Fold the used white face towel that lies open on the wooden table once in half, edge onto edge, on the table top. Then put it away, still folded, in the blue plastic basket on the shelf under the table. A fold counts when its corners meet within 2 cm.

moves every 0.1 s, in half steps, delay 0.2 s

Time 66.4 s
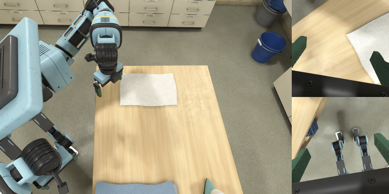C561 R449699279500600499435499424110e390657232 L481699370500600501564499577110e467660444

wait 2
L502500498
L503502494498496502500
L503504490496494502500e510508497
L505504487494492503500e515516494
L508506485495492505500e517516494
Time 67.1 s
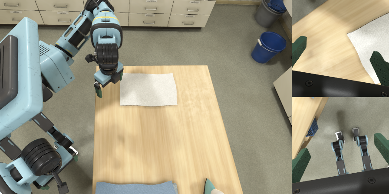C561 R449699279500600499435499424110e390657232 L482699369499600500563501578110e467659444

L510508481493488507500e517514492
L511508476493486507500e521518491
L513510474491484507500e523524491
L515512474489480509500e523528491
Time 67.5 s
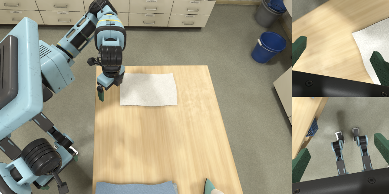C561 R449699279500600499435499424110e390657232 L483701365496600495557507582110e471662442

L515514474489478511500e521530493
L517514474490474513500e523534491
L519516474488472516500e520538496
L523518475488468516500e518542498
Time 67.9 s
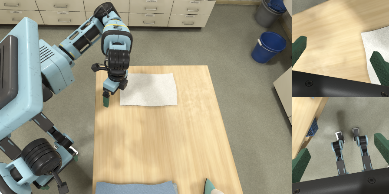C561 R449699279500600499435499424110e390657232 L487703360490599487543517589110e476668441

L525520477488466518500e516544498
L528522481488462520500e512548501
L529524487488460522500e505550507
L533524492489458524500e501544508
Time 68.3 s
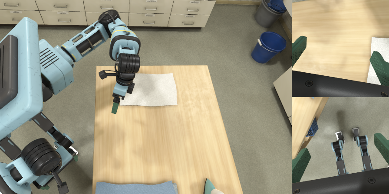C561 R449699279500600499435499424110e390657232 L492707354482595475518529594110e480676439

L536526500491456523500e495544513
L539528505493452523500e491544513
L540530511495450523500e488546516
Re498500500 L543532519495450525500e484540518
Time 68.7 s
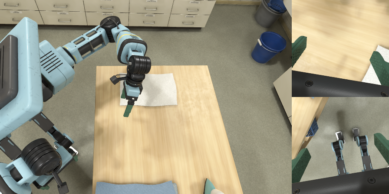C561 R449699279500600499435499424110e390657232 L499713353476589461482536592110e480686441

L542532527497450525500e481534522
L547536539499444526500e473530527
L546534545499446522500e471524526
L542532547500450520500e471520524
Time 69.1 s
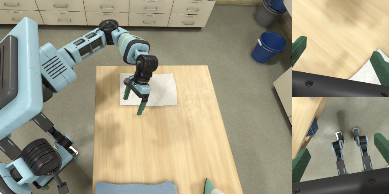C561 R449699279500600499435499424110e390657232 L508719357477583449443531576110e477694445

L538530550502452520500e472514521
L537528554502454520500e470510522
L533526558504456516500e467506524
L529524561504458514500e468500522
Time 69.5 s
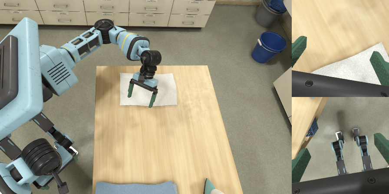C561 R449699279500600499435499424110e390657232 L517726368484580442415519550110e470699450

L527520559504460514500e470498520
L525516555503464512500e474494517
L520514552505468509500e479496513
L516510546505472507500e479496513
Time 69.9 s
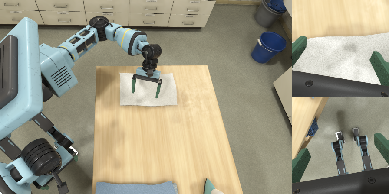C561 R449699279500600499435499424110e390656232 L524730380494580441403508521110e463699454

L513508543503476508500e483494510
L510506537503480506500e483492510
L510504529502484504500e487492508
L507502521502488502500
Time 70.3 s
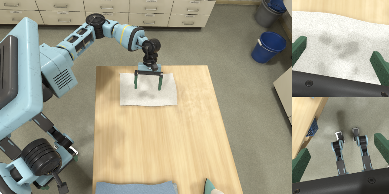C561 R449699279500600499435499424110e390657232 L527733390500582442400502502110e459698457

L503502512502494502500
hold
hold
hold
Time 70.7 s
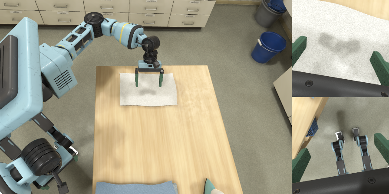C561 R449699279500600499435499424110e390657232 L528733394503582444400500495110e457697458

L500504498
L500508496
L502510496
L501510494
L501510494
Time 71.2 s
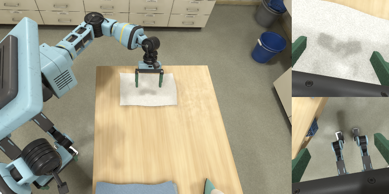C561 R449699279500600499435499424110e390657232 L528734393503583444400500495110e457697458

L499510494
L502510496
L502510496
L500512496
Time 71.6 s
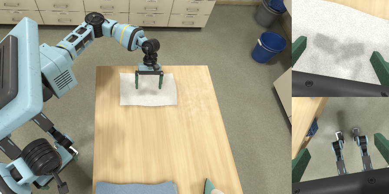C561 R449699279500600499435499424110e390657232 L528736392503583444400500495110e457697458

L500512498
L500512500
L500510500
L500512500e496510500
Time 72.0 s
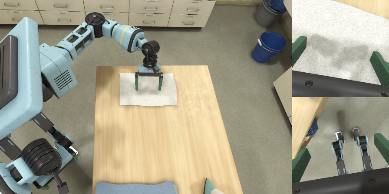C561 R449699279500600499435499424110e390657232 L528739391503583444400500495110e458697458

L500512500e498512500
L500512500
L500512500
L500500500
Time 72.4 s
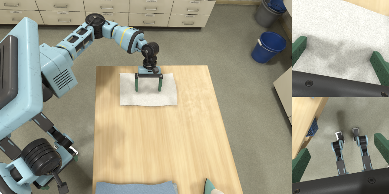C561 R449699279500600499435499424110e390657232 L528741391503582443400500495110e458699458

hold
hold
hold
hold
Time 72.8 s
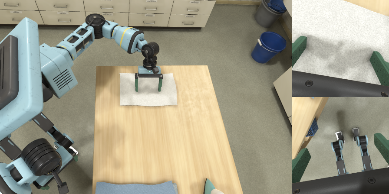C561 R449699279500600499435499424110e390657232 L528741391503582444400500495110e458699458

hold
L500504500
L500506500
L500506500
L500506500500500500490
L500506500500500500490
L502506498500500500490
L502506498502500500490
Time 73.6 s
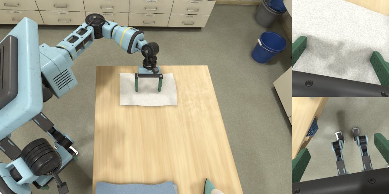C561 R449699279500600499435499424110e390657232 L528741391503582443400500495104e458699458

L502506498502500500490
L502506498500500500490
hold
L500504500500500500490
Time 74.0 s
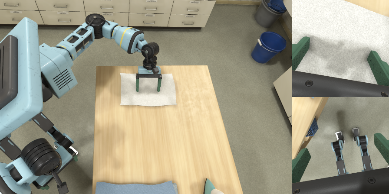C561 R449699279500600499435499424110e390657232 L528741391503583444400500495100e458699458

L500502502502500500490
L500498504502500500490
L500496502500500498490
L500494500500500498490
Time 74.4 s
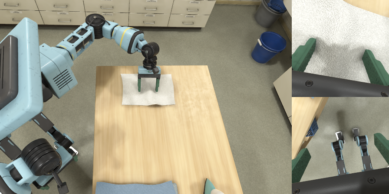C561 R449699279500600499435499424110e390657232 L528741391503583444400500495077e458699458

L500492500500500500490
L502494500500500500460
L502498500500500500460
L500500500500500500460
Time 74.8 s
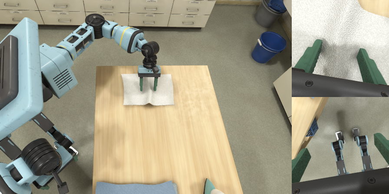C561 R449699279500600499435499424110e390657232 L528740391503582444400500495054e457699458

L498500500500500500467
hold
hold
hold
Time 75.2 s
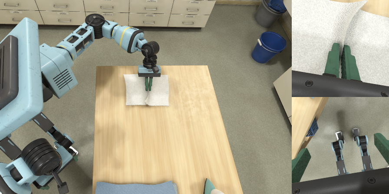C561 R449699279500600499435499424110e390657232 L528740391503583444400500495005e457699458

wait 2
L502470500
L504440500500498502500
L504420500
L506412499
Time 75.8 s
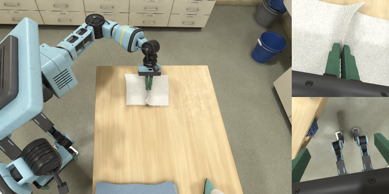C561 R449699279500600499435499424110e390657232 L529735391503582444400500495005e458699458

L510408499
L510412499
L510432501
L508454499
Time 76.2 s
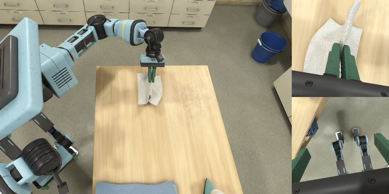C561 R449699279500600499435499424110e390657232 L530717392503583444400500494005e462698456

L504478500
L502492500
hold
hold
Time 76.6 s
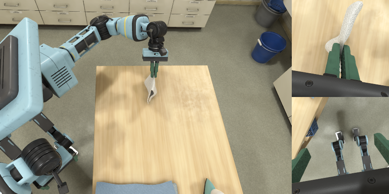C561 R449699279500600499435499424110e390657232 L531708392503583444400500494005e466696453

hold
hold
hold
hold
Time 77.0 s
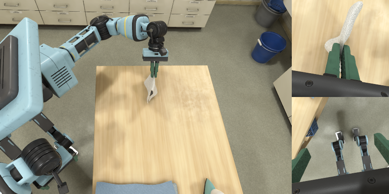C561 R449699279500600499435499424110e390657232 L531708392503583444400500495005e466696453

hold
hold
hold
hold
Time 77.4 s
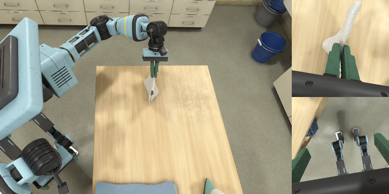C561 R449699279500600499435499424110e390657232 L531708392503583444400500495005e466696453

hold
hold
hold
hold
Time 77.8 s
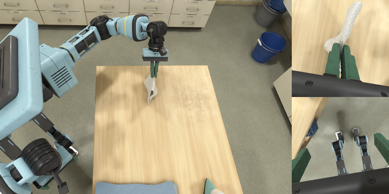C561 R449699279500600499435499424110e390657232 L531708392503583444400500495005e466696453

hold
L478508499e481504512
L455518495498500498500e459510525
L443526497497498494500
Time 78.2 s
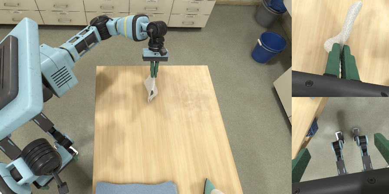C561 R449699279500600499435499424110e390657232 L531708392503583444400500495005e466696453

L441532497499500492500
L445536496501500488500
L449540496500500484500
L451544496502500480500
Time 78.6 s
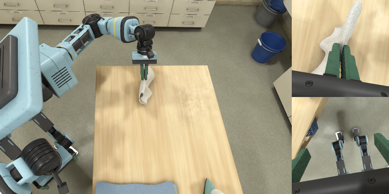C561 R449699279500600499435499424110e390657232 L519715391507582444400505494005e456699459

L455546497501500478500
L457548497501502476500e420524518
L459550497501502474500e417528512
R500500500 L462550499501500474500e416530506
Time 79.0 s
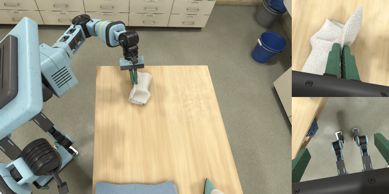C561 R449699279500600499435499424110e390657232 L509724390520581444402520494005e441706463

L464548498501500476500
L471542497502500484500
L481530496501500490533
L492518499
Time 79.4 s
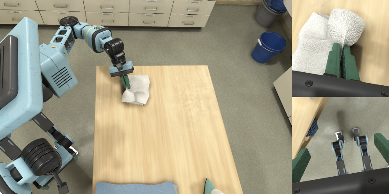C561 R449699279500600499435499424110e390657232 L501735390534576445407537494005e423712465

L500506502500500502500
L504502502501500506500
L504500500499500508500
L502500500
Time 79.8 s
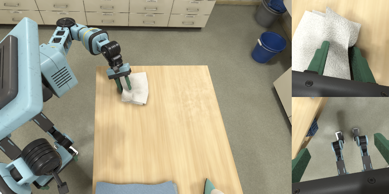C561 R449699279500600499435499424110e390657232 L500738390536576445408539494038e418714464

hold
hold
hold
L498502500501502506493
L496504502501502512486
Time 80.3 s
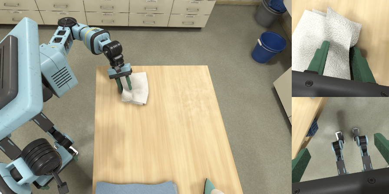C561 R449699279500600499435499424110e390657232 L500738390533577445407536494038e420713465

L494506503502500514500
L494506501500500514494
L494504501498500516500
L496502498498500516500
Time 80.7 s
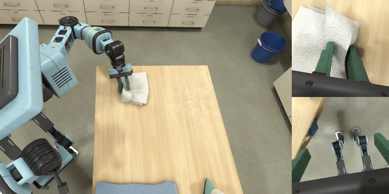C561 R449699279500600499435499424110e390657232 L499739390527579445404529495018e423712465

hold
hold
hold
L500504502501500510482
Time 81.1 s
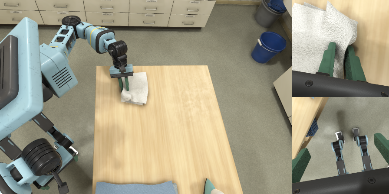C561 R449699279500600499435499424110e390657232 L498740390520581444402520495018e426710465

L502506502500500518500
L504504500498500520500
L504504500498500520500
L502502500500500518500
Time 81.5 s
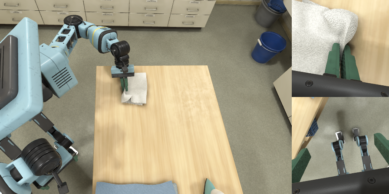C561 R449699279500600499435499424110e390657232 L499740390513582444401512495005e429709465

L504496500500500514500
L514476500
L526452501
L543438503
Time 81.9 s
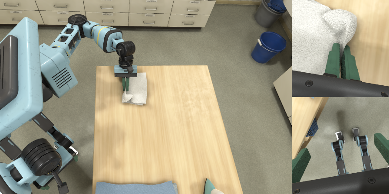C561 R449699279500600499435499424110e390657232 L500739390503583444400500495005e434707464

L553434502500500502500
L559434503
L561436505e558474483
L561440507e556470481
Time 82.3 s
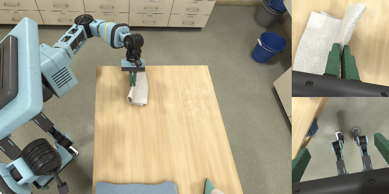C561 R449699279500600499435499424110e390657232 L509726390502583444400500495005e444705463

L563442509
L568446510
L572452510
L576464509502498500500
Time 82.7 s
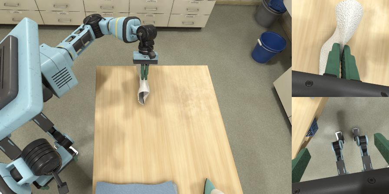C561 R449699279500600499435499424110e390657232 L522713392502582444400499495005e457699458

L577474507
L565484506
L545492505
L523496503
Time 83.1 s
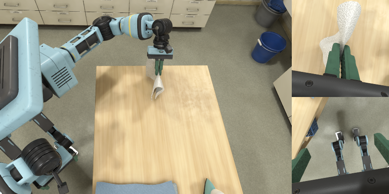C561 R449699279500600499435499424110e390657232 L538705393502583444400499495005e470694451

hold
hold
hold
hold
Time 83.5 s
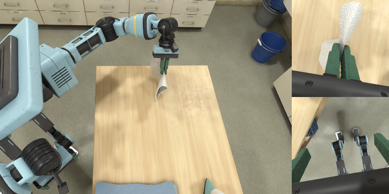C561 R449699279500600499435499424110e390657232 L542704394503583444400500495005e474692447

hold
hold
hold
hold
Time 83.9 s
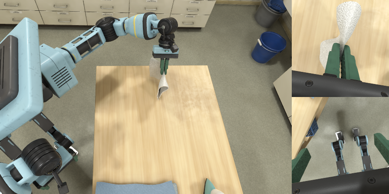C561 R449699279500600499435499424110e390657232 L542705394503583444400500495005e474692447

hold
hold
hold
hold
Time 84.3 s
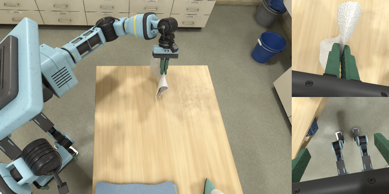C561 R449699279500600499435499424110e390657232 L542705394503583444400500495005e474692447

hold
hold
hold
hold
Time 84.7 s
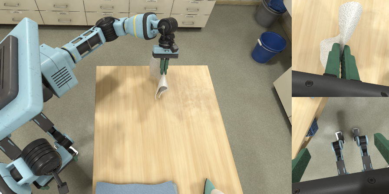C561 R449699279500600499435499424110e390657232 L542705394503583444400500495005e474692447

hold
hold
hold
hold
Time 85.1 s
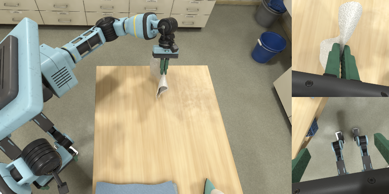C561 R449699279500600499435499424110e390657232 L542705394503583444400500495005e474692447

hold
hold
hold
hold
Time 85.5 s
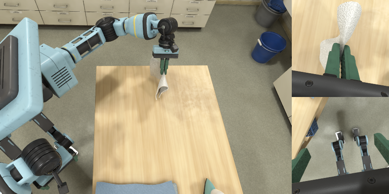C561 R449699279500600499435499424110e390657232 L542705394503583444400500495005e474692447

hold
hold
hold
hold
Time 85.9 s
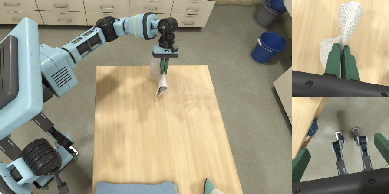C561 R449699279500600499435499424110e390657232 L542705394503583444400500495005e474692447

hold
hold
hold
hold
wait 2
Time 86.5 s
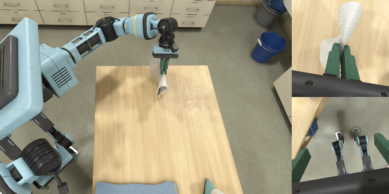C561 R449699279500600499435499424110e390657232 L542705394503583444400500495005e474692447

hold
L523502503
L545502505
L551502504500500498500
L541504503
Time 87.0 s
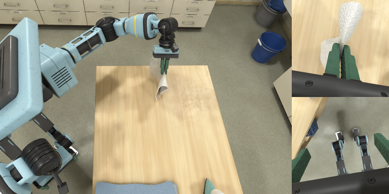C561 R449699279500600499435499424110e390657232 L544705394503583444400500495005e475691446

L504508502501498494500
L466512498501498492500
L445516496500500486500
L441522497500502482500
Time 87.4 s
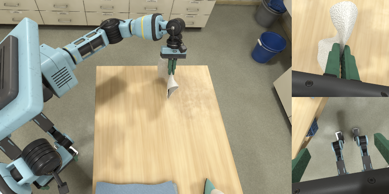C561 R449699279500600499435499424110e390657232 L551706395504583444400501495005e479690443

L445526496499500478500
L449530496501500472500e425526547
L449534496500502470500
L449536498500502468500
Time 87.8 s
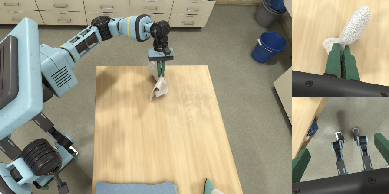C561 R449699279500600499435499424110e390657232 L539710394515582445401514494005e466696453

L453538498502502468500
L455540497502500468500
L457542497500500468500
L457544497500502468500
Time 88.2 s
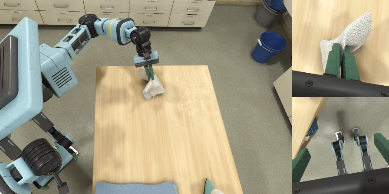C561 R449699279500600499435499424110e390657232 L529719394534577446407537495005e448703462

L459546497501502474500
L459546497501500478500e426524503
L455544495500500484500e428520501
L451540496501500488500
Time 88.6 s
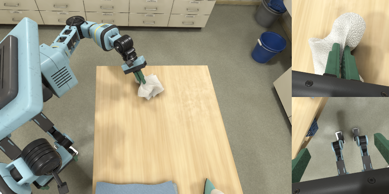C561 R449699279500600499435499424110e390657232 L520728393550568446418557495005e430710464

L457530497
L468522498500502498521
L484512500500502502500
L496506500500500504500
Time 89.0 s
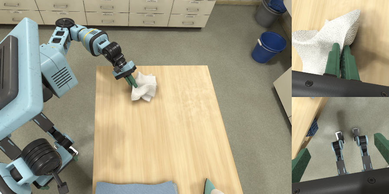C561 R449699279500600499435499424110e390657232 L511736392557563447424565495005e416715464

L502502500501500506500
L504502500499500506500
hold
hold
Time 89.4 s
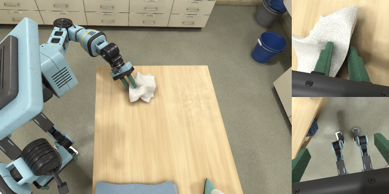C561 R449699279500600499435499424110e390657232 L509738392555564447422563496026e414714464

hold
hold
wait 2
L506500501500500502500
L508500501500500504490
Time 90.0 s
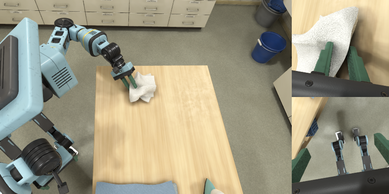C561 R449699279500600499435499424110e390657232 L509738392554565446421562496026e415714464

L508502501500500504490
L506504501500500502490
L502504500500500502492
L500502500500500502493
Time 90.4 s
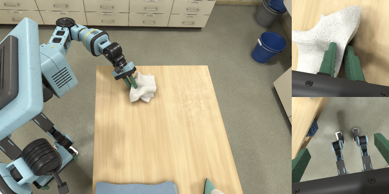C561 R449699279500600499435499424110e390657232 L511739393552566446420560496014e417714464

hold
L500496500500500502500
L502474500499500508500
L504452502498500516500
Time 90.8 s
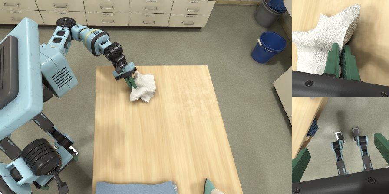C561 R449699279500600499435499424110e390657232 L511739393552567447419559496006e418713464

L504436502499500522500
L500430500499498526500
L496426498500498530500
L492424499498500534500
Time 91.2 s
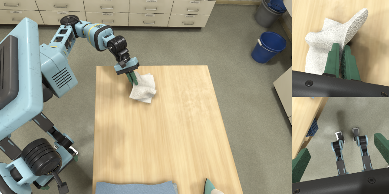C561 R449699279500600499435499424110e390657232 L511728393543572446413548495006e425710465

L486426498498500534500e558462495
L477430497498500534500
L459440497498500534500
L441454495498500532500
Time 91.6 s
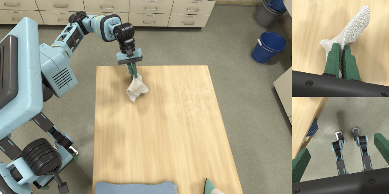C561 R449699279500600499435499424110e390657232 L508712392524580445403525495006e437703465

L429474494497500527500
L425492495498500518500
L439502497499500510500
L457504497499500506500
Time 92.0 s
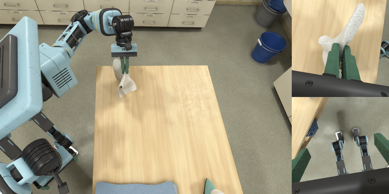C561 R449699279500600499435499424110e390656232 L495704391507583444400504494006e442699464

L480504498
L494502499
hold
hold
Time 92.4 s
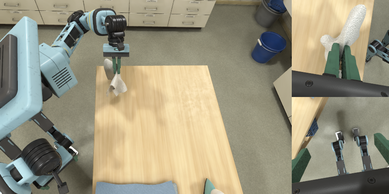C561 R449699279500600499435499424110e390656232 L488705391504583444400501494006e436701465

hold
hold
hold
hold
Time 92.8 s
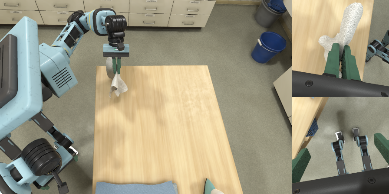C561 R449699279500600499435499424110e390656232 L488705391504583444400500494006e436701465

hold
hold
hold
hold
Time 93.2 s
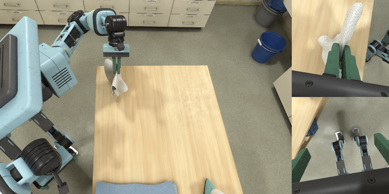C561 R449699279500600499435499424110e390656232 L488705391504583444400500494006e436701465

hold
hold
hold
hold
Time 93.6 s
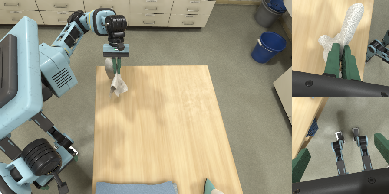C561 R449699279500600499435499424110e390656232 L488705391504583444400500494006e436701465

hold
hold
hold
hold
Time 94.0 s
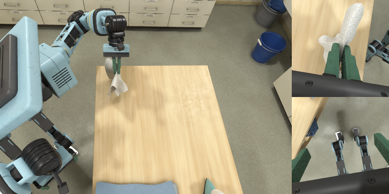C561 R449699279500600499435499424110e390656232 L488705391504583444400500494006e436701465

hold
hold
hold
hold
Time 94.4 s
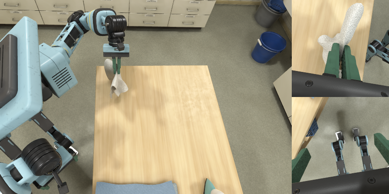C561 R449699279500600499435499424110e390656232 L488705391504583444400500494006e436701465

hold
hold
hold
hold
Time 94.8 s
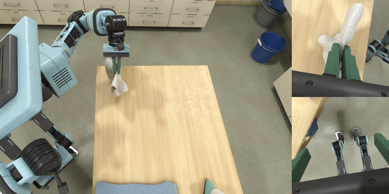C561 R449699279500600499435499424110e390656232 L488705391504583444400500494006e436701465

hold
hold
hold
hold
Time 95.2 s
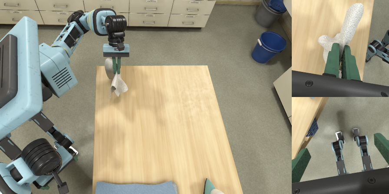C561 R449699279500600499435499424110e390656232 L488705391504583444400500494006e436701465

hold
hold
hold
hold
hold
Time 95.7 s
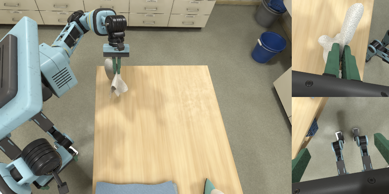C561 R449699279500600499435499424110e390656232 L488705391504583444400500494006e436701465

hold
hold
L520510498500500504500
L542520497499500508500e524484497
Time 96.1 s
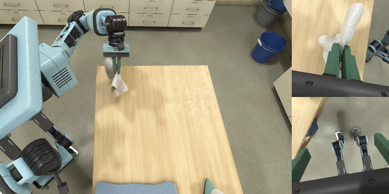C561 R449699279500600499435499424110e390656232 L488705391504583444400500494006e436701465

L556528495499502510500
L558530497499500510500
L560532495499500512500
L558532497499500512500
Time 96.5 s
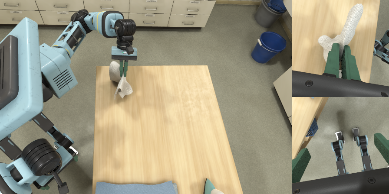C561 R449699279500600499435499424110e390657232 L497709390498582443400494495006e441699464

L558532499500500514500
L557534503500500514500
L555534507500500514500
Re500500500 L556534511500498514500e546500476
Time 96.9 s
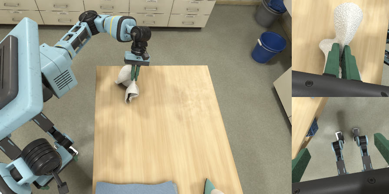C561 R449699279500600499435499424110e390657232 L509716390490581443401484495006e451697461

L554534514500498516500
L554536514502500516500
L554536512502500516500
L554536512500500516500
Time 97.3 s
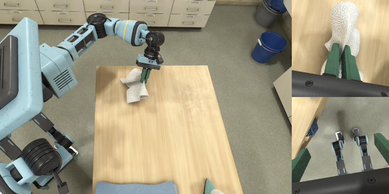C561 R449699279500600499435499424110e390657232 L521723392480579442404472495006e461696456

L552538514500500518500
L550538514500500518500
L550536512500498518500
L548536512500498518500
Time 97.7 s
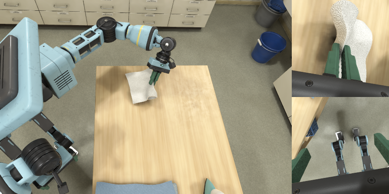C561 R449699279500600499435499424110e390657232 L533731395470576442409460496006e473694448

L540530511500500516500
L529522509499500512500e546494444
L515510504e524494469
L506502501e507494491
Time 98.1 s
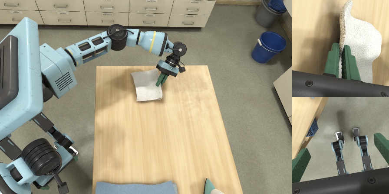C561 R449699279500600499435499424110e390657232 L542738397460570441415448496007e486693435

hold
hold
hold
hold
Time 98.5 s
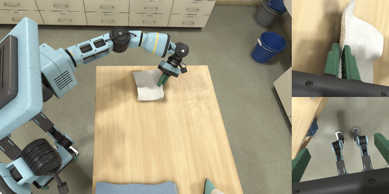C561 R449699279500600499435499424110e390657232 L544738397460570441415447496007e489691431

L492482499501500492496
L486462498502500484500
L477450497501500478500
L475448495501500476500
L471448493501500478500
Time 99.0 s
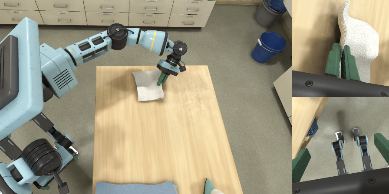C561 R449699279500600499435499424110e390657232 L542734397464573442412452495005e485691436

L469448492502500480509
L467448492500500480500
L467448494500500480509
L469448494501502478500
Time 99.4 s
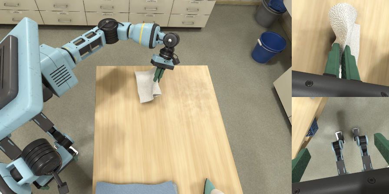C561 R449699279500600499435499424110e390657232 L536723396477579443405468494006e474694447

L471448491501502478509
L471446489501500476500
L473448491499500476500
L479456492500502482500
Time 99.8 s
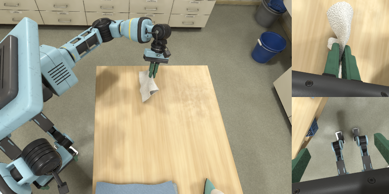C561 R449699279500600499435499424110e390657232 L529712395490582444401485494007e468698452

L485470494501502488500e493500505
L494486497e493498505
L498496500500500498500
hold
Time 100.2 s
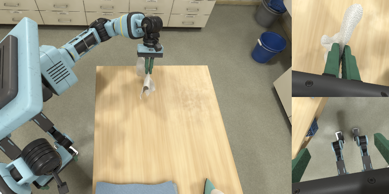C561 R449699279500600499435499424110e390657232 L524703393502583444400499495007e465700454

hold
hold
hold
hold
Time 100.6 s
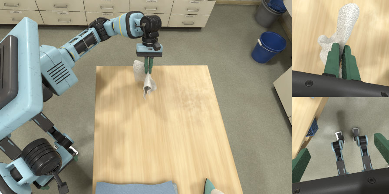C561 R449699279500600499435499424110e390657232 L524702393503583444400500495007e464700454

hold
hold
hold
hold
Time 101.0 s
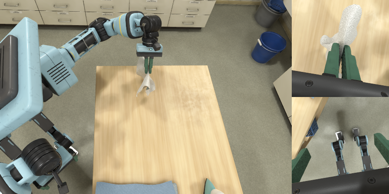C561 R449699279500600499435499424110e390657232 L524702393503583444400500495007e464700454

hold
hold
hold
hold
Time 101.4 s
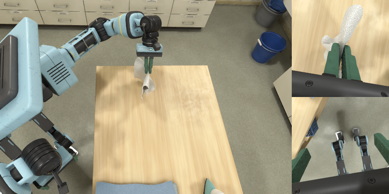C561 R449699279500600499435499424110e390657232 L524702393503583444400500495007e464700454

hold
hold
hold
hold
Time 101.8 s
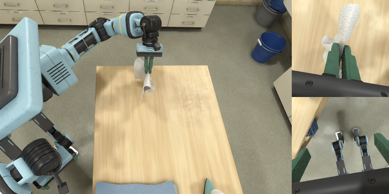C561 R449699279500600499435499424110e390657232 L524702393503583444400500495007e464700454

hold
hold
hold
hold
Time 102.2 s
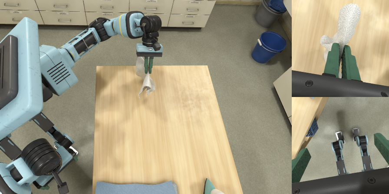C561 R449699279500600499435499424110e390657232 L524702393503583444400500495007e464700454

hold
hold
hold
hold
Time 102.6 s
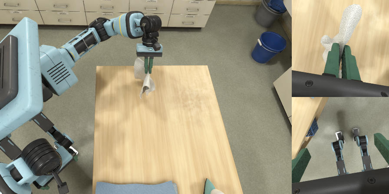C561 R449699279500600499435499424110e390657232 L524702393503583444400500495007e464700454

hold
hold
hold
hold
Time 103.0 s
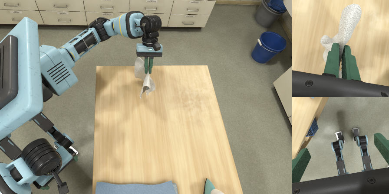C561 R449699279500600499435499424110e390657232 L524702393503583444400500495007e464700454

hold
hold
hold
hold
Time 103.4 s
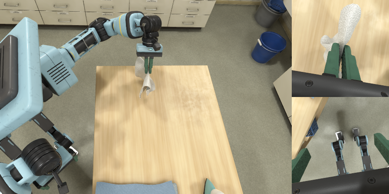C561 R449699279500600499435499424110e390657232 L524702393503583444400500495007e464700454

hold
hold
hold
hold
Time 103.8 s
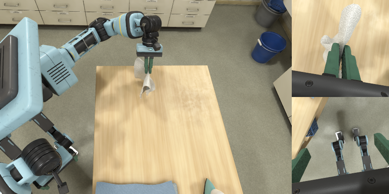C561 R449699279500600499435499424110e390657232 L524702393503583444400500495007e464700454

hold
hold
hold
hold
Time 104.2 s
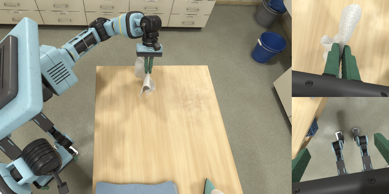C561 R449699279500600499435499424110e390657232 L524702393503583444400500495007e464700454

L473500493500500500490
L446498486
L423498483498500500500
L413500482
L411504480498500500500e454526520
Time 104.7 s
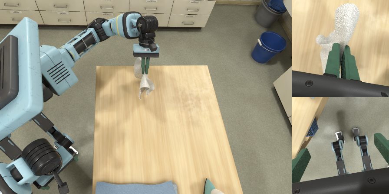C561 R449699279500600499435499424110e390657232 L518703392503583444400500494005e462702455

L417508482e456524517
L444520485498500504500
L478532488499500508500
L522540495499502510500
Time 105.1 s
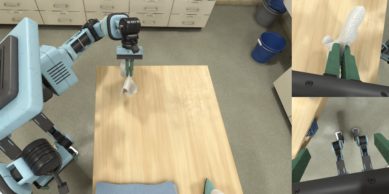C561 R449699279500600499435499424110e390657232 L500704388504583444400500494005e453708459

L551540502499502512500
L563540505500500514500
L563540505500498516500
L561542505500498516500
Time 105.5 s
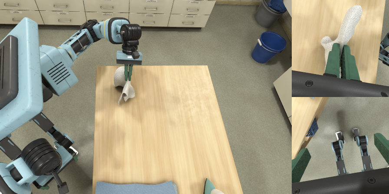C561 R449699279500600499435499424110e390657232 L502711387497582443400493495005e453708459

L561542505500500516500
L561542505500500518500
L559544505500500520500
L557544505500498520500
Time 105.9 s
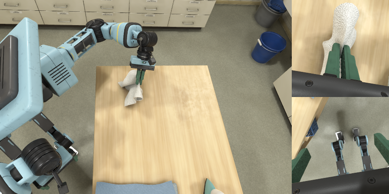C561 R449699279500600499435499424110e390657232 L516720387487581442402480495005e460704456

L557544505500498520500
L555546505499500522500
L553544506499500522500
L543536505500500518500
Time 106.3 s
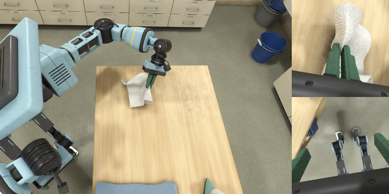C561 R449699279500600499435499424110e390657232 L528729388475577442406465495005e471697449

L529524503501498512530
L516510502
L510500503500500500540
L516494502502500496527
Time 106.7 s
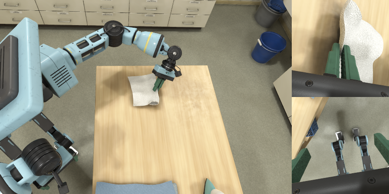C561 R449699279500600499435499424110e390657232 L538736389464573441412453495009e482692439

L524488501501500490533
L528472501502500482500
L520458502501500474500
L490446501500500470500
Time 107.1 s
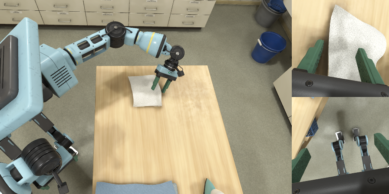C561 R449699279500600499435499424110e390657232 L541736389466574441411455495064e484690437

L458442501500500470500
L430456502501500474500e427548565
L416476502501500478500e422554558
L409494501502500480500e421550550
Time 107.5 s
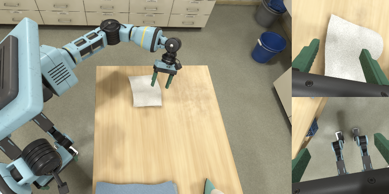C561 R449699279500600499435499424110e390657232 L540725390483580442403475494070e476694445

L407504499500502482500e418552542
L405510501500502486500
L411510501501502488500
L430508500499502490500
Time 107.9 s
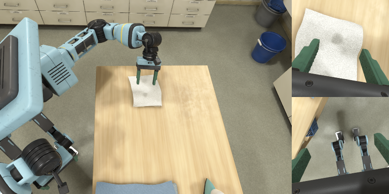C561 R449699279500600499435499424110e390657232 L521722390496582443401491494070e459705456

L454506500499502494500
L478504499
L494502499500500500500
L500500500
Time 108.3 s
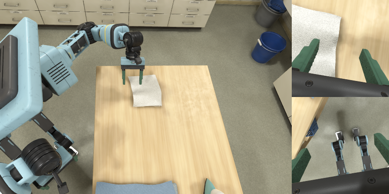C561 R449699279500600499435499424110e390657232 L506724391504583444400500494070e446714460

hold
L502502502500500500492
L515516510500494498500
L530532519501486494500
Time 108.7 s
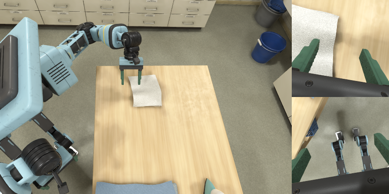C561 R449699279500600499435499424110e390657232 L505724391504583444400500494070e445714460

L537546522501484494500
L533552520501486494500
L520546514502490496500
L507534505
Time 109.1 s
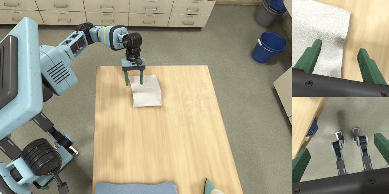C561 R449699279500600499435499424110e390657232 L510730394511583445401504486062e443716460

L500518500
L500506500
hold
hold
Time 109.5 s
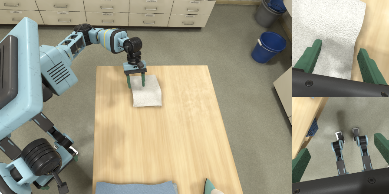C561 R449699279500600499435499424110e390657232 L513738395515583445402505482062e440718461

hold
L500504500
L500510498500500498500
L500512500
L500510500
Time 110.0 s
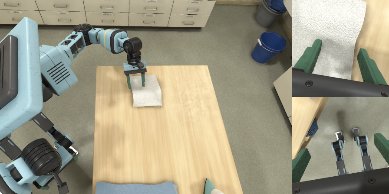C561 R449699279500600499435499424110e390657232 L513739395515583446402505482062e440718461

L500510500
L500512500
L500514500
L500498500
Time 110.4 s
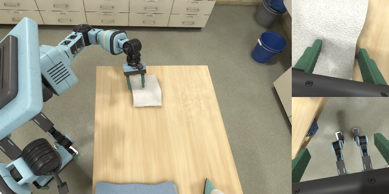C561 R449699279500600499435499424110e390657232 L513741395515582445402506482062e439718461

hold
hold
hold
hold
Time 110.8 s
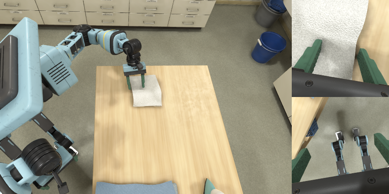C561 R449699279500600499435499424110e390657232 L513741395516582445402507482062e439719460

hold
L500504500
L498506498
L492506497
L485504496498500500484
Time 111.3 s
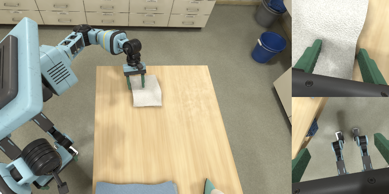C561 R449699279500600499435499424110e390657232 L513741395516582445402506482062e439719460

L481502496
L479502496500500502472
L479504496
L481504496500500502490
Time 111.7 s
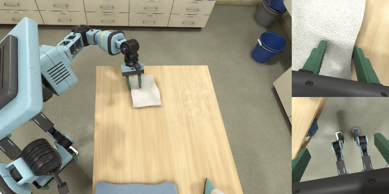C561 R449699279500600499435499424110e390657232 L510741395516582445402507481041e437720461

L481504496500502502490
L482504498500500502490
L488504499500500502490
L494504499500500502490
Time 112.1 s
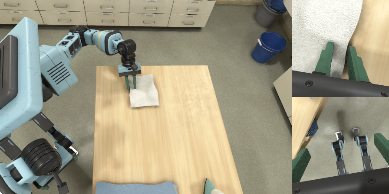C561 R449699279500600499435499424110e390657232 L507741394516582445402507482020e434721461

L498506498500502502491
L498508500502502502493
L500508500502500502493
L500508500502500502494
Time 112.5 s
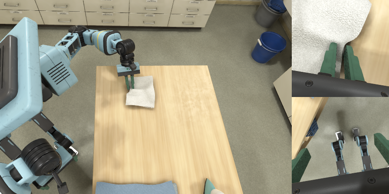C561 R449699279500600499435499424110e390657232 L506740394516582444402507482014e433721461

L500502500502500502494
L500496502502500502494
L500498502
hold
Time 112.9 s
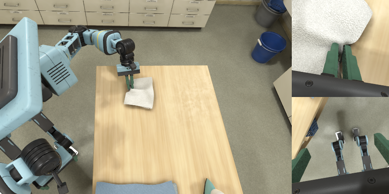C561 R449699279500600499435499424110e390657232 L505739394516582445402507482007e433721461

hold
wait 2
L504482500500500502500
L510464501
L516452502500500502500
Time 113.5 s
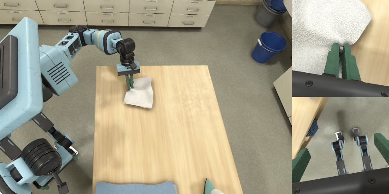C561 R449699279500600499435499424110e390657232 L505739394516582445402507482007e434721461

L521450504
L525450505
L525454505500500502500
L523462503
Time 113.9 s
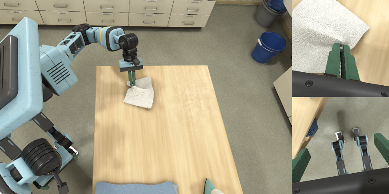C561 R449699279500600499435499424110e390657232 L508730394515582445402505482004e440717461

L516472502
L508484501
hold
hold
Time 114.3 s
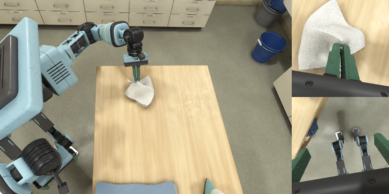C561 R449699279500600499435499424110e390657232 L513722395514583445402504482004e446714460

hold
hold
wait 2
L510472503
L519442504500498502500
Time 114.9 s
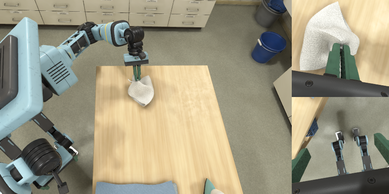C561 R449699279500600499435499424110e390657232 L513721395514582445402505482004e447713460

L523418505
L523408505500498504500
L521402504498500504500
L514406500498500504500
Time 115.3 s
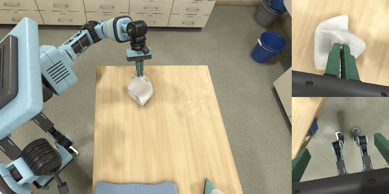C561 R449699279500600499435499424110e390657232 L516710396513583445402504481004e453709458

L508428499
L504452500500500502500
L502476500
hold
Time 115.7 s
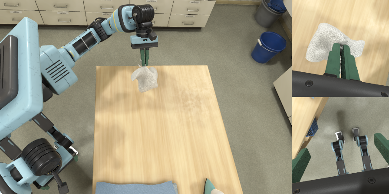C561 R449699279500600499435499424110e390657232 L519691397511583445402501481004e464701454

hold
hold
hold
hold
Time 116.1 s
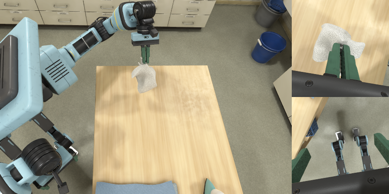C561 R449699279500600499435499424110e390657232 L519688396511583445402500482004e466699453

hold
hold
hold
hold
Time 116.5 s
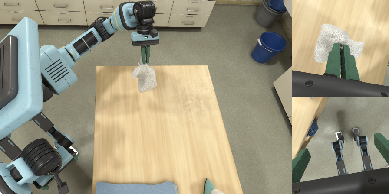C561 R449699279500600499435499424110e390657232 L519688396511583445402500482004e466699453

hold
hold
hold
hold
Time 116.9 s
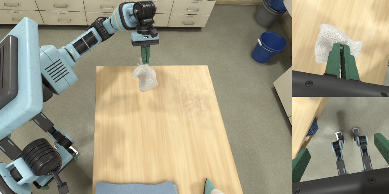C561 R449699279500600499435499424110e390657232 L519688396511583445402500482004e466699453

hold
hold
hold
hold
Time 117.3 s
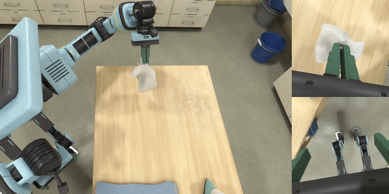C561 R449699279500600499435499424110e390657232 L519688396511583445402500482004e466699453

hold
hold
hold
hold
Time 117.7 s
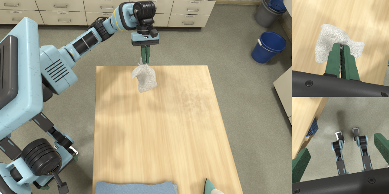C561 R449699279500600499435499424110e390657232 L519688396511583445402500482004e466699453

hold
hold
hold
hold
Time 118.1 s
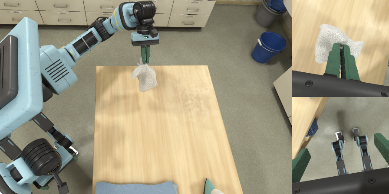C561 R449699279500600499435499424110e390657232 L519688396511583445402500482004e466699453

R502500502500498498500
R519498504499492490500 L499500494498498500500
R535498508500484480500 L498498486
R544498511499478476500 L495496476498498500500
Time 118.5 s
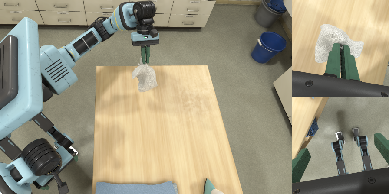C561 R449699279500600499436499423110e390657232 L519688396511583445402500482004e466699453

R546498511497476474500 L494496470496496498500
R548496512497476472500 L494496466494496499500
R548494512499476472500 L493496463494496499500
R548496512499478472500 L491494459494496499500
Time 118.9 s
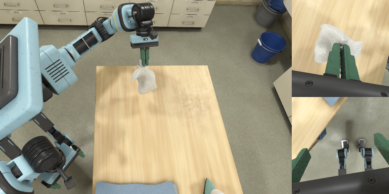C561 R458698281516599499448508415110e391658232 L518688392512582443402500479004e466699453

R548496510499478472500 L491494459494494499500e498492502
R546494515499476472500 L491494459494494499500
R544494517499476472500 L491494459494496499500
R541496519499478472500 L493494459494496497500
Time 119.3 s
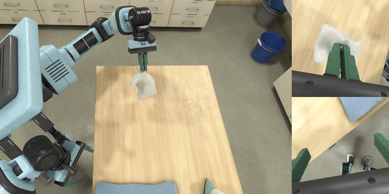C561 R468697283536593502466515407110e392660232 L517687384515579440403500476004e467698452

R539496524499478472500 L493494459494496499500
R534496528499476472500 L491494459494496499500
R530496533499476472500 L491494459494494499500
R524496535499478472500e502514496 L493494461494494499500
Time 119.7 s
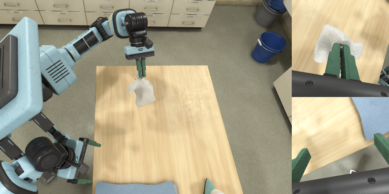C561 R477696288553584509486519403110e393664231 L515686375518576438404500473005e468697452

R521496540499476472500e504514498 L493494459494496499500
R518496546499476472500e503518496 L491494459494496497500
R514498551499476472500 L491494459494496497500
R508500553499478474500 L491494461494496499500
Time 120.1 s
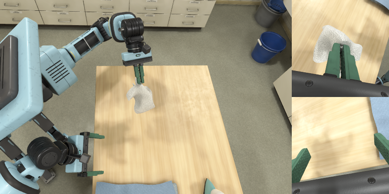C561 R483696295567572518508518402110e394668230 L513685366521574435405500469005e470696450

R507498558499478474500 L493494463494496499500
R503498560499476472500 L494496466496496498500
R501498560499476472500 L494496470496496498500
R501500560499476474500 L495496476
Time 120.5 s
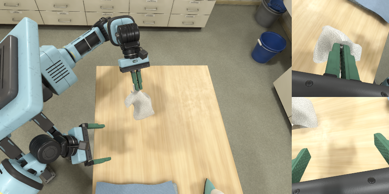C561 R485695307575558530528513405110e396672230 L512683357524570433406500466005e472694449

R501500560499478474500 L496496484496498498500
R500500552499482478500 L499498490
R499498538500486482500 L499498492
R500498518501492490500
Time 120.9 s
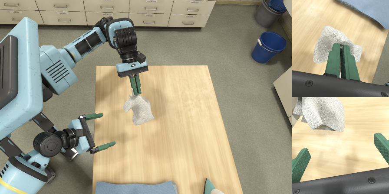C561 R486695320579543543546504411110e400678232 L511683352526569432407500464005e474692447

R501500506
hold
hold
hold
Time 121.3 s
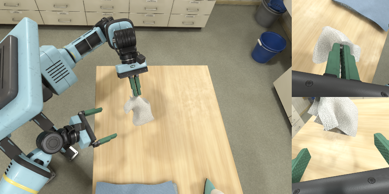C561 R485695325579537548552500415110e402682233 L510682351526568432407500464005e474692447

hold
hold
L500500500500498500500
hold
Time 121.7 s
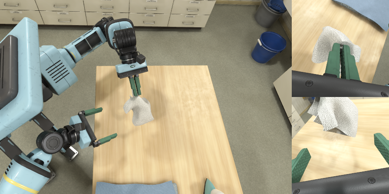C561 R485695326579537548552500415110e402682234 L510682351526568432407500464005e474692447

hold
hold
hold
hold
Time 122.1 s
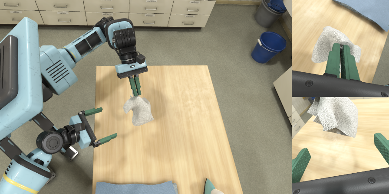C561 R485695325579537548552500415110e402682233 L510683351527568432407500463005e474692447

R509504487500510500460 L502498480500490500500
R519508472500520498460 L505496457500478500500
R524510463502526498460 L509496442500472500500
R524512461502528498500 L509496439500470500500
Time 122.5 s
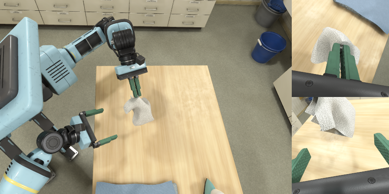C561 R487696324582537544548500412110e402682233 L511682348530568433409500459005e475691446

R524512461500528498500 L509496439500468500500
R524510461500528498500 L509494441500466498500
R526512461500530498460 L509494441500468498500e540456433
R524512461500530498463 L509494439498468500500
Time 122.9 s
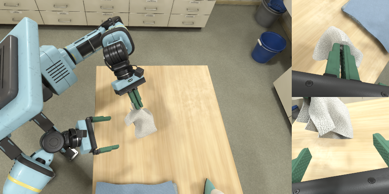C561 R492698315590535527529500404099e403686234 L513682335544569442421500439005e483682437

R522512461500528498500 L509496441498468500500
R522510461502528498500 L507494441500468500500
R519510470502522498500 L507496441500468500500
R512506478500516498500 L507496445500468498500
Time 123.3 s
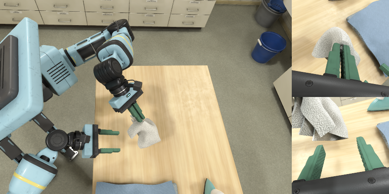C561 R497700307594533508508500400055e405689237 L515681322557568454438500422005e491672422

R507502487 L505496455500474498500
L502496469500482498500e508482449
L502498486
L502500496
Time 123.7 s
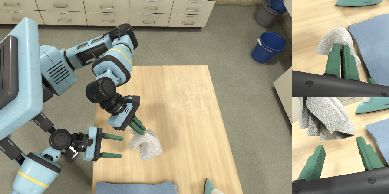C561 R499701303595532499499500400055e407690239 L516680311565568467455500411005e495663405

hold
hold
hold
hold
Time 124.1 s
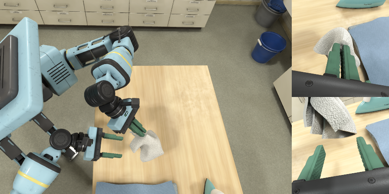C561 R499701303595532499499500400055e407690238 L516680310566568468457500410005e496662401

hold
hold
hold
hold
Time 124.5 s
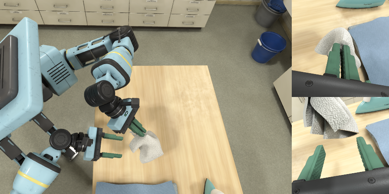C561 R499701303595532499499500400055e406690238 L516680310566568468457500410005e496662401

hold
hold
hold
hold
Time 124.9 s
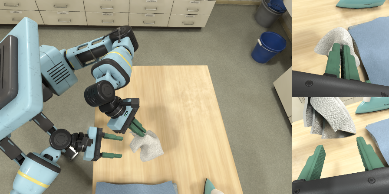C561 R499701303595532499499500400055e406690238 L516680310566568468457500410005e496662401

hold
hold
hold
hold
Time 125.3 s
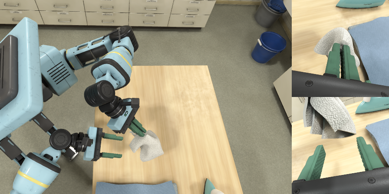C561 R499701303595532499499500400055e406690238 L516680310566568468457500410005e496662401

hold
hold
hold
hold
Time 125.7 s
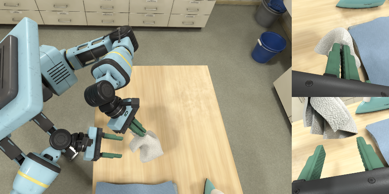C561 R499701303595532499499500400055e406690238 L516680310566568468457500410005e496662401

hold
hold
hold
hold
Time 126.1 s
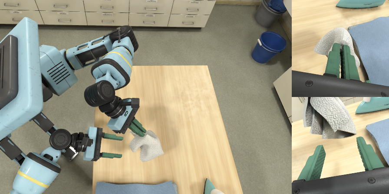C561 R499701303595532499499500400055e406690238 L516680310566568468457500410005e496662401

hold
R506502517500500500497
R514504537
R520506546500502500497
R521506542
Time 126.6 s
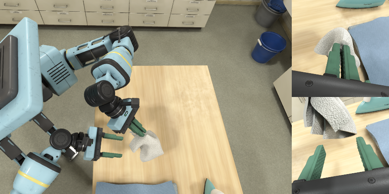C561 R499701304595532499499500400052e407690239 L516680310566568468457500410005e496662401

R524506529500500500497
R528506515
R531506504500500500497
R530506500
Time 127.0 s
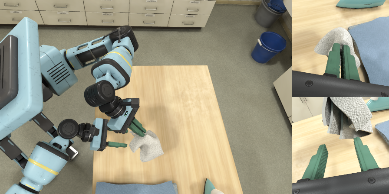C561 R504703313595532498498500400046e412690248 L516680310566568468457500410005e496662401

R530506498500500500497
R530508498
R528508499500500500497
R524506497
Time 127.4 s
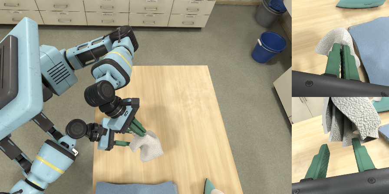C561 R511704313595532498498500400040e414691251 L516680310566568468457500410005e496662401

hold
hold
R500500500
R502500498500500500497
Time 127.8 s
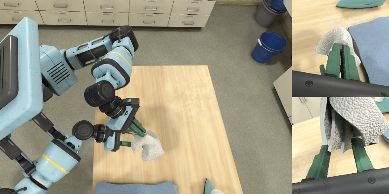C561 R516705313595532498498500400037e415691254 L516680310566568468457500410005e496662401

hold
R500500500500500500497
hold
R500500500500500500497
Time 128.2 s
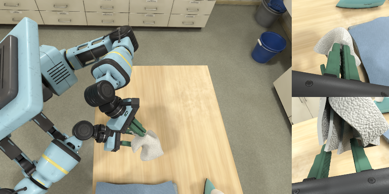C561 R516705312595532498498500400034e415691254 L516680310566568468457500410005e496662401

R500500500
R500500500500500500497
hold
R500500500500500500497
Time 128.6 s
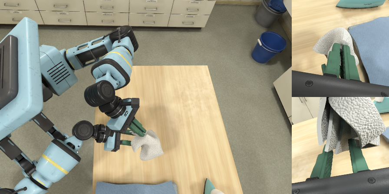C561 R516705313595532498498500400028e415691254 L516680310566568468457500410005e496662401

hold
R500500500500500500497
hold
R500500500500500500497
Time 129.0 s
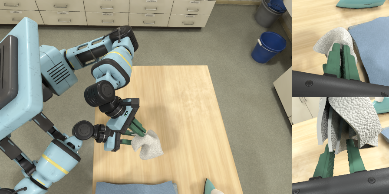C561 R516705313595532498498500400022e415691254 L516680310566568468457500410005e496662401

hold
R500500500500500500497
hold
R500500500500500500497
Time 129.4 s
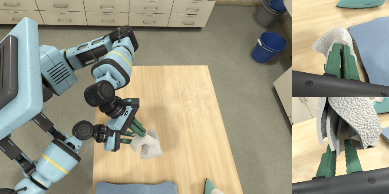C561 R516705313595532498498500400016e415691254 L516680310566568468457500410005e496662401

hold
R500500500500500500497
hold
hold
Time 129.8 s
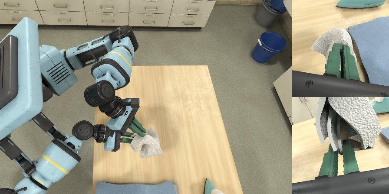C561 R516705313595532498498500400010e415691254 L516680310566568468457500410005e496662401

hold
hold
hold
hold
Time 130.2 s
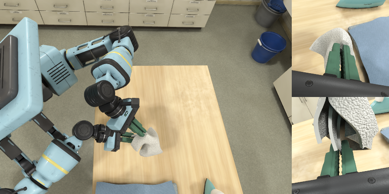C561 R516705313595532498498500400006e415691254 L516680310566568468457500410005e496662401

hold
hold
hold
hold
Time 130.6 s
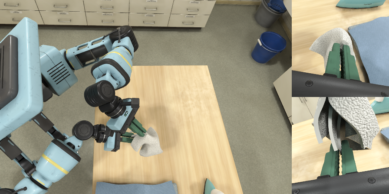C561 R516705313595532498498500400006e415691254 L516680310566568468457500410005e496662401

hold
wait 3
R496500500 L506484501
R494500499 L513468505
R492502499 L515458506
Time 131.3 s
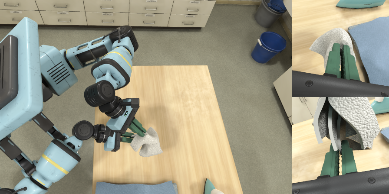C561 R516705313595532498498500400006e415691254 L516680310566568468457500410005e496662401

R490502501 L517458506
R488502501 L517460506
R488502499 L517462508e498494498
R488502499 L522460512e498496500
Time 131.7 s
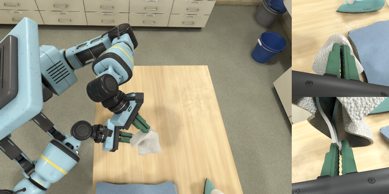C561 R514705313595532498498500400006e415692253 L519672311566568468457500410004e494659402

R488502499 L526458517e497496506
R488502499 L531454526498502498500
R490502499 L536454532498502496500
R492502499 L541454535500502496500
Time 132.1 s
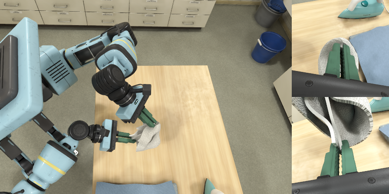C561 R511706312595532498498500400006e414692251 L523663314566568468456500410004e494658402

R492502501 L541454535500504496500
R492502501 L538454534
R494502499 L538456534498502496500
R496502498 L532464528498502496500e499502508
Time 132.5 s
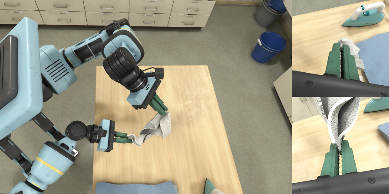C561 R509706312595532498498500400006e414692250 L531654321566566466454500411004e492657406

R496504498 L525472521500502496490e500504504
L514484512
L505492505
hold
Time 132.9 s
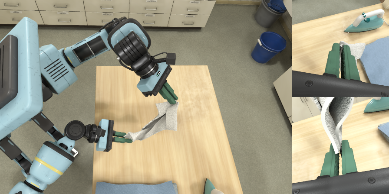C561 R508706313595532499499500400007e413692250 L538646327566566463452500412004e492657408

hold
hold
hold
hold
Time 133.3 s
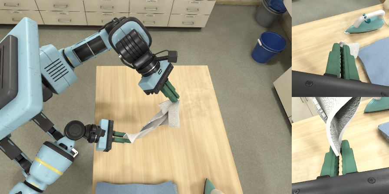C561 R508706313595532499499500400007e413692250 L538646327566565463452500412004e491657408

hold
hold
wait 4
L496510497
R498504498500500502533 L487522495
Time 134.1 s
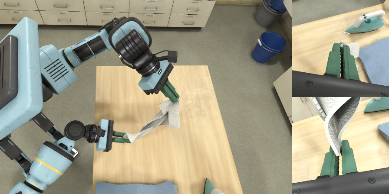C561 R508706313595532499499500400007e413692250 L538646327566565463452500412004e491657408

L486530500500500500500
R496500498500502500540 L487532506502502504500
R474490499500502500532 L490528517505504507500
R449480498500498502538 L495518527505506509500
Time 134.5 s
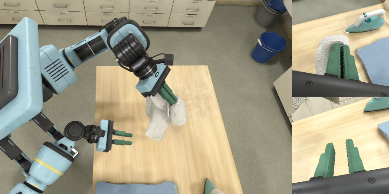C561 R508706312595532499499500400027e413692249 L537649327567565464452500412003e492659410

R430470488500488504500 L498514532505506511500
R423466479499480506500 L498512534507506511500
R422464471499472510500 L500512534507506511500
R428466468499470512500 L500510534507506511500
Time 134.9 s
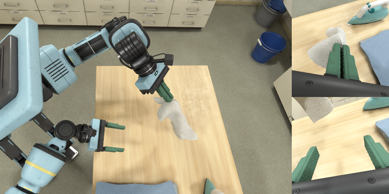C561 R499703311594534501502500400080e410690243 L535654332561570464449500414003e491661414

R445474474499476508500 L500510530505506511500
R464482484499482506500 L501508524505506507500
R483492492 L502504516
R496496497 L501502506500500502500
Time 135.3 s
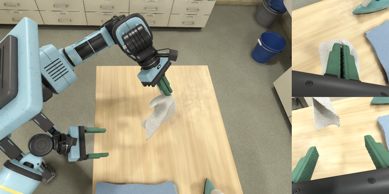C561 R484696305590540519520500402080e397684228 L535656339554577465445500416003e490663417

hold
hold
hold
hold
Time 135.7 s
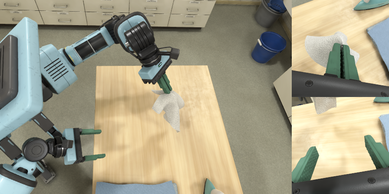C561 R482695304588542522524500403080e395682226 L535657341552578465444500417003e490663418

hold
hold
hold
hold
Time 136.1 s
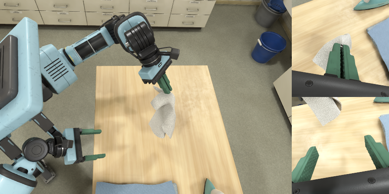C561 R482695304588542522524500403080e395682226 L536657341552578465444500417003e490663418

hold
hold
hold
hold
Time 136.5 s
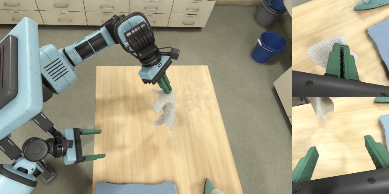C561 R482695304588542522524500403080e395682226 L536657341552578465444500417003e490663418

hold
hold
hold
hold
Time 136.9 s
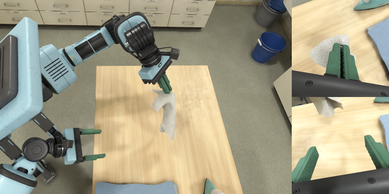C561 R482695304588542522524500403080e395682226 L536657341552578465444500417003e490663418

hold
hold
hold
hold
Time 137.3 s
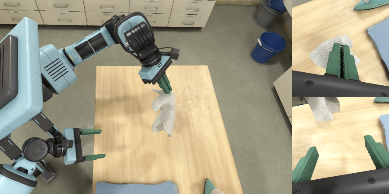C561 R482695304588542522524500403080e395682226 L535657341552578465444500417003e490663418

hold
hold
hold
hold
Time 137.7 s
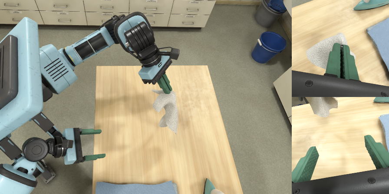C561 R482695304588542522524500403080e395682226 L536657341552578465444500417003e490663418

hold
hold
hold
hold
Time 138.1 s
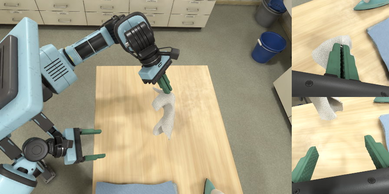C561 R482695304588542522524500403080e395682226 L536657341552578465444500417003e490663418

hold
hold
hold
hold
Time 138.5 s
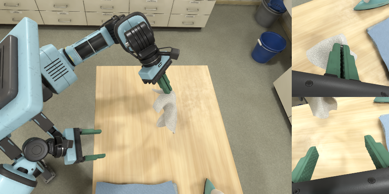C561 R482695304588542522524500403080e395682226 L536657341552578465444500417003e490663418

hold
hold
hold
hold
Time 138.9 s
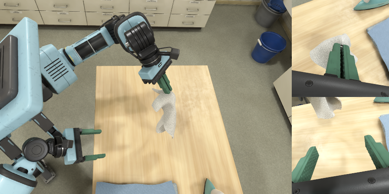C561 R482695304588542522524500403080e395682226 L536657341552578465444500417003e490663418

hold
hold
hold
hold
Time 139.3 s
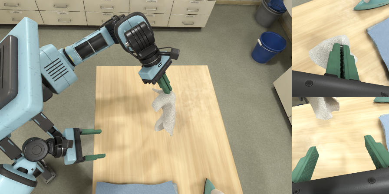C561 R482695304588542522524500403080e395682226 L536657341552578465444500417003e490663418

hold
hold
hold
hold
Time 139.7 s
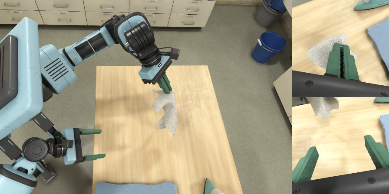C561 R482695304588542522524500403080e395682226 L536657341552578465444500417003e490663418

hold
hold
hold
hold
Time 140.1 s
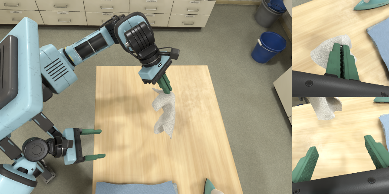C561 R482695304588542522524500403080e395682226 L535657341552578465444500417003e490663418

hold
hold
hold
hold
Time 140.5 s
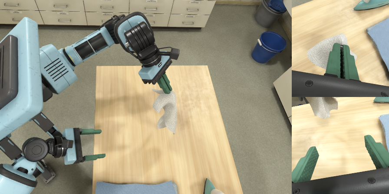C561 R482695304588542522524500403080e395682226 L536657341552578465444500417003e490663418

hold
hold
hold
hold
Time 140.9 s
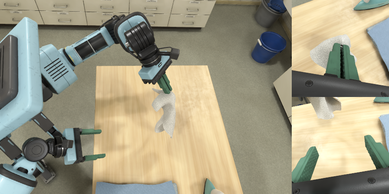C561 R482695304588542522524500403080e395682226 L536657341552578465444500417003e490663418

hold
hold
hold
hold
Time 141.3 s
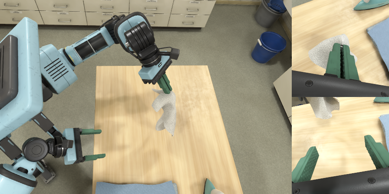C561 R482695304588542522524500403080e395682226 L536657341552578465444500417003e490663418

hold
hold
hold
hold
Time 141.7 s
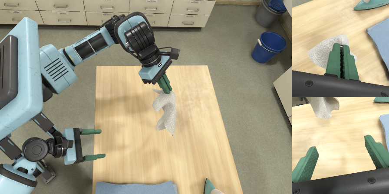C561 R482695304588542522524500403080e395682226 L536657341552578465444500417003e490663418

hold
R503500506502496498497 L494488503500514500500e502506500
R505500511502492498496 L489476505500528500500
R506500513502490496497 L485472508500532500500
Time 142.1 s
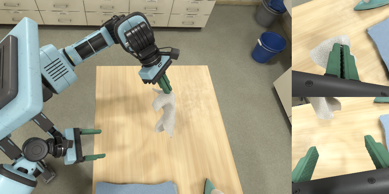C561 R482695304588542522524500403080e395682226 L536657341552578465444500417003e490663418

R506498515502488496500 L483470508500534500500
R508500515502488496497 L483470508500536500500
R508498517502488496500 L483470508500536500500
R506498517502488496500 L483472508500534500500
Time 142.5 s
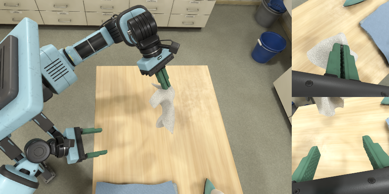C561 R483695307587539529531501405074e395684226 L532651342543578454427500432003e489663419

R506498515503488496500 L483470508500534500500
R506500515503488496500 L481470508500534500500
R506500515502488496500 L481470508500536500500e504490485
R506500517502486496500 L483470510500536502500
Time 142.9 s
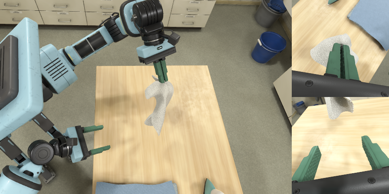C561 R484695311586536537539501408071e396686226 L529645344530578445412500453003e489662419

R508500515502488496500 L483472510500534502500
R506500515502488496500 L481472510500534500500e493472489
R504498516502488496500 L481470510500534500500e490470487
R506498513502490496500 L481470512500534500500e492468483
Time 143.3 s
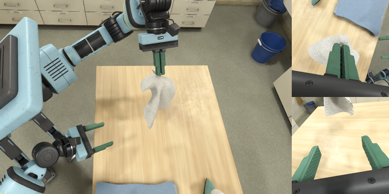C561 R486695314583533545548501412071e396687227 L525639347514578439403500478003e489659416

R506500513502490496500 L483472510502534500500e489466479
R503500510502492498500 L485476508500528500500e488468483
R501500506 L487482508500522500500e489476489
R500500504500498500500 L493490505
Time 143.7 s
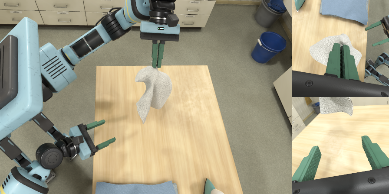C561 R487695317580530552555500416071e397687228 L521632349498578438400500503003e487652412

L498496500500504500500
hold
L500500500
hold
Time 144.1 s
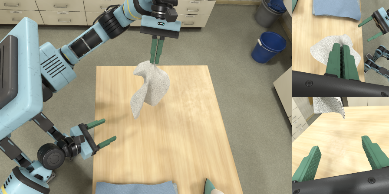C561 R487695318579530554557500418071e397687228 L519630350492578438401500513003e486649411

hold
hold
hold
hold
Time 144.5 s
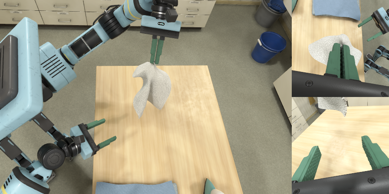C561 R487695318579530554557500418071e397687228 L519630350492578438401500513003e486649411

hold
hold
hold
hold
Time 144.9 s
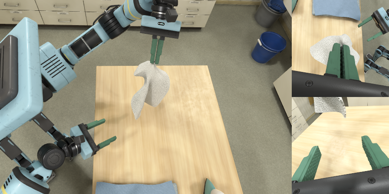C561 R487695318579530554557500418071e397687228 L519630350492578438401500513003e486649411

hold
hold
hold
hold
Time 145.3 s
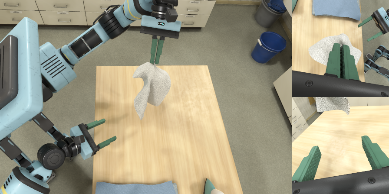C561 R487695318579530554557500418071e397687228 L519630350492578438401500513003e486649411

hold
hold
hold
hold
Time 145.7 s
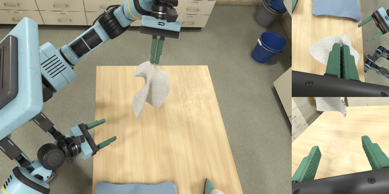C561 R487695318579530554557500418071e397687228 L519630350492578438401500513003e486649411

hold
hold
hold
hold
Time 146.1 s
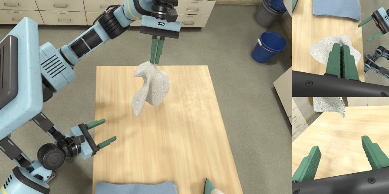C561 R487695318579530554557500418071e397687228 L519630350492578438401500513003e486649411

hold
hold
hold
hold
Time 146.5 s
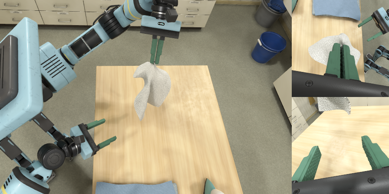C561 R487695318579530554557500418071e397687228 L519630350492578438401500513003e486649411

hold
hold
hold
hold
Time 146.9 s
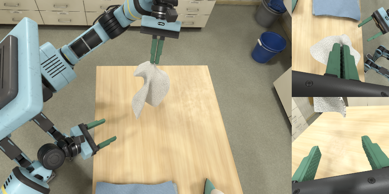C561 R487695318579530554557500418071e397687228 L519630350492578438401500513003e486649411

hold
hold
hold
hold
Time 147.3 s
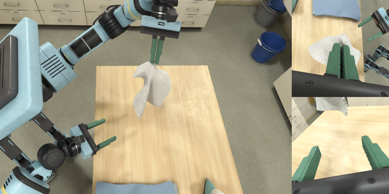C561 R487695318579530554557500418071e397687228 L519630350492578438401500513003e486649411

hold
hold
hold
hold
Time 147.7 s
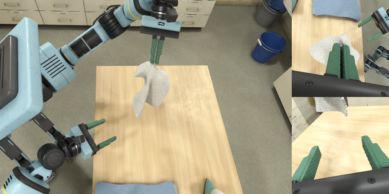C561 R487695318579530554557500418071e397687228 L519630350492578438401500513003e486649411

hold
hold
hold
hold
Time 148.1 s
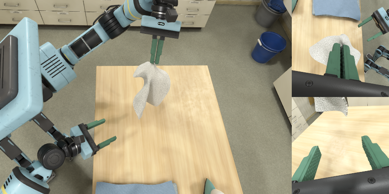C561 R487695318579530554557500418071e397687228 L519630350492578438401500513003e486649411

hold
hold
hold
hold
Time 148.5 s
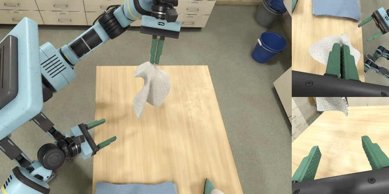C561 R487695318579530554557500418071e397687228 L519630350492578438401500513003e486649411

hold
hold
hold
hold
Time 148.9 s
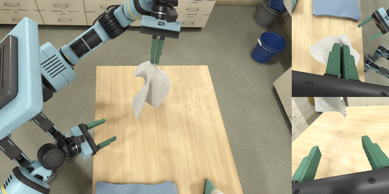C561 R487695318579530554557500418071e397687228 L519630350492578438401500513003e486649411

hold
hold
hold
hold
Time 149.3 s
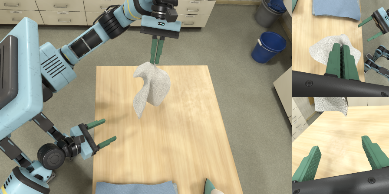C561 R487695318579530554557500418071e397687228 L519630350492578438401500513003e486649411

hold
hold
hold
hold
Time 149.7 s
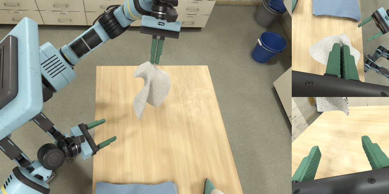C561 R487695318579530554557500418071e397687228 L519630350492578438401500513003e486649411

hold
hold
hold
hold
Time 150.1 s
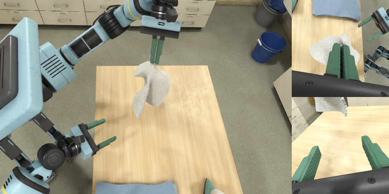C561 R487695318579530554557500418071e397687228 L519630350492578438401500513003e486649411

hold
hold
hold
hold
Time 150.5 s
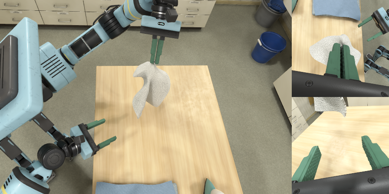C561 R487695318579530554557500418071e397687228 L519630350492578438401500513003e486649411

hold
hold
hold
hold
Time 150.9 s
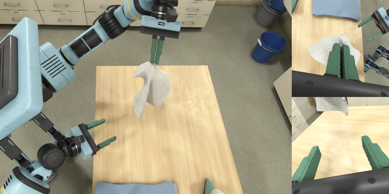C561 R487695318579530554557500418071e397687228 L519630350492578438401500513003e486649411

hold
R519500504507500489497
R539502509514500480500
R550504512517500476500
R552502514517500474497
R552502512519502474500e518608546
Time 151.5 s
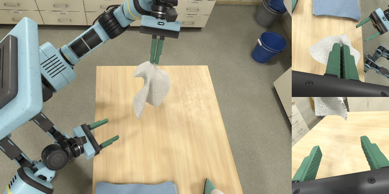C561 R491695319580522556557500418068e399694230 L519630350492578438401500513003e486649411

R548504510519502474497e515612557
R541506507515502478500e509594555
R531504506512502482497e506570550
R516500502e501538528 L500500500
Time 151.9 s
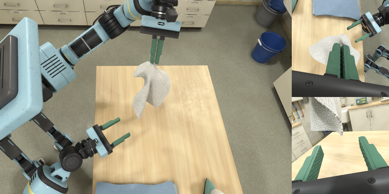C561 R502696322582499557557500418062e403715239 L519630350492578438401500513003e486649411

R506502499502500498497
hold
R500500500500500500497
hold
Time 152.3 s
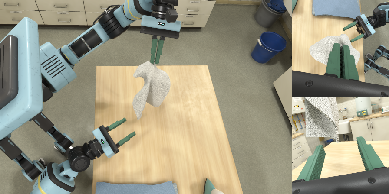C561 R506696323582490556557500418056e404723245 L519630350492578438401500513003e486649411

R500500502500500500497
hold
R500500500500500500497
hold
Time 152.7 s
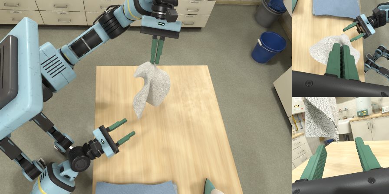C561 R506696323582490556557500418050e404723245 L519630350492578438401500513003e486649411

hold
hold
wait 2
R512498515500500500496
R526496529
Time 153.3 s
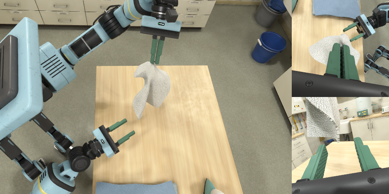C561 R506696323582490557557500418047e404723245 L519630350492578438401500513003e486649411

R533496536
R532496532500500500496
R530494529
R527496525500502500496
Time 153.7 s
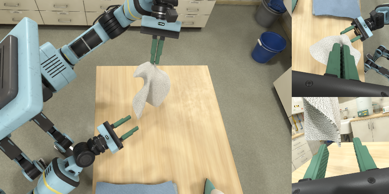C561 R511696328582490557557500418043e408722250 L519630350492578438401500513003e486649411

R527498521
R522498517500500500497
R513498510
hold
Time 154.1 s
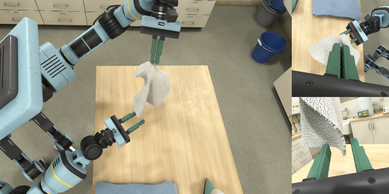C561 R517695334582490556556500417035e412719258 L519630350492578438401500513003e486649411

hold
R500500500500500500496
hold
R500500500500500500496
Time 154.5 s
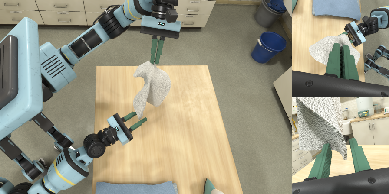C561 R518694335582490556557500418032e413718259 L519630350492578438401500513003e486649411

hold
R500500500500500500496
hold
R500500500500500500496
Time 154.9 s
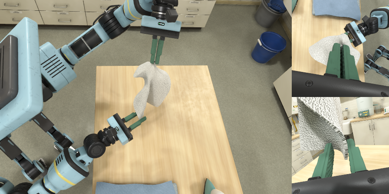C561 R519694335582490556557500418024e413718259 L519630350492578438401500513003e486649411

hold
R500498500500500500496
hold
R500500500500500500497
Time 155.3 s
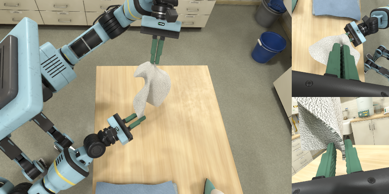C561 R519694335582490556557500418016e413718259 L519630350492578438401500513003e486649411

hold
R500500500500500500497
hold
hold
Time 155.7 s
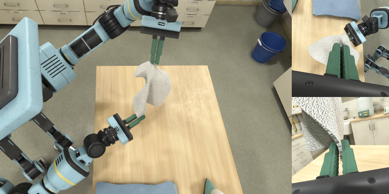C561 R519694335582490556557500418008e413717259 L519630350492578438401500513003e486649411

hold
hold
hold
hold
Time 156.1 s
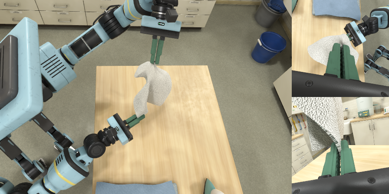C561 R519694335582490556557500418004e413717259 L519630350492578438401500513003e486649411

hold
hold
hold
hold
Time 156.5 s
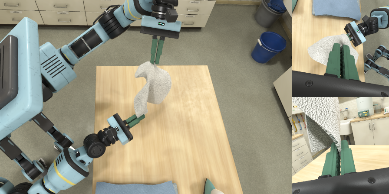C561 R519694335582490556557500418004e413717259 L519630350492578438401500513003e486649411

hold
hold
hold
hold
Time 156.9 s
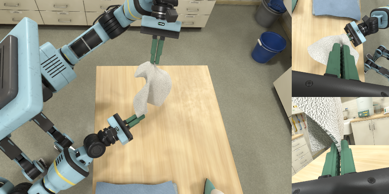C561 R519694335582490556557500418004e413717259 L519630350492578438401500513003e486649411

hold
hold
hold
hold
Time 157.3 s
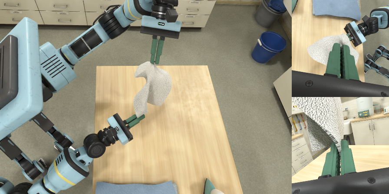C561 R519694335582490556557500418004e413717259 L519630350492578438401500513003e486649411

hold
hold
hold
R487488491507500509500 L511502509498498500500
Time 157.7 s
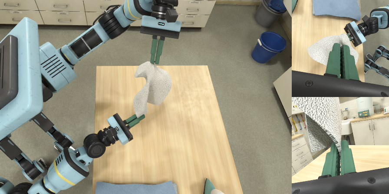C561 R519694335582490556557500418004e413717259 L519630350492578438401500513003e486649411

R476472483516500518500 L524504517496496500500e495498509
R467460476521498522500 L535504522492496501500e491496513
R465458476523498525500 L537504526492496501500e493498509
R462456472523498527500 L540506527492494499500e499502506
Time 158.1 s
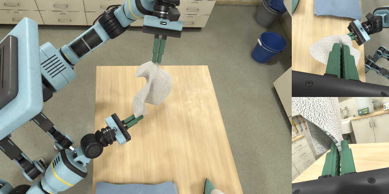C561 R516691333583492556556508418004e413717257 L522630352493577437401500512003e485649412

R463456474523498527500 L539506526492494499500
R465456476523498525500 L537508524492494501500
R467456478523498525500 L537512522492494501500
R469456480523498525500 L535516520492492501500
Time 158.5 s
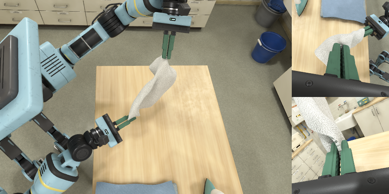C561 R508682328583498555553533422004e410714249 L530631357495573432400500508003e485649413

R472458483523500527500 L530520517490492501500
R474458485525500525500 L527524511490492499500
R478458486525502525500 L525528509490492499500
R482458488525502525500 L521534506490492499500
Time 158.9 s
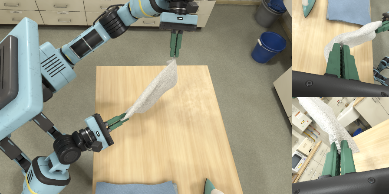C561 R502673323583505556545555430004e409710246 L537634361498569427400500503003e486652415

R483458494525502525500 L519538504490494499500
R485458496525502525500 L518542502490494499500
R487460495525502525500 L516544500490492499500
R489460493525502523500e510482513 L514544498490490499500
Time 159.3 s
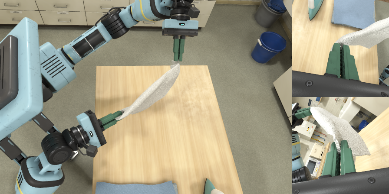C561 R497664321582510556531575442004e410706246 L542641362502563422400500498003e486659422

R489462495525502523500e510482515 L514544498490492499500
R492464497525502525500e510480515 L512548497490492499500
R494468499525502525500 L507552495490492499500
R496472500525504525500 L501554494490492499500
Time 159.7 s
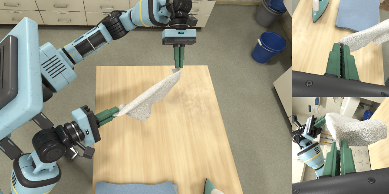C561 R495655320581514557515589457004e412701248 L545650362507557418400500492003e486669429

R498476500525504525500 L497554490488494499500
R500480500525504525500e505470505 L493556489488496497500
R502484502523506525500e500464498 L490560487488496497500
R506486503523506525500e500466500 L486562486490496497500
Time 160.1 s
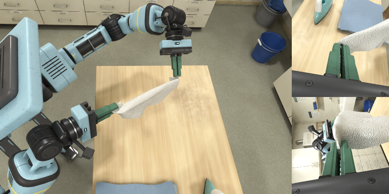C561 R494649320579519558496597474004e414696252 L545661360511550414401500487003e483679436

R507490505523506525500e500470502 L482562484490498497500
R509494505523504525500e500470502 L482564482488498499500
R509492505523504525500e500472504 L482562482488498499500
R506492503521504524500e503480510 L482556486490496499500
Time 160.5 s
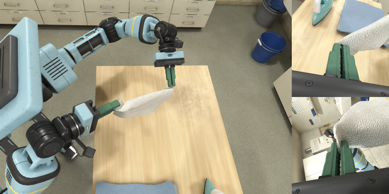C561 R495646321577524559477597492004e414689252 L542674357514542410401501485003e478689443

R505494505516504518500e501486506 L485546490492498499531
R502494504509502509500 L493526493496498498500
R502498500504502503500
L500500498
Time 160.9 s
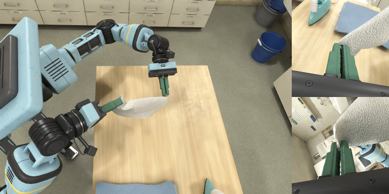C561 R497645323575527561461592507004e415685253 L539686353515535408401500483006e473697448

hold
hold
L498498502500500500516
L497488510
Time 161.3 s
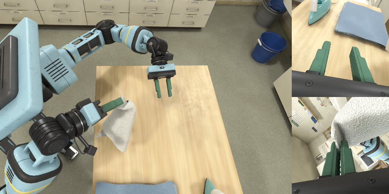C561 R497645323575527560459591509004e415684253 L539687353516534408402500483034e473697448

L496474521
L497458527
L497450525
L498464514
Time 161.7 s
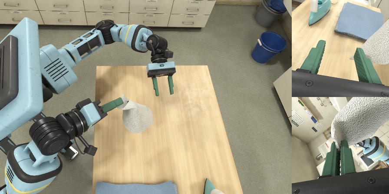C561 R497645323575527560459591509004e415684253 L538684355516534408402500483050e472698448

hold
hold
hold
L500500500
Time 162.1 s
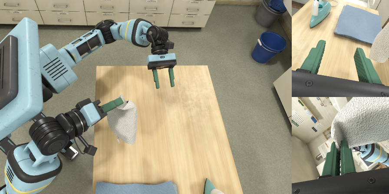C561 R497645323575527560459591509004e415684253 L538677359516535408402500483050e473697448

hold
hold
hold
hold
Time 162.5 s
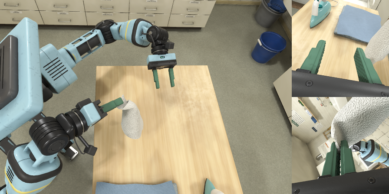C561 R497645323575527560459591509004e415684253 L538677359516535408402500483050e473697448

hold
hold
hold
hold
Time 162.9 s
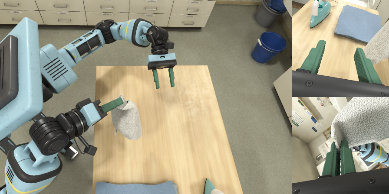C561 R497645323575527560459591509004e415684253 L538677359516534408402500483050e473697448

hold
hold
hold
hold
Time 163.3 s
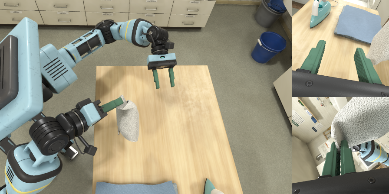C561 R497645323575527560459591509004e415684253 L538677359516534408402500483050e473697448

hold
hold
hold
hold
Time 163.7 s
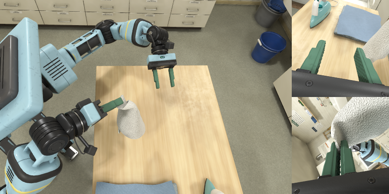C561 R497645323575527560459591509004e415684253 L538677359516534408402500483050e473697448

hold
hold
hold
hold
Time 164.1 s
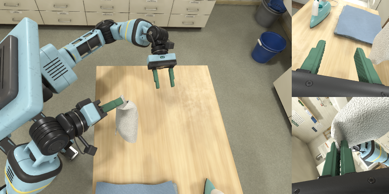C561 R497645323575527560459591509004e415684253 L538677359516534408402500483050e473697448

hold
hold
hold
hold
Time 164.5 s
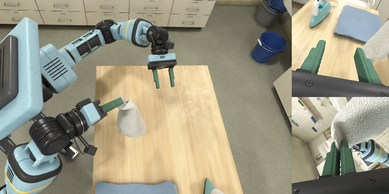C561 R497645323575527560459591509004e415684253 L538677359516534408402500483050e473697448

hold
hold
hold
hold
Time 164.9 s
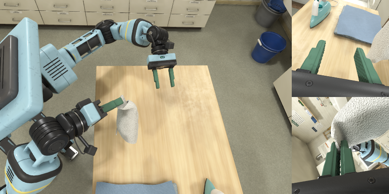C561 R497645323575527560459591509004e415684253 L538677359516534408402500483050e473697448

hold
hold
hold
hold
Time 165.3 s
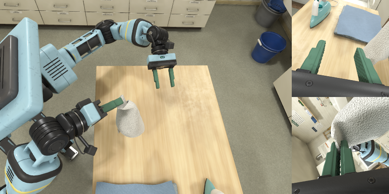C561 R497645323575527560459591509004e415684253 L538677359516534408402500483050e473697448

hold
hold
hold
hold
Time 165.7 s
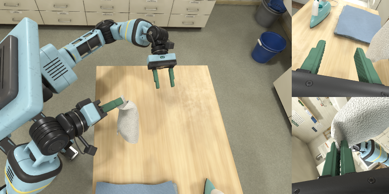C561 R497645323575527560459591509004e415684253 L538677359516534408402500483050e473697448

hold
hold
hold
hold
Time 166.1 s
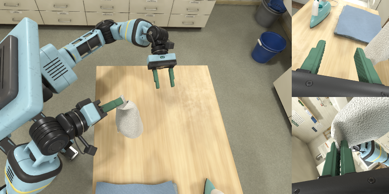C561 R497645323575527560459591509004e415684253 L538677359516534408402500483050e473697448

hold
hold
hold
hold
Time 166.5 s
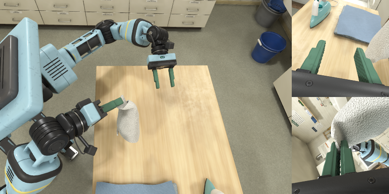C561 R497645323575527560459591509004e415684253 L538677359516534408402500483050e473697448

hold
hold
hold
hold
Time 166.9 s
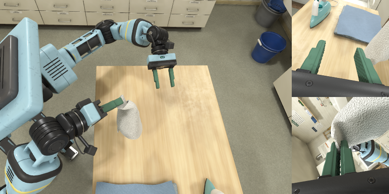C561 R497645323575527560459591509004e415684253 L538677359516534408402500483050e473697448

hold
hold
hold
hold
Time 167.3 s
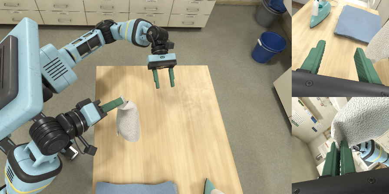C561 R497645323575527560459591509004e415684253 L538677359516534408402500483050e473697448

hold
hold
hold
hold
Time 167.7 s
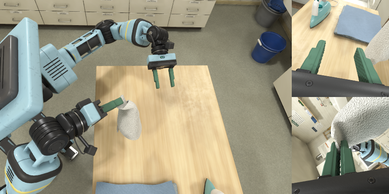C561 R497645323575527560459591509004e415684253 L538677359516534408402500483050e473697448

hold
hold
hold
hold
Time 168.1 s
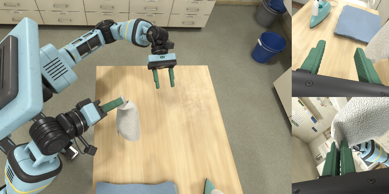C561 R497645323575527560459591509004e415684253 L538677359516534408402500483050e473697448

hold
hold
hold
hold
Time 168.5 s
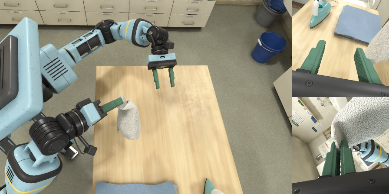C561 R497645323575527560459591509004e415684253 L538677359516534408402500483050e473697448

hold
hold
hold
hold
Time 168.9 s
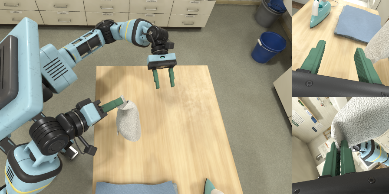C561 R497645323575527560459591509004e415684253 L538677359516534408402500483050e473697448

hold
hold
hold
hold
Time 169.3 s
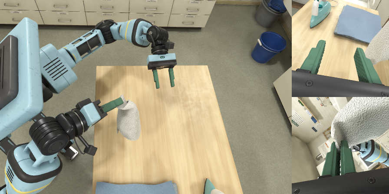C561 R497645323575527560459591509004e415684253 L538677359516534408402500483050e473697448

hold
hold
hold
hold
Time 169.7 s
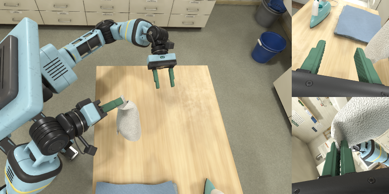C561 R497645323575527560459591509004e415684253 L538677359516534408402500483050e473697448

hold
L473498493498504500490
L442498485494508501500e478516517
L417498480490512499500
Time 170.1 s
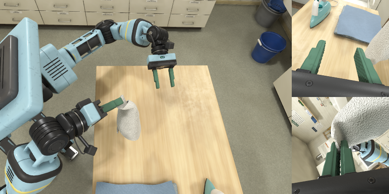C561 R497645323575527560459591509004e415684253 L538677359516534408402500483050e473697448

L403500477490516499500
L396496474490516499500
L394496474488516499500
L398496476488516499500
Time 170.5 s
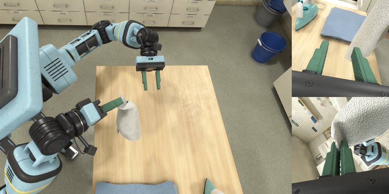C561 R497645323575527560459591509004e415684253 L522677355509529405400500491040e467702452

L405498477490516501500
L427498483492512501500e481514508
L454498489496508500500
L479500496498504500500
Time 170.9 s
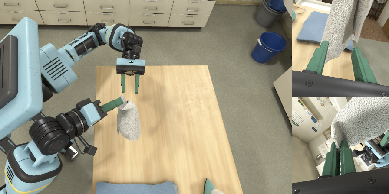C561 R497645323575527560459591509004e415684253 L500677350498522402400500502040e461709454

R500500500 L494500499
hold
hold
hold
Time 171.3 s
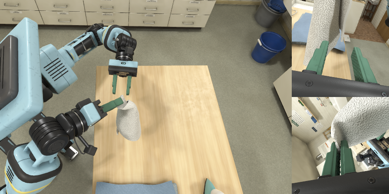C561 R497645323575527560459591509004e415684253 L494677348495520402400500505040e460710455

hold
hold
hold
hold
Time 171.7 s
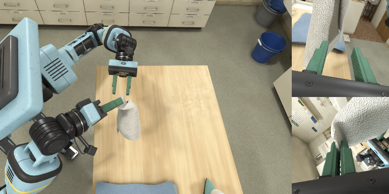C561 R497645323575527560459591509004e415684253 L494677348495520402400500505040e460710455

hold
L498502482500500500496
L496506464
L495508456500500500496
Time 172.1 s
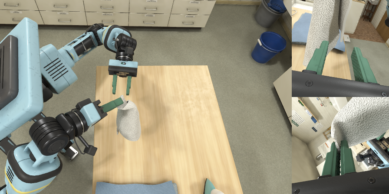C561 R497645323575527560459591509004e415684253 L494677348495520402400500505040e460710455

L495506460500500500496
L496506464500500500496
L498508466500500500496
L498506468500500500496
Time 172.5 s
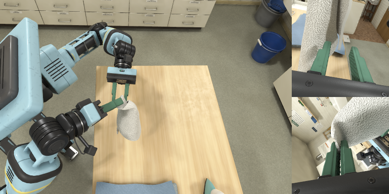C561 R497645323575527560459591509004e415684253 L493678339495520402400500505030e464706453

L499504472
L498502484
hold
hold
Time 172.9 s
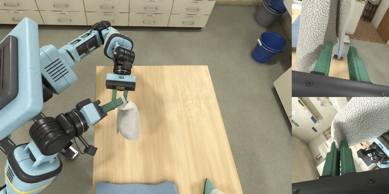C561 R497645322575527560459591509004e415684253 L493680333495520402400499505027e467702451

L500500500500500498496
hold
L500500500500500500496
hold
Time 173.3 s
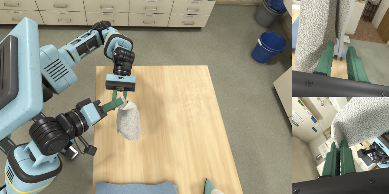C561 R497645323575527560459591509004e415684253 L493680333495520402400500505023e468702451

L500500502500500500496
hold
L500500500500500500496
hold
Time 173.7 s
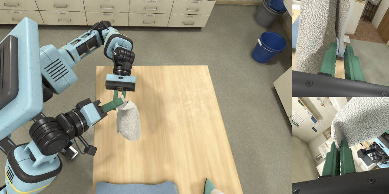C561 R497645323575527560459591509004e415684253 L493680333495520402400500505015e468702451

L500500500500500500497
hold
L500500500500500500497
hold
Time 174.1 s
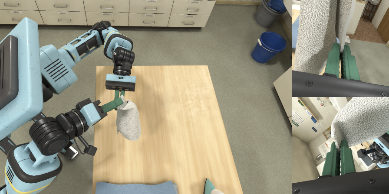C561 R497645323575527560459591509004e415684253 L493680333495520402400500505005e468702451

hold
hold
hold
L500500500500500500506
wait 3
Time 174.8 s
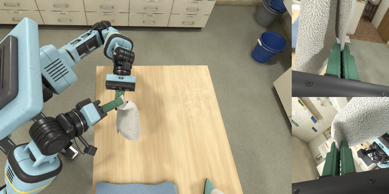C561 R497645323575527560459591509004e415684253 L493680333495520402400500505003e468702451

hold
Re495486491
Re485470476
R498500500e478458470
R498500502e474454469
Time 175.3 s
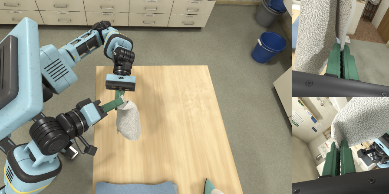C561 R497645323575527560459591509004e414683253 L493680333495520402400500505003e468702451

Re473448473
Re473446479
R500502500e474450483
R500500498e476458487 L504496502502500498500
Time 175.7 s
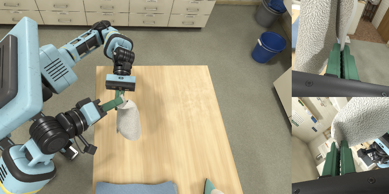C561 R497645323575527560459591509004e409673246 L493680333495520402400500505003e468702451

R503502494e487476493 L517494504507498489500
R509504487498502502500 L529488507512496480500
R510504485 L539484509515496476500
R512502482500504500500 L542482513519494472500
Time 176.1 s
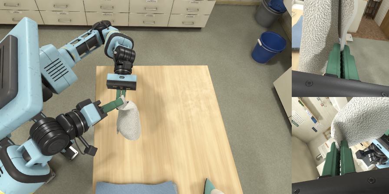C561 R498645322575527560459591509004e404665244 L495679333497523403400505504003e468701451

R512504482500504500500 L544482513519494470500
R512504482498504500500 L544482513519494470500
R512504482498504502500 L544482513519494472500
R514504480500504502500 L546482513519494472500
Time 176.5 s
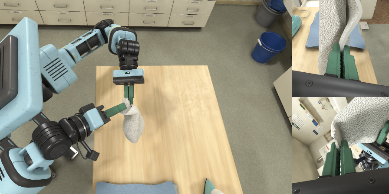C561 R500646318576528558459591510004e404665243 L504675336507535406403525503003e472697448

R514506480500504500500 L547482508519494470500
R517508478500504500500 L551482504519494470500
R521512475500504500500 L552484498521494471500
R525514475500504502500 L555488491521498473500
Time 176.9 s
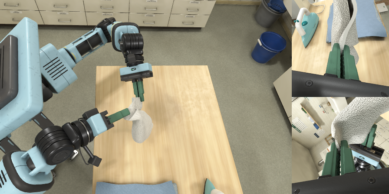C561 R503647314578529556459591510004e404666243 L514671338519544412411546504003e476691445

R529518472500504500500 L559490487525502477500
R531518472500506500500 L562492482528504481500
R534522468500506500500 L564492476530506482500
R538524465500506500500 L567494472530506482500e533448440
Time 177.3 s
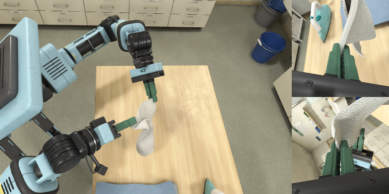C561 R509650308579529553459590512004e406668243 L526668336528554421421560513003e481683439

R542526465 L569494468530506482500e532450432
R542526465500504500500 L570496465530506482500
R542528465500506500500 L571494467530506482500
R540526463500506500500 L571492467530508482500
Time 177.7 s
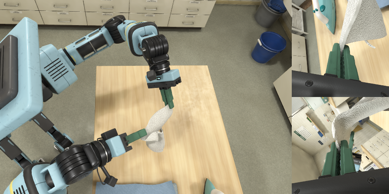C561 R517656301581530551459590513004e408672245 L540667329532567433430564531003e488671426

R540528463500506500500 L573492467530506480500
R540526463500506500500 L571492469530506480500
R536522467 L563492474526504483500
R527516473500504500500 L552494482521502487500e508486431
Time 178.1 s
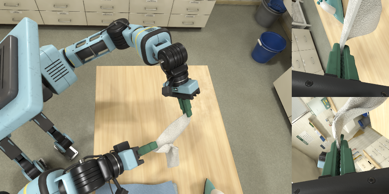C561 R526662293583530547459590514004e411676249 L555665321537575446441564549003e493661409

R512508482 L532498494511500493500e505496461
hold
R497498490
hold
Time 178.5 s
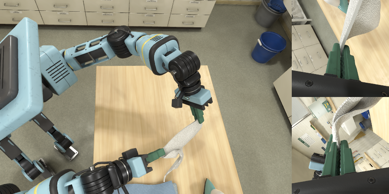C561 R531665290583530546459590515004e414677255 L563665317540579454447562558003e494656394

R495498491500502500500
hold
hold
hold
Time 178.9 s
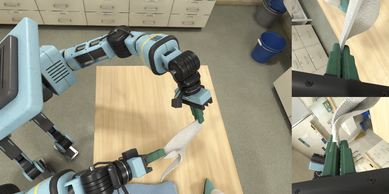C561 R531665290584530546460590515004e414677254 L563664317541579453447562558003e494656394

hold
hold
hold
hold
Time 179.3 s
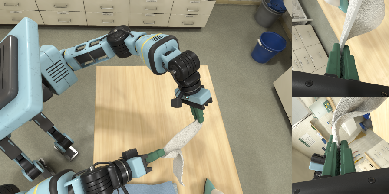C561 R531665290584529546460590515004e414677254 L563664317541579453447562558003e494656394

hold
hold
hold
hold
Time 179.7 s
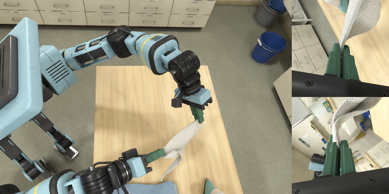C561 R531665290584529546460590515004e414677254 L563664317541579453447562558003e494656394

hold
hold
hold
hold
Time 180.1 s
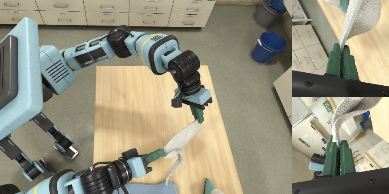C561 R531665290584529546460590515004e414677254 L563664317541579453447562558003e494656394

hold
hold
hold
hold
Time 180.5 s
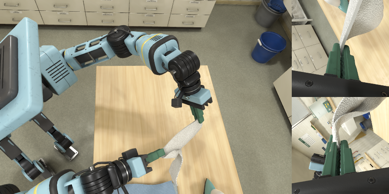C561 R531665290584529546460590515004e414677254 L563664317541579453447562558003e494656394

hold
hold
hold
hold
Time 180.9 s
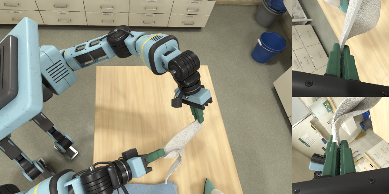C561 R531665290584529546460590515004e414677254 L563664317541579453447562558003e494656394

hold
hold
hold
hold
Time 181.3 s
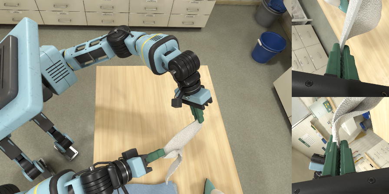C561 R531665290584529546460590515004e414677254 L563664317541579453447562558003e494656394

hold
hold
hold
hold
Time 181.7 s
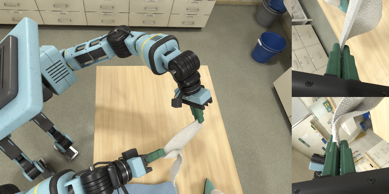C561 R531665290584529546460590515004e414677254 L563664317541579453447562558003e494656394

hold
hold
hold
hold
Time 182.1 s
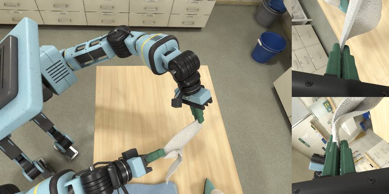C561 R531665290584529546460590515004e414677254 L563664317541579453447562558003e494656394

hold
hold
hold
hold
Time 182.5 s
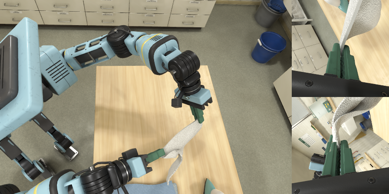C561 R531665290584529546460590515004e414677254 L563664317541579453447562558003e494656394

hold
hold
R486514504498500502500 L494520521502494498500
R476534517495498505500 L480542535
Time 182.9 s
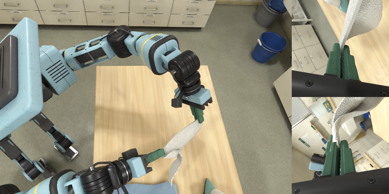C561 R531665290584529546460590515004e414677254 L563664317541579453447562558003e494656394

R465548530491494507500 L468556548
R456556537489494507500 L462560553502500502500
R453560542489494507500 L458562553504502503500
R451562542489494507500 L456564554504504503500
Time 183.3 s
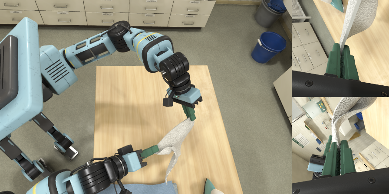C561 R526673296581534547456589510004e412680250 L557673323542579455447562558003e494660405

R451562544487492508500 L456564554504504503500
R451560544487492508500 L456564554505504505500
R451560544487492508500 L454564554505504505500e483550558
R451562546487492508500 L454564552505504505500e479554559
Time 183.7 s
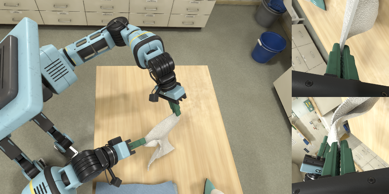C561 R517686306577542548452588500004e409683244 L548686334539581456448559562003e491668420

R451562546487494508500 L454562552504504503500e475554557
R449562546487494508500 L454562552502504504500
R449560546485492508500 L454560552502506504500
R449562548485492510500 L452562552502508504500
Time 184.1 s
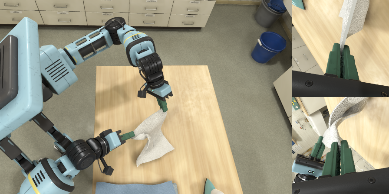C561 R507699316573550548449585490004e408684242 L538699344535583457449555566003e487678432

R451562548485492510500 L452562550502510504500
R451562548483492510500 L452562550502510502500
R451562546483492512500 L452560550502510502500
R449560548485492512500e513494523 L452560550502510502500
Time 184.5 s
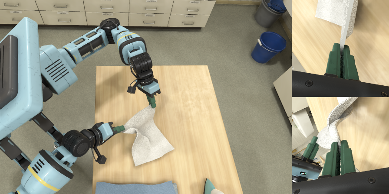C561 R498712326567558546445580478004e409685243 L529712355531585457452553570003e479690442

R449562548485492512500 L452560550502510502500
R449560548485490510500 L452560550502510502500
R449560548485490510500 L450560550502510504500e432550534
R451558548485492510500 L451556548502510502500e431546528
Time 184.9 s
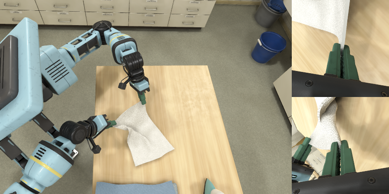C561 R488724336559568543440573467004e412685248 L519725365527586456458551575003e468702451

R453550546489496507500 L455546546502508502500e434538524
R460540537495498505500 L462536539
R474522521 L476520521
hold
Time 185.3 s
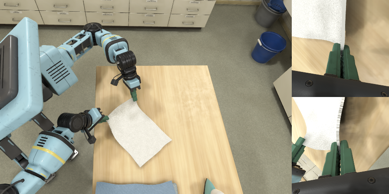C561 R479735346554574539439567458004e416687255 L510736375523587456462549578003e454712457

L498500500
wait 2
R498500498498500500520 L498500500498500498521
hold
L498498500500500500500
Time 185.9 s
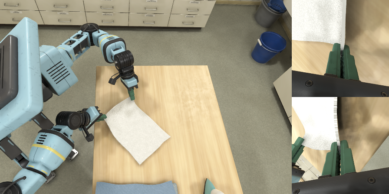C561 R477737348553575539438566458004e416688257 L508738377522587456462549578003e450714459

hold
L500500500
R498500502e500510498 L498502502
R494496501e500518496 L497498504
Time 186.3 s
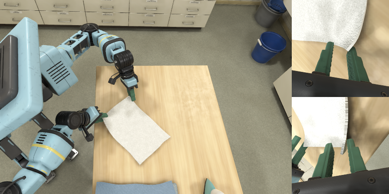C561 R477737348553575539438566457024e416688257 L508738377523587456462549578024e449714459

R485486496e497518490 L493486509
R479474490500498500500 L490474515
R476466487500496498500 L488468518
R478460485497490494500 L490464517500500502500
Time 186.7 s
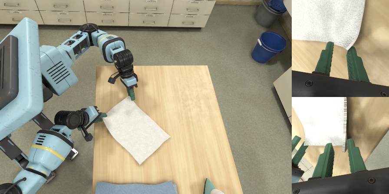C561 R475736348553575539438566457024e416690256 L507737378523587456462549578024e448715459

R483454478497480490500 L490452515501498510500
R487448471497472488540 L493442511502496516540
R486448463494470487540 L499440494503496522540
R479450460494468485540 L505448473501496528540
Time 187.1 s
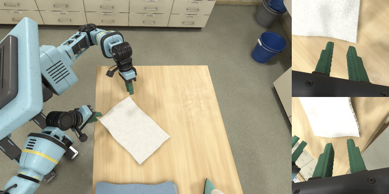C561 R471727345553574542444567451024e413686250 L505728382521587456460548578024e448715459

R474456453494468485540 L512466448502496530540
R470460447494470485540 L516480434504496530540
R467460446494470485539 L517486425504496530531
R465460446494468485500 L517486425504494530500
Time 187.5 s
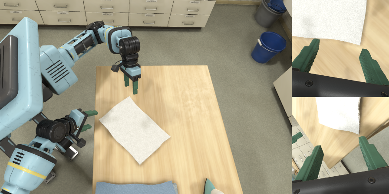C561 R466717336550570551465570438069e406682238 L505717377505590458450539577077e462705455

R465462446494468487500e447496448 L517486427502494530500
R465462444494468487500e448502452 L517486425502494530500
R465460444494468485500 L517486425502494530500
R465464444494470485500 L517484425502496530500
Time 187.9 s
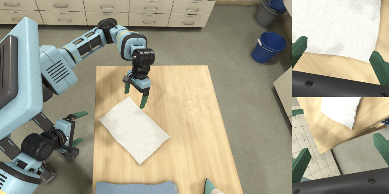C561 R459708324544567559488570429108e395681226 L509714361486591460440524576108e477691444

R465462446494470485500 L519484427501496528500
R466466450494470487500 L516486436503496526500
R475472461495476491500 L511490454502496518500
R485482474497484492500 L507494471499498510500
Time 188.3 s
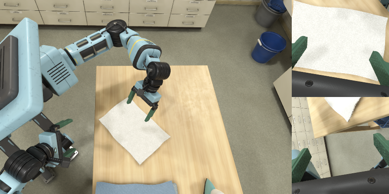C561 R451700312538565566512567427108e384685218 L513711345467586461434508574108e489681429

R493490489 L505498487498498504500e509504487
hold
L500500502500500500500
hold
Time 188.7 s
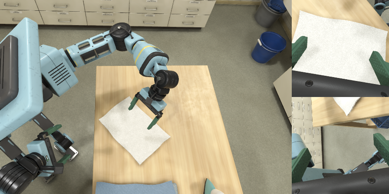C561 R447696306533565569525564428108e380687215 L514709337459583461432501573108e493678421

hold
L494522499
L488546497
L484564498500498502500
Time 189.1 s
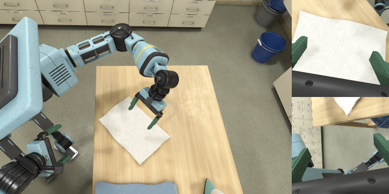C561 R447696306533565569525564428108e380687215 L514709337459582461432501573108e493678421

L480572498
L477576497500498500500
L479570496
L486552500500498500500
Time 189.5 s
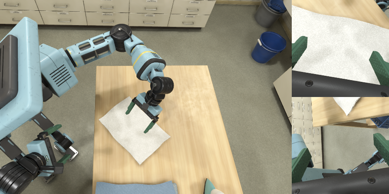C561 R447696306533565569525564427108e380687215 L511721337459582461431500573108e492682424

L492534499
L496516498
hold
L500500500
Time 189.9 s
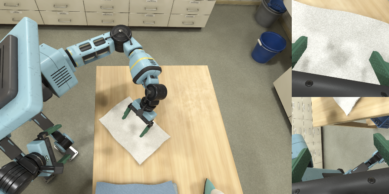C561 R447695306533565569525564427108e380687215 L508733336459582460430500572108e492684426

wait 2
L500504500
L498508500
L498512502
L500512502
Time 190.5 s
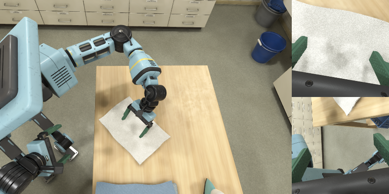C561 R447696306533565569525564427108e380687215 L508735336459582460430500572108e492685426

L500512502
L498512502502500500500
L498512502
L500512500
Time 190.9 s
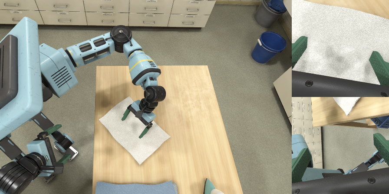C561 R447696306533565569525564427108e380687215 L508737337459582460430500572108e492685426

L500512500
L500512500
L500510500
L500510500
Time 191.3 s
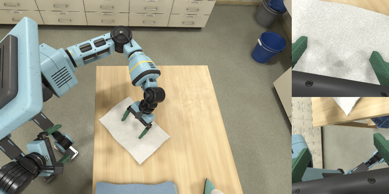C561 R447696306533565569525564427108e380687215 L507740337459583461430499572108e492686426

L500512500
L500512500
L500500500
hold
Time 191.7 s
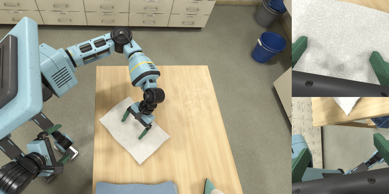C561 R447695306533565569525564427108e380687215 L507741337460583461430500572108e492686425

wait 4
L500504500
L500506500
L500506500
L500506500500502500490
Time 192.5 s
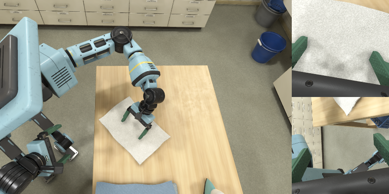C561 R447695306533565569525564427108e380687215 L507741337460583461430500572108e492686425

L500506498500502500490
L498506498500500500490
L498506498500500500490
L498506500502500500490
L498506500502500500490
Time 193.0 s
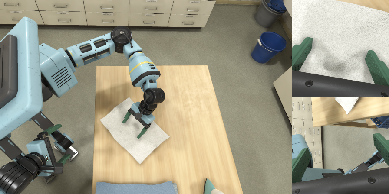C561 R447695306533565569525564427108e380687215 L507741336459582461431500572091e492686425

L500506500500500500490
L500504502500500500490
L502502502500500500490
L502500502502500500490
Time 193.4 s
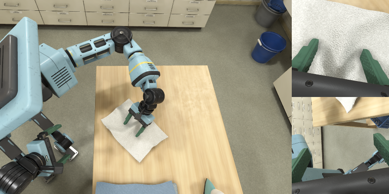C561 R447695306533565569525564427108e380687215 L507741336459583461431500572072e492686425

L502496502502500500490
L500494500500500500490
L500492500500500500490
L500494500500500500460
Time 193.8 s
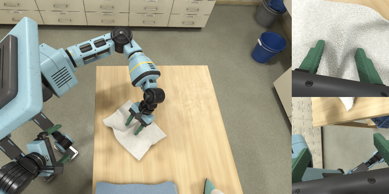C561 R447696306533565569525564427108e380687215 L507741337459583461431500572052e492686425

L500498500500500500460
L500500500500500500472
hold
hold
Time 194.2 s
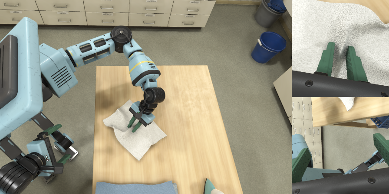C561 R447695306533565569525564427108e380687215 L507740337459583461431500572014e492685425

hold
hold
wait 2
L500474500498498500500
L500446498
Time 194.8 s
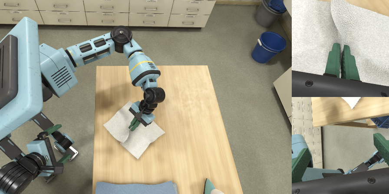C561 R447695306533565569525564427108e380687215 L507740337459583461431500572005e492685425

L500430498
L500428498
L502426500
L502426500
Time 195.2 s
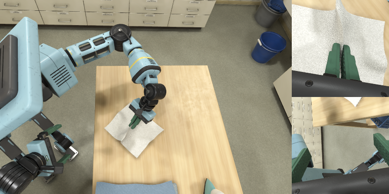C561 R447695306533565569525564427108e380687215 L507730337460583460430500571005e491683426

L500426500
L500430500
L500442498e503490492
L500456498
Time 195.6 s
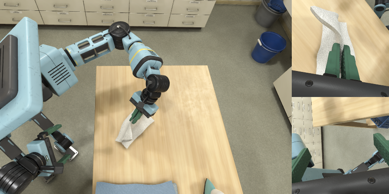C561 R447696306533565569525564428108e380687215 L507714337460583460430500572005e491679425

L500478500
hold
hold
hold
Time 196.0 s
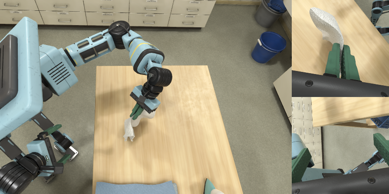C561 R447696306533565569525564427108e380687215 L507705337460583461430500572005e491677424

hold
hold
hold
hold
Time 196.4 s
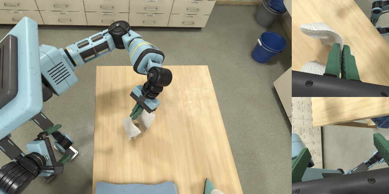C561 R447696306533565569525564427108e380687215 L507705337460583461430500572005e491677424

hold
hold
hold
hold
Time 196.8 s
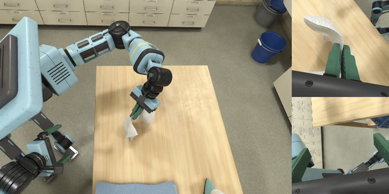C561 R447696306533565569525564427108e380687215 L507705337460583461430500572005e491677424

hold
hold
hold
hold
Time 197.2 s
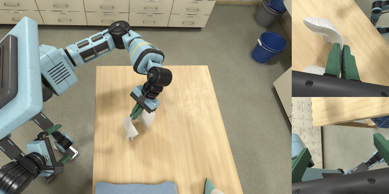C561 R447696306533565569525564427108e380687215 L507705337460583461430500572005e491677424

hold
hold
hold
hold
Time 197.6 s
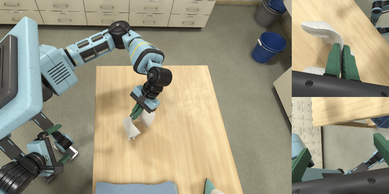C561 R447696306533565569525564427108e380687215 L507705337460583461430500572005e491677424

hold
hold
hold
hold
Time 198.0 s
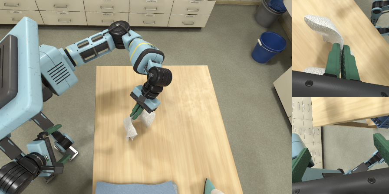C561 R447696306533565569525564427108e380687215 L507705337460583461430500572005e491677424

hold
hold
hold
hold
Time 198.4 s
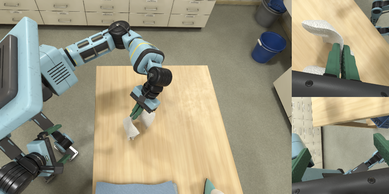C561 R447696306533565569525564427108e380687215 L507705337460583461430500572005e491677424

hold
hold
hold
hold
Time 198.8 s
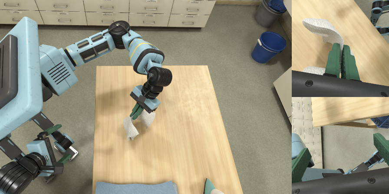C561 R447696306533565569525564427108e380687215 L507705337460583461430500572005e491677424

L514490500
L531482502
L541484503
L545492505500498500500
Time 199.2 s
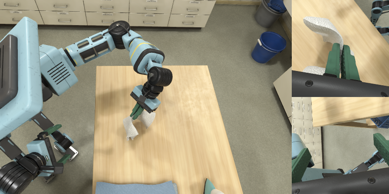C561 R447695306533565569525564427108e380687215 L508704337460583461430500572005e491676423

L547498504
L549500504
L549500502
L549500502
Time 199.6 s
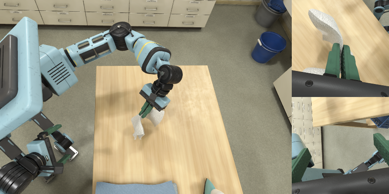C561 R447696306533565569525564427108e380687215 L518702338459582460430500571005e493674419

L549500504502498498500
L547500504
L545500503
L541500503500498500500
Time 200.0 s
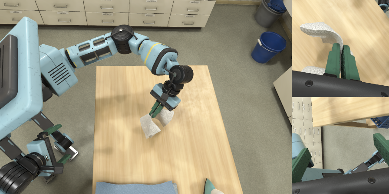C561 R447696306533565569525564427108e380687215 L528702338460582460430500571005e496673413

L532500502
L522498501
L510500501
L504500500
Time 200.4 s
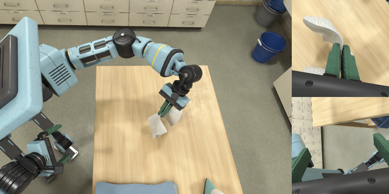C561 R447696306533565569525564427108e380687215 L537702339460582460429500570005e497672406

hold
hold
hold
hold
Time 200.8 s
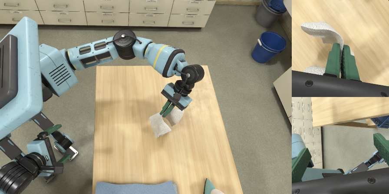C561 R447695306533565569525564427108e380687215 L538702339460582460429500570005e498671405

hold
hold
hold
hold
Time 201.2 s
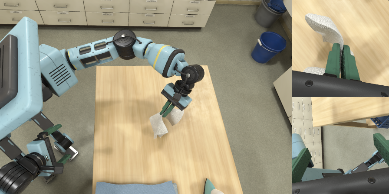C561 R447696306533565569525564427108e380687215 L538702339460582460429500570005e498671405

hold
hold
hold
hold
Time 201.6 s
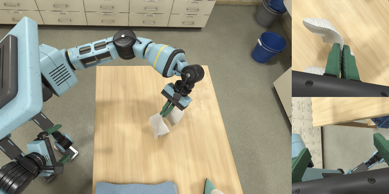C561 R447696306533565569525564427108e380687215 L538702339460582460429500570005e498671405

hold
hold
hold
hold
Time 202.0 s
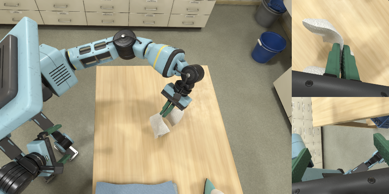C561 R447696306533565569525564427108e380687215 L538702339460582460429500570005e498671405

hold
hold
hold
L484510514498500498500
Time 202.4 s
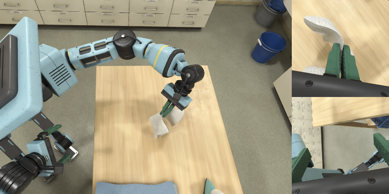C561 R447696306533565569525564427108e380687215 L538702339460582460429500570005e498671405

L465520530498500496500
L457526541495500495500
L455526544493500495500
L453528544493500495500
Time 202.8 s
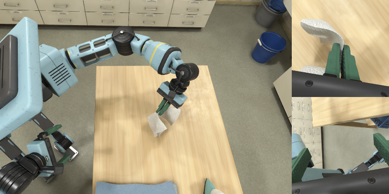C561 R447696306533565569525564428108e380687215 L533704343462583459429503570005e496673412

L453530544491500493500
L455530544491500493500
L455530544491500493500
L455530544491500491500
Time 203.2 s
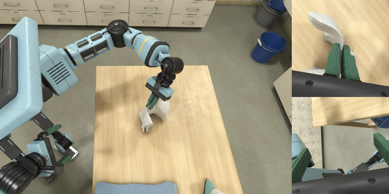C561 R447696306533565569525564428108e380687215 L524711353466582454429510570005e489680429

L455532544491502491500
L455532542491502491500
L457532541489500491500
L457532543489500489500e434548550
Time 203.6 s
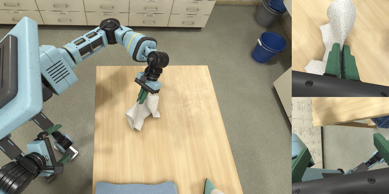C561 R447695306533565569525564428108e380687215 L514718362472581449430519569005e479691443

L457532543489500489500e433544542
L455534542491500489500
L456534539489502489500
L457536541489502489500
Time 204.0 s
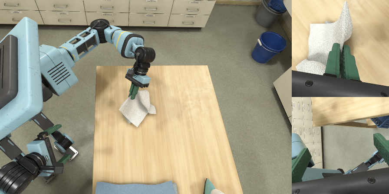C561 R447695306533565569525564428108e380687215 L505725371478579442432530567005e465702453

L457536541489500489500
L456534539488500487500
L460534539488500487500
L470528532491500491500e428530507
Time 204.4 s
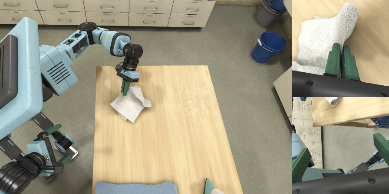C561 R447696306533565569525564428108e380687215 L496733380485575436435541564005e447714460

L478520521493502495500
L489510511
L496504502498500498500
L500500500
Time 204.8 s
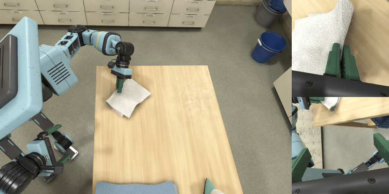C561 R447695306533565569525564428108e380687215 L490738386489572431438549561005e432721461

L500500500500500500500
hold
hold
hold
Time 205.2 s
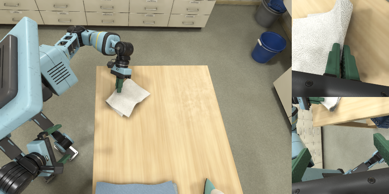C561 R447696306533565569525564427108e380687215 L489738386489572431438549561005e430722461

L509484493509500509500
L520468483519500520500
L527456477523498523500
L531448476523494523500
L537440475523492525500
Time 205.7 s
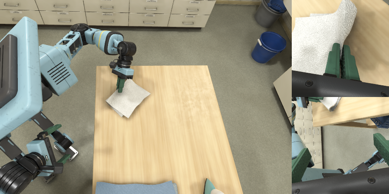C561 R447695306533565569525564427108e380687215 L491735385484575436435541564005e438717461

L543432475521490526500
L546430476521488526500
L542430483521486524500
L537440492514478516500
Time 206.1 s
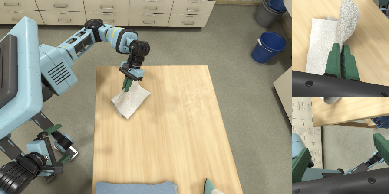C561 R447696306533565569525564427108e380687215 L499722379473581448426517565005e459704456

L532450502507470509500
L528460513502466504500
L524464517500464500500
L523468521500462500500
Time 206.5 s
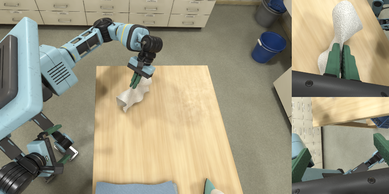C561 R447696306533565569525564427108e380687215 L507709377470582452416500554005e470696450

L523470525500462500500
L522474530500462500500
L522480536500462500500
L523486540500464500500e481508512
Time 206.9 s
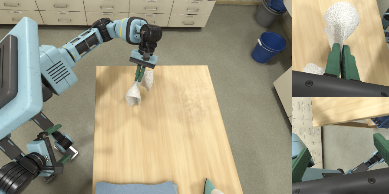C561 R447696306533565569525564428108e380687215 L512702382483582446404500529005e469698451

L524490546500464500500e476510515
L522496550502462500500e474514515
L520498552502462500500
L523500554502462500500
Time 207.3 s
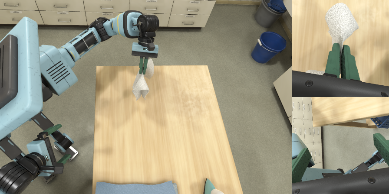C561 R447695306533565569525564428108e380687215 L517698390498582443400499502005e465700454

L523498556500462498500
L523498556500464498500
L521498554500464500500
L521500554502462500500
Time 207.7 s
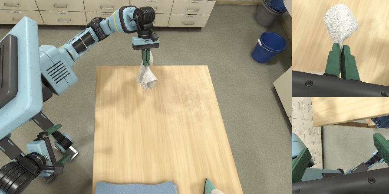C561 R447696306533565569525564428108e380687215 L522698402514583445403500474005e460703456

L521500556502462500500
L521500556500462500500
L519500556500462500500
L515500555502462500500e481504508
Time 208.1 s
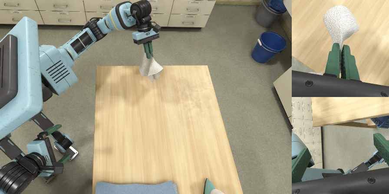C561 R447696306533565569525564428108e380687215 L526698414529583451414500449005e456705458

L510502553502462500500e481504508
L506502554500462500500e479504509
L504504552500464500500
L500506552502464500500
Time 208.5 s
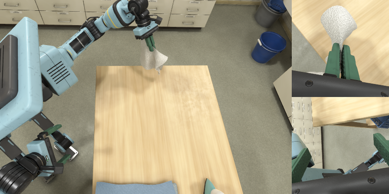C561 R447696306533565569525564428108e380687215 L530698425541583461431500427005e453706459

L498504551502462498500
L496504551500462498500
L496506551500462500500
L496506553500462500500
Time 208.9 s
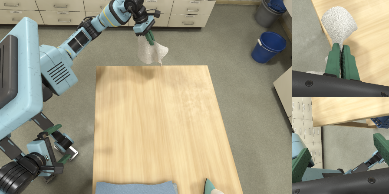C561 R447696306533565569525564427108e380687215 L530699437550583474453500411005e448708461

L496506551502462500500
L497510545502462500500
L496514537500464500500
L497520527500466500500
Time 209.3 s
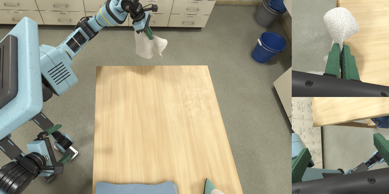C561 R447696306533565569525564427108e380687215 L529700448555582489480500402005e444709462

L498522516502468500500
L499516506500480500500
L500506500500492500500
hold
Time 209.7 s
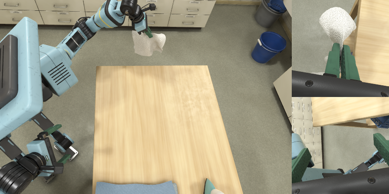C561 R447696306533565569525564427108e380687215 L529704454556583503505500400005e441711462

hold
hold
hold
hold
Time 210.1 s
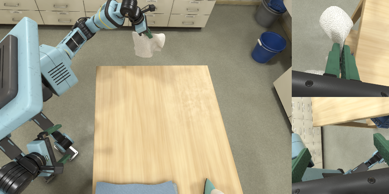C561 R447696306533565569525564427108e380687215 L529705454556583505509500400005e441711462

hold
hold
hold
hold
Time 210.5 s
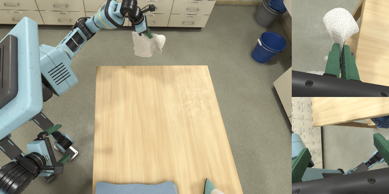C561 R447696306533565569525564427108e380687215 L529705454556583505509500400005e441711462

hold
hold
hold
hold
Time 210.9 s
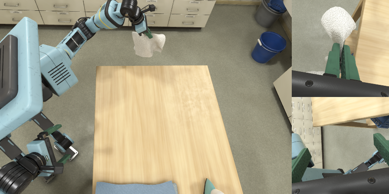C561 R447696306533565569525564427108e380687215 L529705454556583505509500400005e441711462

hold
hold
hold
hold
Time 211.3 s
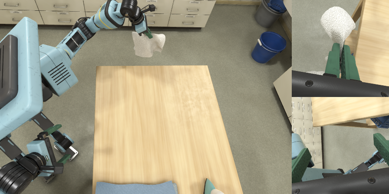C561 R447696306533565569525564427108e380687215 L529705454556583505509500400005e441711462

hold
hold
hold
hold
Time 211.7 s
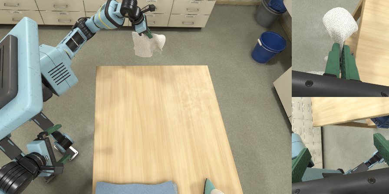C561 R447696306533565569525564427108e380687215 L529705454556583505509500400005e441711462

hold
hold
hold
hold
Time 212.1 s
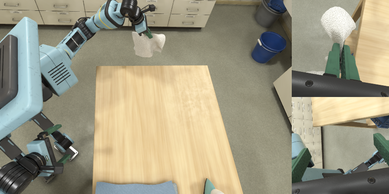C561 R447696306533565569525564427108e380687215 L529705454556583505509500400005e441711462

L500522498
L501542492
L500548482502500500500
L501542472504502500500
L501532462508502501500
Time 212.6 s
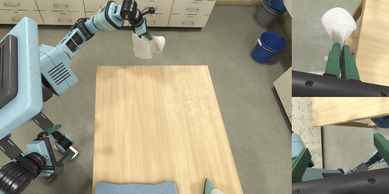C561 R447696306533565569525564427108e380687215 L529709453556583505509500400005e439713462

L503524455510500501500
L504518451512500501500
L504518449512500503500
L504518451516500502500
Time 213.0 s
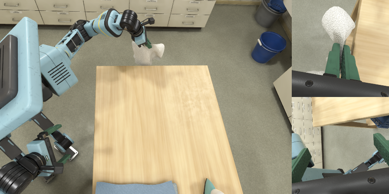C561 R447696306533565569525564427108e380687215 L529717446556582509508506400005e437714462

L504516453518500502500
L504516453520500502500
L504518453520500502500
L502520453520500502500
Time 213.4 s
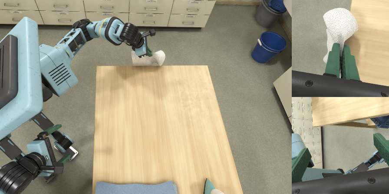C561 R447696306533565569525564427108e380687215 L530720435555581519508517402005e442711462

L503522455520500502500
L503524457520500502500
L503526457520502502500
L503528459520502502500
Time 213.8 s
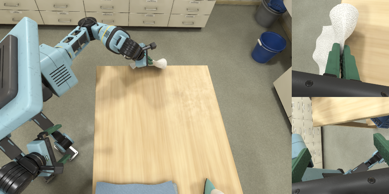C561 R447696306533565569525564427108e380687215 L531725425554578531508532406005e449706460

L503530461520500502500
L503532461518500502500
L503532461516500502500
L502530466514500502500
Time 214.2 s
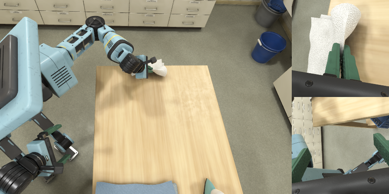C561 R447696306533565569525564427108e380687215 L532731416553573542507546411005e459701457

L501524472512500501500
L500514484508500501500
hold
hold
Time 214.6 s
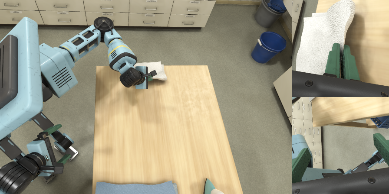C561 R447696306533565569525564427108e380687215 L532737409553569550507555417005e469697451

hold
L502498500498500498531
L504494498494498499500
L503492494494498499500
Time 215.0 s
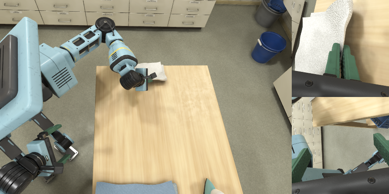C561 R447695306533565569525564427108e380687215 L532738408552568551506556418005e470697450

L501492490492500499500
L501490476486500500500
L504486465480500498500
L508468469475500497500
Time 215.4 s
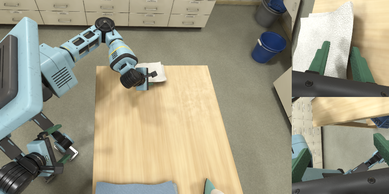C561 R447696306533565569525564427108e380687215 L533736407553571547508551414036e470697450

L510454485471500497500
L514456516468500498500e461514527
L517468544468500498500e442522537
L522486566469500498500
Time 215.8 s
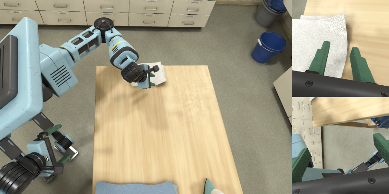C561 R447696306533565569525564428108e380687215 L535729402554578533508534406036e469698451

L525500576471500497500
L525510576473500497500
L522518568475500497500
L516530550484500498500
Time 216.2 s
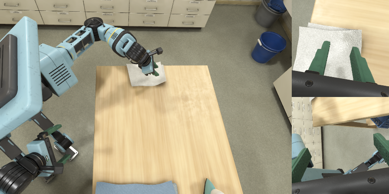C561 R447696306533565569525564428108e380687215 L540726416555582514509511401036e456704458

L510538537492500499500
L509538525
L506530517498500498500e485502506
L503518510
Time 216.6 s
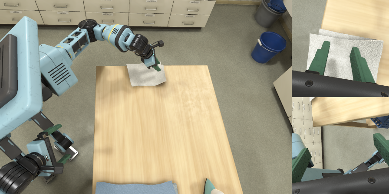C561 R447696306533565569525564427108e380687215 L543733426556583505509500400036e448710460

hold
hold
hold
hold
L500504498
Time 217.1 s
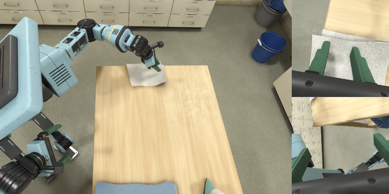C561 R447695306533565569525564427108e380687215 L544736428557582504509499400036e446710461

L500510498500500502500
L500512498
L500512500
L500510500
L500510500
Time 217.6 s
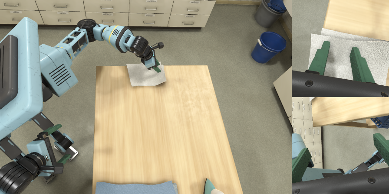C561 R447696306533565569525564427108e380687215 L544738427556583505509500400036e446710461

L500508500
L498506500
L498506500
L500500500
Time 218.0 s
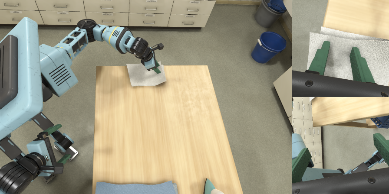C561 R447696306533565569525564427108e380687215 L544740427556583505509500400036e446710461

hold
hold
hold
hold
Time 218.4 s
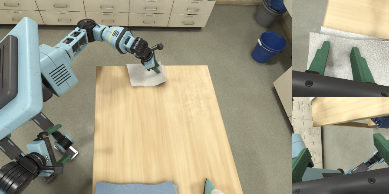C561 R447696306533565569525564427108e380687215 L544740427556583505509500400036e446710461

hold
L504500500
L510500499
L516500500
L518502500502500500500
L516502500
L514500498
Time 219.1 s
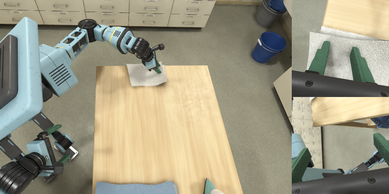C561 R447696306533565569525564427108e380687215 L545740427556583505509500400036e447710460

L510500499
hold
hold
hold
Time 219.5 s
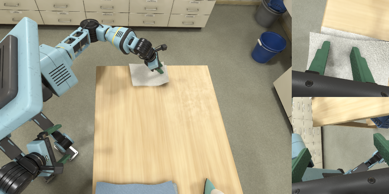C561 R447696306533565569525564427108e380687215 L548740427556583505509500400036e450709460

L500480504496500498508
L501460510492500499500
L500460518482500498500
L499474524471500497500
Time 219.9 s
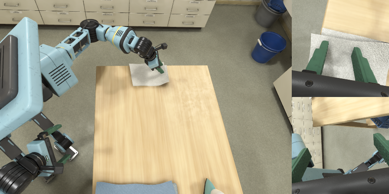C561 R447696306533565569525564427108e380687215 L548737428556582504509498400044e450709460

L500482530465500496500
L500482532463500496500
L500482530463500496500
L497486529466500498500
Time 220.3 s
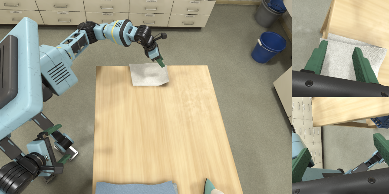C561 R447695306533565569525564427108e380687215 L548731433558580486508477403044e446713460

L497492529466500498500
L499500528466500498500
L499508528466498498500
L497514529466498498500
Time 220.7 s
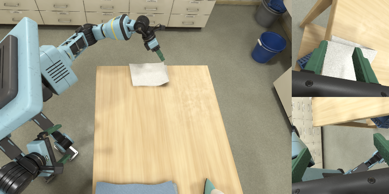C561 R447696306533565569525564428108e380687215 L548728439559573465507452412044e443718460

L499516528465500496500
L499516526465500496500
L499516524466500498500
L500518520466500498500
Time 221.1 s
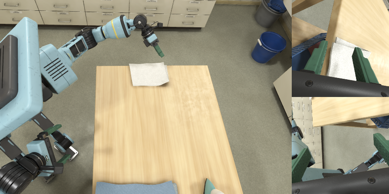C561 R447695306533565569525564427108e380687215 L548731446561560448506431428044e443723458

L501526510466500498500
L500534502468498498500
L502532496471498497500
L501524494478500499500
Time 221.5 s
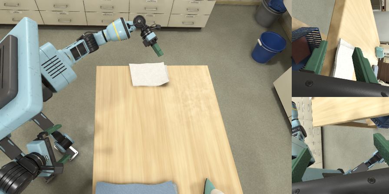C561 R447696306533565569525564427108e380687215 L548735449562543434504415448044e444728455

L502514496
L500506500498500498500
hold
L498500500500500500500
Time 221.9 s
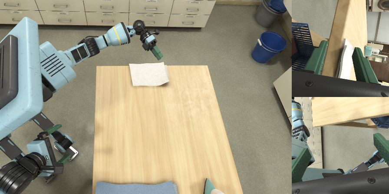C561 R447696306533565569525564427108e380687215 L548739449562534429504409459044e445733452

L500498498500500502484
L502498484
L502498469
L504498463
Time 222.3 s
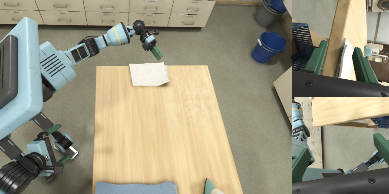C561 R447695306533565569525564427108e380687215 L548739448562534430504409460037e445733452

L504498465
L503498473
L500496484
L501490492
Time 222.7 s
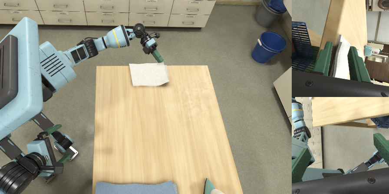C561 R447696306533565569525564427108e380687215 L548739441562534430504409459028e444735451

L500488498
L500488500
L500492500500500500472
hold
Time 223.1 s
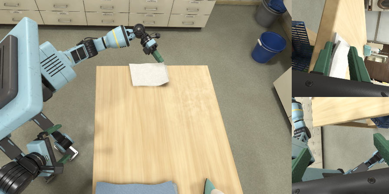C561 R447696306533565569525564427108e380687215 L548737439562534430504409459028e443735451

L500500500
L500502498
hold
L500502498
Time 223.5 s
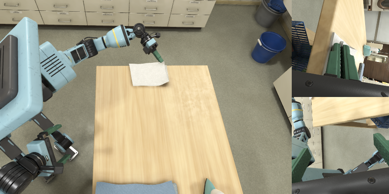C561 R447696306533565569525564427108e380687215 L549736439562534430504409459003e443735452

hold
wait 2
L502486496
L503470494500500498500
L505464491
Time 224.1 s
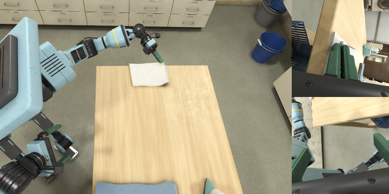C561 R447696306533565569525564427108e380687215 L548737439562534430504409459003e443735451

L507468489
L514476486
L518488484
L519504488
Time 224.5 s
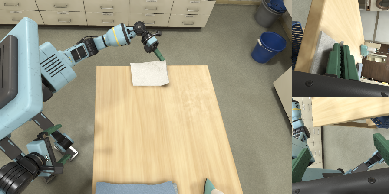C561 R447695306533565569525564427108e380687215 L549730437563534430503409459003e444733452

L515516494
L510524501
L503528508
L499528510
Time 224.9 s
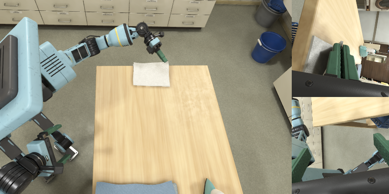C561 R447696306533565569525564427108e380687215 L553730434563534430503409460003e447732452

L497524508
L498514504
hold
hold
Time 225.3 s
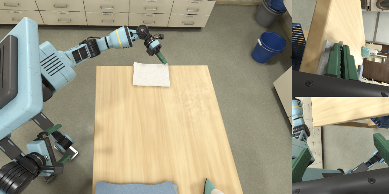C561 R447696306533565569525564427108e380687215 L553736436563533430503409460003e447734451

hold
L498498502502500500511
L497496504
L497496504
L497498506
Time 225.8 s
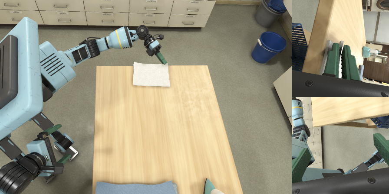C561 R447696306533565569525564427108e380687215 L553736436563534430503409459013e447734451

L496500521502500500500
L494498533504500502500
L490492533510500501500
L485484526518500502500
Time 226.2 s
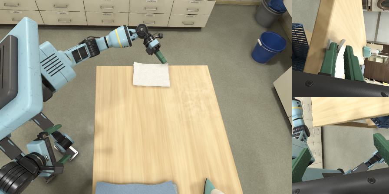C561 R447696306533565569525564428108e380687215 L552736439563534430503409458014e446733451

L481474508529500503500
L475466493534500502500
L474468481536500502500
L473474475537500504500
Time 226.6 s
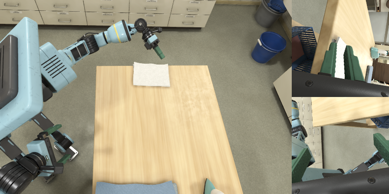C561 R447696306533565569525564427108e380687215 L549733444562544435504416447014e444729455

L472484465537500504500e478480515
L471494457537500504500e479486511
L470500451537500504500
L470504449535502504500
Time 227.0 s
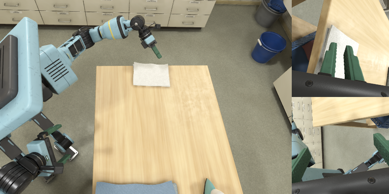C561 R447696306533565569525564428108e380687215 L543728438561562450506434426014e438724459

L472510451532502502500
L475516457531502502500
L482524468522500501500
L490526481512500501500
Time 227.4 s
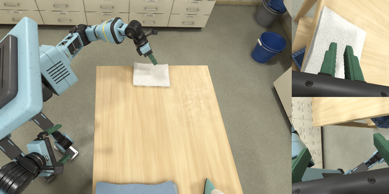C561 R447696306533565569525564427108e380687215 L537729428560574468508456411014e435720461

L495518493
hold
L500502500
hold
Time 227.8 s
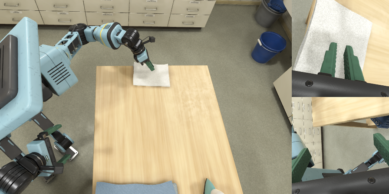C561 R447696306533565569525564427108e380687215 L534733423559577477508466406014e434719462

L500502500502500502500
L504506502514500502500
L506510501527500503500
L508514501533502504500
L508514501533502504500
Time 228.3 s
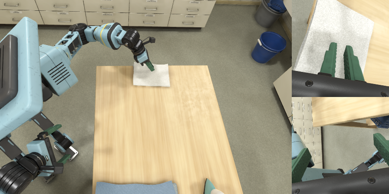C561 R447695306533565569525564427108e380687215 L535734423558579480508470405014e435718462

L508514501529500503500
L504514502522500501500
L502516502514500500500
L500516502508500501500
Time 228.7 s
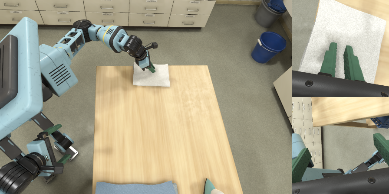C561 R447696306533565569525564427108e380687215 L537737423556583499508493401014e441712462

L499510506
L498502514
L497502523
L497502529
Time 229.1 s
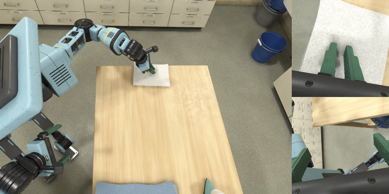C561 R447696306533565569525564427108e380687215 L537740424556583505508500400014e442711462

L498502531
L498498531
L498480520492500499500
L499464512480500498500e488506501
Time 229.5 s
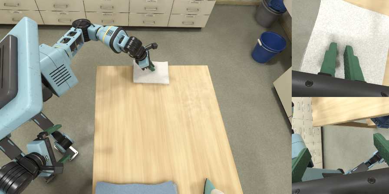C561 R447696306533565569525564428108e380687215 L536740429556583504508500400014e439712462

L500464516469500498500e486512500
L499472522465500496536e480520498
L497480529465498496500
L496482533463498496500
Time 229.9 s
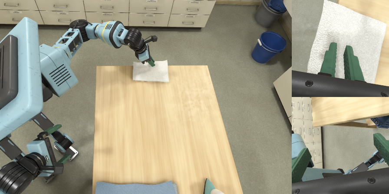C561 R447696306533565569525564428108e380687215 L536734433557582493508487401014e435714463

L496484533463500496500
L496484533464500498500
L496484533464500498500
L496486533465500496500
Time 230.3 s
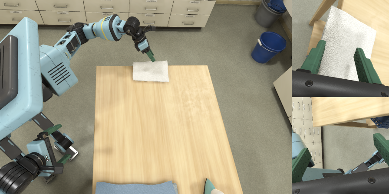C561 R447695306533565569525564428108e380687215 L535730440559576472508460409050e431719462

L496492531465500496500
L495500529464498498500
L495512527464498498500
L495518525463500496500
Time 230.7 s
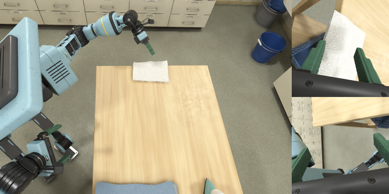C561 R447695306533565569525564427108e380687215 L534727447560564453506437422050e431724460

L495520525463500496500
L497522525466500498500
L498526518466500498500
L497530510464500498500
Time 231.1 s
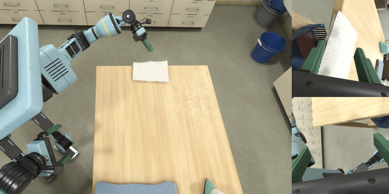C561 R447696306533565569525564427108e380687215 L533730453562548437505418443050e432730457

L498540500464498498500
L501544490466498498500
L501540488471500497500
L501532488477500497500
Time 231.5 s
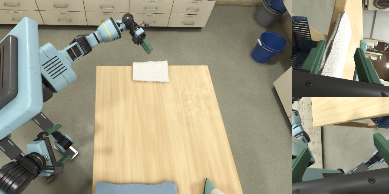C561 R447695306533565569525564427108e380687215 L532736455562528427503406466050e434736453

L501520492488500499500
L500508498496500500500
hold
hold
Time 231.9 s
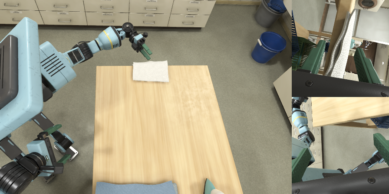C561 R447696306533565569525564427108e380687215 L533743453563514424502401483050e435742449

L504502485494502503500
L508504469487502506500
L511504454485502506500
L510504448489502505500
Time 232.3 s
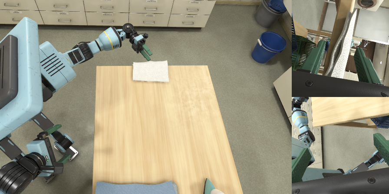C561 R447695306533565569525564427108e380687215 L533743451562513423503401486050e436742449

L509502455492502503500
L504500467e498516486
L502498480
L501498490
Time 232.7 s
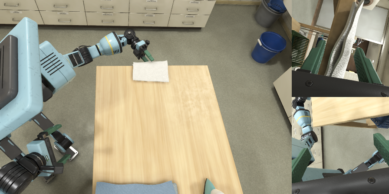C561 R447696306533565569525564427108e380687215 L535744442561509421506400494050e435746446

L500494496
L500490502500500500482
L501490506
L499490508500500500471
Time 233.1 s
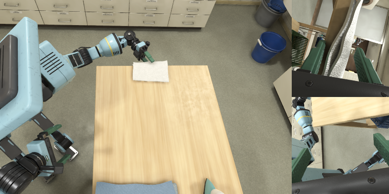C561 R447696306533565569525564427108e380687215 L535743440561509421506400494050e435747444

L499494508
L499496508500500500491
L501498506500500500491
L501498506500500500495
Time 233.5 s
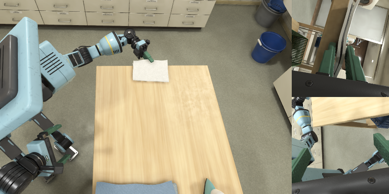C561 R447696306533565569525564427108e380687215 L535741441561509421506400494011e435746445

L498498504
L498498502502500502500
L500492502506500501500
L500488504510502501500
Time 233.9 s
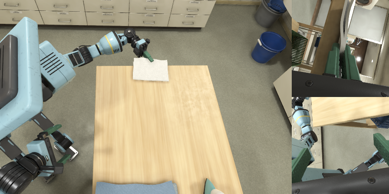C561 R447696306533565569525564427108e380687215 L535741442561509421506400493006e435746446

L500490504
L500496502504500500500
hold
hold
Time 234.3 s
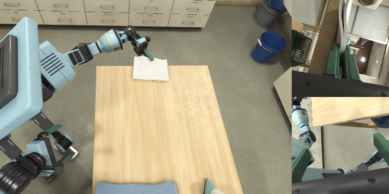C561 R447696306533565569525564427108e380687215 L535739443560513421507401489006e435744448

hold
L497482508512500501500
L494464515526502499500
L492452517536502500500
L490454519538502499500
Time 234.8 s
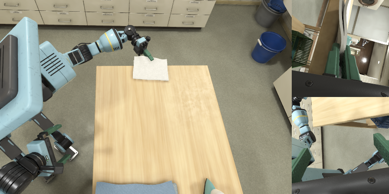C561 R447696306533565569525564427108e380687215 L535738443560516422507401485006e435742449

L490456519536504500500
L488460520536506498500e501462522
L484464520536506498500
L482466520536506498500
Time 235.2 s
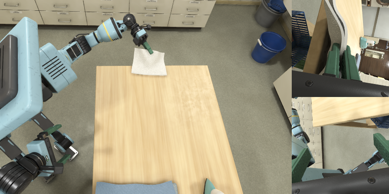C561 R447696306533565569525564428108e380687215 L533728447559536428506409459006e433733455

L482466520536508498500
L483468522536508498500
L483468522538506497500
L485470522538506499500
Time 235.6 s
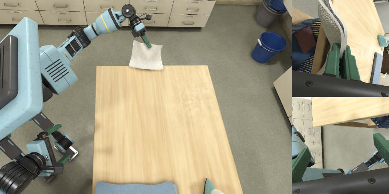C561 R447695306533565569525564428108e380687215 L529721451557553437502423436006e433725460

L489484524536504502500
L495506527534502502500
L502546530533496506500
L504582532533490508500
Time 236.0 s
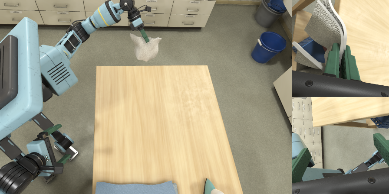C561 R447695306533565569525564428108e380687215 L526715456555569452498443418006e432717462

L494600535533488508500
L482604536533488506500
L468602538533488504500
L458598535532488502500e438532489
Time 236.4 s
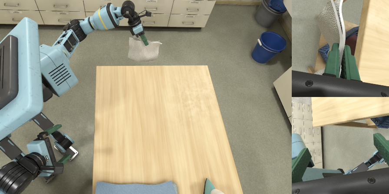C561 R447696306533565569525564427108e380687215 L526730462553581473506465406006e427717463

L447592532530488500500
L441588531528488501500
L435584528528490501500
L430582520526494501500
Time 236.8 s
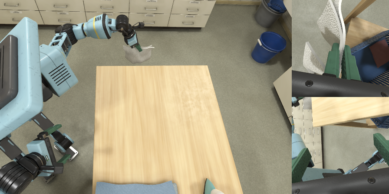C561 R447695306533565569525564427108e380687215 L518752470553585498515488402006e414723461

L425578511522498501500
L422572505521502504500
L428560501517506504500
L439546495512506503500
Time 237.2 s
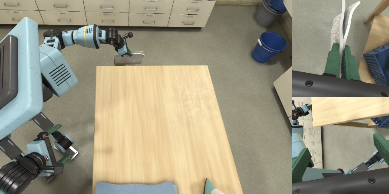C561 R447696306533565569525564427108e380687215 L503770475552584517521507402006e398728456

L465524496506504501500
hold
L500502500
hold
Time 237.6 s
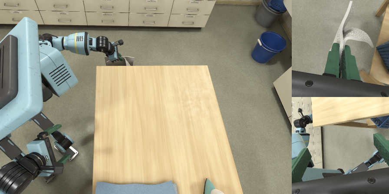C561 R447695306533565569525564427108e380687215 L491780475551583523517517403006e386731450

hold
hold
hold
hold
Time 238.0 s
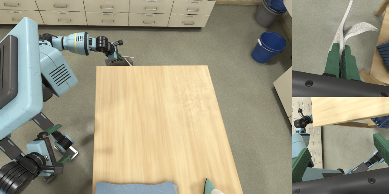C561 R447696306533565569525564427108e380687215 L491780475551583523517517403006e386731450

hold
hold
hold
hold
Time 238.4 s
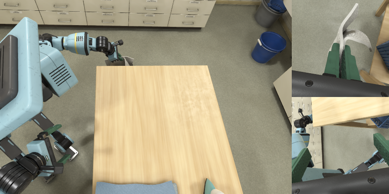C561 R447696306533565569525564427108e380687215 L491780475551583523517517403006e386731450

hold
hold
hold
hold
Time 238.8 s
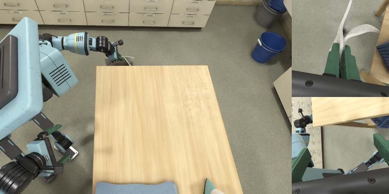C561 R447696306533565569525564427108e380687215 L491780475551583523517517403006e386731450

hold
hold
hold
hold
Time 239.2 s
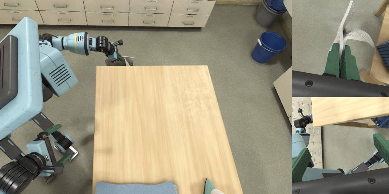C561 R447696306533565569525564427108e380687215 L491780475551583523517517403006e386731450

hold
hold
hold
hold
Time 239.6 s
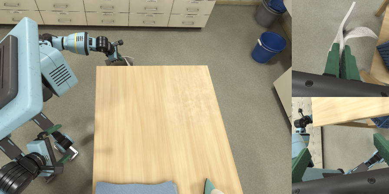C561 R447696306533565569525564427108e380687215 L491780475551583523517517403006e386731450

hold
hold
hold
hold
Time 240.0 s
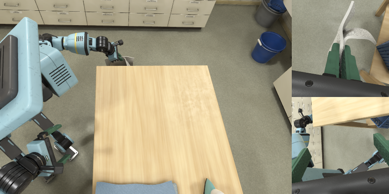C561 R447696306533565569525564427108e380687215 L491780475551583523517517403006e386731450

hold
hold
hold
hold
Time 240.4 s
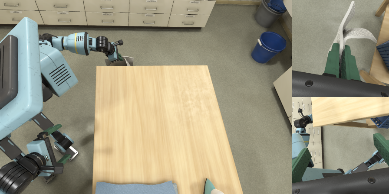C561 R447696306533565569525564427108e380687215 L491780475551583523517517403006e386731450

hold
hold
hold
hold
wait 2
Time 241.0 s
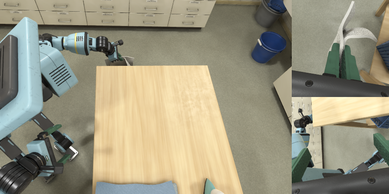C561 R447696306533565569525564427108e380687215 L491780475551583523517517403006e386731450

L479518492504510500500
L455538481508520501500
L434552472510528499500
L424556467512532499500
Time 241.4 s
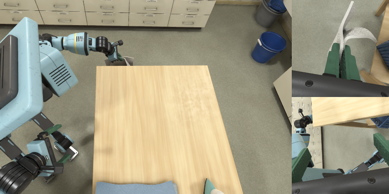C561 R447696306533565569525564427108e380687215 L489781474551583522514518403006e385730449

L415556464510532501500
L413554462510532503500
L408546459508532503500
L404538457507532505500
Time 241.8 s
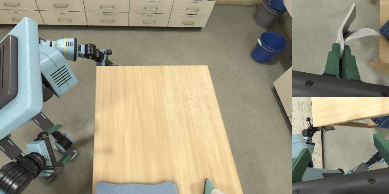C561 R447696306533565569525564427108e380687215 L474793468556581518493526404006e370727441

L402526453505530507500
L403516449505528511500
L410510438505530511500
L421506427503532512500
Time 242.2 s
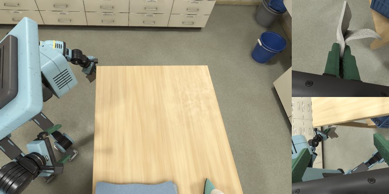C561 R447695306533565569525564427108e380687215 L454802459556582510471531410006e359715436

L443508414501534508500
L468510403499536506500
L494512398498538502500
L510514396496538500500
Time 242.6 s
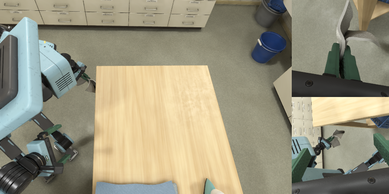C561 R447696306533565569525564427108e380687215 L437804444551586501449531420006e354703433

L523514392496536498500
L533514391496536497500
L539512393495536493500
L542510398495534491500e528554515
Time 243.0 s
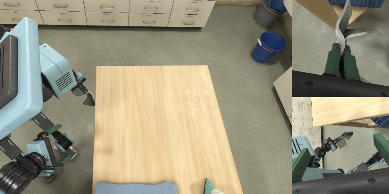C561 R447696306533565569525564427108e380687215 L438807421549586486429530436006e354707433

L540506411495528491500
L532504430497522490500
L519502459497512494500
L507500487
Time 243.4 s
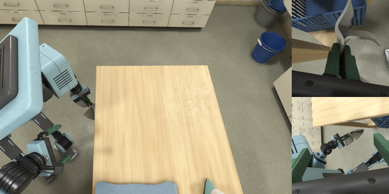C561 R447696306533565569525564427108e380687215 L446809400549583471417533454006e359719434

hold
hold
hold
hold
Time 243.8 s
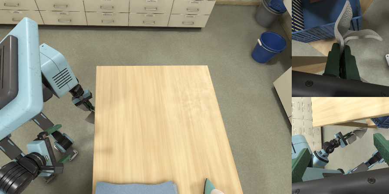C561 R447695306533565569525564427108e380687215 L449809395549581468416534458006e360723434

hold
hold
hold
hold
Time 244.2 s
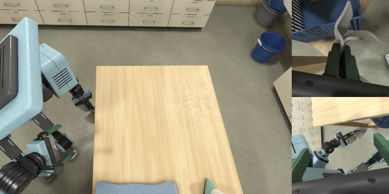C561 R447696306533565569525564427108e380687215 L449809395549581468416534458006e360723434

hold
hold
hold
hold
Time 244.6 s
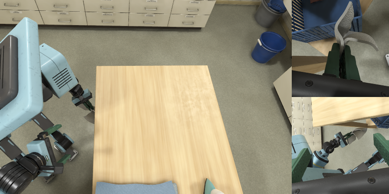C561 R447696306533565569525564427108e380687215 L449809395549581468416534458006e360723434

hold
hold
hold
hold
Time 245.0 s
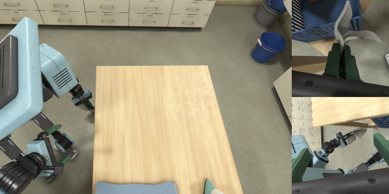C561 R447696306533565569525564427108e380687215 L449809395549581468416534458006e360723434

hold
hold
hold
hold
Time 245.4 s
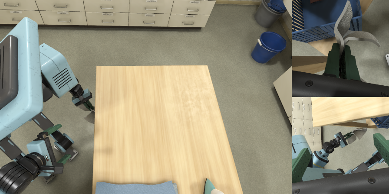C561 R447696306533565569525564427108e380687215 L449809395549581468416534458006e360723434

hold
hold
hold
hold
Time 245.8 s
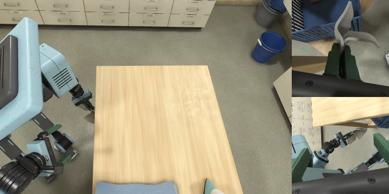C561 R447696306533565569525564427108e380687215 L449809395549581468416534458006e360723434

hold
hold
hold
hold
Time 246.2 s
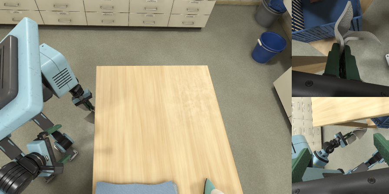C561 R447696306533565569525564427108e380687215 L449809395549581468416534458006e360723434

hold
L509500471499510494500
L519500441497518488500
L528500418496524482500e514550480
L531498406496528480500e519558478
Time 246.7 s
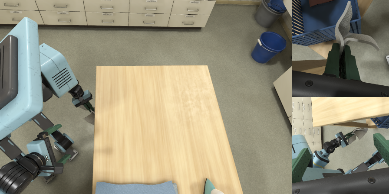C561 R447695306533565569525564427108e380687215 L450809391550579465415536461006e361724434

L534496399493528479500e523562473
L538496401493526477500e525562473
L543494402493524475500e533562474
L547494406493522473500e535562472
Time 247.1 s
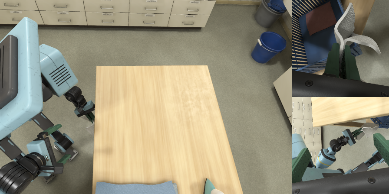C561 R447695306533565569525564427108e380687215 L457809371553570452415548476006e365736429

L558494416493516473500e542564467
L571500433493508473500e551562470
L585510456495500478500e559560471
L596520478498492484500
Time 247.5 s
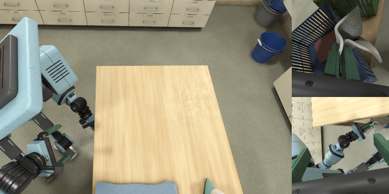C561 R447696306533565569525564427108e380687215 L469808352558556441424563484006e373750422

L601528504499486490500
L599534520500480496500
L595534533500478500500
L587532536502478502500
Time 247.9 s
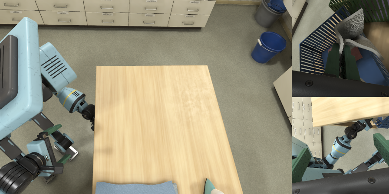C561 R447696306533565569525564427108e380687215 L490813349568549445432570478006e386762415

L564526531502482502500
L540518517502488502500
L517508510
L504502503500498500500
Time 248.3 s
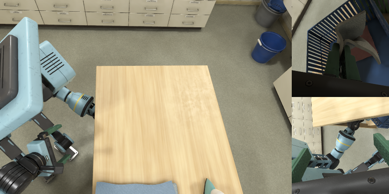C561 R447696306533565569525564427108e380687215 L506819356574550455435570469006e395769407

hold
hold
hold
hold
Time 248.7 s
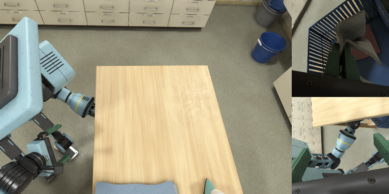C561 R447696306533565569525564427108e380687215 L507820356575550456435569469006e396769405

hold
hold
hold
hold
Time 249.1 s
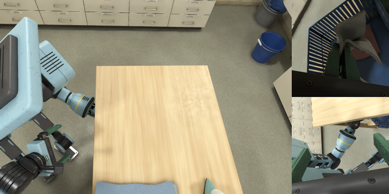C561 R447696306533565569525564427108e380687215 L507820356575550456435569469006e396769405

hold
hold
hold
hold
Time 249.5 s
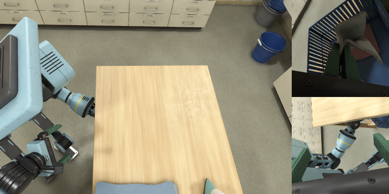C561 R447696306533565569525564427108e380687215 L507820356575550456435569469006e396769405

hold
hold
hold
hold
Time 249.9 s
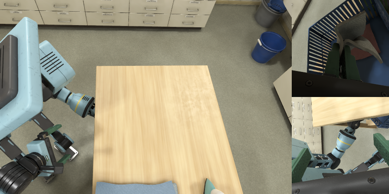C561 R447696306533565569525564427108e380687215 L507820356575550456435569469006e396769405

hold
hold
hold
hold
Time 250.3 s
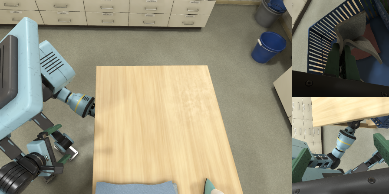C561 R447696306533565569525564427108e380687215 L507820356575550456435569469006e396769405

R500506500e508524503 L500506500e500506500
R500520500e519562506 L498520502e500518498
R502538498e525590509 L498538502e500530498
R502550498e523598509 L498550502e502536500
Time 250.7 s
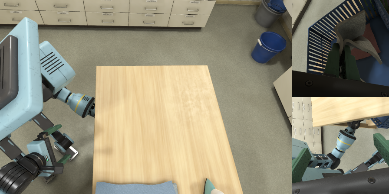C561 R447697306533565569525564427108e381689215 L507821356575550456435569469006e396770405

R502554500e519592510 L500552500e506538501
R500548500e517580508 L500546500e504538502
R500542500e517570506 L500542500e502538500
R500538500e517566506 L502540498e502538498
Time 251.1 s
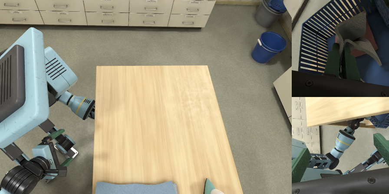C561 R447707306533565569525564428108e386708217 L507831357575550456435569469006e397777405

R500536500e519562508 L502534498e500538496
R498524500e519550508 L502522498e495534495
R498506502e515528508 L502506498
hold
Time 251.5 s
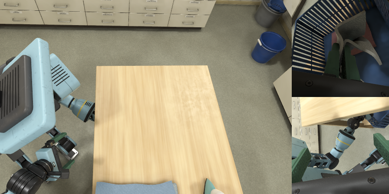C561 R447715306533565569525564428108e389723219 L507840357575550456435569469006e397785405

hold
hold
hold
hold
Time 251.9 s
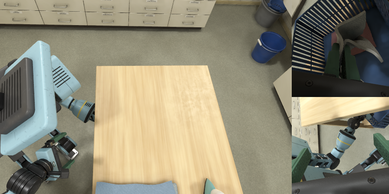C561 R447715306533565569525564427108e391726220 L507839356575550456435569469006e397787404

hold
hold
hold
hold
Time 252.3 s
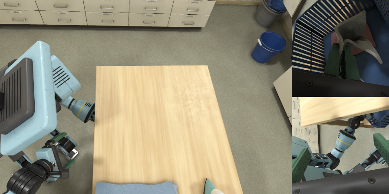C561 R447715306533565569525564427108e391726220 L507840356575550456435569469006e397787405

hold
hold
hold
hold
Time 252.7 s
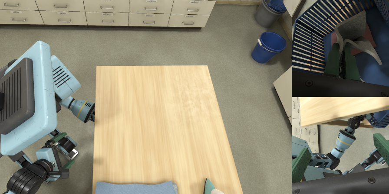C561 R447715306533565569525564427108e391726220 L507840356575550456435569469006e397787405

hold
L504504502495500513500
L510510503491500525500
L512512501490500533500
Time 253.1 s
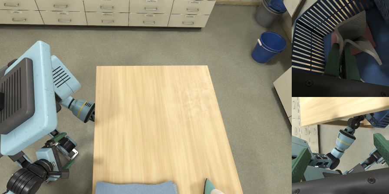C561 R447715306533565569525564427108e391726220 L507840356574551456434569469006e397787405

L510512501490500535500
L510510501490502535500
L510512499490502535500
L509512495490498535500
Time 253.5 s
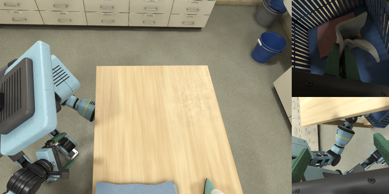C561 R447715306533565569525564427108e391726220 L510842357560563451420549464006e403789404

L509510493492494535500
L509508493492492535500
L509508489492490535500
L506508485492488533500
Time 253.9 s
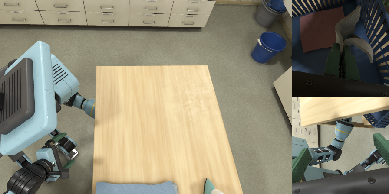C561 R447715306533565569525564427108e391726220 L512844355544573447412524459006e412791404

L506508485492488533500
L504508483492484531500
L504506479491480529500
L501506474493478529500
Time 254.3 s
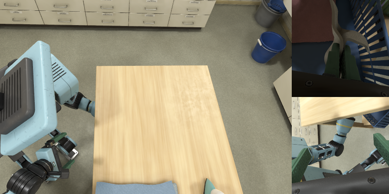C561 R447715306533565569525564427108e391726220 L513846352530578446413499451006e421793400

L503504471493478527500
L500504470493476525500e509506457
L498502470495474523500
L499502474496476519500
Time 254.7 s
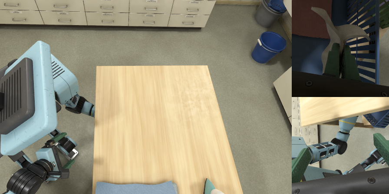C561 R447715306533565569525564427108e391726220 L514847347522581445424479438006e426794394

L500502482498482514500
L499500490499490508500
hold
hold
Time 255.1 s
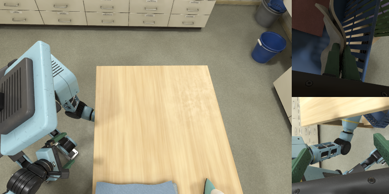C561 R447715306533565569525564427108e391726220 L513848342520582446438468428006e426795386

hold
hold
hold
hold
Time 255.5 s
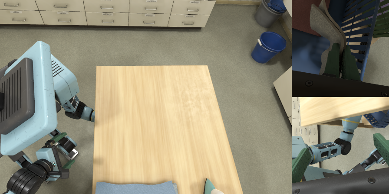C561 R447715306533565569525564427108e391726220 L513847342520582446439468428006e426795386

hold
hold
hold
hold
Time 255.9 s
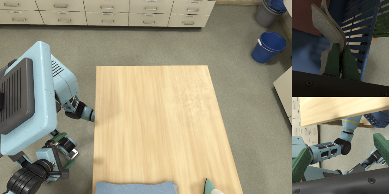C561 R447715306533565569525564427108e391726220 L513847342520582446438468428006e426795386

R500508500e502514502 L500508500e508504529
R502524498e508536503 L498524502e519512572
R502540500e513556505 L497542504e529520593
R502550500e512564503 L496552502e534522585
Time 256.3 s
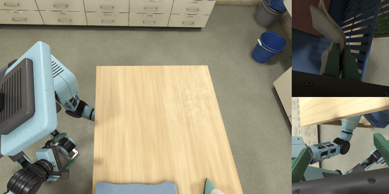C561 R447717306533565569525564427108e391727220 L513849342520582447439468428006e427795388

R500554498e510564501 L498554500e537520570
R500546500e512556501 L500548500e535520556
R500536502e516548500 L500538500e532520549
R498524502e520536500 L502522498498498500500e532518547
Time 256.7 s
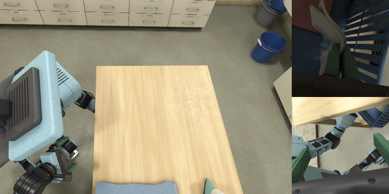C561 R447728306533565569525564428108e394740220 L513860342520582447439468428006e434799405

Re514518498 Le527504537
L500498500498500500500
hold
R500502500
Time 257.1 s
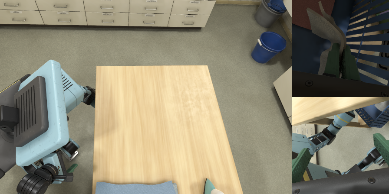C561 R447732306533565569525564427108e397748220 L513864342521582446439468428006e440802415

hold
hold
hold
hold
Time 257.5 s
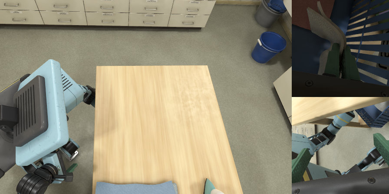C561 R447732306533565569525564427108e397748221 L513864342520582446439468428006e441802415

hold
hold
hold
hold
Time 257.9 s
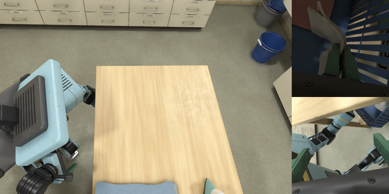C561 R447732306533565569525564427108e397748221 L513864342520582446439468428006e441802415

hold
hold
hold
hold
hold
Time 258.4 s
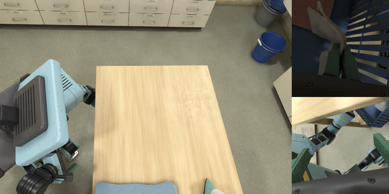C561 R447732306533565569525564427108e397748221 L513864342520582446439468428006e441802415

Le497504494
L502500498e481514476
Le469524457
Le464526448
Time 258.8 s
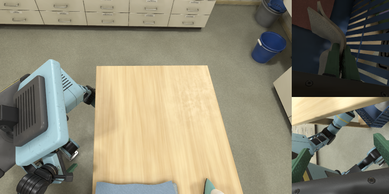C561 R447732306533565569525564427108e397748220 L513864342520582446439468428006e440802415

Le465526446
Le469522441
Le471520439
Le477514446
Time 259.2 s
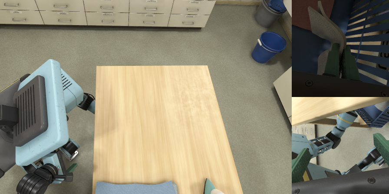C561 R447732306533565569525564427108e397748220 L513864342520581446439467428006e433807405

hold
hold
hold
hold
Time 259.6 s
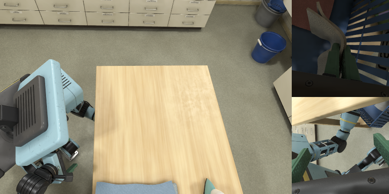C561 R447732306533565569525564427108e397748221 L513864342520581446439467428006e429810395

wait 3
L514512514504500500500
L526526529506500497500
L533534536506500497500e525498503
L533536538508500497500e526498501
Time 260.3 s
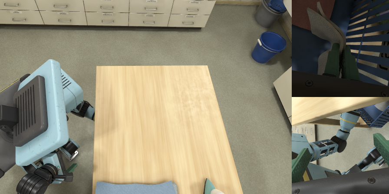C561 R447732306533565569525564427108e397748221 L514865343521582447439468428006e430810396

L533536538507500495500e527496503
L533536538505500495500e527496505
L531538537505500495500e529496503
L530542535507500495500e530494500
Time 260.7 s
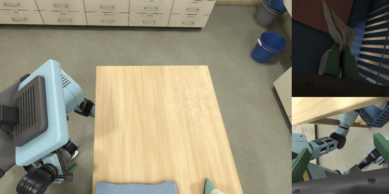C561 R447732306533565569525564427108e397748220 L521872351522584450438473427006e436809397

L530540535507500495500e532494498
L528542535505500495500e532494496
L528542535505500495500
L530540535507502495500
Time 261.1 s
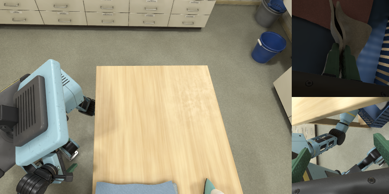C561 R447732306533565569525564427108e397748221 L528881359525585454437478426006e442808397

L530540535507502495500
L528540535505500495500
L524536531505500495500
L519532526505500495500
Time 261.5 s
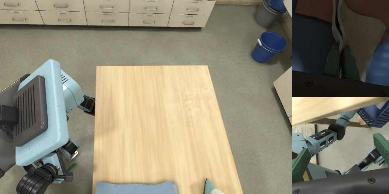C561 R447732306533565569525564427108e397748220 L534889366527586457435483426006e451806396

L512522515
hold
hold
hold
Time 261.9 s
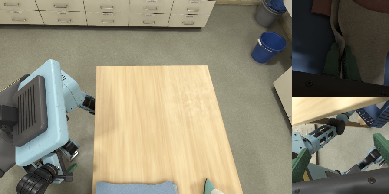C561 R447732306533565569525564427108e397748220 L539895371530586458435486425008e459803393

L500504502
L500502502502500500534
L502500504
L504498503502500500500
L507494505
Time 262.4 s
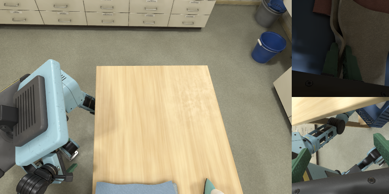C561 R447732306533565569525564427108e397748220 L539895371530586459435487425017e460803394

L507494505
L505496505
L505496505
L507492509505500495500
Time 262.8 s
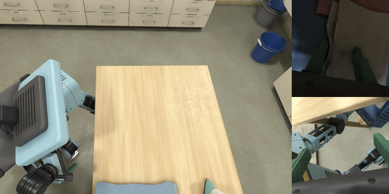C561 R447732306533565569525564427108e397748220 L540895372530586459435487425042e460803394

L511490511509502491500
L509490511509502491500
L511486507507500493500
L505476493e482508502
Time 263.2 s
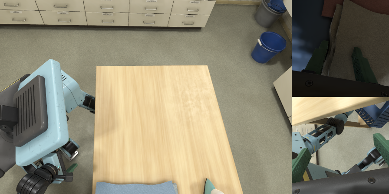C561 R447732306533565569525564427108e397748220 L541893374532587462434492425042e459803395

L499466478498500502500
L496460470495500505500
L490460465495498505500
L478458452494498501500
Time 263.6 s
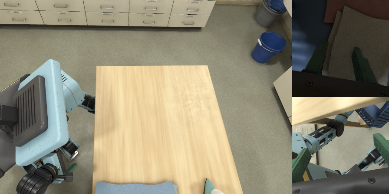C561 R447732306533565569525564427108e397748221 L543888373534587464434495425042e455804396

L467454440496498498500
L458450433496498498500e442518489
L456444433496498498500e442516485
L453434443496498500500e445512493
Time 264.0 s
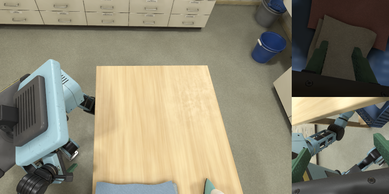C561 R447732306533565569525564427108e397748221 L538879363534586462435492425042e448807397

L452424455496500500500e450508500
L452418471496500500500e453504508
L452414488496500500500e458502515
L454414503e460498523
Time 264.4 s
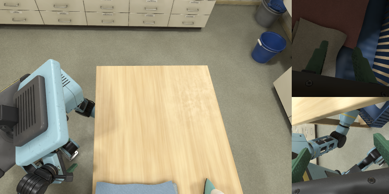C561 R447732306533565569525564428108e397748221 L528865351534585460436491424042e436809396

L456416515e465494528
L458418521498500500500e469492530
L462428523e475492527
L474448517e484494518
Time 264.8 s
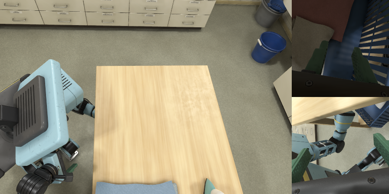C561 R447732306533565569525564427108e397748220 L518847351535585459436490424042e427809400

L485470510
L492486503
L498496502
hold
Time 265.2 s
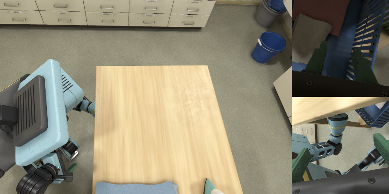C561 R447732306533565569525564427108e397748221 L512835354535584459436489424042e422808404

hold
L491496509494500487500
L480490519489498473500
L475488523488498471500
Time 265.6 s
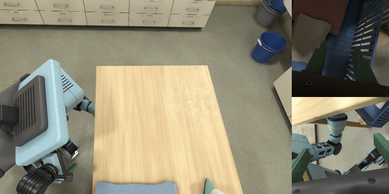C561 R447732306533565569525564427108e397748221 L511834354534584459435489424042e422808404

L480490520491498475500
L490494513494498485500
hold
hold
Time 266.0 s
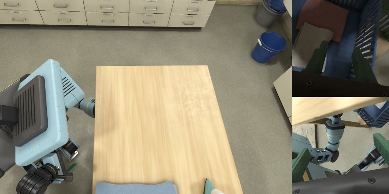C561 R447732306533565569525564427108e397748220 L507832359550573453435496424042e407804408

hold
L512526497503500508465
L526552495506500517500
L536576494509500525500e568520480
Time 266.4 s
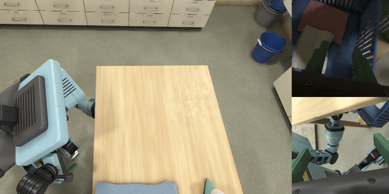C561 R447732306533565569525564427108e397748221 L506832359552571453435497424042e405803408

L539586493509500527500e578520477
L540594495512502529500e584516476
L538596499512502529500
L533596506511500527500
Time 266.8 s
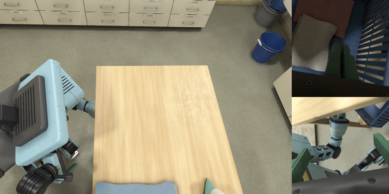C561 R447732306533565569525564427108e397748220 L513846358539581457436490424004e418807405

L528598513511498523500
L524598517510498519500e561500475
L522596517510500519500e563498468
L518586518510500517500
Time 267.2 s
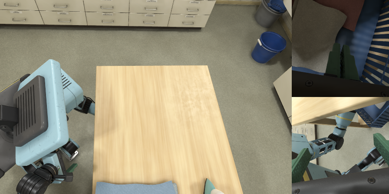C561 R447732306533565569525564427108e397748220 L521867359522590463439484423004e435808400

L514576514510500513500e560488481
L507564511507500509500e551486492
L505554507505500505500e541488489
L503542506
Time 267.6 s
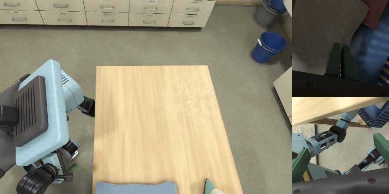C561 R447732306533565569525564427108e397748220 L525886362511595469441481421004e448807394

L502532504502500502500
L502518504
hold
hold
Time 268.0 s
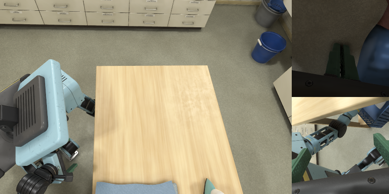C561 R447732306533565569525564427108e397748220 L526896364508595471442481421004e456805392

hold
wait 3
L500502500
L500504500
L500504498
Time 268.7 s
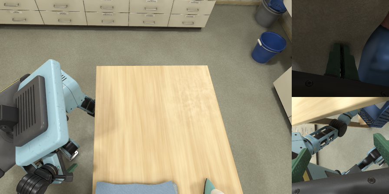C561 R447732306533565569525564427108e397748220 L526897364508596472442481421004e456805391

hold
L498502500
L494504501502500502500
L486504502
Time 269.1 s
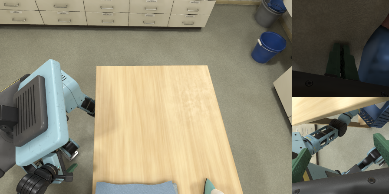C561 R447732306533565569525564427108e397748220 L526897364508596472442481421004e457805391

L478504503504500503500
L470504506505500507500
L466504504507500509500
L462502505507500509500
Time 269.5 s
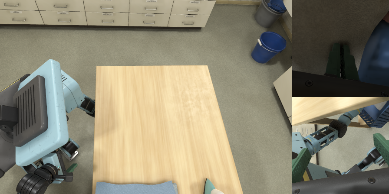C561 R447732306533565569525564427108e397748220 L523898364506596474443482420004e455805392

L460502505507500509500
L463502507507498507500
L468502504507498507500
L474500503505500505500
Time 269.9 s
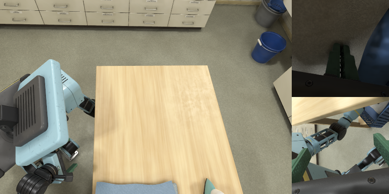C561 R447732306533565569525564427108e397748220 L515898365500598479444482419004e451806394

L486500502502500504500
L494502501
hold
hold
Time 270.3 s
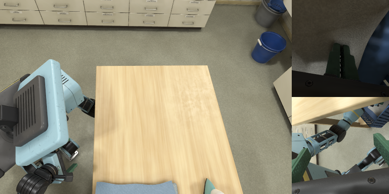C561 R447732306533565569525564427108e397748220 L511898366497598482445483418004e447807395

L501482494498500498500e498498514
L505464487e495494529
L506454485496502498500
L504450483496502497538
L507438477491500491500
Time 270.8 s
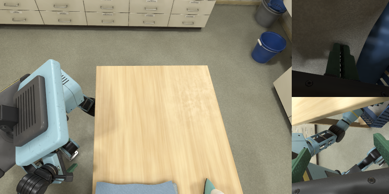C561 R447732306533565569525564427108e397748221 L511894364497598481445483418004e447807398

L509426473488500485500
L512414468485500480500
L512406466483500478500e462500523
L509402471483500476500e460498521
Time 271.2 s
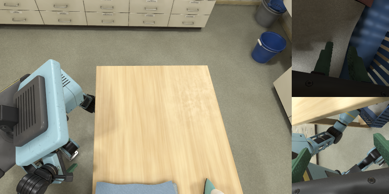C561 R447732306533565569525564427108e397748220 L513881360504597476443482420033e443806403

L505400477483500476500e462496523
L499398488487502477500e465494526
L494398499491502479500e467492528
L491402507492500481500e469490530
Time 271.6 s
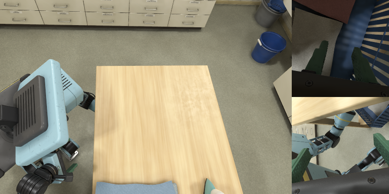C561 R447732306533565569525564428108e397748221 L514860354520591465439484422042e435806409

L489410509494500483500e473488527
L493432509494500487500e480490520
L497458506497500492500e487494512
L498482504
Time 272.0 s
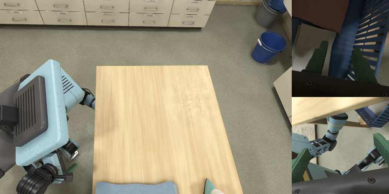C561 R447732306533565569525564427108e397748220 L512839354533586460437488424042e428804415

L500494500500500498500
hold
hold
L500500500500500500540
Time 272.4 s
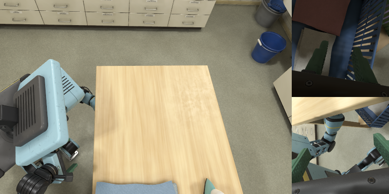C561 R447732306533565569525564427108e397748221 L511833355536584459436490424042e426803416

L500500500500500500540
L500500500500500500540
L500500502500500500540
L500500500500500500533
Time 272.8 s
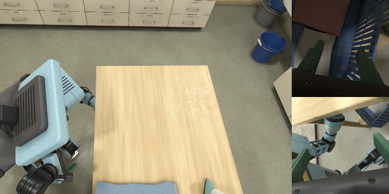C561 R447732306533565569525564427108e397748221 L511834355536584459436490424063e426803416

L500500500
hold
hold
hold
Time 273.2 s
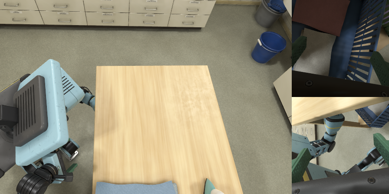C561 R447732306533565569525564427108e397748221 L511834355536584459436490424110e426803416

hold
hold
hold
hold
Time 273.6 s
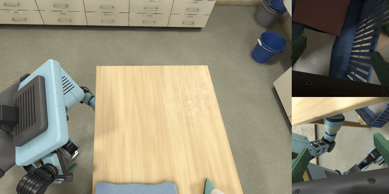C561 R447732306533565569525564427108e397748221 L511834355536584459436490424110e426803416

hold
hold
hold
hold
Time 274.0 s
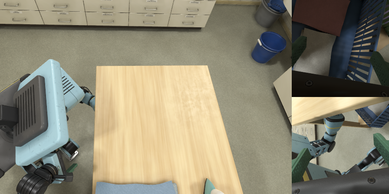C561 R447732306533565569525564427108e397748221 L511834355536584459436490424110e426803416

done
